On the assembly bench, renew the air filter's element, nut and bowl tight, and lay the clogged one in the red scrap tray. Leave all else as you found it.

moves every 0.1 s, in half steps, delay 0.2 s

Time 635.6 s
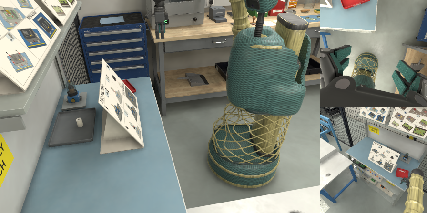C534 R498621620500600499508501600112e609537660

hold
B500500502
B500500507
B500500513
B500500520
R499500497 B500500527
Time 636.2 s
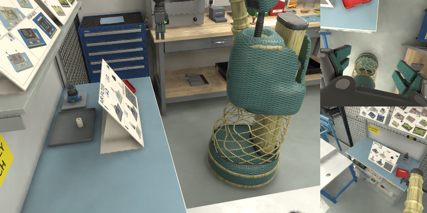C534 R498621617500600499506501600112e608537659

B500500534
B500500541
R501500498 B500500546
B500500552
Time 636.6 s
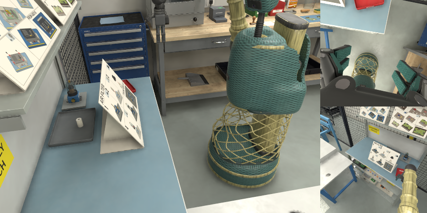C534 R498621601500600499496501600112e603538654

B500500557
R500500497 B500500562
B500500566
B500500571
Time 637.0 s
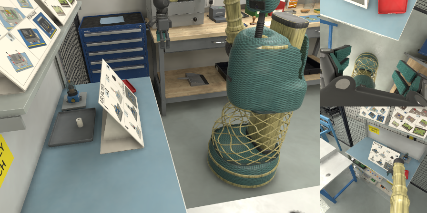C534 R503621574500600499480501598112e597538644

B500500575
B500500577
R502498499 B500500580
B500500581
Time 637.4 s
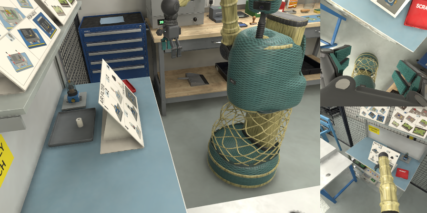C534 R515621541500600499458501591112e592538630

B500500584
B500500585
B500500584
B500500584
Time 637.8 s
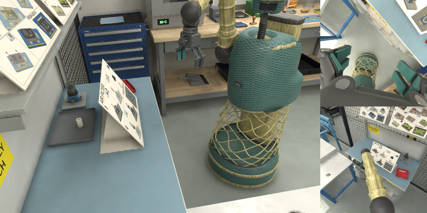C534 R537621507500600499437501578112e589538613

B500500584
B500500583
B500500580
B500500579
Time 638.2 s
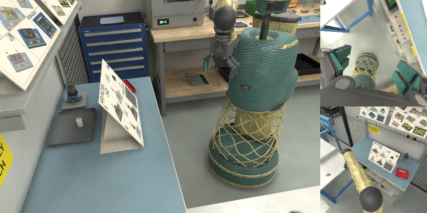C534 R567621481501600500419501559112e591538596

B500500576
B500500571
B500500568
R500500502 B500500564
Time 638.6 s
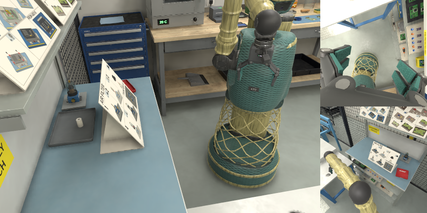C534 R600621464501600500408501539112e597538581

B500500559
B500500553
B500500548
B500500542
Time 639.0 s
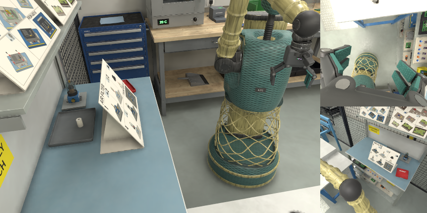C534 R627621456501600500402501522112e603538571

R498500499 B500500536
B500500529
B500500523
R499500502 B500500516
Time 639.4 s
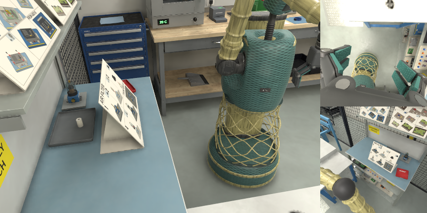C534 R645621453501600500401501511112e608538565

B500500509
R497498501
hold
hold
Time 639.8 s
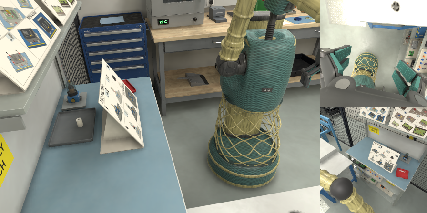C534 R650621453501600500400501508112e609537564

hold
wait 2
R497500501
R493498503
R489498507503498499500e481498500
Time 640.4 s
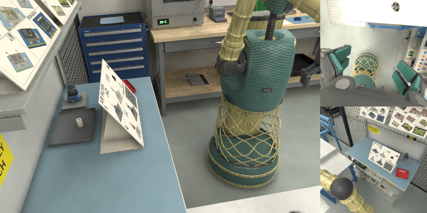C534 R649621453501600500400501508112e609537564

R486498508e473500498
R482498508503498499500e469500500
R479498511503498499500e467500501
R476498516504498500500e460498502
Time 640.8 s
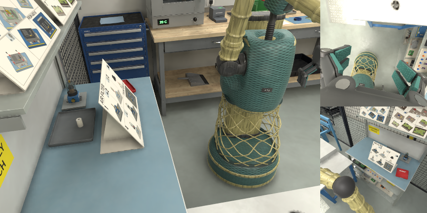C534 R646621455501600501400501507112e604537564

R472498516505496499500e455500501
R467498516505496499500e451500501
R465498519505496499500e445502502
R463496520504494500500e440504504
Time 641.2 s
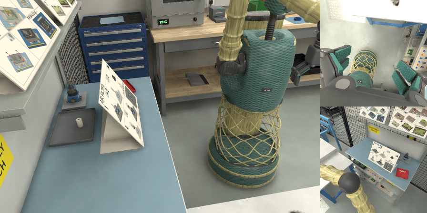C534 R640620458502600505400502504112e595537564

R459498522505494499500e435506503
R456498523505494499500e432508504
R456498523505494499500e430512505
R453500523505494499500e425514504
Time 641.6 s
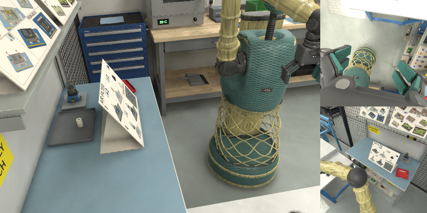C534 R631620463503600508400503500112e581538565

R451500524504494500500e422516505
R448500525504492500500e420520506
R447502527504492500500e419524507
R447502527503492499500e419526510
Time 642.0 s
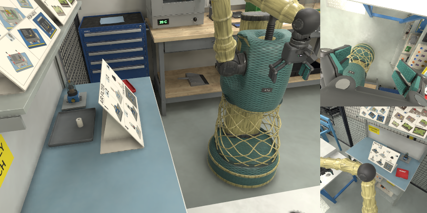C534 R620620468503599511400503495112e564542566

R447504527503492499500e419530510
R445504526503492499500e418534509
R445506526503492499500e419536510
R445506526500494500500e420538513
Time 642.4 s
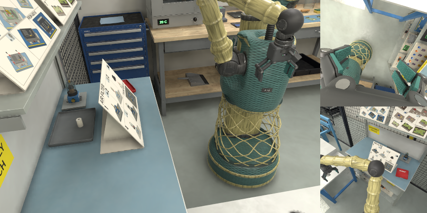C534 R608621473503599513401504489112e546549568

R445506526500494500500e422542514
R446508524500494500500e425546513
R446510521500494500500e427548513
R447512522497494501500e429550514
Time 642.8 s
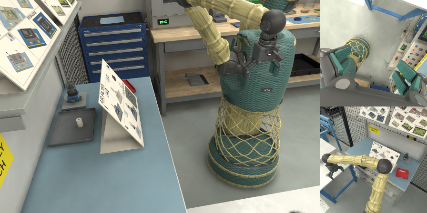C534 R596622479503599513401505484112e528558571

R450512521497494501500e432550516
R453512521497494501500e436552513
R454512519497494501500e441552514
R454512519497496501500e444552516
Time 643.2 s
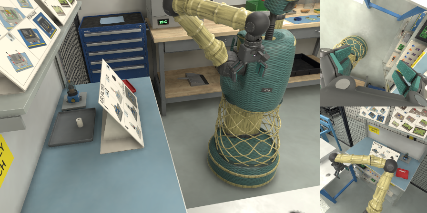C534 R585625483502599510402504480112e513569574

R456512518496496502500e449552516
R458514517495498501500e451552515
R463514515496498500500e456550516
R466512515497498501500e460548513
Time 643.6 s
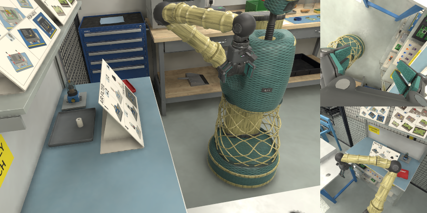C534 R575628487501600507403503477112e501581578

R467512513496498502500e465546512
R470510512496498502500e468542514
R474510512496498500500e471540513
R476510509e475536511
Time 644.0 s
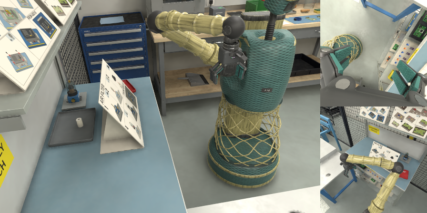C534 R567631490501600504403502475112e493591581

R479508508497500501500e480530509
R482508508e483526509
R486506508497500501500e486522508
R490504506e488520504
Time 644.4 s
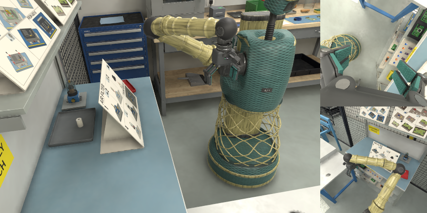C534 R562633492501600502403502475112e488598583

R493502503
R496502502499500502500
hold
hold
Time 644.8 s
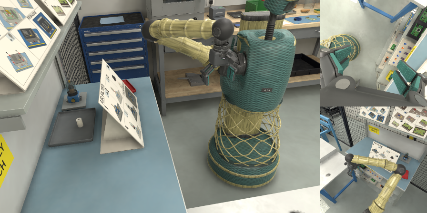C534 R560634492501600500403501475112e486601584

R500500500
hold
hold
hold
hold
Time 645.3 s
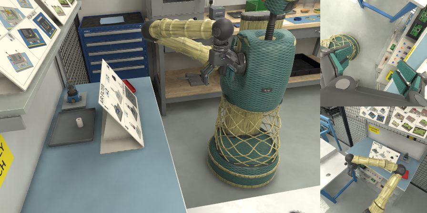C534 R560634492501600500403501475112e486601584

R503498499
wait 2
R503500499
hold
E499500
E486500
E460501
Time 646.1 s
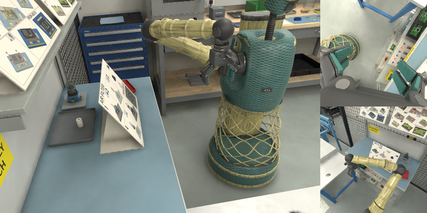C534 R560634492501600500403501475112e487601584

E426502
E394502
E371503
E360503
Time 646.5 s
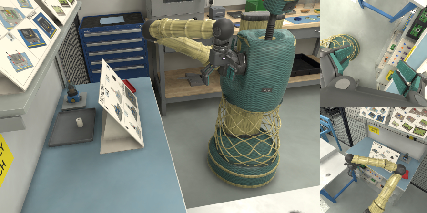C534 R560634492501600500403501475112e487601584

E363503
E378503
E406502
E442501
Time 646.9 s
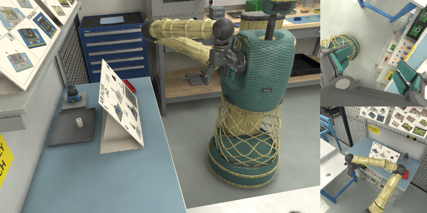C534 R560634492501600500403501475112e487601584

hold
hold
hold
hold
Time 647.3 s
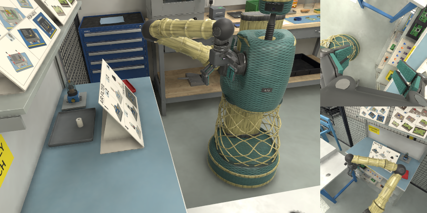C534 R560634492501600500403501475112e487601584

hold
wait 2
B503500497
B507500489
B513500479
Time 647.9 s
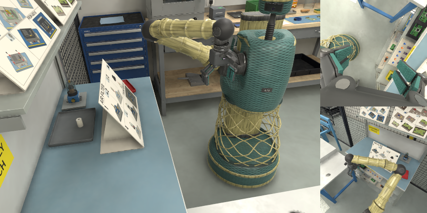C534 R560633492501600500403501475112e487601584

R499500503 B519500471
B524499462
R500500500 B529499454
R498498501 B535498447
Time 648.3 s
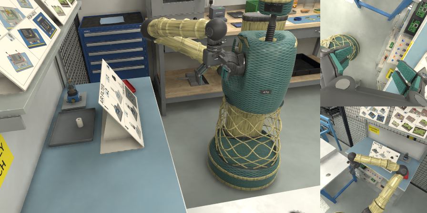C534 R549634493500600500401500483112e484601591

B539498441
R500500500 B542498436
B546497430
B549497424
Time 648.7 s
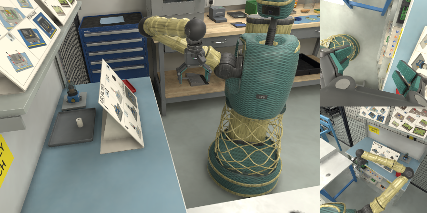C534 R527634498501600500400501501112e480601605

B551496423
R500500500500502500500 B552496420
B553496420
B553496420
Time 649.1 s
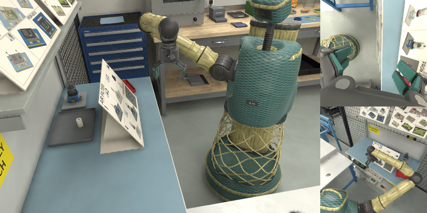C534 R500634510501600500403501525112e479601626

R502498501 B554496419
B552496421
B550496423
B547496428
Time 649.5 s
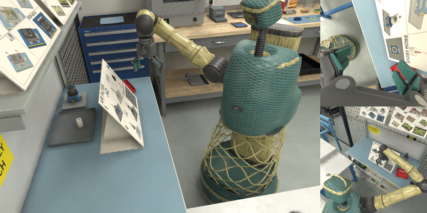C534 R475634529501600499412501548112e484601646

R501500498 B544497433
B541497439
B538497443
B533498451
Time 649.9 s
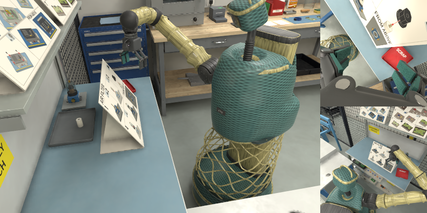C534 R458634550501600499424501565112e491601663

R502498498 B528498460
B522499467
B517499475
R502498498500498500500 B511499482
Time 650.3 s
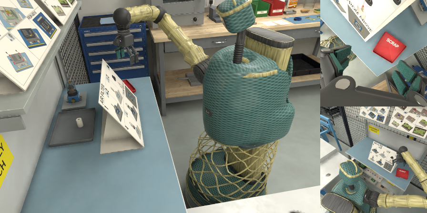C534 R450634564500600499433501575112e497601671

R500498496 B505499490
hold
hold
hold
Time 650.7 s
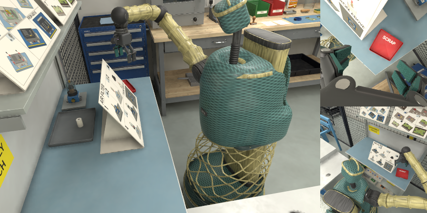C534 R448633567501600499435501576112e498601673

R478508501500514500473e486510497 B500500500
R454516503500528500500e474518494
R426526504500532500500e469512486
R410528505500532500500e471498480
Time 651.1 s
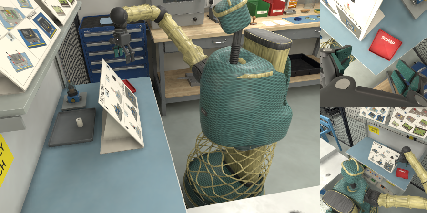C534 R443635567500600499443501582091e495603672

R400530506500534500500e470490472
R394532502500534502500e468488468
R392526496500534502500e464480458
R391516488500532502500e459472446
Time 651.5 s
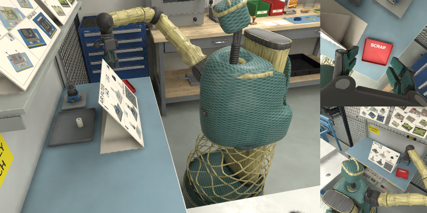C534 R422642568501600499465501594085e489601666

R390508474500532502500e454468433
R394504464500534504500e451468423
R397502456500534504500e455458410
R401502448500530502500e452460403
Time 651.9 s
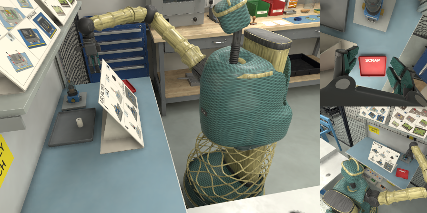C534 R399644563501600499490501599085e479595652

R405500443500518502500e448476405
R411500445e447492411
R429502456500502504500e458500428
R450502467e471502448
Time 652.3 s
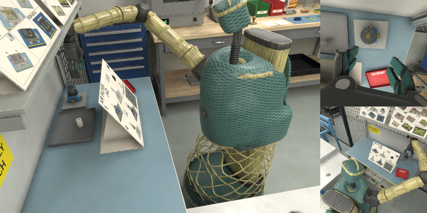C534 R378645552502600499504501600085e468589631

R469500478e482502467
R481498485
hold
hold
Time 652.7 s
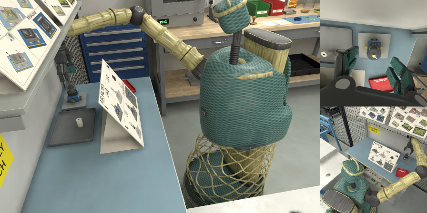C534 R370645546500600499505501600085e463590622

hold
hold
R502520500500540500489
R502542502500582500500e506490498
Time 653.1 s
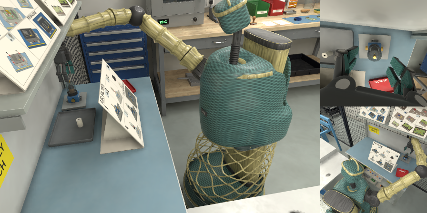C534 R370645546500600499505501600085e463590622

R502558502500598500500e504492498
R502564502500598500500e502492494
R502556500500598500500e503488488
R500538500500598500500e507482482
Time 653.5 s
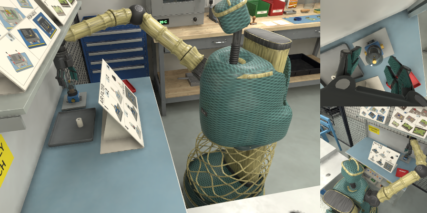C534 R370657547500600500566501575074e464588621

R500524498500598500500e509476475
R500516498500598500500e510474473
R502512498500598500500e512472471
R502508500500598500500e514470467
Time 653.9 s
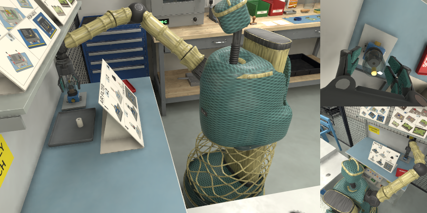C534 R370664547500600500599500511074e466583616

R500500500500598500500e516466463
R500498500500592500460e514470465
R500498498502556500500
R500498498500518500500
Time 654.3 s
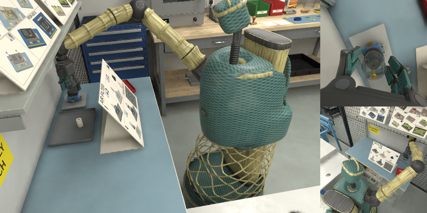C534 R370665547500600500581500442073e469577608

R500500500500502502500
hold
hold
hold
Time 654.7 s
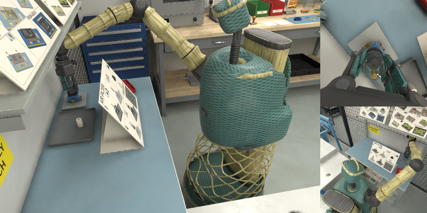C534 R369665547499600500576501435046e469575607

hold
R502500498500484500500
R502500498500464500500
R502500500500442500500e490522527
R502500500500424500500
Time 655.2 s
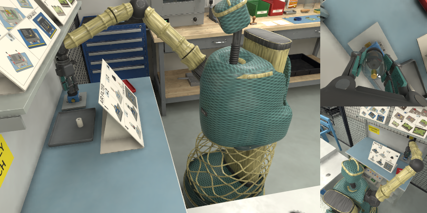C534 R369665547499600500583501444046e469576608

R502500500500408500500e484534537
R502500500500396500500
R500500500500392500500e482538537
R500500498500394500500
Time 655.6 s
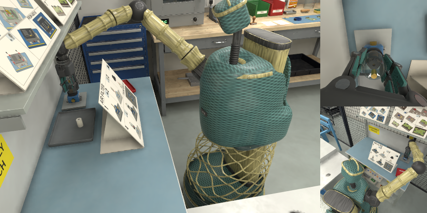C534 R370665547499600500600501506046e466583615

R500500498498392500500e484538531
R500500498498392500500
R500500500500394500500e486536527
R500500498500392500500
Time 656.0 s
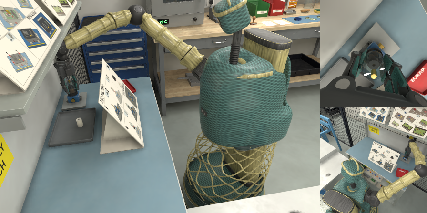C534 R370664547499600499565501576046e463590621

R500500498500392500500e485534521
R500500498500392500500
R498500498500394500500e487532515
R498500498500394500500
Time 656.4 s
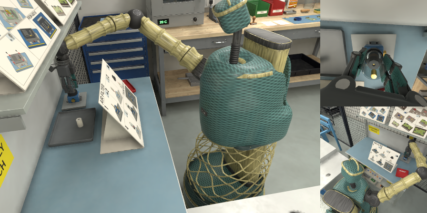C534 R370664547500600499489501599046e460597626

R498500498500394500500e489528511
R500498498498392500500
R500498498498392500500e491528513
R500500496498394500500
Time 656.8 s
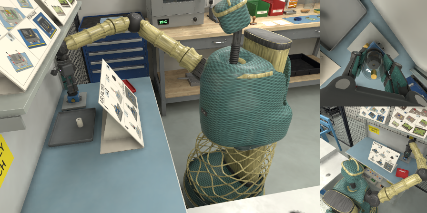C534 R370664547501600500421501561046e458602629

R500500496498392500500e490524509
R500500496500392500500
R500498496500396500500e490524507
R500498496498398500500
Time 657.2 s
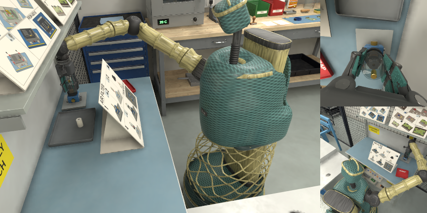C534 R370664547501600500401501485046e456607630

R500498496498398498500e492522506
R500498496500400500500
R500498496500432500500
R500498496500472500500
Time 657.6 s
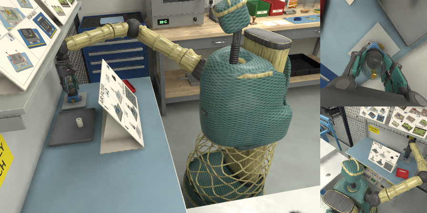C534 R370664547501600501438501421046e455612632

hold
hold
R500500498
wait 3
R500500498500500500517
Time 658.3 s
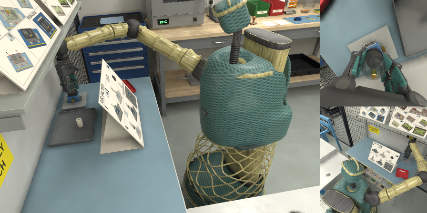C534 R370664547501600501449501414046e455612632

hold
hold
hold
hold
R502498498500526500500
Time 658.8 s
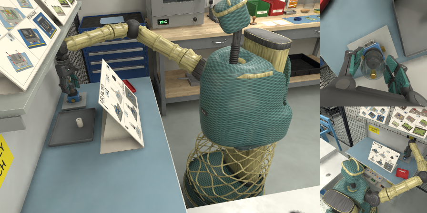C534 R369664547501600501449501414063e455612632

R502498498500566500500
R502498498500592500500e506484496
R502498498500600500500
R500498498500602500500e506482494
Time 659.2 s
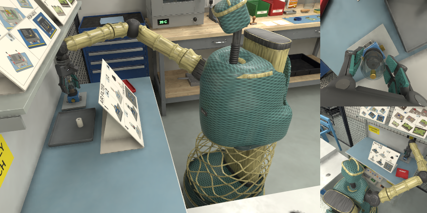C534 R370664547501600500424501435063e455609631

R500498498500604500500
R500500500500606500500e508480492
R502498500500606500500
R502498500500606500500e508478492
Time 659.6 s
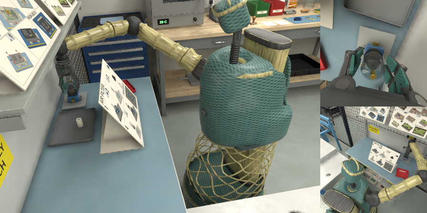C534 R370664547501600499400501507063e457605630

R502498498500606500500
R500500498500606500500e507476488
R500500498500608500500
R500498500500608500500e507474484
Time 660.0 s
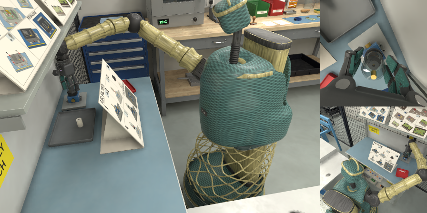C534 R370664547500600499436501576063e459600627

R502498500500608500500
R500498500500606500500e509474483
R502498498500606498500
R500500498500606500500e511470477
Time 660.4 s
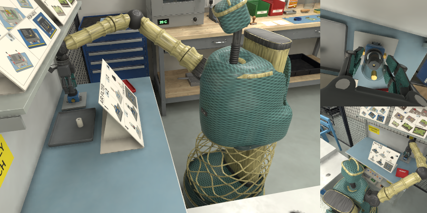C534 R370664547500600499512501599063e461594624

R500498500500608500500
R502498500500608500500e513468475
R502498500500610500500
R502500498500612500500e514464467
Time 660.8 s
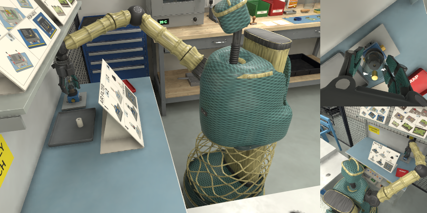C534 R369664547499600499580501560063e464587619

R502498498502612500500
R502498500500612500500e516464461
R502496500500610500500e516466461
R500498502500590500471
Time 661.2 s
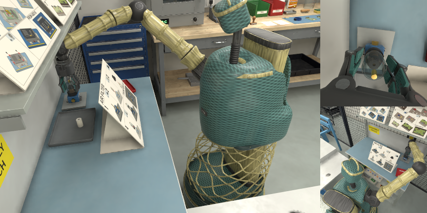C534 R369665547499600500598501481063e468578611

R500498498500548500500
hold
hold
hold
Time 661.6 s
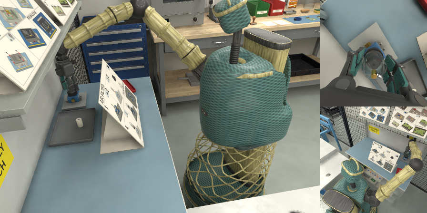C534 R369664547500600500575500434046e470574605

hold
R502500500500476500500e495512514
R502502500500432500500e488526533
R502500500500398500500e482536543
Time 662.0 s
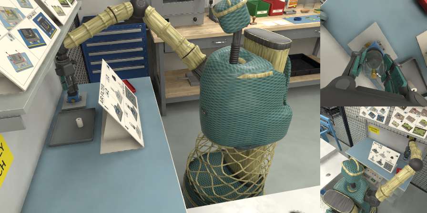C534 R369664547499600500580501439046e470575607

R500500500500386500500
R500500500500386500500e480540543
R500500500500388500500
R500500500498388500500e484540537
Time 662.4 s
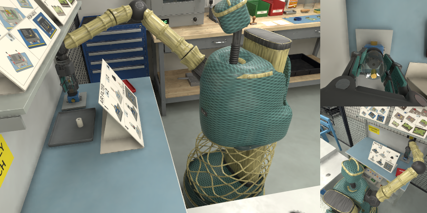C534 R370664547499600501599501514045e466582615

R500500500498388500500
R498502500498388500500e484540529
R498502498500388500500
R498502498500390500500e485538525
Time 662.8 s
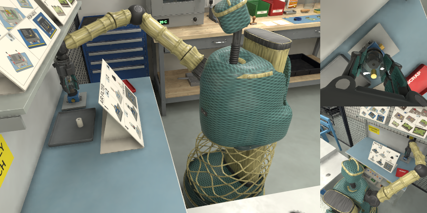C534 R370664547500600500556501583045e463590622

R498502498500394500500
R498502498498392500500e487534519
R498502498498392500500
R498502498498392500500e489532517
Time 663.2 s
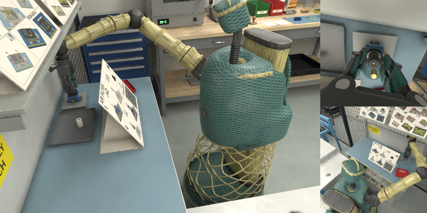C534 R370664547500600500480500598045e460597626

R498502498498392500500
R498502498498392500500e489530515
R500502498498392500500
R500502496498394500500e491528513
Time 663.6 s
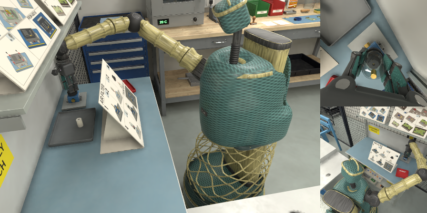C534 R370664547501600500415501553045e458603628

R500502496500394500500
R500502496500392500500e490526509
R500502498498392500500
R500502498498392500500e492524508
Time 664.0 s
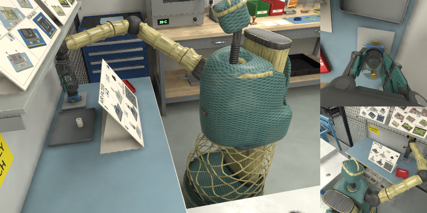C534 R370664547501600501403501477045e456607630

R500502498500394500500
R502502496500424500500
R502502496500466500500
hold
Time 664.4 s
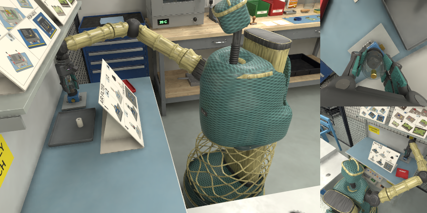C534 R370664547500600501441501419045e455611632

hold
R500498498500500500500
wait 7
R500498498500500500518
hold
hold
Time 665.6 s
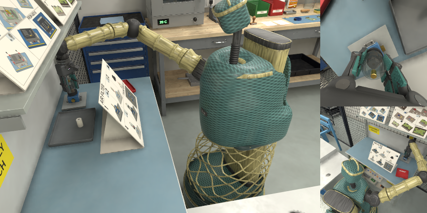C534 R370664547500600501444501417045e455611631

R502500500
R502500500500502500500
R502500500500534500500
R500500498500578500500
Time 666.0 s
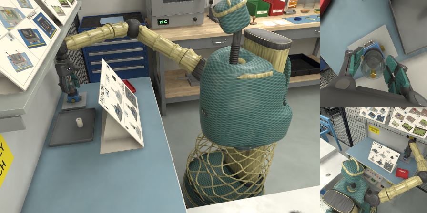C534 R370664547501600501444501417063e455611632

R500500496500600500500e506484494
R502498498500604500500
R500500502500606500500e508482496
R500496500500606500500
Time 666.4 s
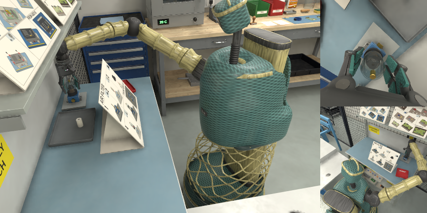C534 R370664547501600500408501461063e456607630

R502498498500606500500e508478492
R502498498500606500500
R500498500500606500500e509476489
R500498500500606500500
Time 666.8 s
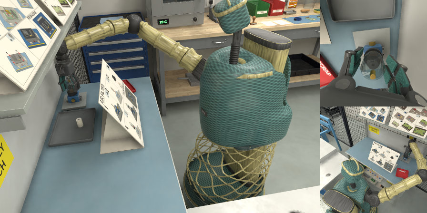C534 R370664547501600499408501540063e458602628

R502500498500606500500e509476487
R502498498500604500500
R500498500500604500500e509472483
R500498500500606500500
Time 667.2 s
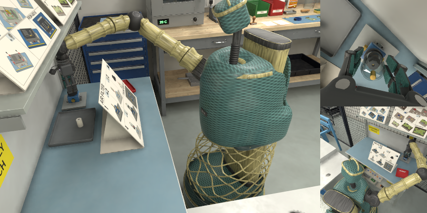C534 R370664547500600499464501593063e460596625

R502500500500606500500e509472479
R502498498500606500500
R502498500500610500500e513468475
R500498500500610500500
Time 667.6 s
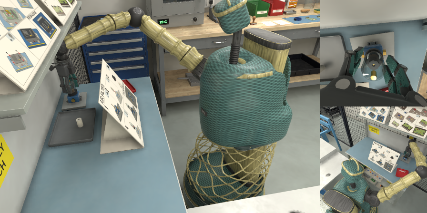C534 R370664547499600499542501591063e463590621

R502500500500610500500e512468471
R500498498500610500500
R502498498500610500500e514464463
R502498498500610500500
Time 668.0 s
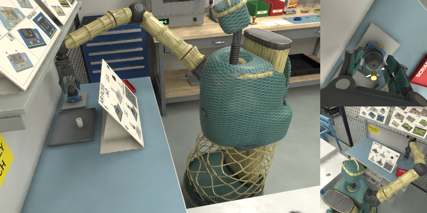C534 R370664547499600500595501530063e466582615

R500500500500614500500e515464455
R500498500500606500471
R500498498500562500500
R502498500502520500500
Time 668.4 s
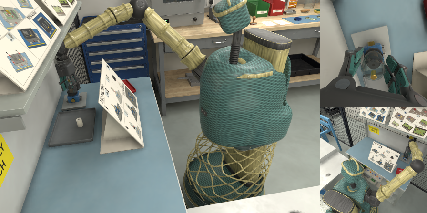C534 R369664547499600500586501449063e470574605

hold
R500500500500500500500
hold
R500500500500488500500e497508512
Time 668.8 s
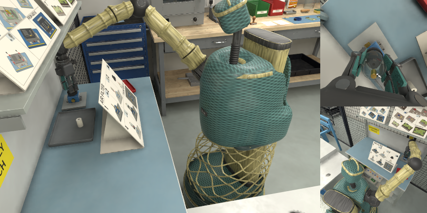C534 R369664547500600501575501434046e471573603

R500500500500446500500
R500500500500406500500e483534545
R500500500500388500500
R500500500498386500500e483540547
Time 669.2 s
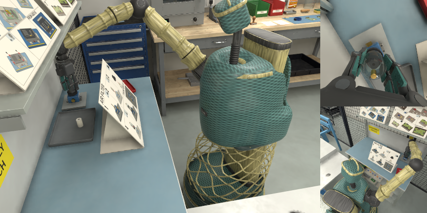C534 R370664547499600501594501466046e469577609

R500500500498388500500
R500500500500388500500e482540539
R500500500500388500500
R500500500498390500500e484538531
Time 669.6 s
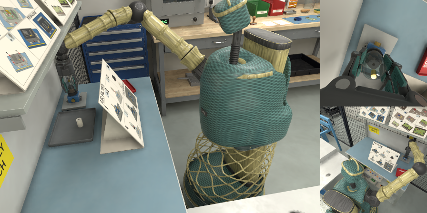C534 R370664547499600500588501548046e465585617

R500500498500390500500
R500500498500392500500e485536525
R498500498500394500500
R500500500500394500500e485534519
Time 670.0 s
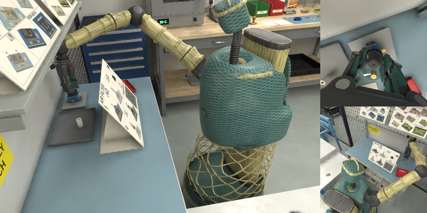C534 R370664547500600500524501597045e462592623

R500500500500392500500
R500500498498392500500e489530517
R500500498498394500500
R500500498500394500500e489530513
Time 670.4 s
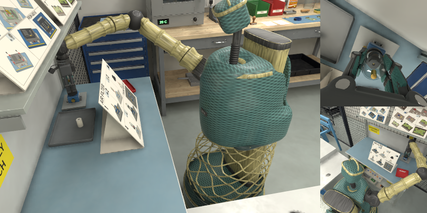C534 R370664547500600499447501585045e460598627

R500500498500394500500
R500500498498394500500
R500500498498394500500e491526513
R500500498500394500500
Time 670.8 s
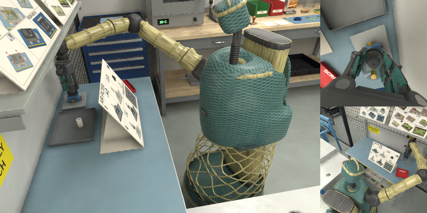C534 R370664547500600500402501521045e458604629

R500500498500394500500e488526507
R500500498500394500500
R500500498500394500500
R500500498500414500500e492518504
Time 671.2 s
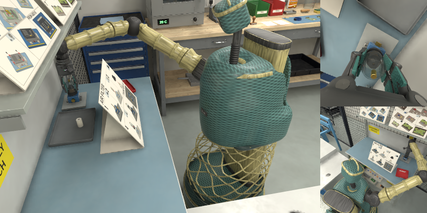C534 R370663547501600500417501445045e456609631

R500500498500456500500
hold
hold
R502502498500500500517
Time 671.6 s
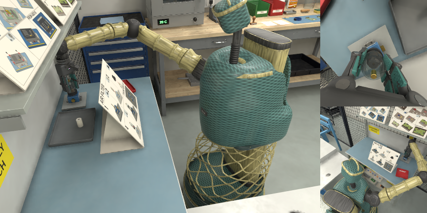C534 R370663547500600500444501417045e455611632

hold
R500500500
hold
R502498498500506500500
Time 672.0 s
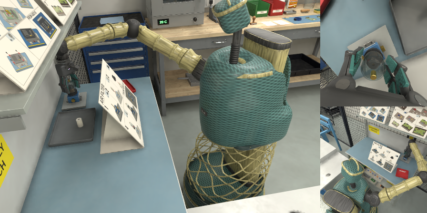C534 R370664547500600500444501417063e455611632

R502500498500540500500
R500498498500580500500e506486494
R500498498500602500500
R500498498500606500500e506480492
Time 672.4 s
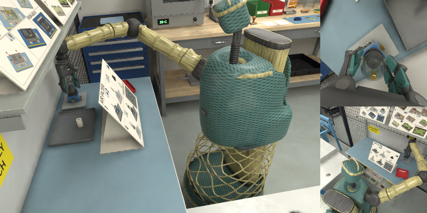C534 R370664547501600500422501437063e456609631

R502498500500606500500
R502498500500606500500e508480494
R502498500500606500500
R500500500500606500500e507478490
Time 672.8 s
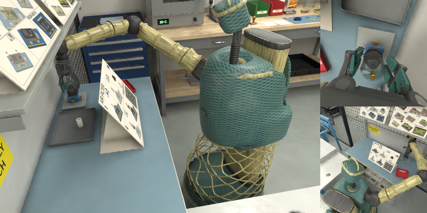C534 R370664547501600499401501513063e457605630

R500498498500606500500
R500498498500604500500e507476488
R502498500500606500500
R502500500500606500500e509474485
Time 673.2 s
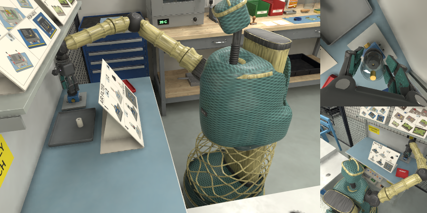C534 R370664547500600499440501580063e459599627

R502498498500606498500
R500498498500606500500e509472481
R500498500500606500500
R500498502500606500500e513470481
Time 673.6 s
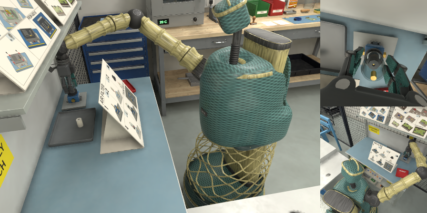C534 R369664547500600499516501599063e462593624

R500498500500608500500
R500498498500610500500e512466473
R502498498502610500500
R502498500500610500500e514466467
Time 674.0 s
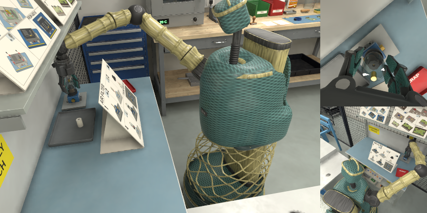C534 R369664547499600499583501556063e464586618

R502498500500612500500e516468467
R500498500500612500500
R500498498500612500500e515462455
R500498498500600500472
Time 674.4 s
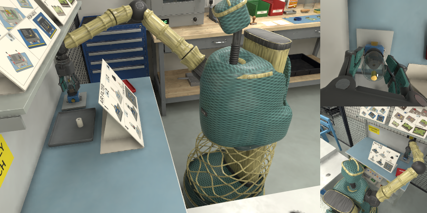C534 R369664547500600500597500476063e468578610

R500498500500558500500e509482477
R502498500502518500500
hold
R500502500500486500500
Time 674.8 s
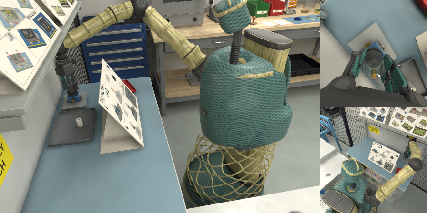C534 R369663547500600500575500434047e470574605

R500500500500442502500e490522529
R500500500500402502500
R500500500500388500500e483538545
R498500500500386500500
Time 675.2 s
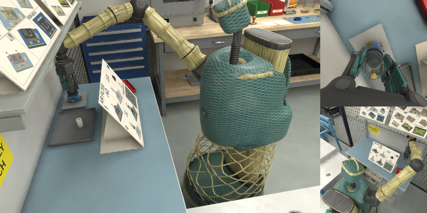C534 R370663547500600500595500468046e468578609

R498500500498386500500e482540541
R498500500498388500500
R498500502498388500500e484540537
R498500500498386500500
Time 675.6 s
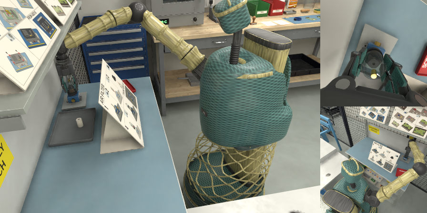C534 R370663547500600500587500549046e465585617

R498500500498390500500e486538529
R498500500498392502500
R498502500498392502500e487536525
R496502500498392500500
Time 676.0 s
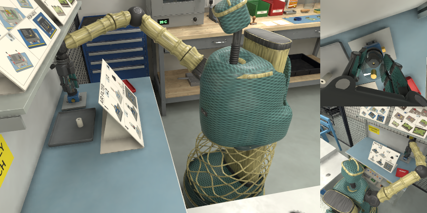C534 R370663547500600500523500597046e462592623

R496502500498392500500e489532521
R498502498498392502500
R498500498498394500500e489532519
R498500498498394500500
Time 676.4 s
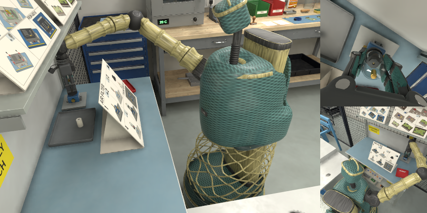C534 R370663547501600500446500584046e460598627

R498500498498392500500
R500498498498390500500e491528513
R500496498498392500500
R500496498498394498500e490526509
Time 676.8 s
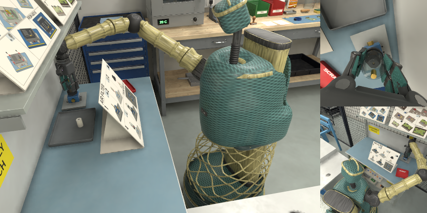C534 R370663547501600500402500520046e457604629

R500494496498394498500
R500494496498392498500e490522505
R500492498500392500500
R502490498500416500500e494516504
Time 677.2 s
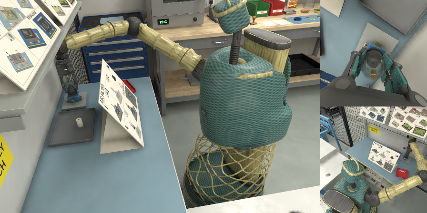C534 R370663547501600500417501444046e456609631

R502492498500460500500
R500494500
hold
hold
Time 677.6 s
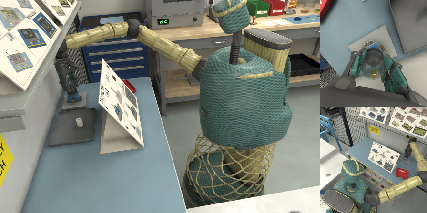C534 R369661547501600500444501417046e455611631

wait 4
R502498500
hold
hold
hold
R500478500500520500500
R500454500500542500500
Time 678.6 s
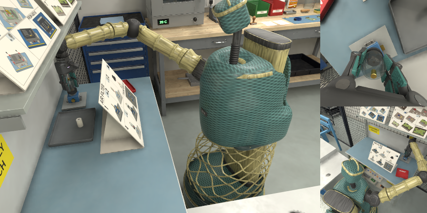C534 R370661547501600500444501417046e455611631

R502428500500562500500
R504416502502576500500e513460483
R509424510502582500500
R515448519500582500500
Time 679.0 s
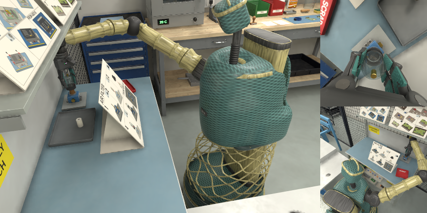C534 R369650548501600500418501442046e458603629

R524474533500584500500e528480526
R533500544500584500500e531492544
R537528556500584500500e536502560
R542546564500584498500e538512570
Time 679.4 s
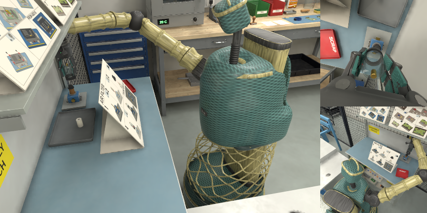C534 R373641553500600500400500501046e464599634

R546554567500584498500e540518574
R548556565500584498500e542522572
R543558558500584500500e538522564
R537562548500584500500e531522552
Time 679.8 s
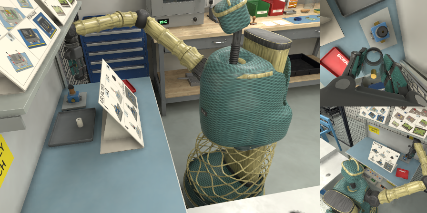C534 R382651567500600499420501560046e472602650

R526570533500584498500e522520537
R517574523500582498500e511518523
R509566512502570498500e505510512
R504552504500556500500e498508504
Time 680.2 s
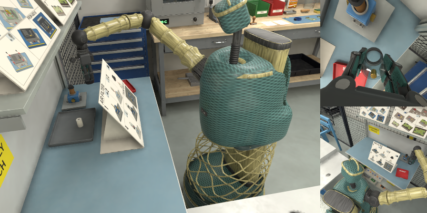C534 R389666576500600499472501596046e477607659

R502536500500530500500
R502524500500510500500
R502514498
R500508498
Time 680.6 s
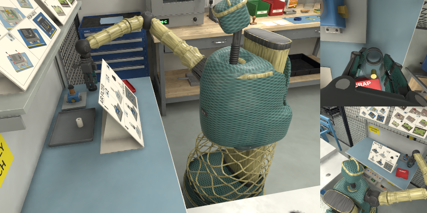C534 R390677578500600499505501600046e477608660

R500504500
hold
hold
R500502500500500500522
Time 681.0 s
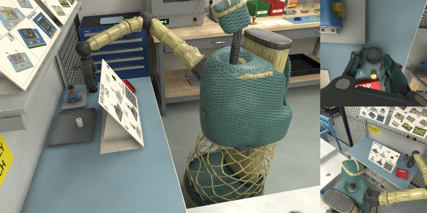C534 R390679578500600499505501600046e477608660

hold
hold
hold
R502486498500510500500
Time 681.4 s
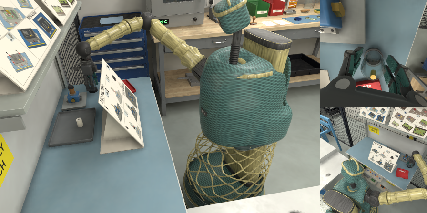C534 R390679578500600499505501600069e477609660

R502466498500530500500
R502440498500552500500e512470491
R502416496500572500500e515458485
R500412492502582500500e515450477
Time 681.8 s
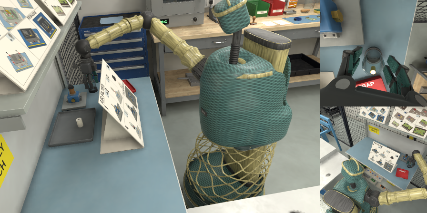C534 R390672578500600499527501596069e478605659

R495422490502586500500e512448471
R485438479500586500476e504446458
R472450460500586500500e490444436
R458460438500586500500e475444415
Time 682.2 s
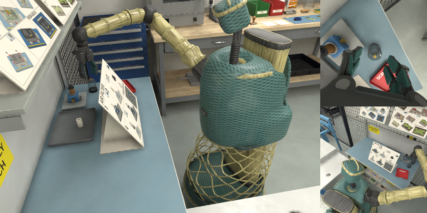C534 R388656575499600499579501562064e481594653

R450470423502586500500e466446398
R447476417500586500500e464452390
R447482415500586502500e466462390
R454492429500580502500e472472403
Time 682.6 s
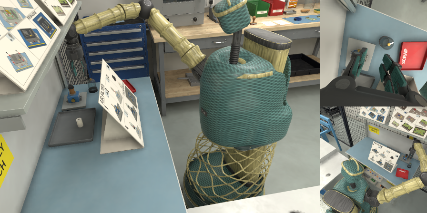C534 R378648560500600500600500501045e475582631

R465506446500570502500e480482427
R478514467498552502500
R489516485498528502500
R496512494500512500500
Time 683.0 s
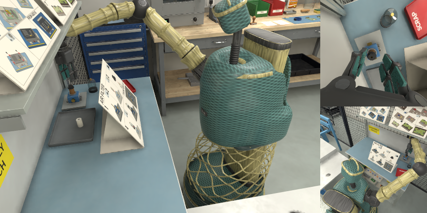C534 R370649548500600501587500451045e470578614

hold
hold
hold
hold
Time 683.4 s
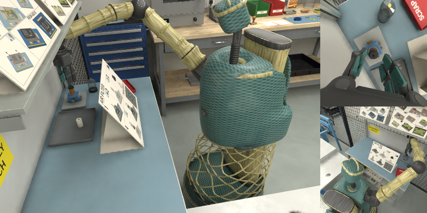C534 R370650547500600501585500447045e469578613

hold
R500514498
R500526500
R500530500
R500524500
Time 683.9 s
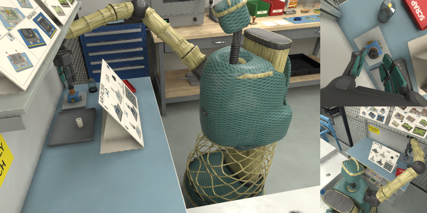C534 R370652547500600501585500447045e469578613

R502516500e496508508
R502514498
R502512500
R502508498
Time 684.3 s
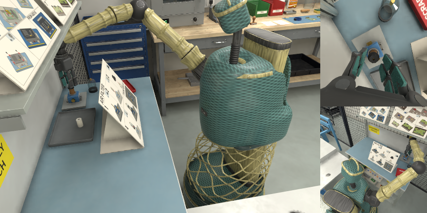C534 R370657547500600501585500447045e468580614

hold
R500500498
R500500500500500502465
hold
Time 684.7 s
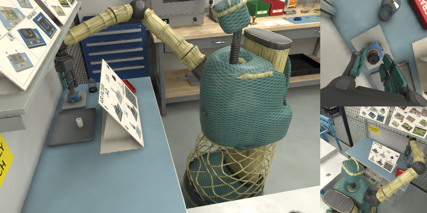C534 R370659547500600501585500447045e468580614

R502498500500500500500
hold
hold
hold
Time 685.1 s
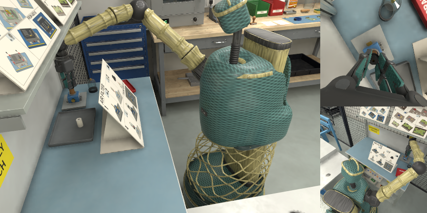C534 R370659547499600501585501447020e468580614

R502498498500484500500
R502498498500466500500
R502498498500444500500e491522521
R500498498500426500500
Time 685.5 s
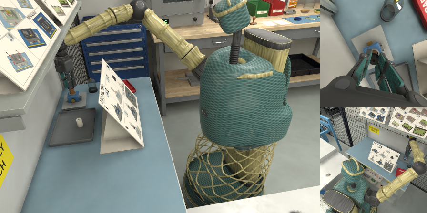C534 R370659547499600501590501457020e467580615

R500498498498412500500e486532527
R502498498498402500500
R502498498500398500500e486534527
R502498498500398500500
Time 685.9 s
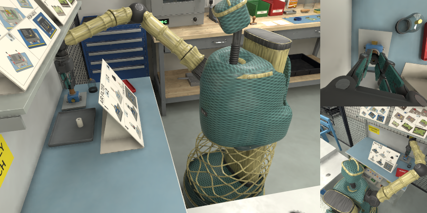C534 R370659547499600500598501519020e465586620

R502498498500398498500e485534521
R502498498500400498500
R502498498498400498500e487532519
R502498498500398500500
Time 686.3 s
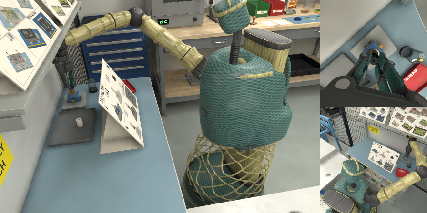C534 R370659547499600500558501581020e462593624

R502498498500400500500e489528515
R502498498500398500500
R502498498500398500500
R502500500500400500500e491526513
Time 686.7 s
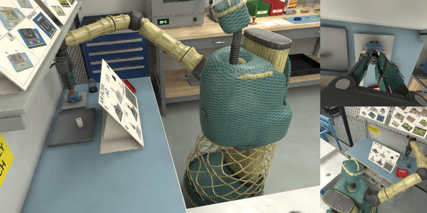C534 R370659547500600500486500599020e459599627

R502500500500400498500
R502498500500398498500e491526511
R502498500500398500500
R502498500500400500500e492524508
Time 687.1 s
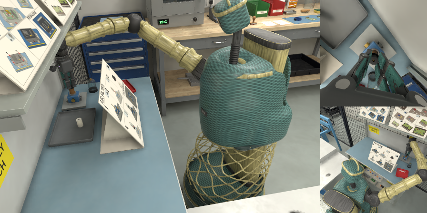C534 R370659547500600500421500562020e457604629

R502498500500400500500
R502498500500398500500
R502498500500398500500e492520506
R502498500500400500500
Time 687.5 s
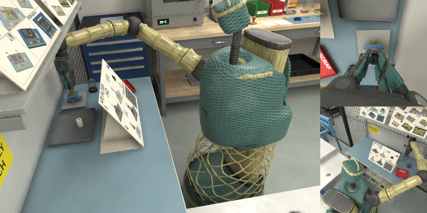C534 R370659547500600500400500490020e456608631

R502498500500400500500e492520506
R502498500500406500500
R502498500500442500500
R502498500500480500500
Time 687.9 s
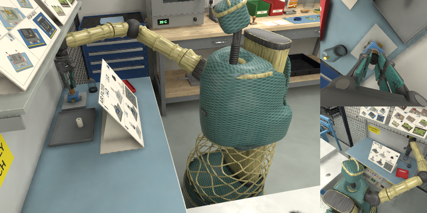C534 R370659547500600500433500426020e455612632

hold
hold
R502498500500500500524
hold
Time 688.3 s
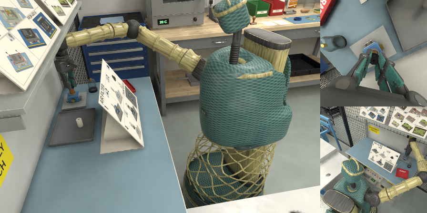C534 R370659547500600500440500420020e455612632

hold
hold
R500500498500508500500
R500500498500544500500e500498498
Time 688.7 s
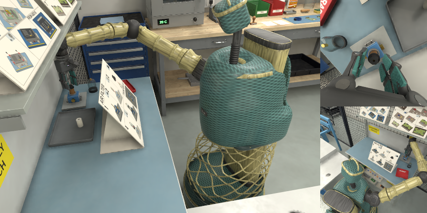C534 R370659547500600500440500420044e455612632

R500498500500582500500
R500498500500600500500
R502496500500602500500e506482494
R502498498500604500500
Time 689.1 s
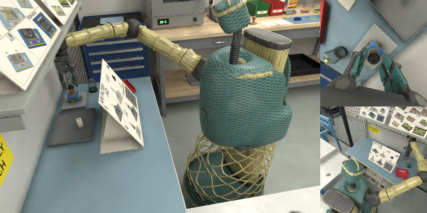C534 R370659547500600500409500459044e456610631

R500500498500602500500e506484494
R500498498500602500500
R502500500500602500500e506482494
R502498500500604500500
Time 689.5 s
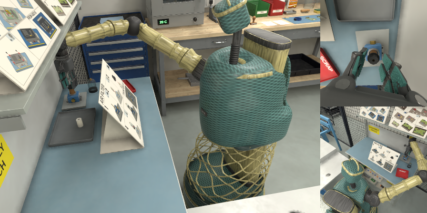C534 R370659547501600500406501535044e457606630

R502500498500602500500e508480492
R500498498500602500500
R500498500500606500500e508478492
R500498500500606500500
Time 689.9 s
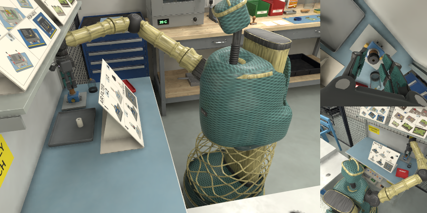C534 R370659547500600499458501591044e459601628

R502500500500608500500e509474487
R502498498500608500500
R502496498500606500500e511474485
R502498500500606500500
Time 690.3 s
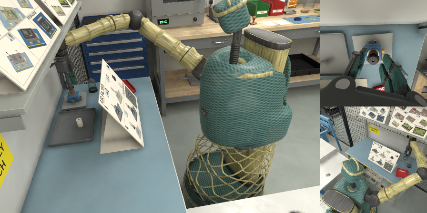C534 R370659547500600499537501593044e461595625

R502500500500608500500e513470483
R502498498500608500500
R502498498500608500500e513470479
R500496498500608500500
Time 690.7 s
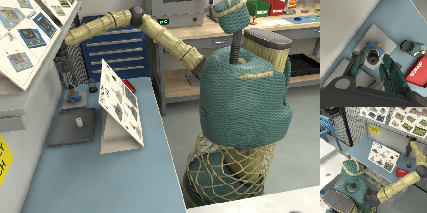C534 R370659547500600500593501537044e464589621

R500498500500584500466e511476481
R502498500500540500500
R502500500
hold
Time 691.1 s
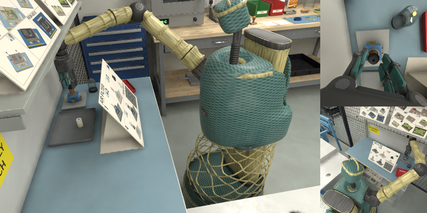C534 R370658547499600500598501480022e466584618

hold
hold
R502500500502474500500
R502500498502432500500e491522517
R502500498500402500500
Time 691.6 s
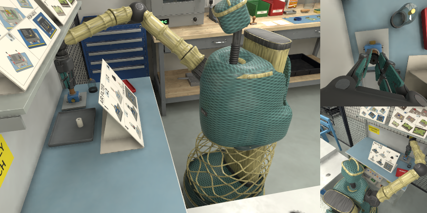C534 R370659547499600500598501482021e466584618

R502500500498392500500e486536527
R502500500500390500500
R502500500500390500500e485534523
R502500500500390500500
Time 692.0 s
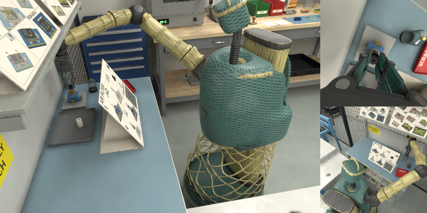C534 R370658547499600500587501550020e463591623

R502500500500390500500e485534519
R502500500500390500500
R502500500500390498500e489530515
R502500500500390500500
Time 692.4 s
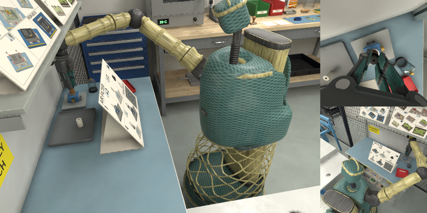C534 R370658547499600499523501597020e460597627

R502500500500392500500e489528513
R502500500500396500500
R502500500500396500500e491526511
R502500498500396500500
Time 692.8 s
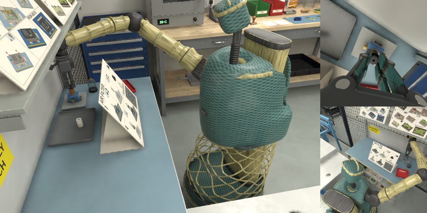C534 R370658547500600499445501584020e458603629

R502500500500396500500e490522507
R502500500500398500500
R502500500500398500500e490522507
R502500500500396500500
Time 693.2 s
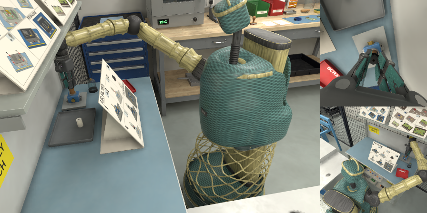C534 R370658547500600500402501521020e457607630

R500500500500396500500e492522504
R500500500500398500500
R500500500500404500500e492520504
R502500500500438500500
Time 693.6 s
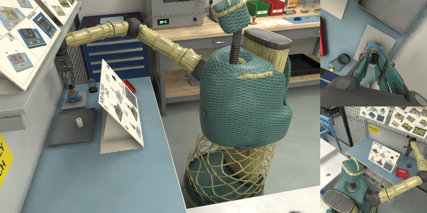C534 R370658547501600500415501447020e455611631

hold
hold
hold
R502500500500500500524
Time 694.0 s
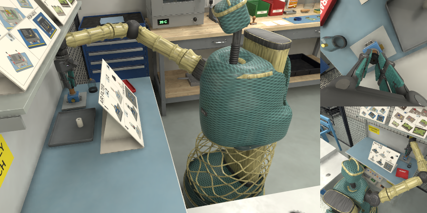C534 R370658547501600500440501420020e454613632

hold
hold
hold
R500498498500524500500
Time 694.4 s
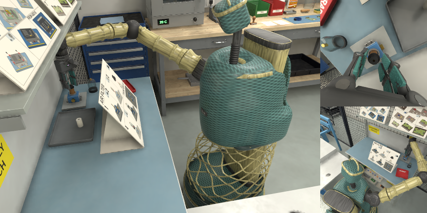C534 R370659547501600500441501420044e454613632

R500498498500566500500
R500498498500594500500e504486496
R500498500500602500500
R500500502500602500500e506484496
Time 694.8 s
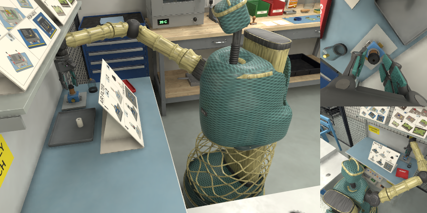C534 R370658547501600500413501451044e455611631

R502500500500602500500
R502498498500602500500e506482494
R502498498500602500500
R500498500500604500500e508480494
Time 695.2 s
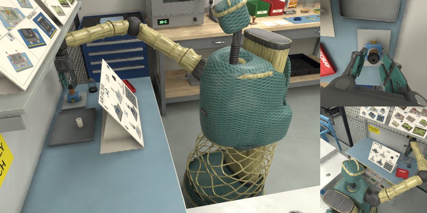C534 R370659547501600499403501525044e457607630

R500498500500604500500
R502498498500602500500e505480490
R502498498500604500500
R500500500500606500500e507478490
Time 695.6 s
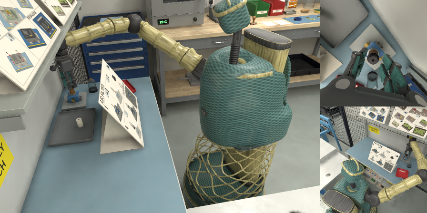C534 R370658547500600499449501586044e458602629

R500498500500608500500
R502498498500606500500e509474485
R502498498500608500500
R502498500500608500500e511474485
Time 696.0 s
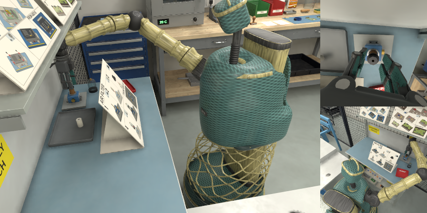C534 R370659547499600499527501596044e461597626

R502498500500608500500
R500498500500608500500e511470481
R500498498500606500500
R502500498500606500500e513470477
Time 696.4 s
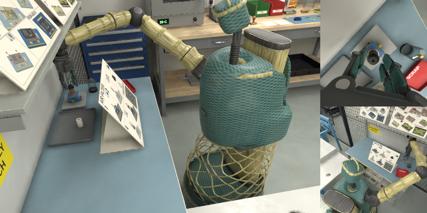C534 R370659547499600500589501546044e463590622

R502500498500600500466
R500498500500564500500
hold
hold
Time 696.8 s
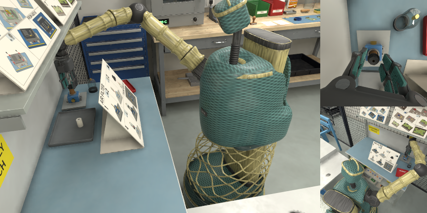C534 R370659547499600500598501481028e466584618

R500500500
hold
R500500500500492500500
R500500500500456500500e491518517
R500500500500414500500
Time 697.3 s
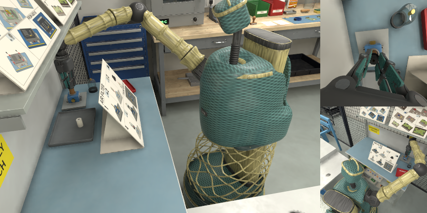C534 R370658547500600500598500481021e466584618

R500498500500396500500e486534527
R500498500500392500500
R500498500500392500500e487534523
R500498500500390500500
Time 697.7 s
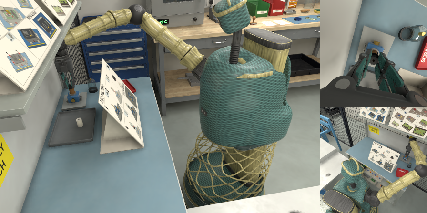C534 R370658547499600500591500541020e463590622

R500498500498390500500e489532521
R500498500498392500500
R502498500500392500500e489530517
R502498500500392500500
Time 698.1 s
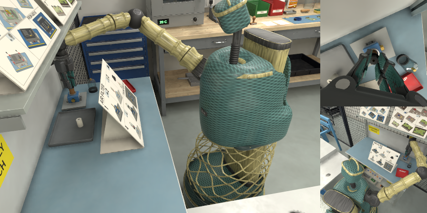C534 R370658547500600499532501595020e460597626

R502498500500392500500e491526513
R502498500500396500500
R502498500500396500500e491526511
R502498500500398500500
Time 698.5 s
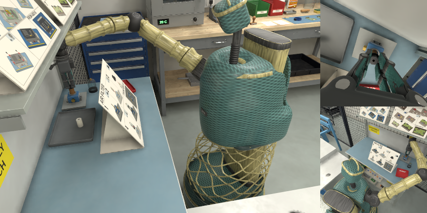C534 R370658547500600500453501588020e458602629

R500498500498398500500
R500498500500396500500e492522506
R500498500500396500500
R502500500500398500500e492522508
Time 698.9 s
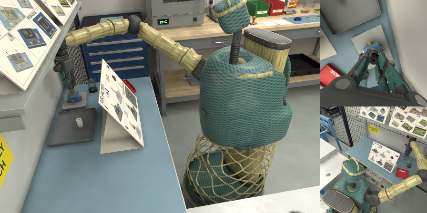C534 R370658547501600499405501531020e456607630

R502500500500396500500
R502500500500396500500e492518504
R502498498500396500500
R502498498500420500500
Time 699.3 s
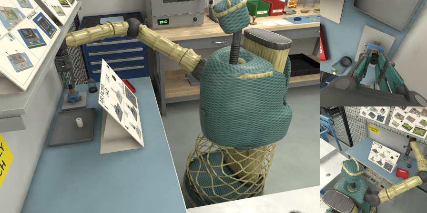C534 R370658547501600500411501455020e455611631

R502498500500462500500
hold
hold
R502498500500500500524
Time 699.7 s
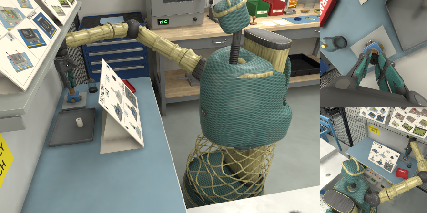C534 R370658547501600500440501420020e454612632

hold
hold
R500500498
R500500498500508500500e498506500
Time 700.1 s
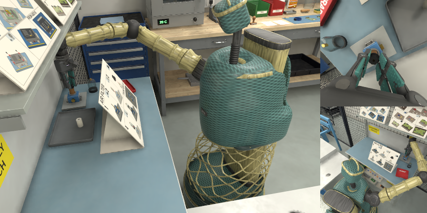C534 R370658547501600500440501420044e455612632

R500500500500544500500
R500500500500580500500e504490498
R502498498500598500500
R502498498500604500500e506482496
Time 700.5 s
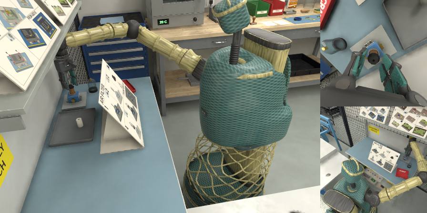C534 R370658547501600500424501435044e455612632

R502498500500604500500
R500498500500602500500e506482494
R500498498500602500500
R502500498500602500500e506482494
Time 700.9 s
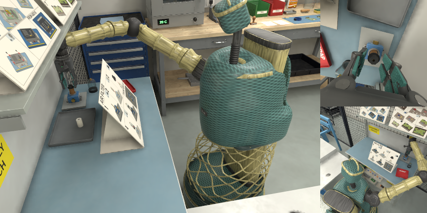C534 R370658547501600500400501507044e456607631

R502498500500604500500
R500498500500604500500e508480492
R500498500500602500500
R502498498500602500500e508480492
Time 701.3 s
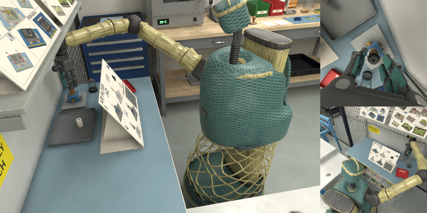C534 R370658547500600499434501575044e458603629

R502498498500604500500
R500500500500604500500e509476487
R500498500500606500500
R502498500500608500500e509474485
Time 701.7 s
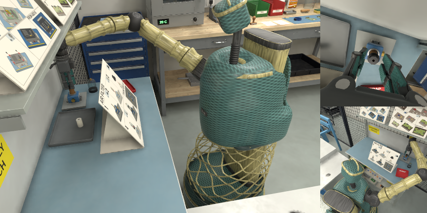C534 R370658547500600499505501600044e460598627

R502498498500608500500
R500500498500608500500e511472483
R500498498500608500500
R502498500500608500500e513470479
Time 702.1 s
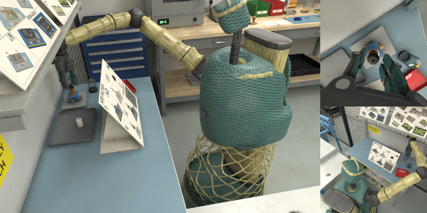C534 R370658547499600500576501565044e463592623

R502496500500606500500
R500498500500586500466e511476481
R500498498500546500500
hold
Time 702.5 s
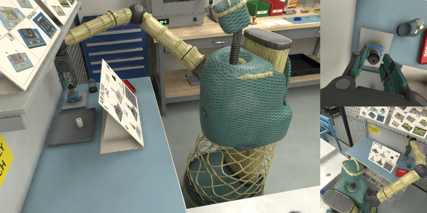C534 R369658547499600500600501492044e465585618

hold
hold
hold
R500500500500480500500
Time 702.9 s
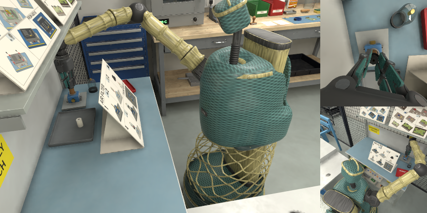C534 R370658547500600500598500480020e466585618

R500500500500436500500e491520517
R500500500500404500500
R500500500500392500500e485534525
R500500500500392500500
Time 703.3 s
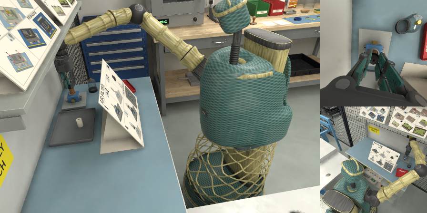C534 R370658547500600500598500521020e464588621

R500500500500392500500e487534523
R500500500500390500500
R500500500498392500500e489530519
R500500500498392500500
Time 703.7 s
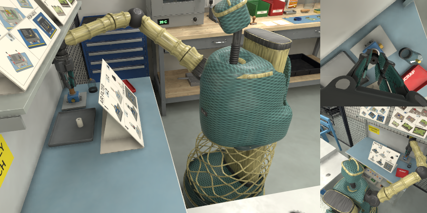C534 R370658547500600500552500585020e461595625

R500500500500390500500e489530515
R500500500500392502500
R500500500500394500500e491528513
R500500500500396500500
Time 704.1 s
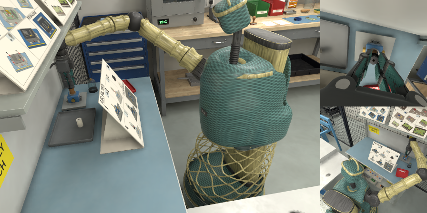C534 R370658547500600499474501596020e459601628

R500500500500398500500e493524510
R500500500500398500500
R500500502500396500500e492522508
R500500502500396500500
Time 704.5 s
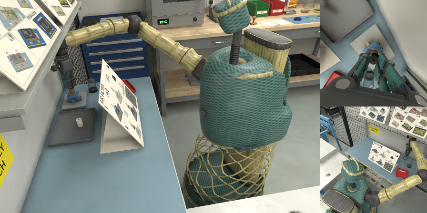C534 R370658547501600500414501550020e457606630

R500500502500398500500e492522508
R500500502500398500500
R500500500500396500500
R500500500500398500500e494520506
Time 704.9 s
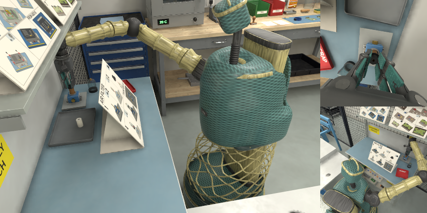C534 R370658547501600500403501475020e455610631

R500500502500402500500
R500500502500436500500
R500500502500476500500
hold
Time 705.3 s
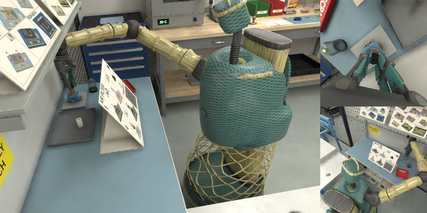C534 R370658547501600501439501421020e454613632

hold
R500500500500500500500
hold
hold
hold
R500500500500500500500
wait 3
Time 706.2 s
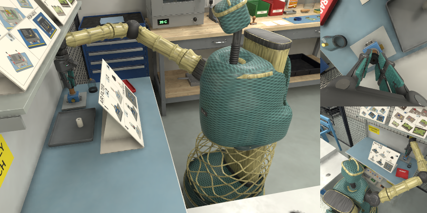C534 R370658547501600500441501419020e454613632

R500500500500502500524
hold
hold
R502498498
R502498498500506500500
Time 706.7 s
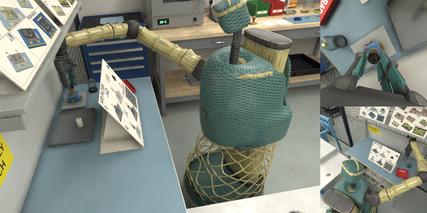C534 R369658547501600500441501419044e454613632

R502498498500540500500
R502500500500574500500e504488498
R502500500500590500500
R500498498500598500500e506484496
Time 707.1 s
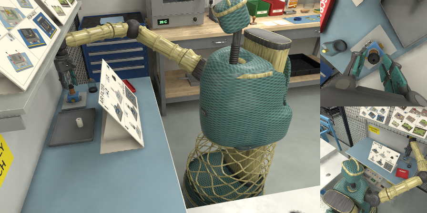C534 R370658547501600500420501439044e455611632

R500498498500602500500
R500498498502604500500e506484494
R502498498500602500500
R500500498500602500500
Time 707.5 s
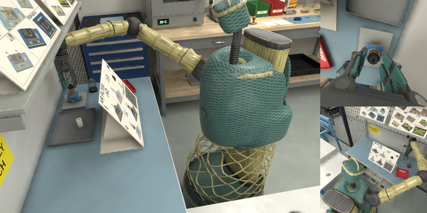C534 R370658547501600500401501510044e456608630

R500498500500604500500e508480492
R502496498500604500500
R502500500500604500500e508480494
R502498500500602500500
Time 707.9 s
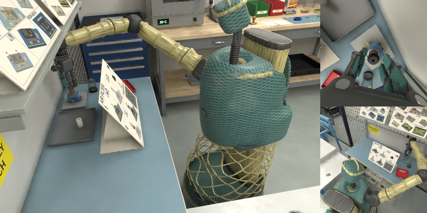C534 R370658547500600499437501577044e458603629

R500498500500604500500e507476490
R500498498500608500500
R502500498500608500500e509474485
R502498498500608500500
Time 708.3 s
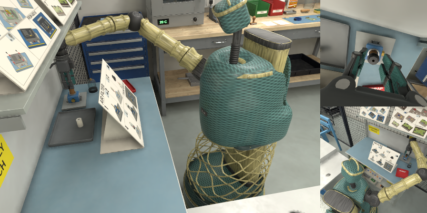C534 R369658547500600499511501599044e460597626

R502498500500608500500e511474485
R502496500500608500500
R500498500500608500500e511472481
R500498498500606500500
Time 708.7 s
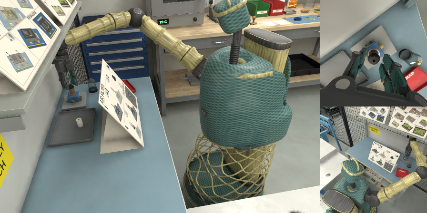C534 R370658547499600499580501560044e463591623

R502500498500608500500e513468475
R502498498500596500466
R502498500500554500500
hold
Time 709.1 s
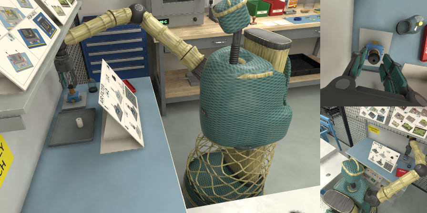C534 R370658547499600500599501487044e466584618

hold
hold
hold
R500500498500486500500e494510506
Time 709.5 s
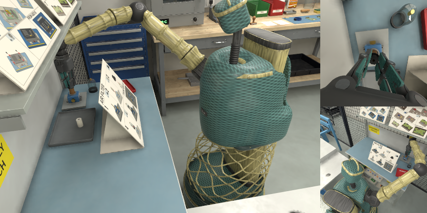C534 R370658547499600500598501480021e466584617

R500500498500446500500
R500500500500410500500e487530523
R500500500500394500500
R500500498500392500500e485534523
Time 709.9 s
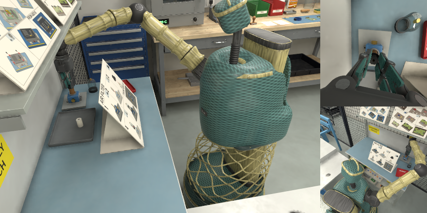C534 R370658547499600500599501517021e464587620

R500500498500392500500
R500500498500390500500e485534521
R500500498500390500500
R502500498498392500500e489530519
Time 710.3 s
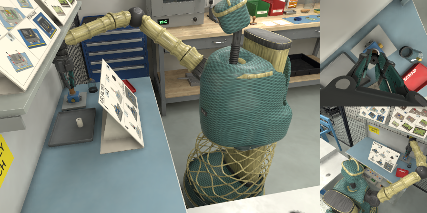C534 R370658547499600500556500583021e461594625

R502500498500394500500
R500500500500394500500e489530513
R500500498500396500500
R500500498500396500500e489526511
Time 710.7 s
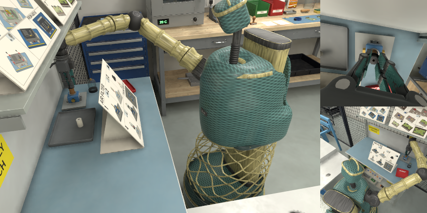C534 R370658547500600499479500598020e459600628

R500500498500396500500
R500500500500396500500e490524509
R500500500500396500500
R500500500500398500500e490524507
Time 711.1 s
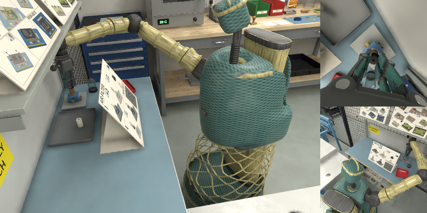C534 R370658547500600500416500555020e457605630

R500500498500398500500
R500500498500396500500
R500500500500396500500e492520504
R500500500500398500500
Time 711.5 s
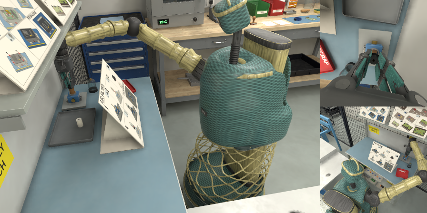C534 R370658547501600500402501480020e456609631

R500498500500398500500e492520504
R500498500500424500500
R500498500500466500500
hold
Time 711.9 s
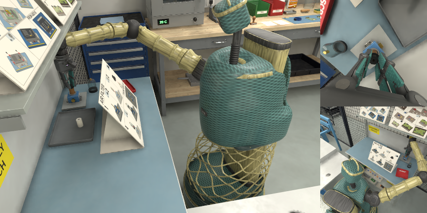C534 R370658547501600500437501422020e454613632

hold
R500498500500500500524
hold
hold
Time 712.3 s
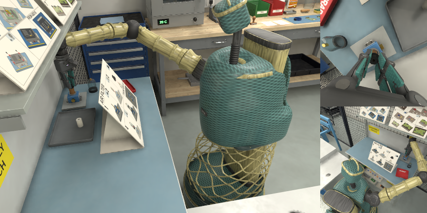C534 R370658547501600500441501420020e454613632

hold
R502500498500510500500
R502500498500548500500
R502500498500584500500e504488498
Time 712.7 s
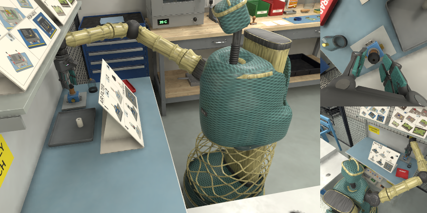C534 R370658547501600500438501421045e454613632

R502498498500600500500
R500498500500604500500e506484496
R500498500500604500500
R500500498500604500500e506482494
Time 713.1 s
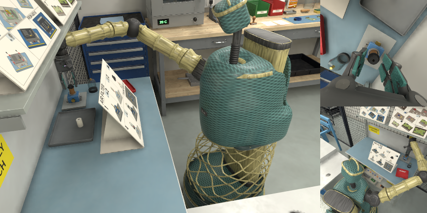C534 R370658547501600500402501479045e456609631

R502498498500602500500
R502500500500602500500e506482494
R502498500500604500500
R500498498500604500500e508480492
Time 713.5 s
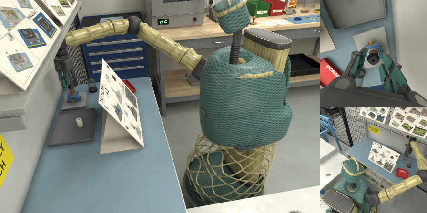C534 R370658547500600499416501554045e457605630

R500498498502602500500
R502498500500604500500e507478490
R502498500500606500500
R500498500500608500500e509476489
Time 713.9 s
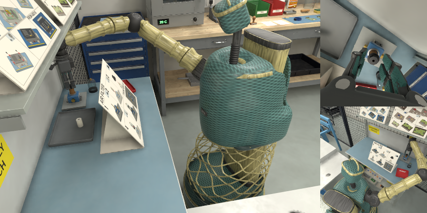C534 R370658547500600499478501598045e459600628

R500498498500608500500
R502500498500608500500e511474487
R502498500500608500500
R500498498500606500500e511472483
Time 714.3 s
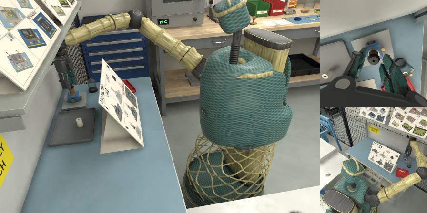C534 R370658547500600499556501583045e461594625

R500496498500608500500
R502500500500608500500e513470479
R502498500500606500466
R500500500500580500500e511478483
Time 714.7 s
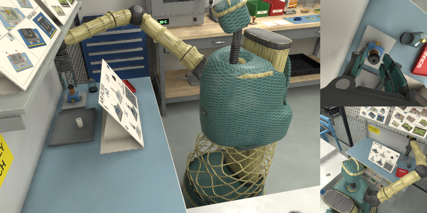C534 R370658547499600500599501516045e464588620

R500496498500536500500
hold
R500500500
R500500500500472500500
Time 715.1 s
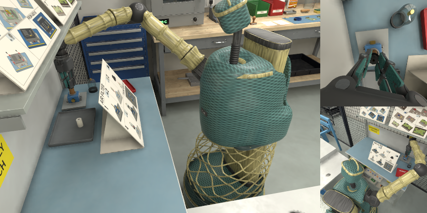C534 R370658547500600500598500480020e466585618

R500500500500428500500e489524519
R500500500500400502500
R500500500500392500500e485534523
R500500500500390500500
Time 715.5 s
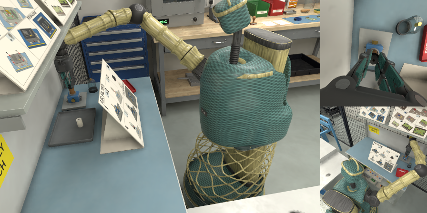C534 R370658547499600500597501524020e464588621

R500500500500390500500e487534521
R498500500500392500500
R498500500500394500500e487530517
R498500498500392500500
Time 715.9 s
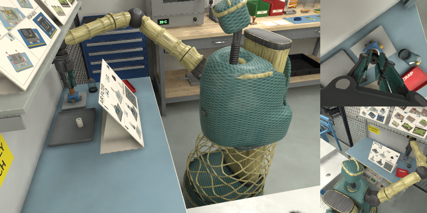C534 R370658547500600500548500587020e461595625

R498500500498390500500e489528515
R498500500498392500500
R500500500500396502500e491526513
R500500498500398502500
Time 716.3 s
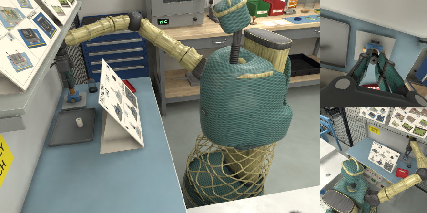C534 R370658547501600499469501595020e459601628

R500500500498396500500e491526511
R500498498500396500500
R500498500500396500500e492522506
R500496500500396500500
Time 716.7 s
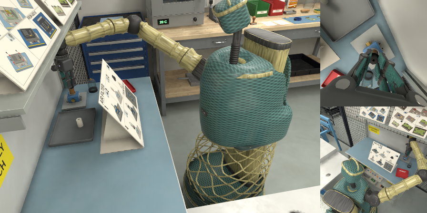C534 R370658547501600500412501547020e457605630

R500496500500398500500e492520506
R500496500498398500500
R500494500500396500500e494518504
R500494498500398500500
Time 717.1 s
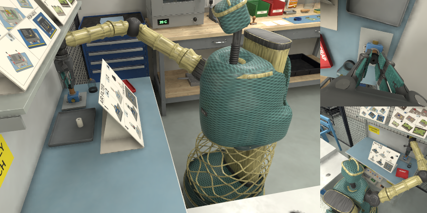C534 R370658547501600500404501471020e455610631

R500496498500408500500
R502494500500444500500e496508502
R502492500
hold
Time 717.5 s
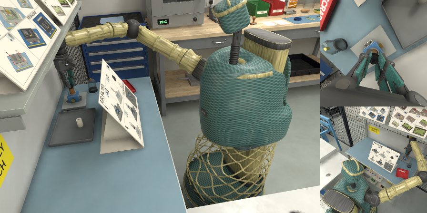C534 R370656547501600500439501421020e454612631

R500498498500500500500
hold
hold
R500478500500504500500
R502454496500510500500
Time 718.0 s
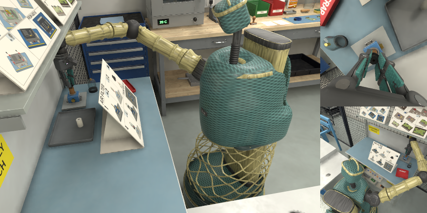C534 R370656547501600500440501420020e454612631

R503442488500514500500
R507448476502516500500e499478474
R508470461502518500500
R511496445500518500500
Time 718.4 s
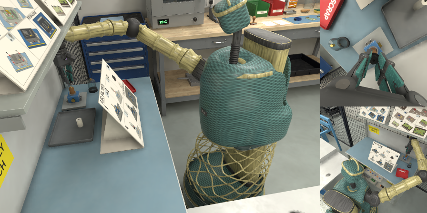C534 R370647546501600500434501425020e455608628

R514524429500518500500
R515544417500518500500e482504461
R517554411500518500500e480508457
R517556409498518500500e479508453
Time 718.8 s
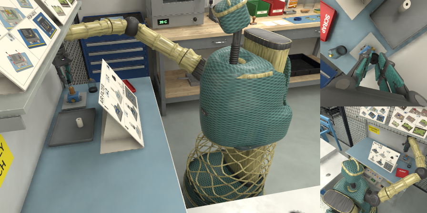C534 R372648533501600501424501435020e452606619

R517556415498518502500e479508455
R516560423500518502500e481510457
R511566439500518500500e484514465
R507570455498518500500e485520477
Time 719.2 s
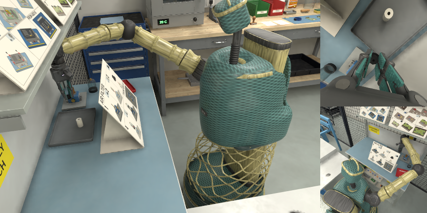C534 R376660514501600501416501446020e448608609

R504566474498516500500e487522491
R503556490498512500500
R502542496
R502528500500502500500
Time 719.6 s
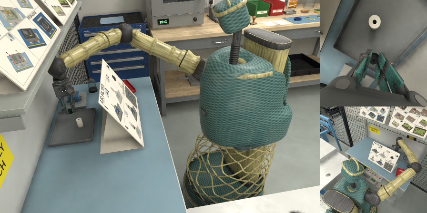C534 R378675506501600500410501456020e445612605

R502516500
R500510500
hold
hold
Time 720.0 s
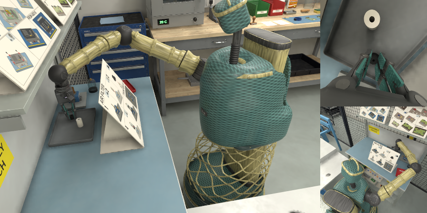C534 R378681506501600500409501458020e444613605

hold
R502498498500500500522
hold
hold
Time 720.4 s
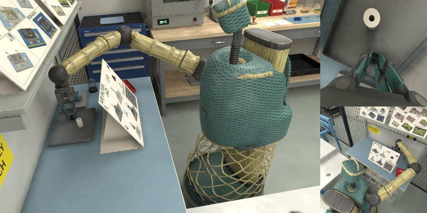C534 R378681506501600500409501458020e444613605

hold
R500496500
R500480500
R500460500500500500504
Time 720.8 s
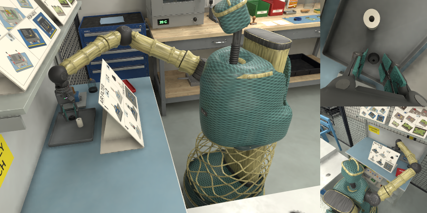C534 R378681506501600500409501458042e444613605

R500440506e508482504
R497430516e511484511
R492430535
R491436547
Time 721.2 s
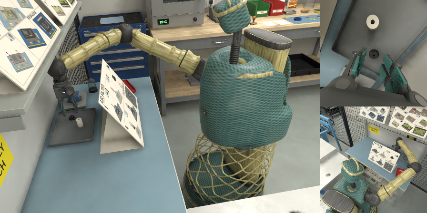C534 R377669507501600500409501458046e446609606

R490442563
R487450579e521492549
R485454587e519498553
R485456585e519498547
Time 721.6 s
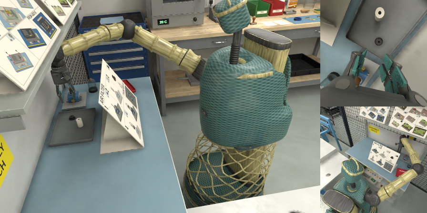C534 R375657521501600500409501458046e450606614

R485458579e520496543
R486466573e518498537
R488484565e514504533
R491502553e510510529
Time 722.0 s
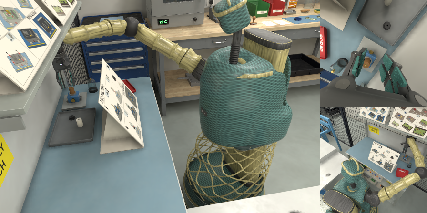C534 R371648538501600500409501458046e454606624

R496520534
R499530518
R500528506
R502520502
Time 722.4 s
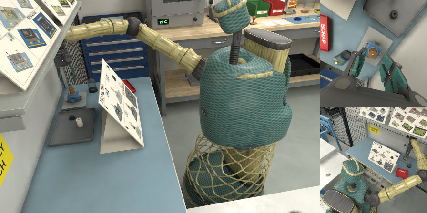C534 R369652547501600500409501458046e455608630

hold
hold
hold
R500520498
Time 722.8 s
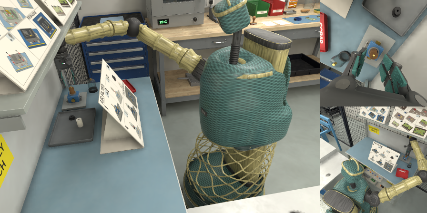C534 R370654547501600500409501458046e456609630

R500540498
R500544498
R502536498e497518510
R504526498e496516508
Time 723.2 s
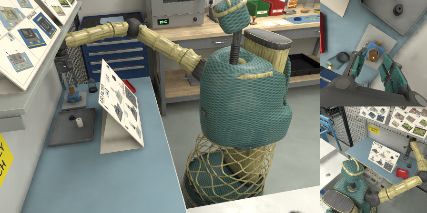C534 R369661547501600500409501458046e455611631

R502518500e498510506
R502510500
R502506500
hold
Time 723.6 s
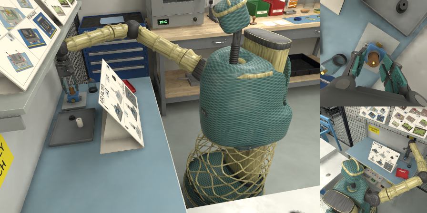C534 R370666547501600500409501458046e454613632

hold
R500500498500500500467
hold
hold
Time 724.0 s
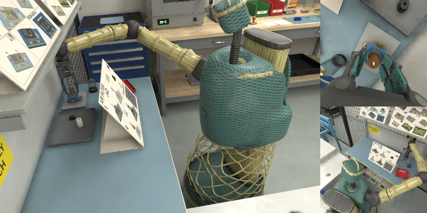C534 R370666547501600500409501458041e454613632

R502498500
hold
hold
hold
R502480498
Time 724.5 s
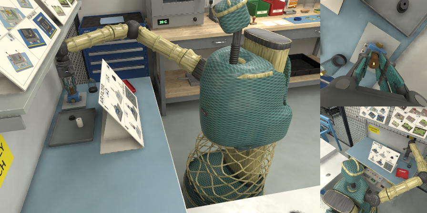C534 R370666547501600500409501458023e454613632

R502460498500502500500
R504446498
R502442500500504502500
R502432502500504500500e505480490
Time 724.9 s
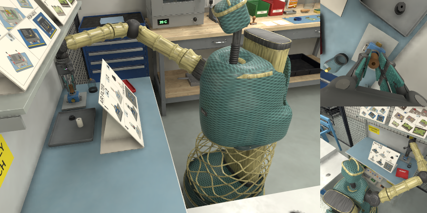C534 R370659547501600500409501459023e455610631

R504424504e505480490
R511432511502502500500e512478499
R517448523502504500500e517484515
R526472539500504500500
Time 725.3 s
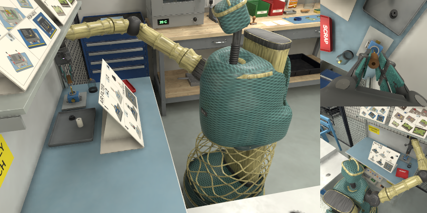C534 R371645549501600500408501461023e457606630

R533496550
R539514556500502498500
R547524555500504498500
R563532550e538532576
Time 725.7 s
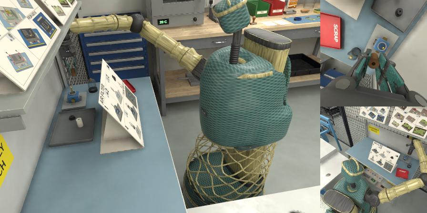C534 R377643559501600500407500463023e463606641

R579532546500504500500e543536578
R590528539e546534575
R596524533500502498500e546536571
R599524522502504498500e542536562
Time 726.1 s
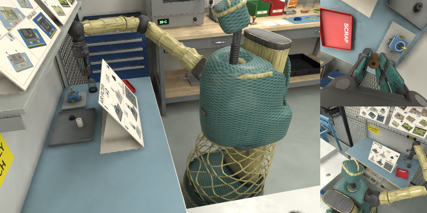C534 R393650569500600500406500466023e472614658

R601526514e541534556
R599524512500502498500e539536550
R593524513500502496500e535540546
R577532510500504496500
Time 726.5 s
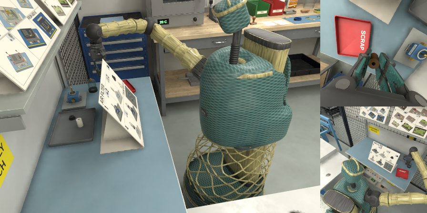C534 R414655574499600500405499468022e481622671

R558544507
R542554506500502498500
R530562504500504498500
R518562503
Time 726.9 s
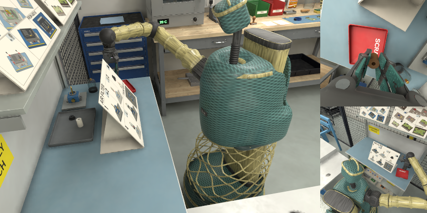C534 R428664576500600500405500470022e487630678

R508554500500502500500
R504542500
R504528498
R502516498
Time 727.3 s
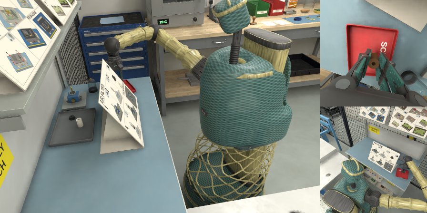C534 R430677577501600500404501472022e488635681

R500510498
R500506500
hold
hold
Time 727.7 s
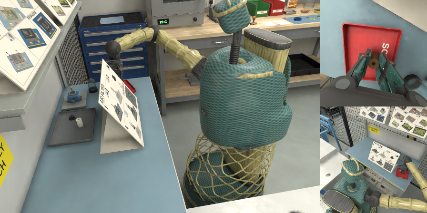C534 R431679577501600500404501472022e488636681

hold
R502500498500500500519
hold
hold
hold
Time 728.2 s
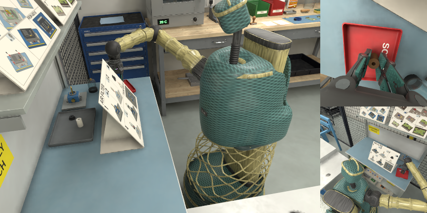C534 R431679577501600500404501472038e488636681

R500488500500506500500
R500466498500514500500
R500440498500524500500
R500420498500534500500
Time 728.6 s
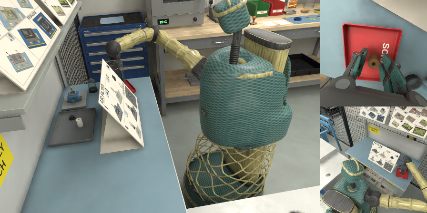C534 R431678577501600500403501475042e488635681

R494416496500540500504e495466486
R484422495502542500500e489466483
R474438494502542500500
R461452492500542500500
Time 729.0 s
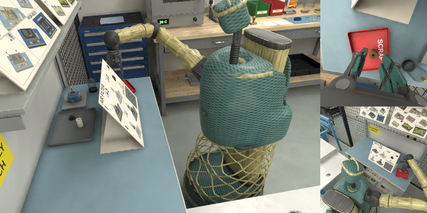C534 R430661576501600499400501501045e487627678

R449468491500542500500
R437480490500542500500
R425492488500540500500
R411502487500540500500
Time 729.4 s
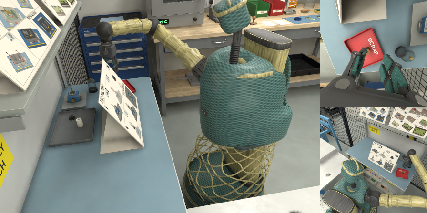C534 R420652575501600499405501532046e483619672

R407508481502542502500e461472450
R414506475502542502500e461474448
R430506468500542502500e465474450
R442504463500542502500e469472450
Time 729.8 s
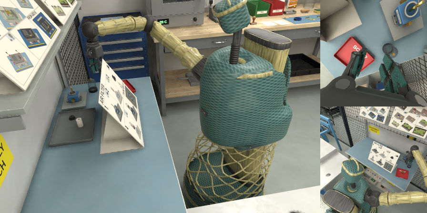C534 R401652571502600500420501560046e475613661

R453504455500540502500e469476450
R461504444500540502500e471476448
R472502435500542502500e473474445
R482502427500542502500e475472443
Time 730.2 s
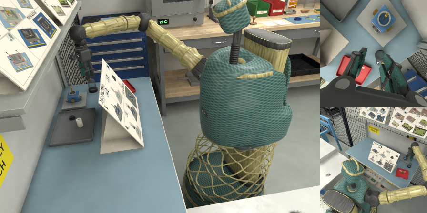C534 R389653562502600499442502582046e468607649

R491502416500542502500e476470439
R503504406500542502500e476470433
R510504399500540502500e478470431
R516502393500540502500e480468427
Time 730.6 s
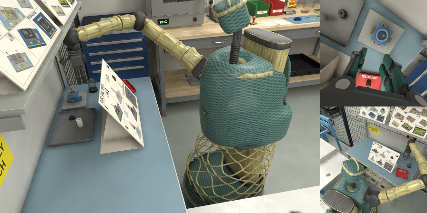C534 R386654546501600499471501596046e463600635

R516500395500542500500e482470425
R516502393498542500500e483472421
R514502393498542500500e485472419
R512502395498540500500e487474415
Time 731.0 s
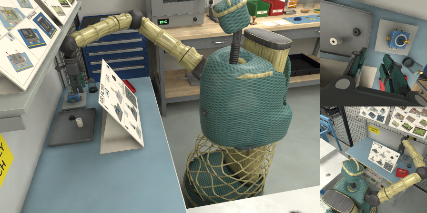C534 R389654523500600500502500600046e459593618

R510504403500540500500e489478418
R509512413500542502500e492484426
R508522429498542502500e493490440
R507536446498542500500e493496452
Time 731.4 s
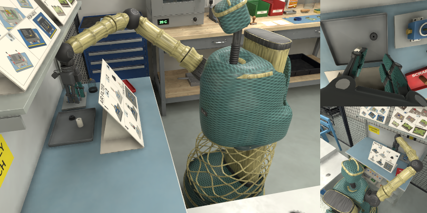C534 R392655501500600500533500594046e457588600

R504544462498538500500e494500464
R501548476498536500500e495504476
R499538490500528500500e495504488
R500526498500514502500e496504496
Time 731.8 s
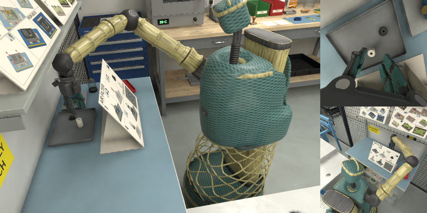C534 R393664490500600500560500580046e456588591

R502514500500504502500
hold
hold
hold
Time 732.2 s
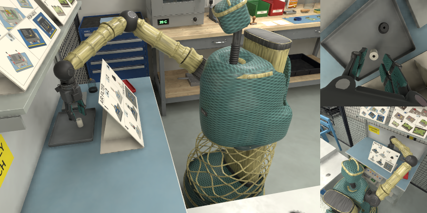C534 R393669490499600500567501574046e455589590

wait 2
R500516500
R500534500
R500540498
R500532498
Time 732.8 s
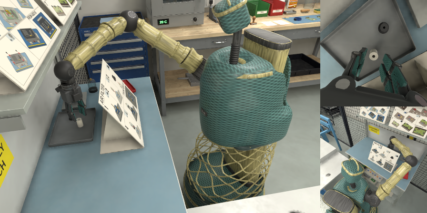C534 R393671490499600500567501574046e454590590

R500522500
R500516500e492512504
R500512500e494510506
R500508500
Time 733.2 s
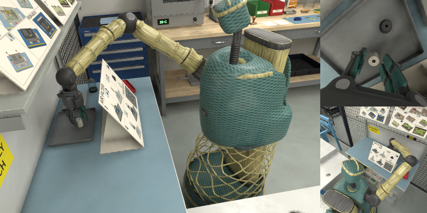C534 R393678490499600500567501574046e453592590

hold
hold
R500500500500500500467
hold
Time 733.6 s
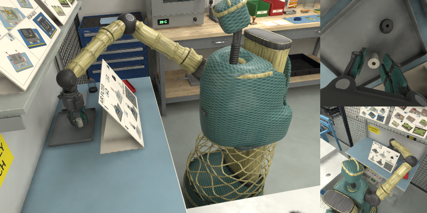C534 R393679490499600500567501574046e453592590

hold
R502498498
hold
hold
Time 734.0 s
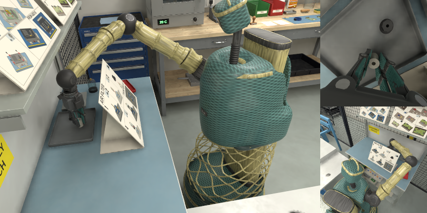C534 R393679490499600500567501574022e453592590

hold
hold
R500476500500480500500
R500454502500454500500
R497442512500430500500e499508526
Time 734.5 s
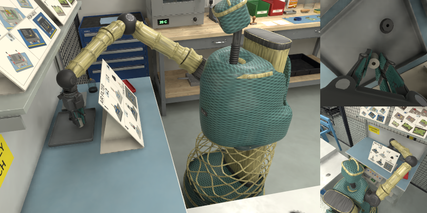C534 R393677490499600500563501578022e453592590

R490442527500414500500e494518538
R479446551500410498500e497520550
R474448570500408498500e499522560
R469452582500408500500e502526566
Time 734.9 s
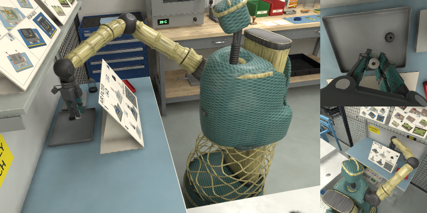C534 R390665496500600499509501600022e452594598

R465458590500410500500e504524564
R463460594502410500500e504526562
R465462592502412502500e505524558
R465464590502412502500e507522552
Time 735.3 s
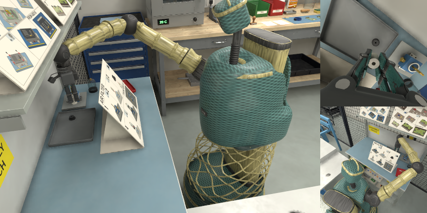C534 R383655515501600499443502582022e453600613

R465464588502412500500e507522546
R467466586502410500500e506522542
R469472584500410500500e506522540
R474488572500412500500e504524534
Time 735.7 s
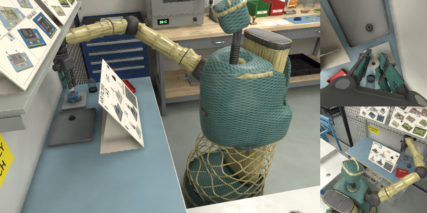C534 R375648534501600499404501530022e454605624

R481508553502412500500e500526528
R488520529502428502500e497524518
R495522512500452500500
R498516504500474500500
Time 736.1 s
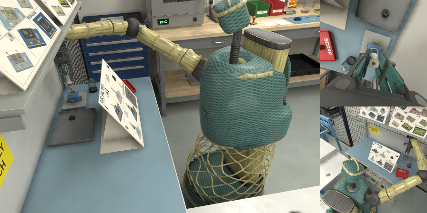C534 R370648546501600500405501468022e454611630

R500510500
R500506498
hold
hold
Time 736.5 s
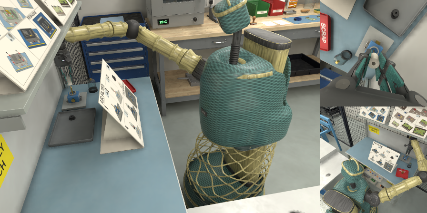C534 R370651547501600500409501458022e454612631

hold
R502502498
R502508500
R502512500
R502510500
R502510498
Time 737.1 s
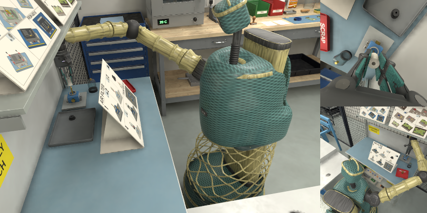C534 R370652547501600500409501458022e454613631

R500510498
R500510500
R500510500
R502508498
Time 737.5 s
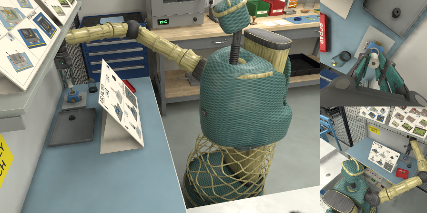C534 R370655547501600500409501458022e454613631

R502508498
R502508498
R500510498
R500510498
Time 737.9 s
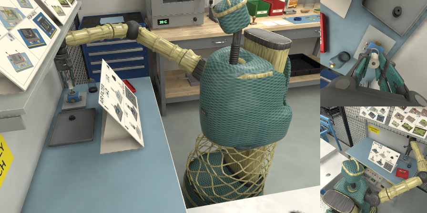C534 R370657547501600500409501458022e454614632

R500510500
R500510500
R500510500
R502510500e496510504
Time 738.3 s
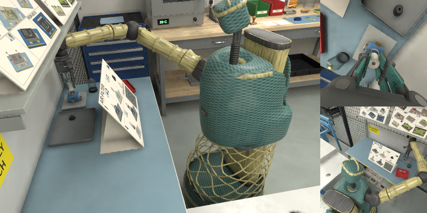C534 R370659547501600500409501458022e454615632

R502510500
R500510498
R500510498
R502510498
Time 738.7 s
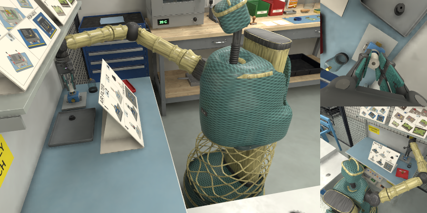C534 R370662547501600500409501458022e453616633

R502510500
R502510500
R502508500
R502508498
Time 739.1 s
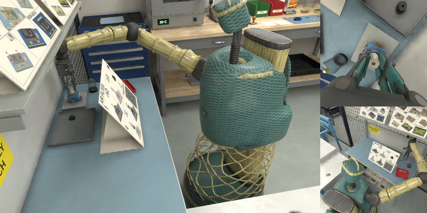C534 R370664547501600500409501458022e453617633

R500510498
R500508498
hold
hold
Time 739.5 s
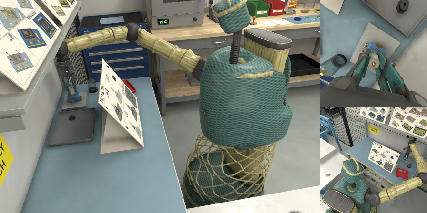C534 R370666547501600500409501458022e453618633

R500500500
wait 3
R502500498500500500520
hold
hold
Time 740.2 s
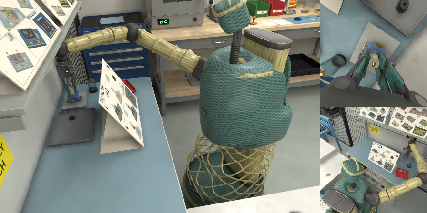C534 R370666547501600500409501458023e453618633

hold
R500496500
R500480500
R500460500
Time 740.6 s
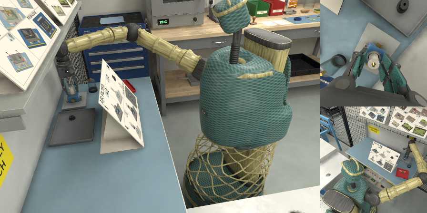C534 R370666547501600500409501458042e453617633

R502440498
R502434494502500500505e503476484
R504450474e497482476
R507480450
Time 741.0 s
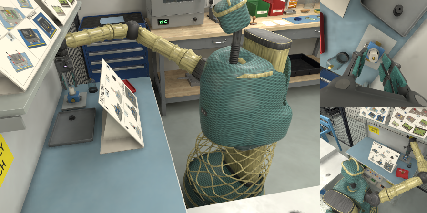C534 R370655547501600500409501458042e454613631

R514510423500500500497
R519532409e479500453
R520544403e477506449
R519550405e477508447
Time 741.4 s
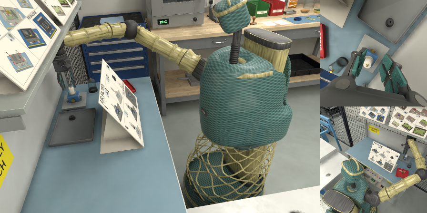C534 R373655532501600500409501458044e451611622

R517550407e477508447
R517548413e477510447
R512546433e482512459
R507540455e488512473
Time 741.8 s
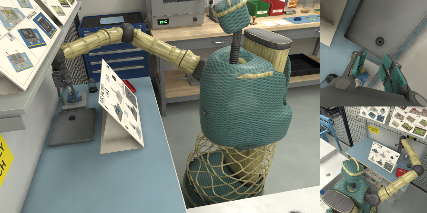C534 R376666512501600501409501458044e446613610

R505528476e493510488
R503518490
R502510496
hold
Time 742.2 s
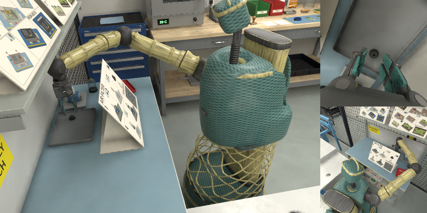C534 R378673506501600500409501458044e444615606

hold
hold
R500512500
R500526500
R500530498
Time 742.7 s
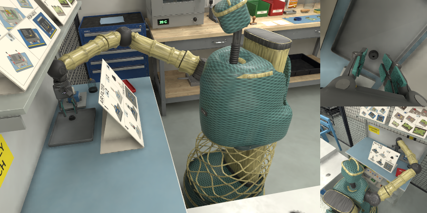C534 R378674505501600500409501458044e444615606

R500526498
R500518498
R500512500
R500508500
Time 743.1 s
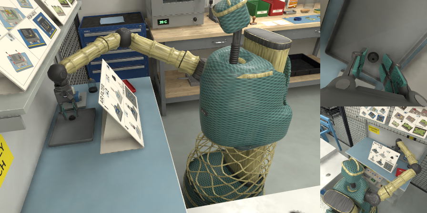C534 R377680505501600500409501458044e443617606

R502506500
hold
hold
R500498498500498500466
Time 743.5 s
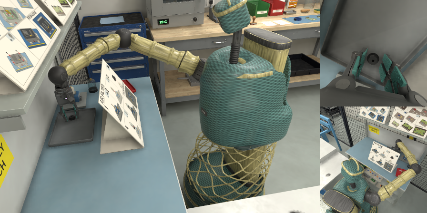C534 R377682505501600500409501458044e443617606

hold
hold
hold
hold
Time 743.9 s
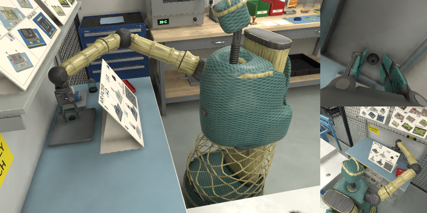C534 R377682505501600500410501457044e443617606

hold
hold
hold
hold
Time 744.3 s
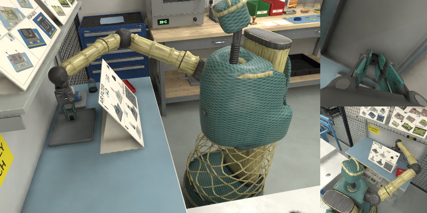C534 R377682505501600500410501457020e443617606

hold
R500478500e502498502
R500456502500496500500e504490502
R498438506500492500500e508482502
R497432514500490502500e510478505
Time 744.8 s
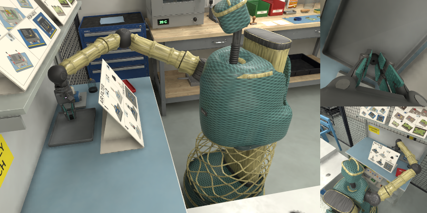C534 R377678506501600500410501456020e443616606

R496432526500490500500e513478513
R494434540500490500500e515480523
R491440559502490500500e516486533
R488448573502488500500e519490543
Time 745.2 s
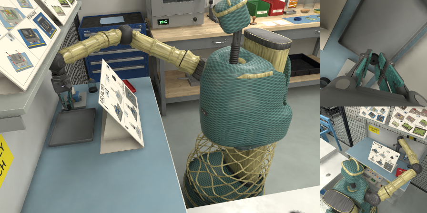C534 R376663511501600500414500449020e446612609

R487450583500488500500e521492549
R487452587500490500500e521496549
R487454583502490500500e521496545
R486460577502490500500e516498539
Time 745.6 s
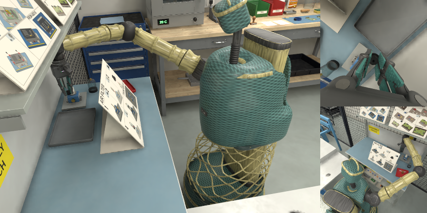C534 R373652529500600500418500442020e450610620

R488478567502490500500
R491496557500490500500
R494516540500490500500
R497528524502490500500
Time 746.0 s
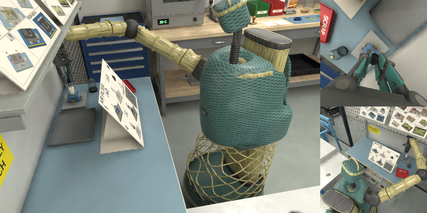C534 R370647544500600500423500436020e453611628

R498530508
R500522502500496500500
R502512500
R502506500
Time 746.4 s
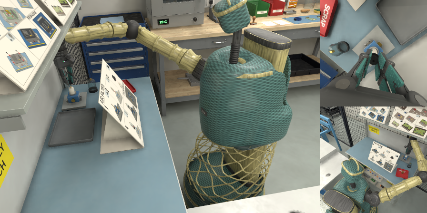C534 R370653547501600501427501432020e454613631

R500504500
hold
hold
hold
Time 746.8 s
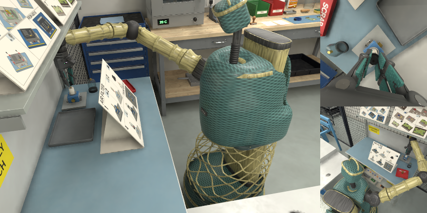C534 R370654547501600500427500432020e454614632

hold
R502502498
R500506498
R500510500
R502510500e498510504
R502510500e496512502
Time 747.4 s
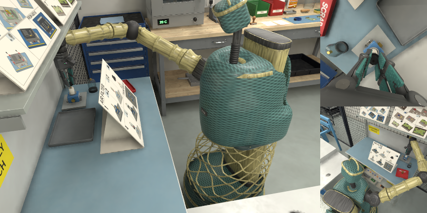C534 R369655547501600500427500432020e453614632

R502510498
R502510498
R502498498
hold
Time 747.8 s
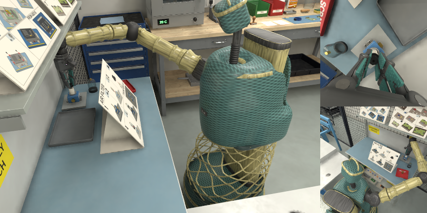C534 R370657547500600500427500432020e453616633

hold
hold
hold
hold
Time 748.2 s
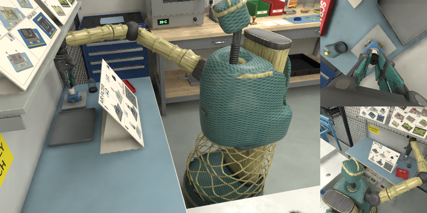C534 R370657547501600500427500432020e453615632

R502504498
R504506498
R504504500
R502500502
R498500502
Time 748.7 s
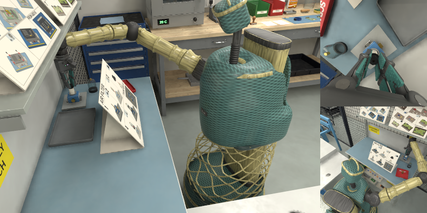C534 R370658547500600500427500432020e453616633

R496500500
R496498498
R498498496
R500498496
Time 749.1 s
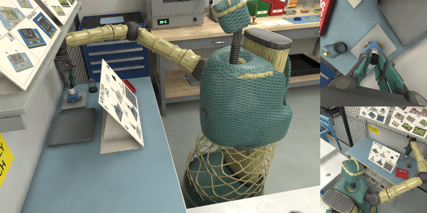C534 R370658547501600500427501432020e453616632

R502500498
R502500500
R500502502
hold
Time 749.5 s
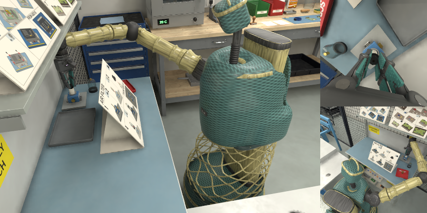C534 R370658547500600500427500432020e453615632

R500502500
hold
hold
R498500500500516500500
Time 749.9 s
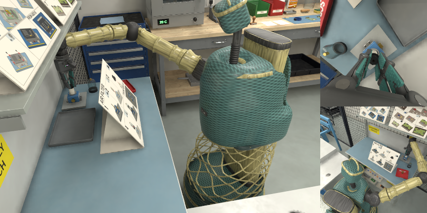C534 R370658547501600500427501432020e453616632

R498502500500534500500
R498502500502552500500e502498500
R498502500502568500500
R498502500500586500500
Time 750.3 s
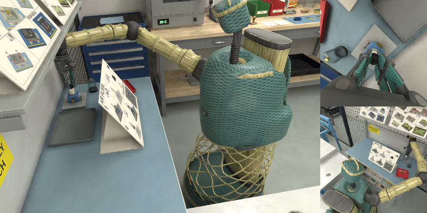C534 R370658547501600500413501450020e453615632

R498502500500600500500e506486498
R498502500502606500500
R498502500502606500500e506484496
R498502500500606500500
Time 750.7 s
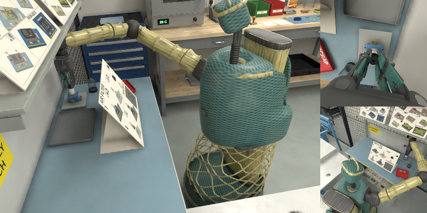C534 R370658547501600499402501518020e455612631

R500502500500608500500
R500502500502606500500e515458485
R500502500502606500500
R500502500500606500500
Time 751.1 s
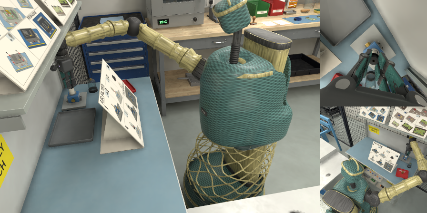C534 R370658547500600499444501583020e457605630

R500502500500606500500e510476491
R500502500502604500500
R500502500500604500500e507478488
R500502500500604500500
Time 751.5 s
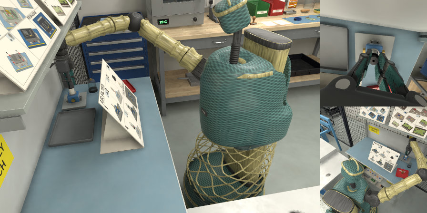C534 R370658547500600499520501598020e459599627

R500502500500606500500e507474484
R500502500500606500500
R500502500500606500500e509472481
R500502500502606500500
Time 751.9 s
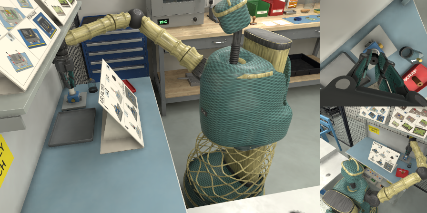C534 R370658547499600499584501555020e462593624

R500502500500608500500e511470477
R500502500500608500500e511472477
R500502500500610498500
R500502500500596498500
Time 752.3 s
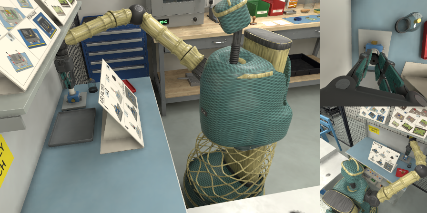C534 R370658547499600500597501477020e465587620

R500502500502556500500
R500502500502518500500
hold
hold
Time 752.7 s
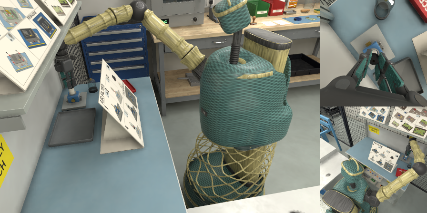C534 R370658547500600500577500437020e467581615

R500500500500500500500
hold
hold
hold
R500500500500500500500
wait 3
R500500500500500500524
hold
hold
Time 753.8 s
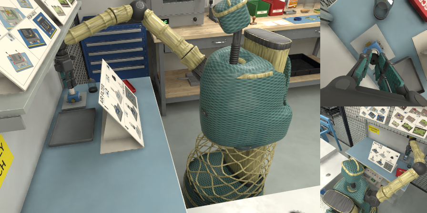C534 R370658547500600500577500436020e467581615

hold
R502498498500496500500
R502498498500464500500
R500500498500428500500e489524519
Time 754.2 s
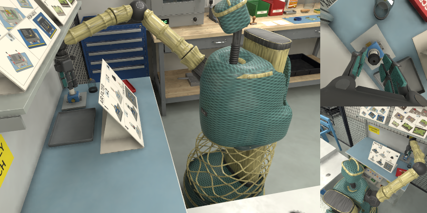C534 R370658547500600500577500436044e467581615

R500500500500404500500
R500500500500394500500e484534527
R502498498500390500500
R500500498500392500500e485536525
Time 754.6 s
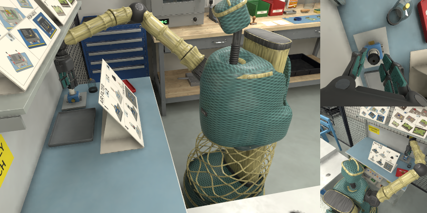C534 R369658547499600500599501487044e464587620

R500500500500394500500
R500500500500394500500e487532519
R502498498500392500500
R502500498500394500500e489528515
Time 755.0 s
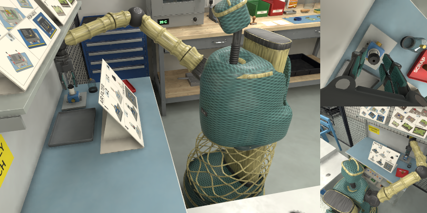C534 R369658547499600499577501563044e461594625

R502500498500394500500
R500500500500394500500e489528513
R500498500500394500500
R502500500500394500500e491526513
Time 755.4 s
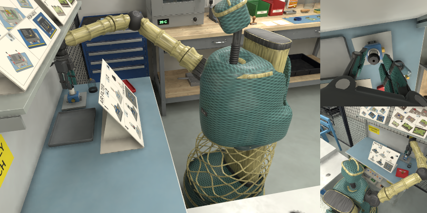C534 R370658547500600499508501600044e459600627

R502498500500394500500
R500500500500394500500e490524509
R500498498500394500500
R502500498500394500500e492522506
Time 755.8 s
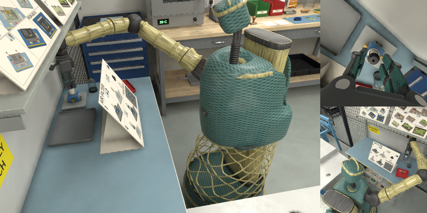C534 R370658547501600499434501575044e457605630

R502498498500394500500
R500500498500394500500e492522506
R500500498500396500466
R502500500500426500500
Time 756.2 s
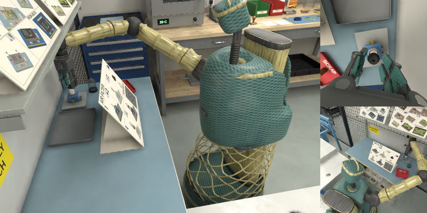C534 R370658547501600500400501505044e455609631

R502498498500468500500
hold
hold
R500498498500532502500e502500502
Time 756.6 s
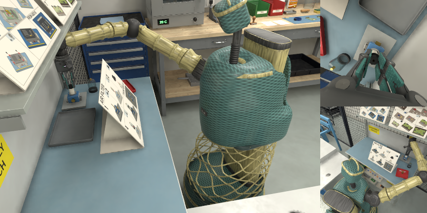C534 R370658547501600500408501462020e455610631

R500498498500574502500
R500498500500598500500e508484498
R500498500500604500500
R500498500500604500500e508482496
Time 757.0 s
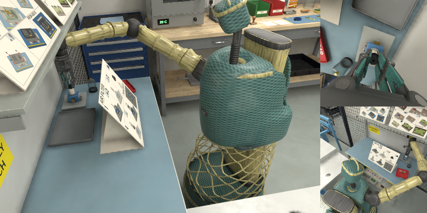C534 R370658547501600500400501496020e456609631

R500498498500604500500
R500498498500604500500e508480494
R500498500500602500500
R500498500500602500500e510478493
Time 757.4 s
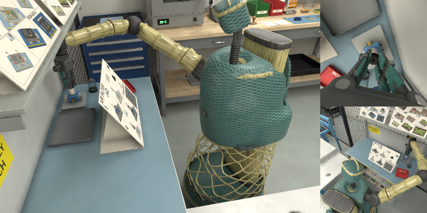C534 R370658547501600499426501567020e457604629

R500498500502606500500
R500498500502608500500e509476489
R500498500500608500500
R500498500500608500500e509474487
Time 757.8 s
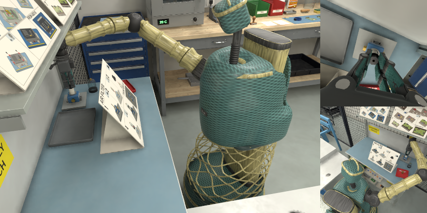C534 R370658547500600499496501600020e459599627

R500498500502608500500
R500498500502608500500e511472483
R500498498502608500500
R500498498502608500500e513470479
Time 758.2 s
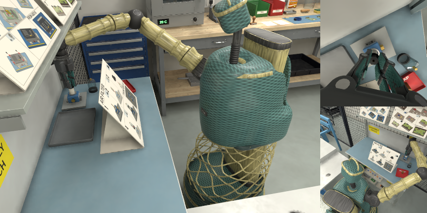C534 R370658547500600499569501572020e462594625

R500498498502608500500
R500498500500608500500e515468475
R500498500502608500500e515468475
R500498500502608500500
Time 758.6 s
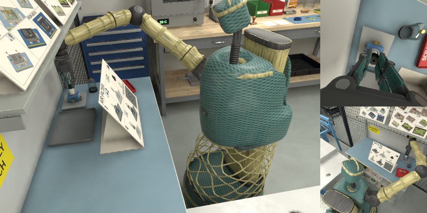C534 R370658547500600500600500499020e465587620

R500498498500590500500e512470473
R500498498502550500500
hold
hold
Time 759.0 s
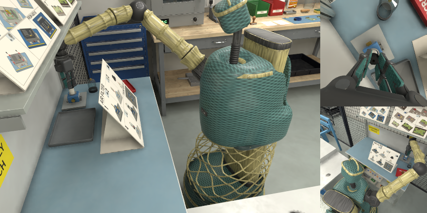C534 R370658547500600500575500434020e467581615

R500498500500500500524
hold
hold
R502500498
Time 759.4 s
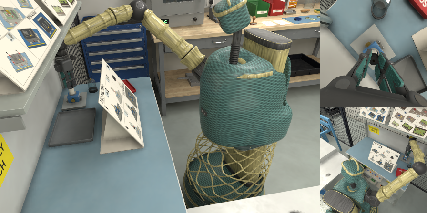C534 R369658547500600501573500432034e467581615

R502500498500496500500
R502500498500460500500e495514514
R500500498500416500500
R500500502500394500500e484536531
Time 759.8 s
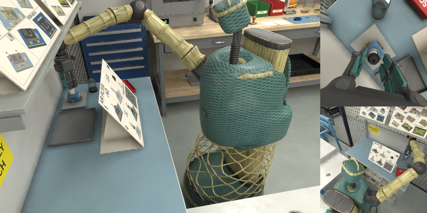C534 R370658547500600501577500436044e467582616

R500498500500392500500
R502500500500392500500e486536529
R502500498500392500500
R500502500500392500500e487534523
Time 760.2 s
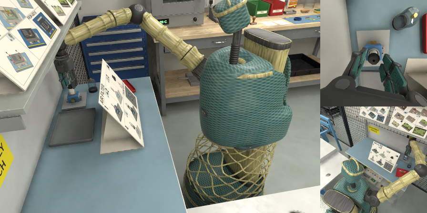C534 R369658547499600500600501508044e463589622

R500498498500392500500
R500500500500392500500e487530517
R502498498500392500500
R502500498500392500500e489530515
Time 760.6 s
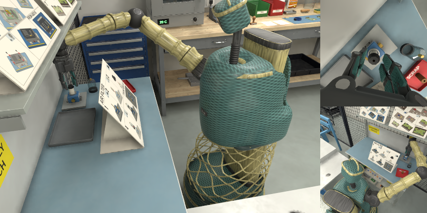C534 R370658547499600500563501578044e461596626

R502500498500392500500
R500500500500392500500e489528511
R502498500500396500500
R500500500500398500500e490524509
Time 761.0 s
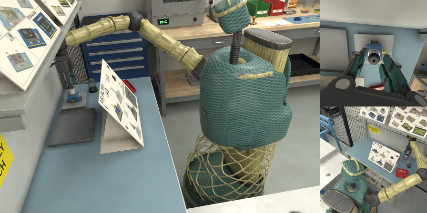C534 R370659547500600499486501599044e458602628

R502500500500396500500
R500500500500396500500e490522507
R502500498500398500500
R500500498500398500500e490522505
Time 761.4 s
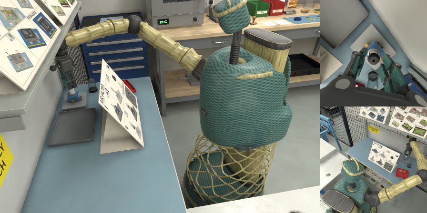C534 R370658547500600499421501561044e457606630

R500498498500396500500
R500500500500396500500e492520504
R502498500500420502466
R502500498500462500500
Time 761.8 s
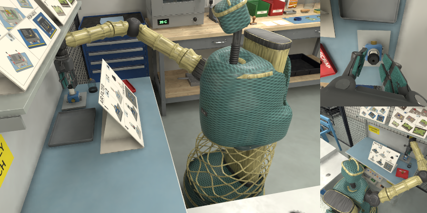C534 R370659547501600500401501488044e455611631

R502498498500490500500
hold
hold
hold
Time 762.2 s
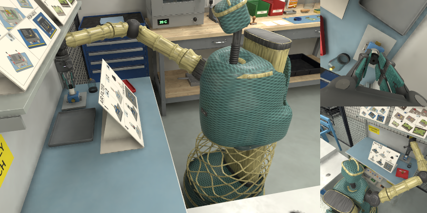C534 R370659547501600500408501461021e455611631

R500498498500524500500
R500498498500566500500e504490498
R500498498500594500500
R500498498500602500500e506482494
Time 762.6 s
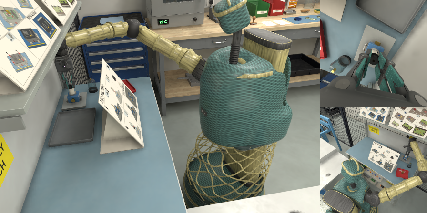C534 R370659547501600500401501484021e455610631

R500498498502602500500
R500498498502602500500e508482494
R500498498500604500500
R500498498500602502500e508480494
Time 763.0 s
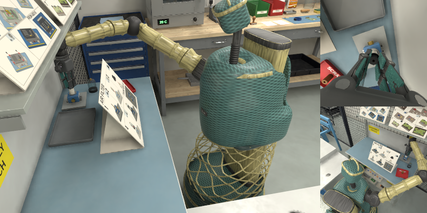C534 R370659547501600499418501557021e457606630

R500498498500604502500
R500498498500604500500e508478492
R500498498500604500500
R500498498500602500500e509476489
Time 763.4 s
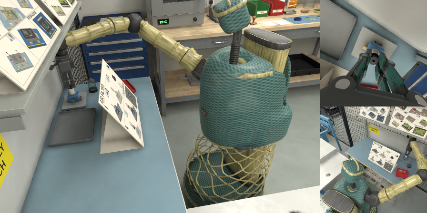C534 R370659547500600499482501598021e458601628

R500496498500606500500
R500496498500608500500e511474485
R500496498500608500500
R500496500500608500500e511472485
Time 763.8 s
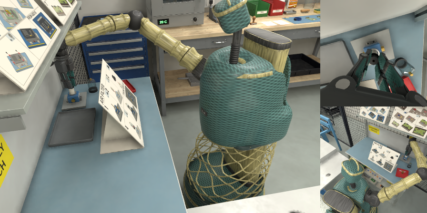C534 R370659547500600499557501582021e461596626

R500496500500608500500
R500498500500608500500e513468479
R500496500502608500500e513470477
R500496500502610500500
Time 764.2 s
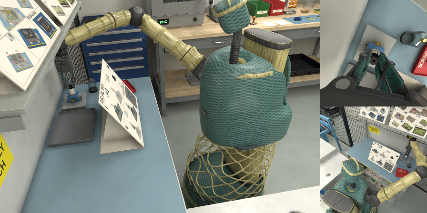C534 R370659547499600499599501516021e463589622

R500498500500608500500e514466473
R500498500500600500500
R500498500502562500500e509482481
R500498500502522500500
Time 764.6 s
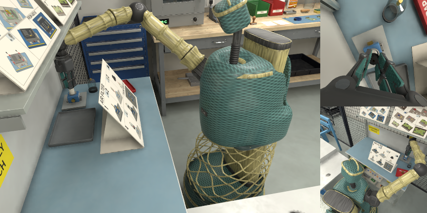C534 R370659547500600500580500440020e467582616

hold
hold
R500498500500500500524
hold
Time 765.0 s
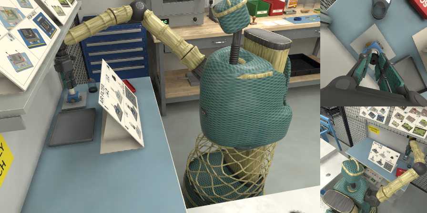C534 R370659547500600501574501433020e467582615

hold
hold
hold
hold
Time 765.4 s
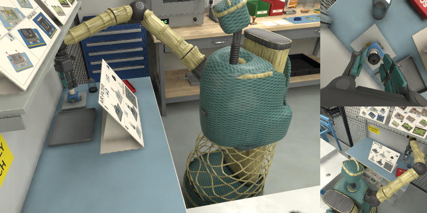C534 R369659547500600501574500433045e467582616

R500498500500476500500
R500498500500432500500e491520521
R502500500500402500500
R500502500500392500500e486534529
R500500498500392500500
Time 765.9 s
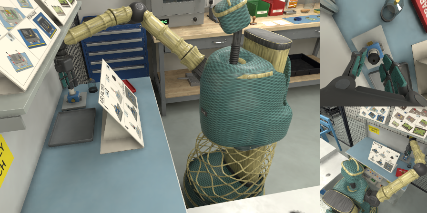C534 R369658547500600500595501469045e465585619

R500498498500394500500e487534523
R502500500500392500500
R500500500500392500500e487532521
R500500498500392500500
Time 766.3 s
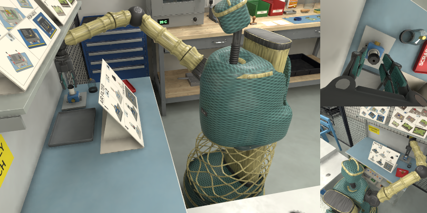C534 R369659547499600500587501549045e462592624

R500500498500392500500e489530515
R502500498500394500500
R500500500500396500500e489528513
R500498498500396500500
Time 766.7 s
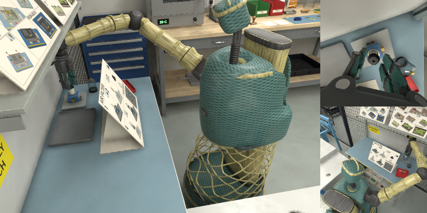C534 R369659547500600499525501597045e460599627

R502500498500398500500e491524511
R502498500500398500500
R502500500500398500500e490524509
R502498498500396500500
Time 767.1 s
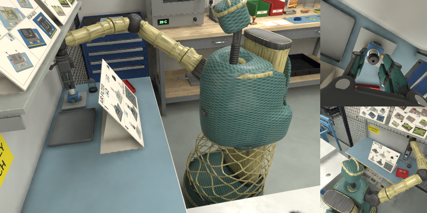C534 R370659547500600499450501587045e458604629

R502500498500396500500e492522506
R500498500500396500500
R500500500500396500500e492520506
R502500498500398500500
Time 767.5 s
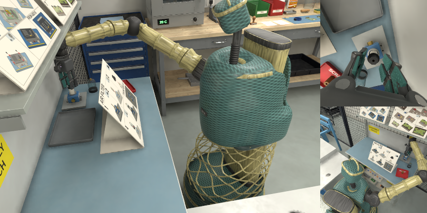C534 R370658547501600499403501526045e456608631

R502500498500406500465e494518506
R502498498500440500500
R500500500500478500500
hold
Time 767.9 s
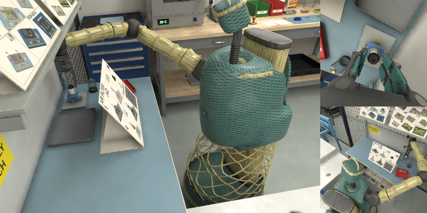C534 R370659547501600500407501463026e455612631

R500498500500508502500
R500498500500544502500
R500498500500584500500e506488498
R500498500500602500500
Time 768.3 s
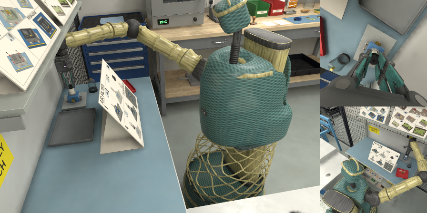C534 R370659547501600500404501474020e455611631

R502498500500604500500e506482494
R502498500502604500500
R500500498500604500500e506480492
R500500498500604500500
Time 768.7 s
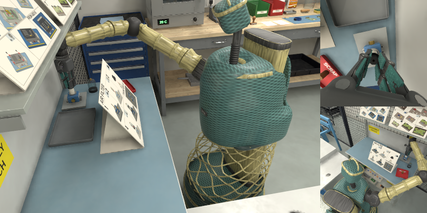C534 R370659547501600499412501548020e457607630

R500498500500602500500e508480494
R500498500500604500500
R500498500500604500500e507478490
R500498500500602500500
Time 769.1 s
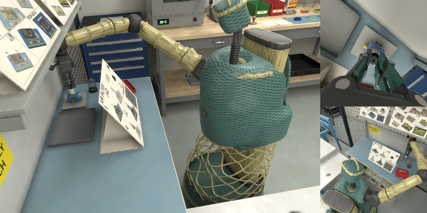C534 R370659547500600499472501596020e458602629

R500498500500604500500e507478488
R500498498500608500500
R500498500500608500500e507474484
R500498500500608500500
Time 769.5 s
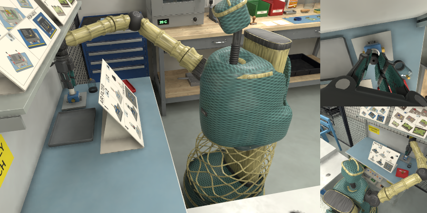C534 R370659547499600499548501588020e460597626

R500500500500608500500e509472481
R500500500500608500500
R500500500500608500500e511470479
R500500500500608500500
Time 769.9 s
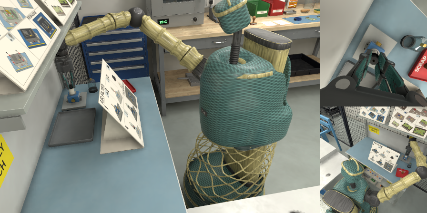C534 R370659547499600500597501525020e463591623

R500500500500608500500e512468473
R500500500502608500500
R500498500502582500500e511474475
R500498500502540500500
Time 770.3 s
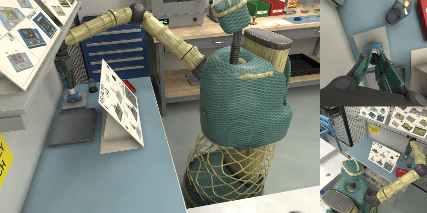C534 R370659547499600500585501447020e466584617

R500498500500510500500
hold
hold
R500498500500500500524
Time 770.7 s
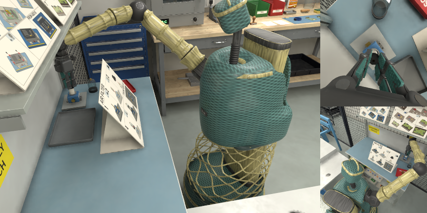C534 R370659547499600501574501433020e467582616

hold
hold
hold
hold
hold
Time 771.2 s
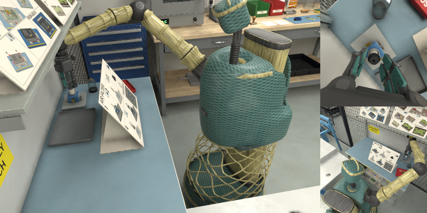C534 R369659547499600501574501433044e467582616

R502500500500476500500
R502500500500432500500e489522519
R500500500500402500500
R498500500500392500500e484536527
R500500498500392500500
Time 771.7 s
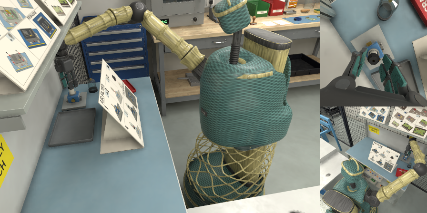C534 R370659547499600500592501461044e465586619

R502500498500392500500e485534523
R502500498500392500500
R502498500500392500500e487530519
R502498498500392500500
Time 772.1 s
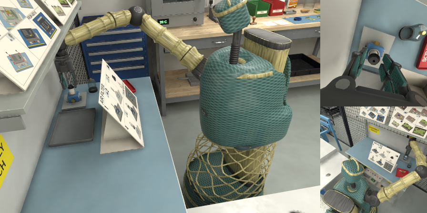C534 R370659547499600500592501540044e462593624

R502500498500392500500e489530515
R500500498500392500500
R500500500500394500500e489528511
R500498498500396500500
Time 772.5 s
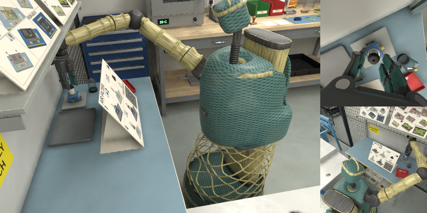C534 R370659547500600499534501594044e460599627

R502500498500398500500e491524511
R502500500500398500500
R502500500500396500500e490524509
R500498498500396502500
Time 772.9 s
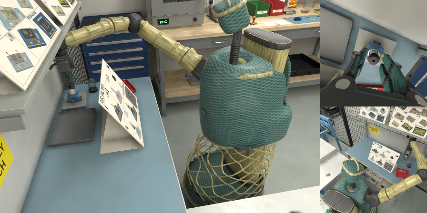C534 R370659547500600499458501591044e457604629

R500500498500398500500e492522506
R500498500500398500500
R500500500500396500500e492520506
R502500500500396500500
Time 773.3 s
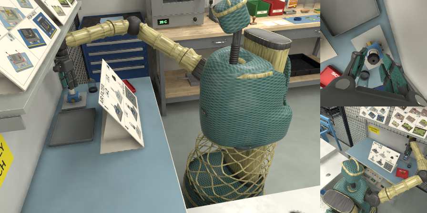C534 R370659547501600499406501535044e456608631

R502500500500404500466e494518504
R502500498500442500500
R500500498500480502500
hold
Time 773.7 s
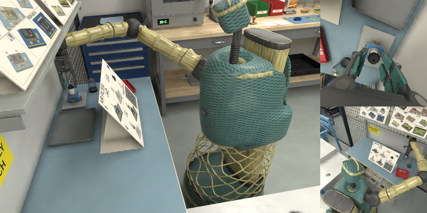C534 R370659547501600500407501464038e455612632

R500498500500508500500
R500498500500544500500
R500498500500582500500e504488498
R500498500500600500500
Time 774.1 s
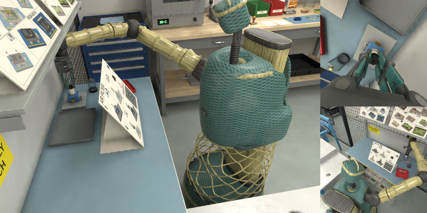C534 R370659547501600500406501467021e455611631

R500496500500604500500e506482494
R500496500502604500500
R500496500502604500500e508480492
R500496500500606500500
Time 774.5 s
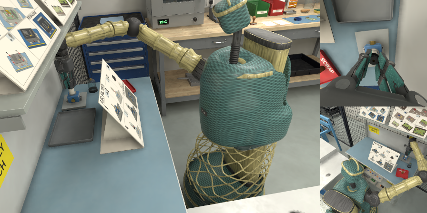C534 R370659547501600499408501538021e456607630

R500496500500604500500e508478494
R500498500500602500500
R500498500500602500500e510478491
R500498500502604500500
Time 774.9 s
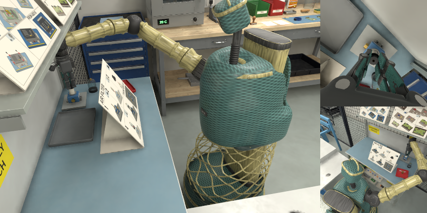C534 R370659547500600499461501592021e458603629

R500498500502606500500e509476489
R500498500500608500500
R500496500500608500500e511472485
R500496500502608500500
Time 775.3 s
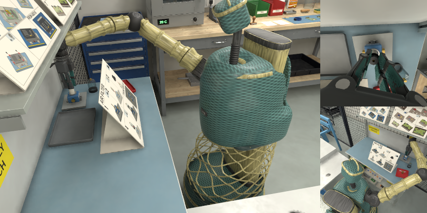C534 R370659547500600499538501592021e460598627

R500496500502608500500e511470481
R500496500502608500500
R500496500500608500500e513468479
R500496500500608500500e513470479
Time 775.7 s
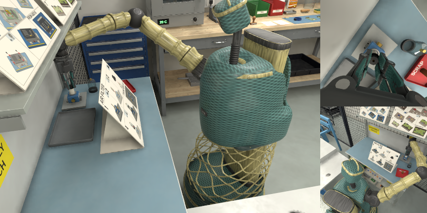C534 R370659547499600500593501536020e463591623

R500498500502608500500
R500498500502608500500e514466471
R500496500502584500500
R500496500500542500500
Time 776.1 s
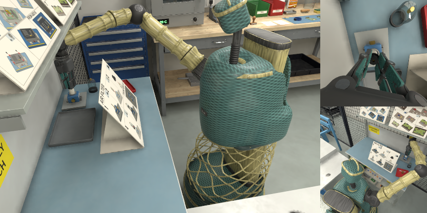C534 R370659547500600500590500457020e466584618

hold
hold
R500496500500498500524
hold
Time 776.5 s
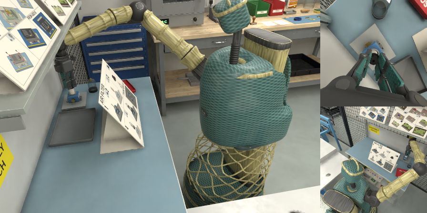C534 R370659547500600500574500433020e466583616

hold
hold
R500500498500492500500
R502500498500456502500e493516514
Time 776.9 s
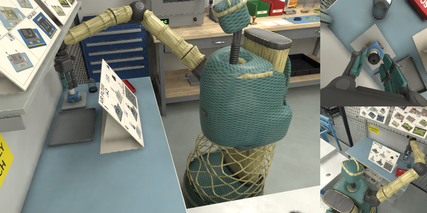C534 R369659547500600500575500433045e466583616

R502500500500414502500
R500500502500396500500e486534527
R500500500500394500500
R500502498502392500500e485534523
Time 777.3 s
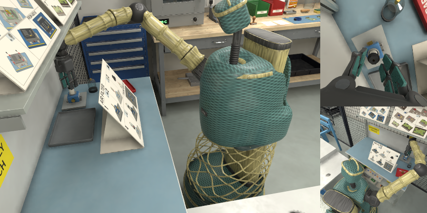C534 R370659547499600500596501471045e464587621

R502500498502392500500
R500500500500392500500e487532519
R500500500500392500500
R500500500500394500500e487530515
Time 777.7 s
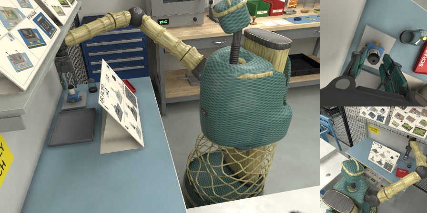C534 R369659547499600500587501550045e461594625

R502498498500392500500
R502500500500394500500e489528513
R502498498500396500500
R500500498500396500500e488526509
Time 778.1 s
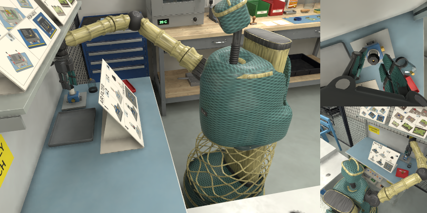C534 R370659547499600499524501597045e459600628

R500498500500396500500
R502500500500398500500e490524509
R502500498500398500500
R502500498500398500500e490522507
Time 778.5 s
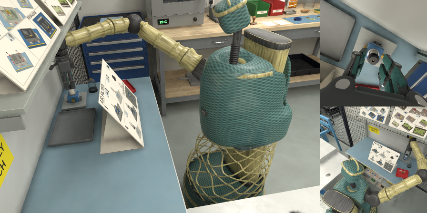C534 R370659547500600499449501586045e457605630

R500498498500396500500
R502500500500396500500e492520504
R502500498500398502500
R500500498500398502500e494518504
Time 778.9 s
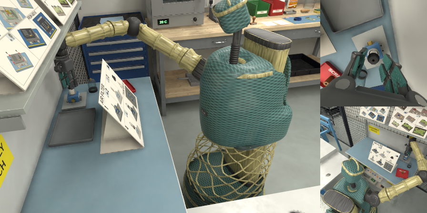C534 R370659547501600499403501525045e455610631

R502498498500420500466
R502500500502462500500
R500498500
R500498498500500500500
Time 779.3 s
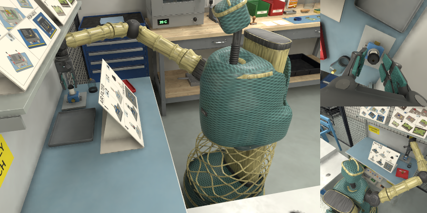C534 R370659547501600500408501462035e455612632

hold
R500498500
hold
hold
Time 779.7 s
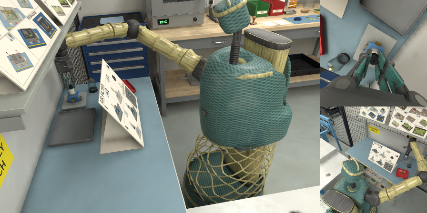C534 R370659547501600500408501461020e455612631

R500498500500544500500e500496498
R500498500500586500500
R500498500500602500500e506484498
R500498500500604500500
R500498500500604500500e506482494
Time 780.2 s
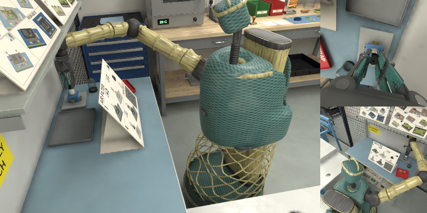C534 R370659547501600500401501510020e455610631

R500498500500604500500
R500498500500604500500e508480494
R500498500502606500500
R500498500502604500500e507478490
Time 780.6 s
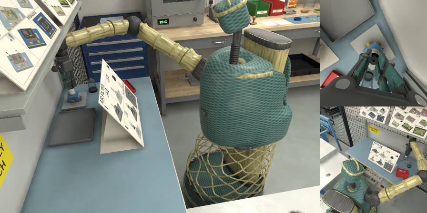C534 R370659547500600499436501577020e457606630

R500498500500604500500
R500498500500604500500e507478490
R500498500500608500500
R500498500500608500500e509474487
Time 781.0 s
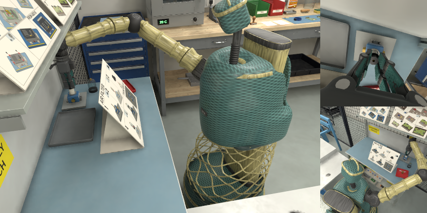C534 R370659547500600499509501600020e459601628

R500498500502608500500
R500496500502608500500e509472483
R500498500500608500500
R500498500500600500500e511472481
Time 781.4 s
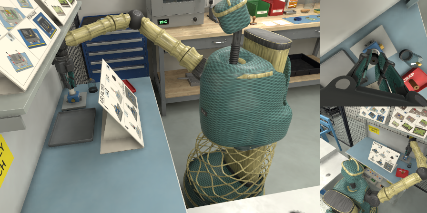C534 R370659547499600499579501562020e461595625

R500498500502588500500
R500498500502572500500e507480486
R500498500502558500500
R500498500500546500500
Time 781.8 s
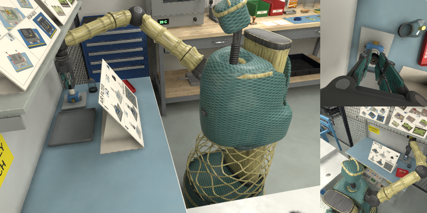C534 R370659547499600500600501501020e463590622

R500498500500536500500
R500498500500524500500
hold
hold
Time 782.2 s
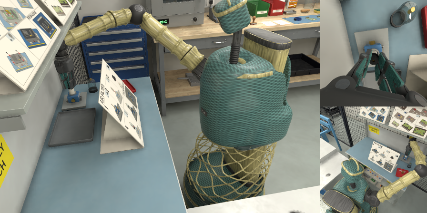C534 R370659547500600500597500474020e464587620

R500498500500502500522
hold
hold
hold
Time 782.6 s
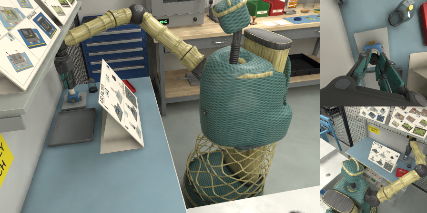C534 R369659547500600500596500472040e464587620

R502496498502496500500
R502480500502480500500e500504504
R502462502500460502500e501506512
R509456512500438500500e505508524
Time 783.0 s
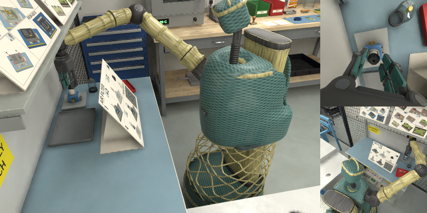C534 R370657547500600501598500479042e464587620

R517462523500420500532e508512538
R531482544500412500500e518522563
R544500564500408500500e527532585
R553514577500406498500e532542598
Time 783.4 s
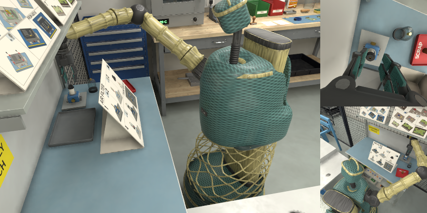C534 R373650553499600500594501533056e467590629

R557522579500408498500e534550600
R554528575500408498500e533554594
R548530565500408500500e531554580
R535530548502418500500e521548559
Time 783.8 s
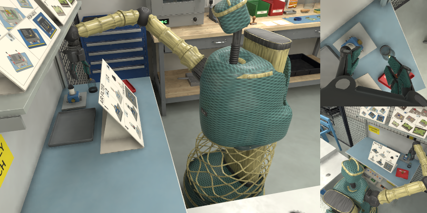C534 R384655569499600499550501586074e474600650

R524528529502434498500e510538537
R513522513502460498500
R506516508500482498500
R502508504500494500500
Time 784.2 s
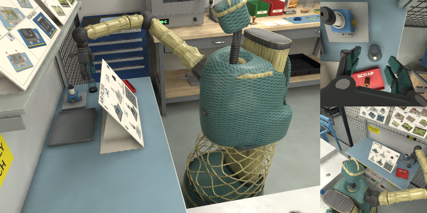C534 R390660577499600499504501600074e477609660

hold
hold
R502498498
R502502498
R500518498
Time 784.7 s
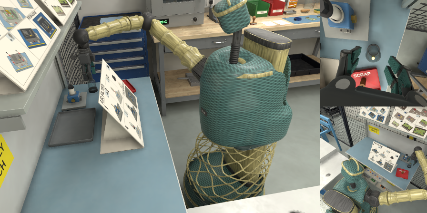C534 R390662578500600499501501600074e477609661

R498536500
R500550500
R502556500e494522506
R500548500e492522504
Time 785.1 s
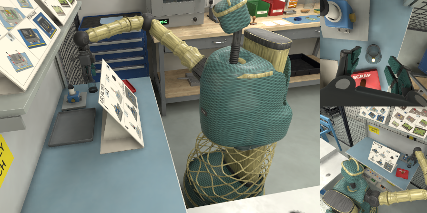C534 R390667578500600499501501600074e477611661

R500536498
R502522498500500500500
R502516498
R500510498
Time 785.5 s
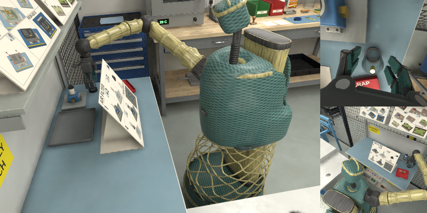C534 R390677578500600499501501600074e475614662

R500508498
hold
hold
R502498500500500500460
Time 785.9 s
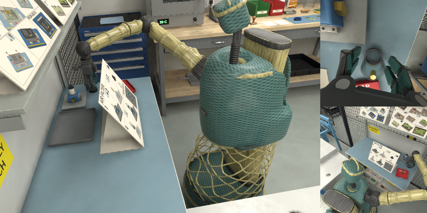C534 R390679578500600499501501600074e475615662

hold
hold
R500498498
hold
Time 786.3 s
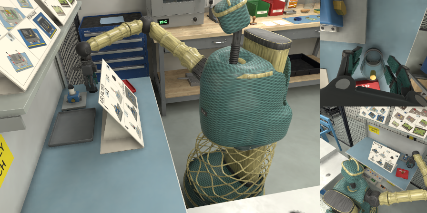C534 R390679578500600499501501600049e475615662

hold
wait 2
R500478500500480500500
R500456500500458500500
R498434494500436500500e500490494
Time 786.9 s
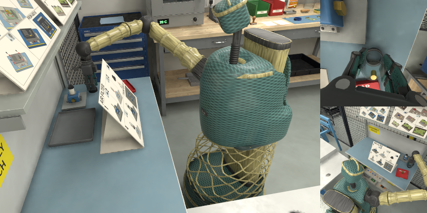C534 R390679578500600499499501600046e475614662

R495424486500420500500e493488486
R489422475502412500500e486480473
R480424465502410500500e478476461
R469432454500410500500
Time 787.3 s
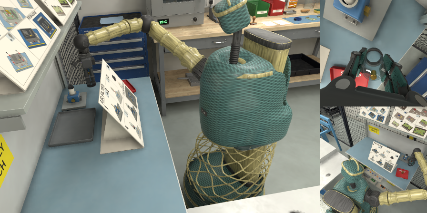C534 R389664576500600499450501587046e474611659

R461438446500410500500
R456442438500408502500
R458442432500410502500e460480428
R460448436500410502500e460490432
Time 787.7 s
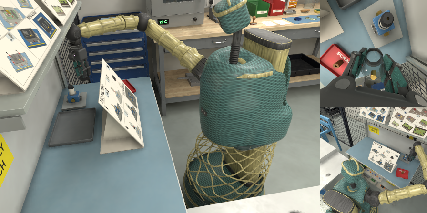C534 R381650566502600500407502536046e467605646

R465462442500410502500e464494438
R469484452500410502500e469502452
R476506459500410502500e474512465
R482526473498414500500e479520481
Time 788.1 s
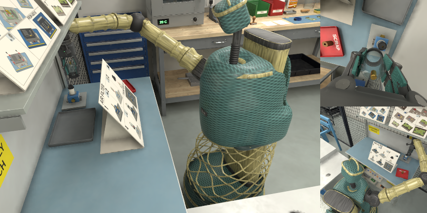C534 R373640553501600500405501469046e459603632

R491536484498424500500e486524497
R498532494500446500500e490522505
R502522496500468500500
R502512498500486500500
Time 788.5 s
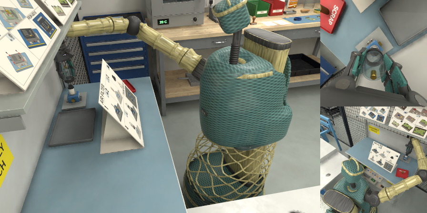C534 R370646547501600500440501420046e455608629

R500506500
hold
R500500498
hold
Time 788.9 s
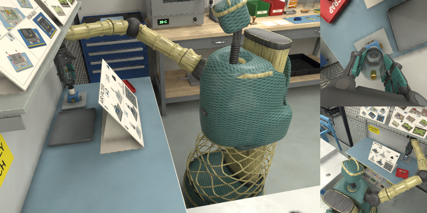C534 R370649547501600501447501415046e455609630

hold
R500522498
R500544496
R500554498
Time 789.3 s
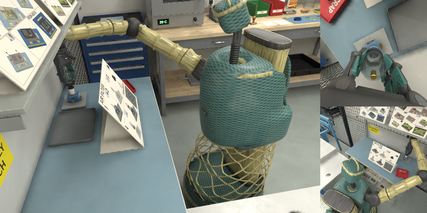C534 R370651547501600501447501415046e455609630

R500552500
R502538502e497522512
R500528500
R500518500
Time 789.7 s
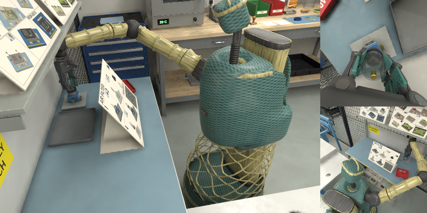C534 R370661547501600501447501415046e454613632

R500508498
R500506500
hold
hold
R500506500500514500500
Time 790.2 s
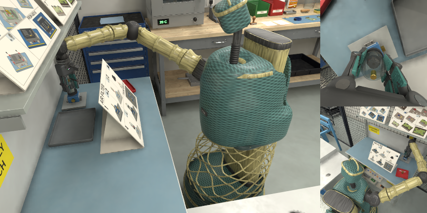C534 R370664547501600501447501415046e454614632

R500506498500532500500
R500506498500552500500
R500506500500570502500e504494502
R500506500500586502500
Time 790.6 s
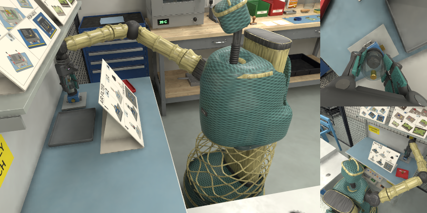C534 R370664547501600501430501429046e454613632

R500506500500598500500
R500506498498604500500e506486498
R500506498500606500500
R500506498500604500500e506484496
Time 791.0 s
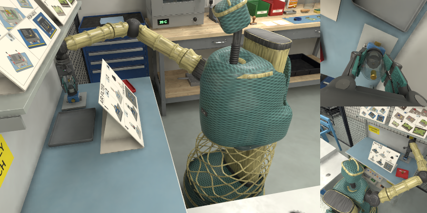C534 R370664547501600500400501490046e455610631

R500504498500604500500
R500504498500604500500e506482494
R500504498502604500500
R500504498502604500500e508480492
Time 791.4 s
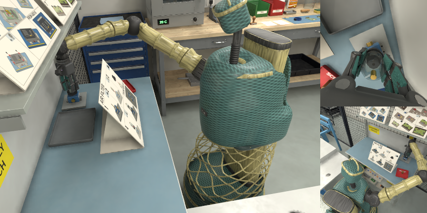C534 R370664547501600499422501563046e457606630

R500504500500604500500
R500504500500606500500e509476489
R498504498502608500500
R498504498502608500500e509474483
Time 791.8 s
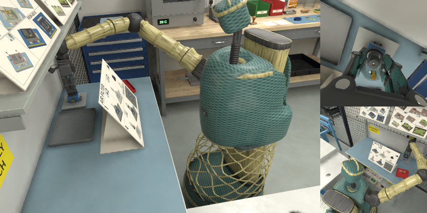C534 R370664547500600499489501599046e459601628

R498504498502608500500
R500504500502610500500e509472483
R500502500502610500500
R500502500500610500500e511468477
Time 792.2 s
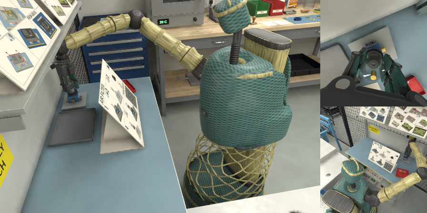C534 R370664547499600499565501576046e461595625

R500502500502610500500
R500502500502608500500e512468473
R500502500500608500500
R500502500500608500500e512466469
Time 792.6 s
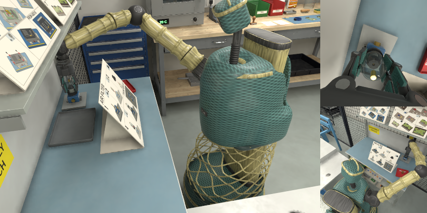C534 R370664547499600500600501504046e464587620

R500502500502608498500
R500502500502584498500e510474469
R500502500502542500500
hold
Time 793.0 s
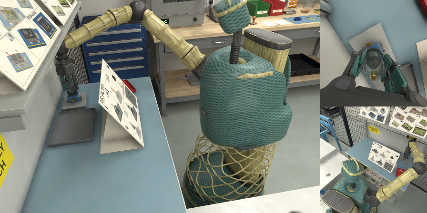C534 R370664547499600501576501435046e467580613

R500502500500500500500
hold
R500502500500498500517
hold
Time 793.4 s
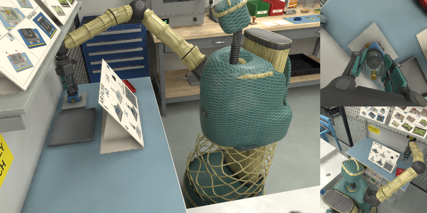C534 R370664547499600501572501431046e467580613

hold
hold
R502498498500474500500
R502498500500430500500e489524525
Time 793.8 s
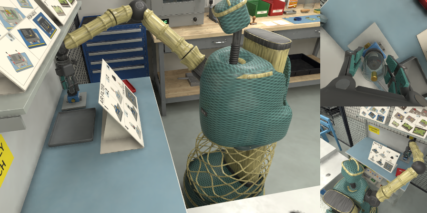C534 R369664547500600500573501432063e467580613

R500498502500400500500
R498498500500390500500e484538533
R500498498500390500500
R502500498500390500500e484536529
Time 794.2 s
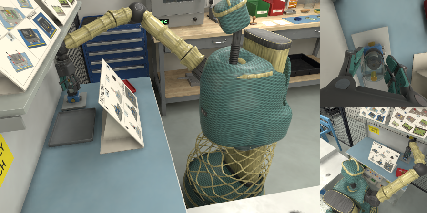C534 R369664547499600500599501490063e465586619

R502500498500390500500
R500500500500392500500e487534523
R502500498500394500500
R502500500500394500500e489532519
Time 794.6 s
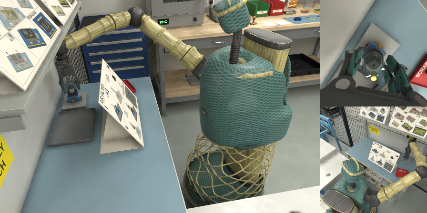C534 R370664547499600500575501566063e461593624

R502498498500394500500
R500500498500394500500e489528515
R500498500500394500500
R500498500500396500500e491526513
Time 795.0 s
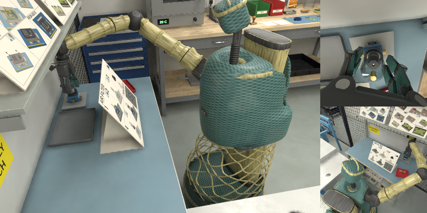C534 R370664547500600499504501600063e459600627

R502498498500396500500
R502500498500394500500e491526511
R500498498500394500500
R500500500500394500500e492524508
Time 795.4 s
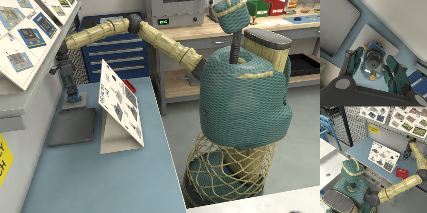C534 R370664547501600499432501573063e457605630

R502500498500394500500
R500500500500396500500e494522508
R500498500500394500500
R502498500500394500500e494520508
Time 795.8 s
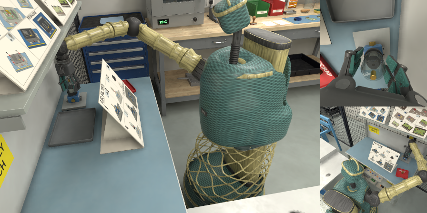C534 R370664547501600500400501502063e455610631

R502498500500396502500
R502500500500396500471e494520506
R500498498500422500500
R500500498500466500500
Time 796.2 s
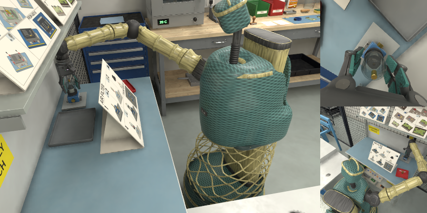C534 R370664547501600500428501430062e454614633

R502500500500492500500
R502500500500500500500
R502500500500530500500
R502500500500572500500e504490498
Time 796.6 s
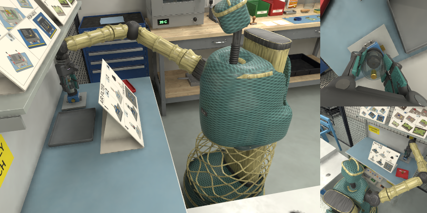C534 R370664547501600500441501420045e454614633

R502500498500598500500
R502500498500606500500e506484496
R502500498500608500500
R502500498500606500500e506482494
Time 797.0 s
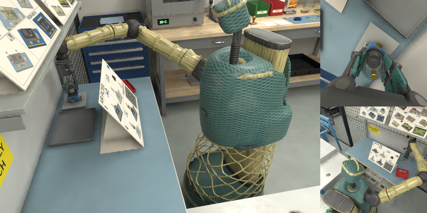C534 R370664547501600500404501472045e455611632

R500500498500606500500
R500500498500606500500e506480492
R500500498500606500500
R500500498500606500500e506480492
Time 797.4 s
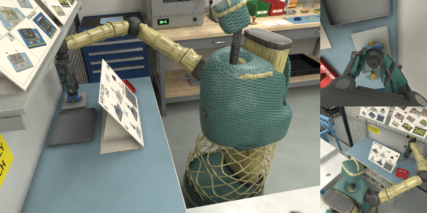C534 R370664547500600499413501549045e457607631

R500500498500606500500
R500500498500606500500e505478488
R500500498500606500500
R500500498500606500500e507476488
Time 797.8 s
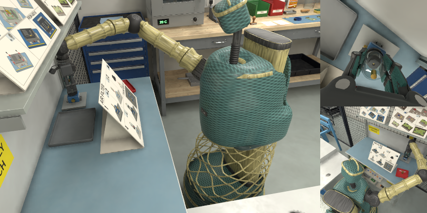C534 R370664547500600499475501597045e458602629

R500500500500606500500
R500500500500604500500e509474483
R500500500500606500500
R500500500500606500500e511472481
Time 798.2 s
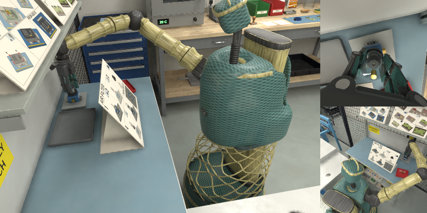C534 R370664547499600499551501586045e460596626

R500500500500606500500
R500500500500608500500e511468479
R500500500502608500500
R500500500502608500500e512466471
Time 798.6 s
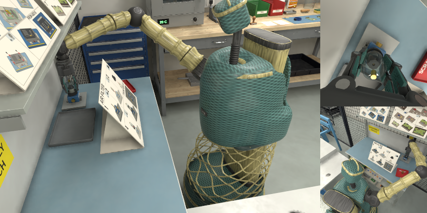C534 R370664547499600499597501523045e463590621

R500500498502610500500
R500500500500610500500e514466465
R500500500500582500500
R500500500500536500500
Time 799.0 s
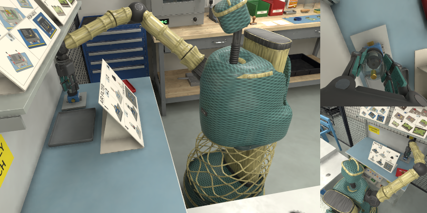C534 R370664547499600500583501444045e466582615

hold
hold
R502500500500500500518
hold
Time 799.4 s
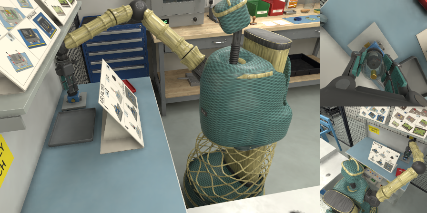C534 R370664547499600500573501431045e467580613

hold
R500498498
R500498498502490500500
R500500498502450500500e489520517
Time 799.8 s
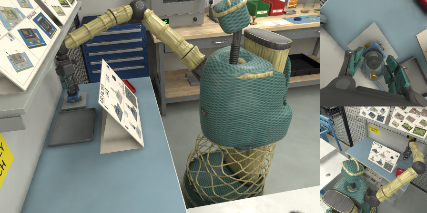C534 R370664547499600500573501431064e467580613

R500500500500410500500
R500500502500392500500e484538535
R500498500500388500500
R502498498500390500500e484536527
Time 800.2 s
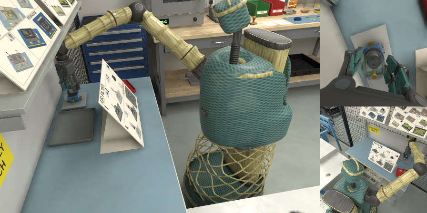C534 R369664547499600500598501481064e465586618

R502498498500394500500
R502502500500394500500e485534523
R502500500500394500500
R500500500500394500500e487532519
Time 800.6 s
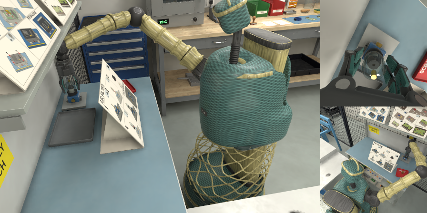C534 R370664547499600500581501558064e462593624

R500498498500394500500
R502500500502394500500e489530515
R502500500502394500500
R500500500500394500500e489528511
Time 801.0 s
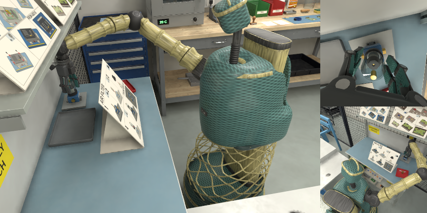C534 R370664547499600499515501599064e459599627

R500500498500396500500
R502500500500394500500e491526511
R502500498500394500500
R500500498500396500500e490524507
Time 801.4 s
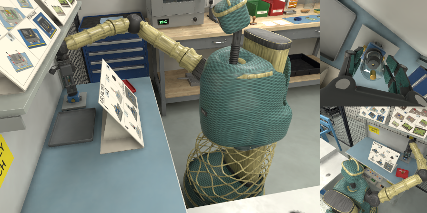C534 R370664547500600499439501579064e457605630

R502500498500394500500
R500500500500394500500e492520506
R500498500500394500500
R500500498500394500500e492520504
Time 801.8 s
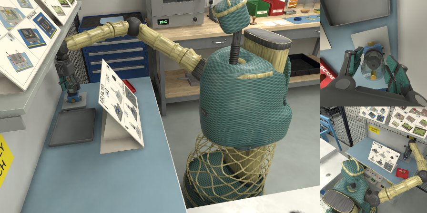C534 R370664547501600499401501512064e456609631

R502500498500396500500
R502500498500398500500e492520504
R502496500500406502471
R500498500500442502500
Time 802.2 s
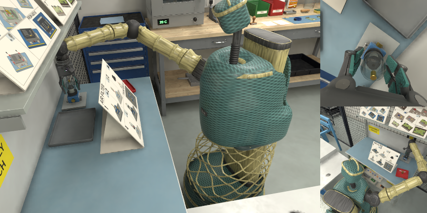C534 R370664547501600500422501438063e454613632

R500498498500480500500
R502500498
R502500498500508500500
R502500498500542500500e500498498
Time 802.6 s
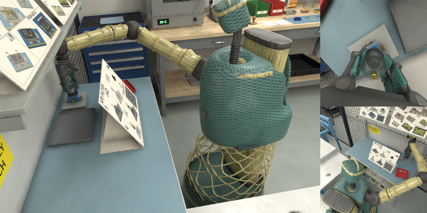C534 R370664547500600500441500420045e454614633

R502500498500580500500
R502500498500600500500e504486494
R500500498500606500500
R500500498500606500500e504484494
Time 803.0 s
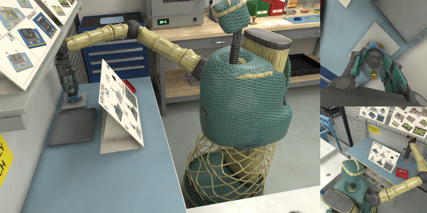C534 R370664547500600500409500458045e455612632

R500500498500608500500
R500500498500606500500e506480492
R500500498500606500500
R500500498500606500500e506480492
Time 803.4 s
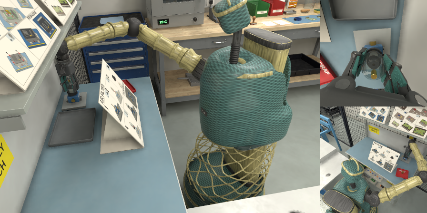C534 R370664547500600500407500536045e456608631

R500500498500606500500
R500500498500606500500e507478490
R500500498500606500500
R500500498500606500500e509476489
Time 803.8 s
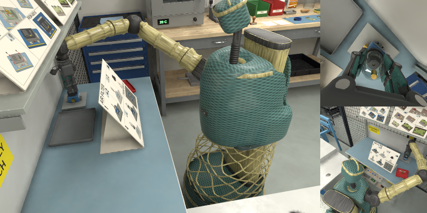C534 R370664547500600499460500592045e458603629

R498500500500606500500
R498500500500606500500e509476487
R498500498500606500500
R498500500500606500500e511474485
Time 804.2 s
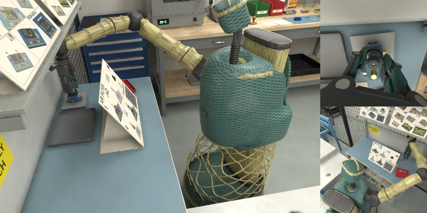C534 R370664547500600500538501592045e460598626

R498500500500606502500
R498502500500606502500e511470481
R500502500500606500500
R500502500500608500500e513468477
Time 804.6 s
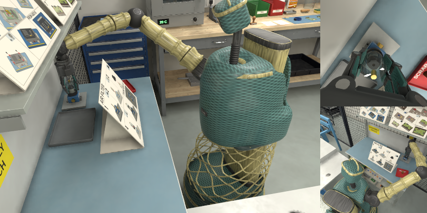C534 R370664547500600500593501537045e462592622

R500502500502610500500
R500502500502610500500e514466469
R500500500502606500500
R500500500502568500500e509478477
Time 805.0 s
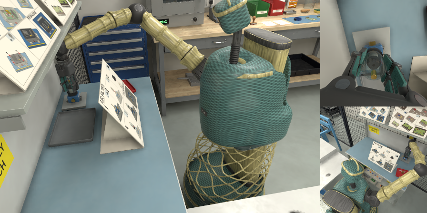C534 R370664547499600500590500457045e465584617

R500500500502526500500
hold
hold
R500500500500498500518
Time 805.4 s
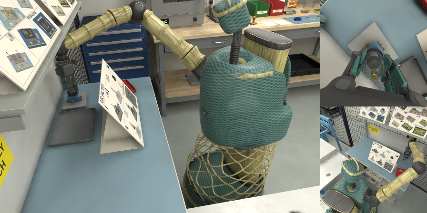C534 R369664547500600500572500431045e466581614

hold
hold
hold
R502498498500494500500
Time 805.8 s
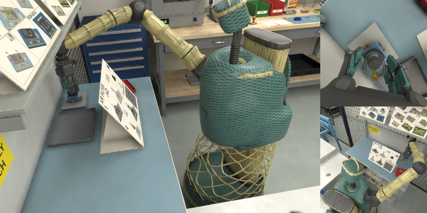C534 R369665547500600500573500431063e466582614

R500498498500458500500
R500500500500416500500e488528527
R500500500500394502500
R500502502500390500500e486538531
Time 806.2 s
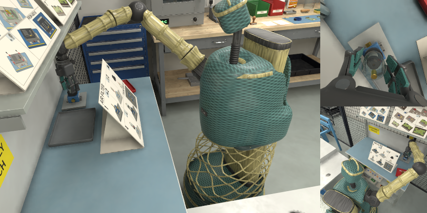C534 R369664547500600500591500458063e465584617

R502500498500390500500
R500500498500392500500e485536525
R500498500500394500500
R502500500500394500500e487532521
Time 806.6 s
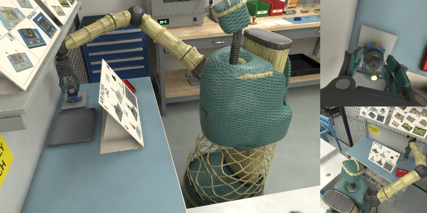C534 R369665547499600500592501538063e462592623

R502500498500394500500
R500500500500394500500e489530517
R500500498500394500500
R500500500500394500500e491528515
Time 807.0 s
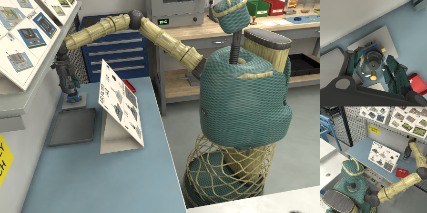C534 R369665547500600499537501593063e460598626

R502498498500394500500
R502498498500394500500e491526513
R500500498500394500500
R500502498500394500500e490526509
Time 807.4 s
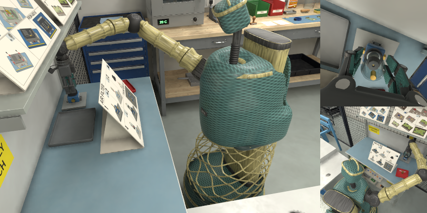C534 R370664547500600499459501591063e457604629

R502500498500396500500
R502498500500394500500e492522508
R500498500500394502500
R500500500500396500500e494520506
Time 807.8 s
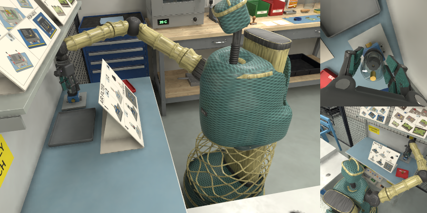C534 R370664547501600499406501534063e456609631

R502498498500394500500
R502500498500394500500e494520506
R502498500500396500500
R500498500500400500471e494518504
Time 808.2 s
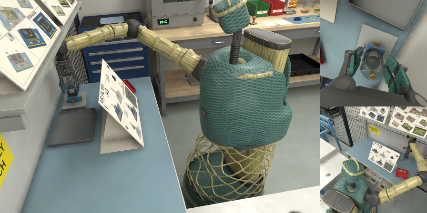C534 R370665547501600500410501457063e454613632

R500500500500434500500
R502500498500474500500
hold
hold
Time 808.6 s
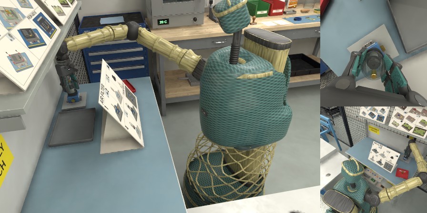C534 R370664547501600500441501419046e454615633

hold
R500500498500542500500
R500500498500584500500e504488498
R500500498500602500500
R500500498500602500500e506484496
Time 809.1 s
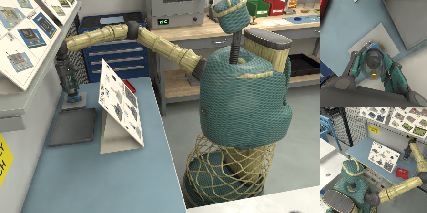C534 R370664547501600500420501440046e454614632

R500500496500602500500
R500500496500602500500e506484494
R500500498502604500500
R500502498502604500500e506482494
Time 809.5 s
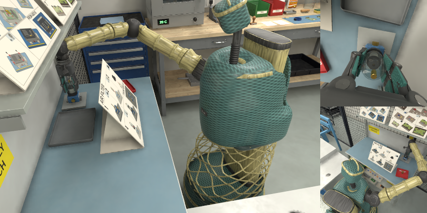C534 R370664547501600499401501512046e456610631

R500502498500602500500
R500502498500602500500e506482494
R500502498500602500500
R500500498500602500500e508480492
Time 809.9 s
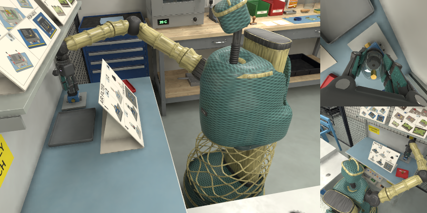C534 R370665547501600499437501578046e457606630

R500500500500602500500
R500500500500600500500e509476489
R500500500500600500500
R500500500500600500500e509476487
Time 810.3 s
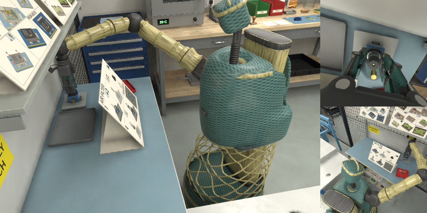C534 R370665547500600499509501600046e459601628

R500500498500602500500
R500500498500602500500e509474485
R500500498502602500500
R500500500502598500500e509474481
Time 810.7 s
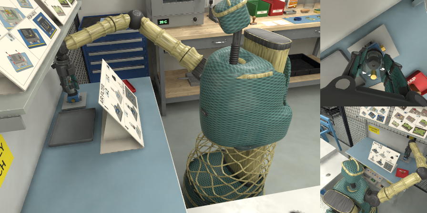C534 R370665547499600499575501566046e461595625

R500500500500590500500
R500500500500578500500e509478483
R500500500502564500500
R500500500502552500500
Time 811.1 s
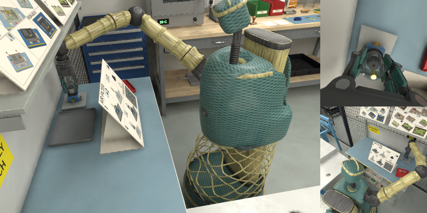C534 R370665547499600500600501504046e463589621

R500500498500540500500e503490490
R500500498500530500500
R500500500500518500500
hold
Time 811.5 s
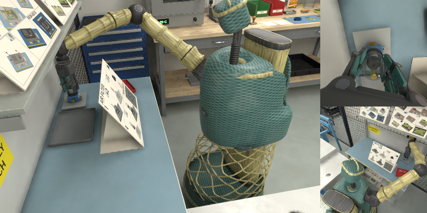C534 R370665547499600500597501474045e464587618

hold
hold
hold
R500500498500508500500
R500500498500512500500
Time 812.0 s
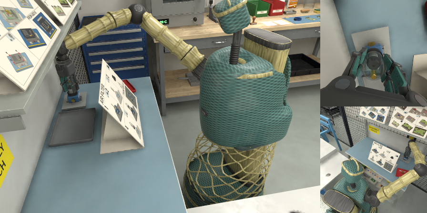C534 R370665547500600500596501472045e464586618

R500500498500514500500
R500500500500514500500
hold
hold
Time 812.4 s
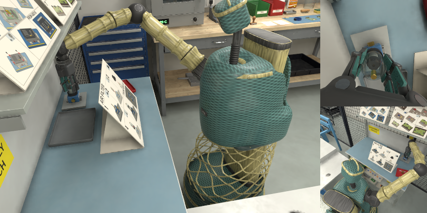C534 R370665547500600500593500464045e465585617

R500500498500506500500
R500500498500510500500
R500500498500512500500
R500500498500510502500e500500502
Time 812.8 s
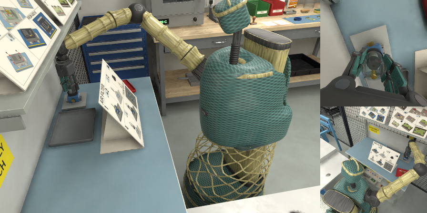C534 R370665547500600500592500461045e465585617

hold
hold
R500500500500504500523
hold
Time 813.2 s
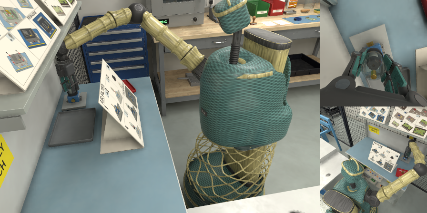C534 R370665547500600500591501458045e465585617

hold
hold
hold
hold
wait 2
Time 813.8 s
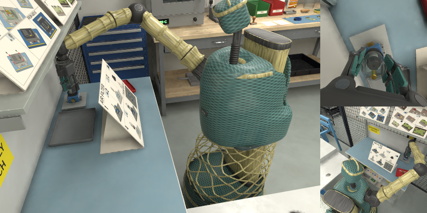C534 R369665547500600500591501458068e465585617

R502496498500500500532
R500478498
R500456500500498500500
R502434498500488500500e510486499
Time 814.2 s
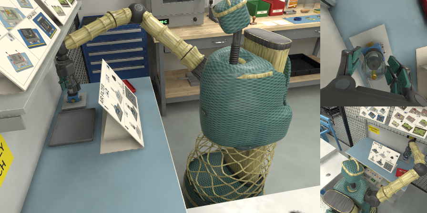C534 R370664547500600500590500457090e465584617

R506428500500476500500e510490505
R519440511500460500500e517494523
R535460524500448500500e525500547
R559480543500444500500e534504574
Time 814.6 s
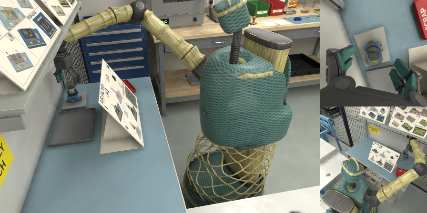C534 R370651547499600500595501469100e468582619

R577492556500442500500e546510596
R592496559502442500500e552518603
R597494554502444500500e554526601
R599490546500444498500e553530593
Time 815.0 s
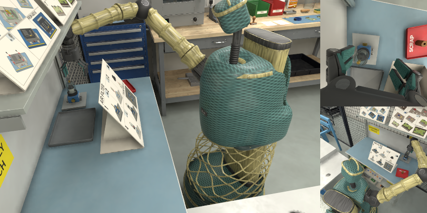C534 R384647557499600500599502512100e477584639

R600484540500442496500e551532585
R596482533502442498500e544534574
R592482525502444498500e540534566
R575486520502444498500e527532549
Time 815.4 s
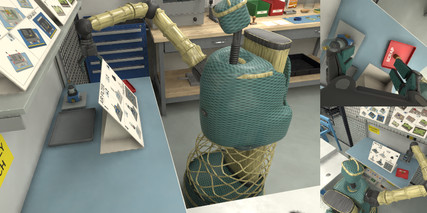C534 R405644567498600499585502553100e488591658

R555488513502446496500e516528535
R534494506502466496500
R520496503
hold
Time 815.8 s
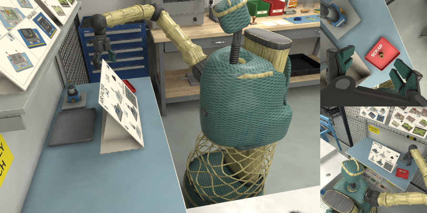C534 R419641572499600499557501582100e493597667

hold
R500500498500500500500
hold
hold
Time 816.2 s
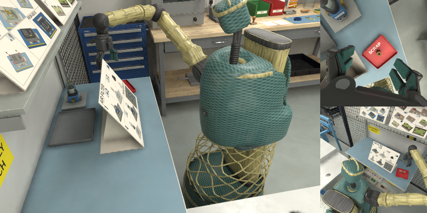C534 R421641572499600500556501583100e493597667

hold
hold
hold
hold
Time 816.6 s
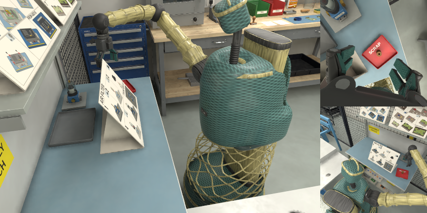C534 R421641572499600500556501583100e493597667

hold
hold
hold
hold
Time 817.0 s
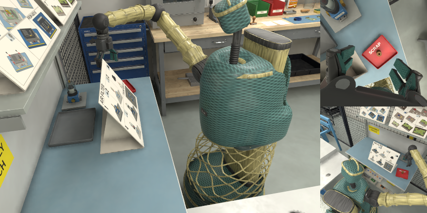C534 R421641572499600500556501583100e493597667

done
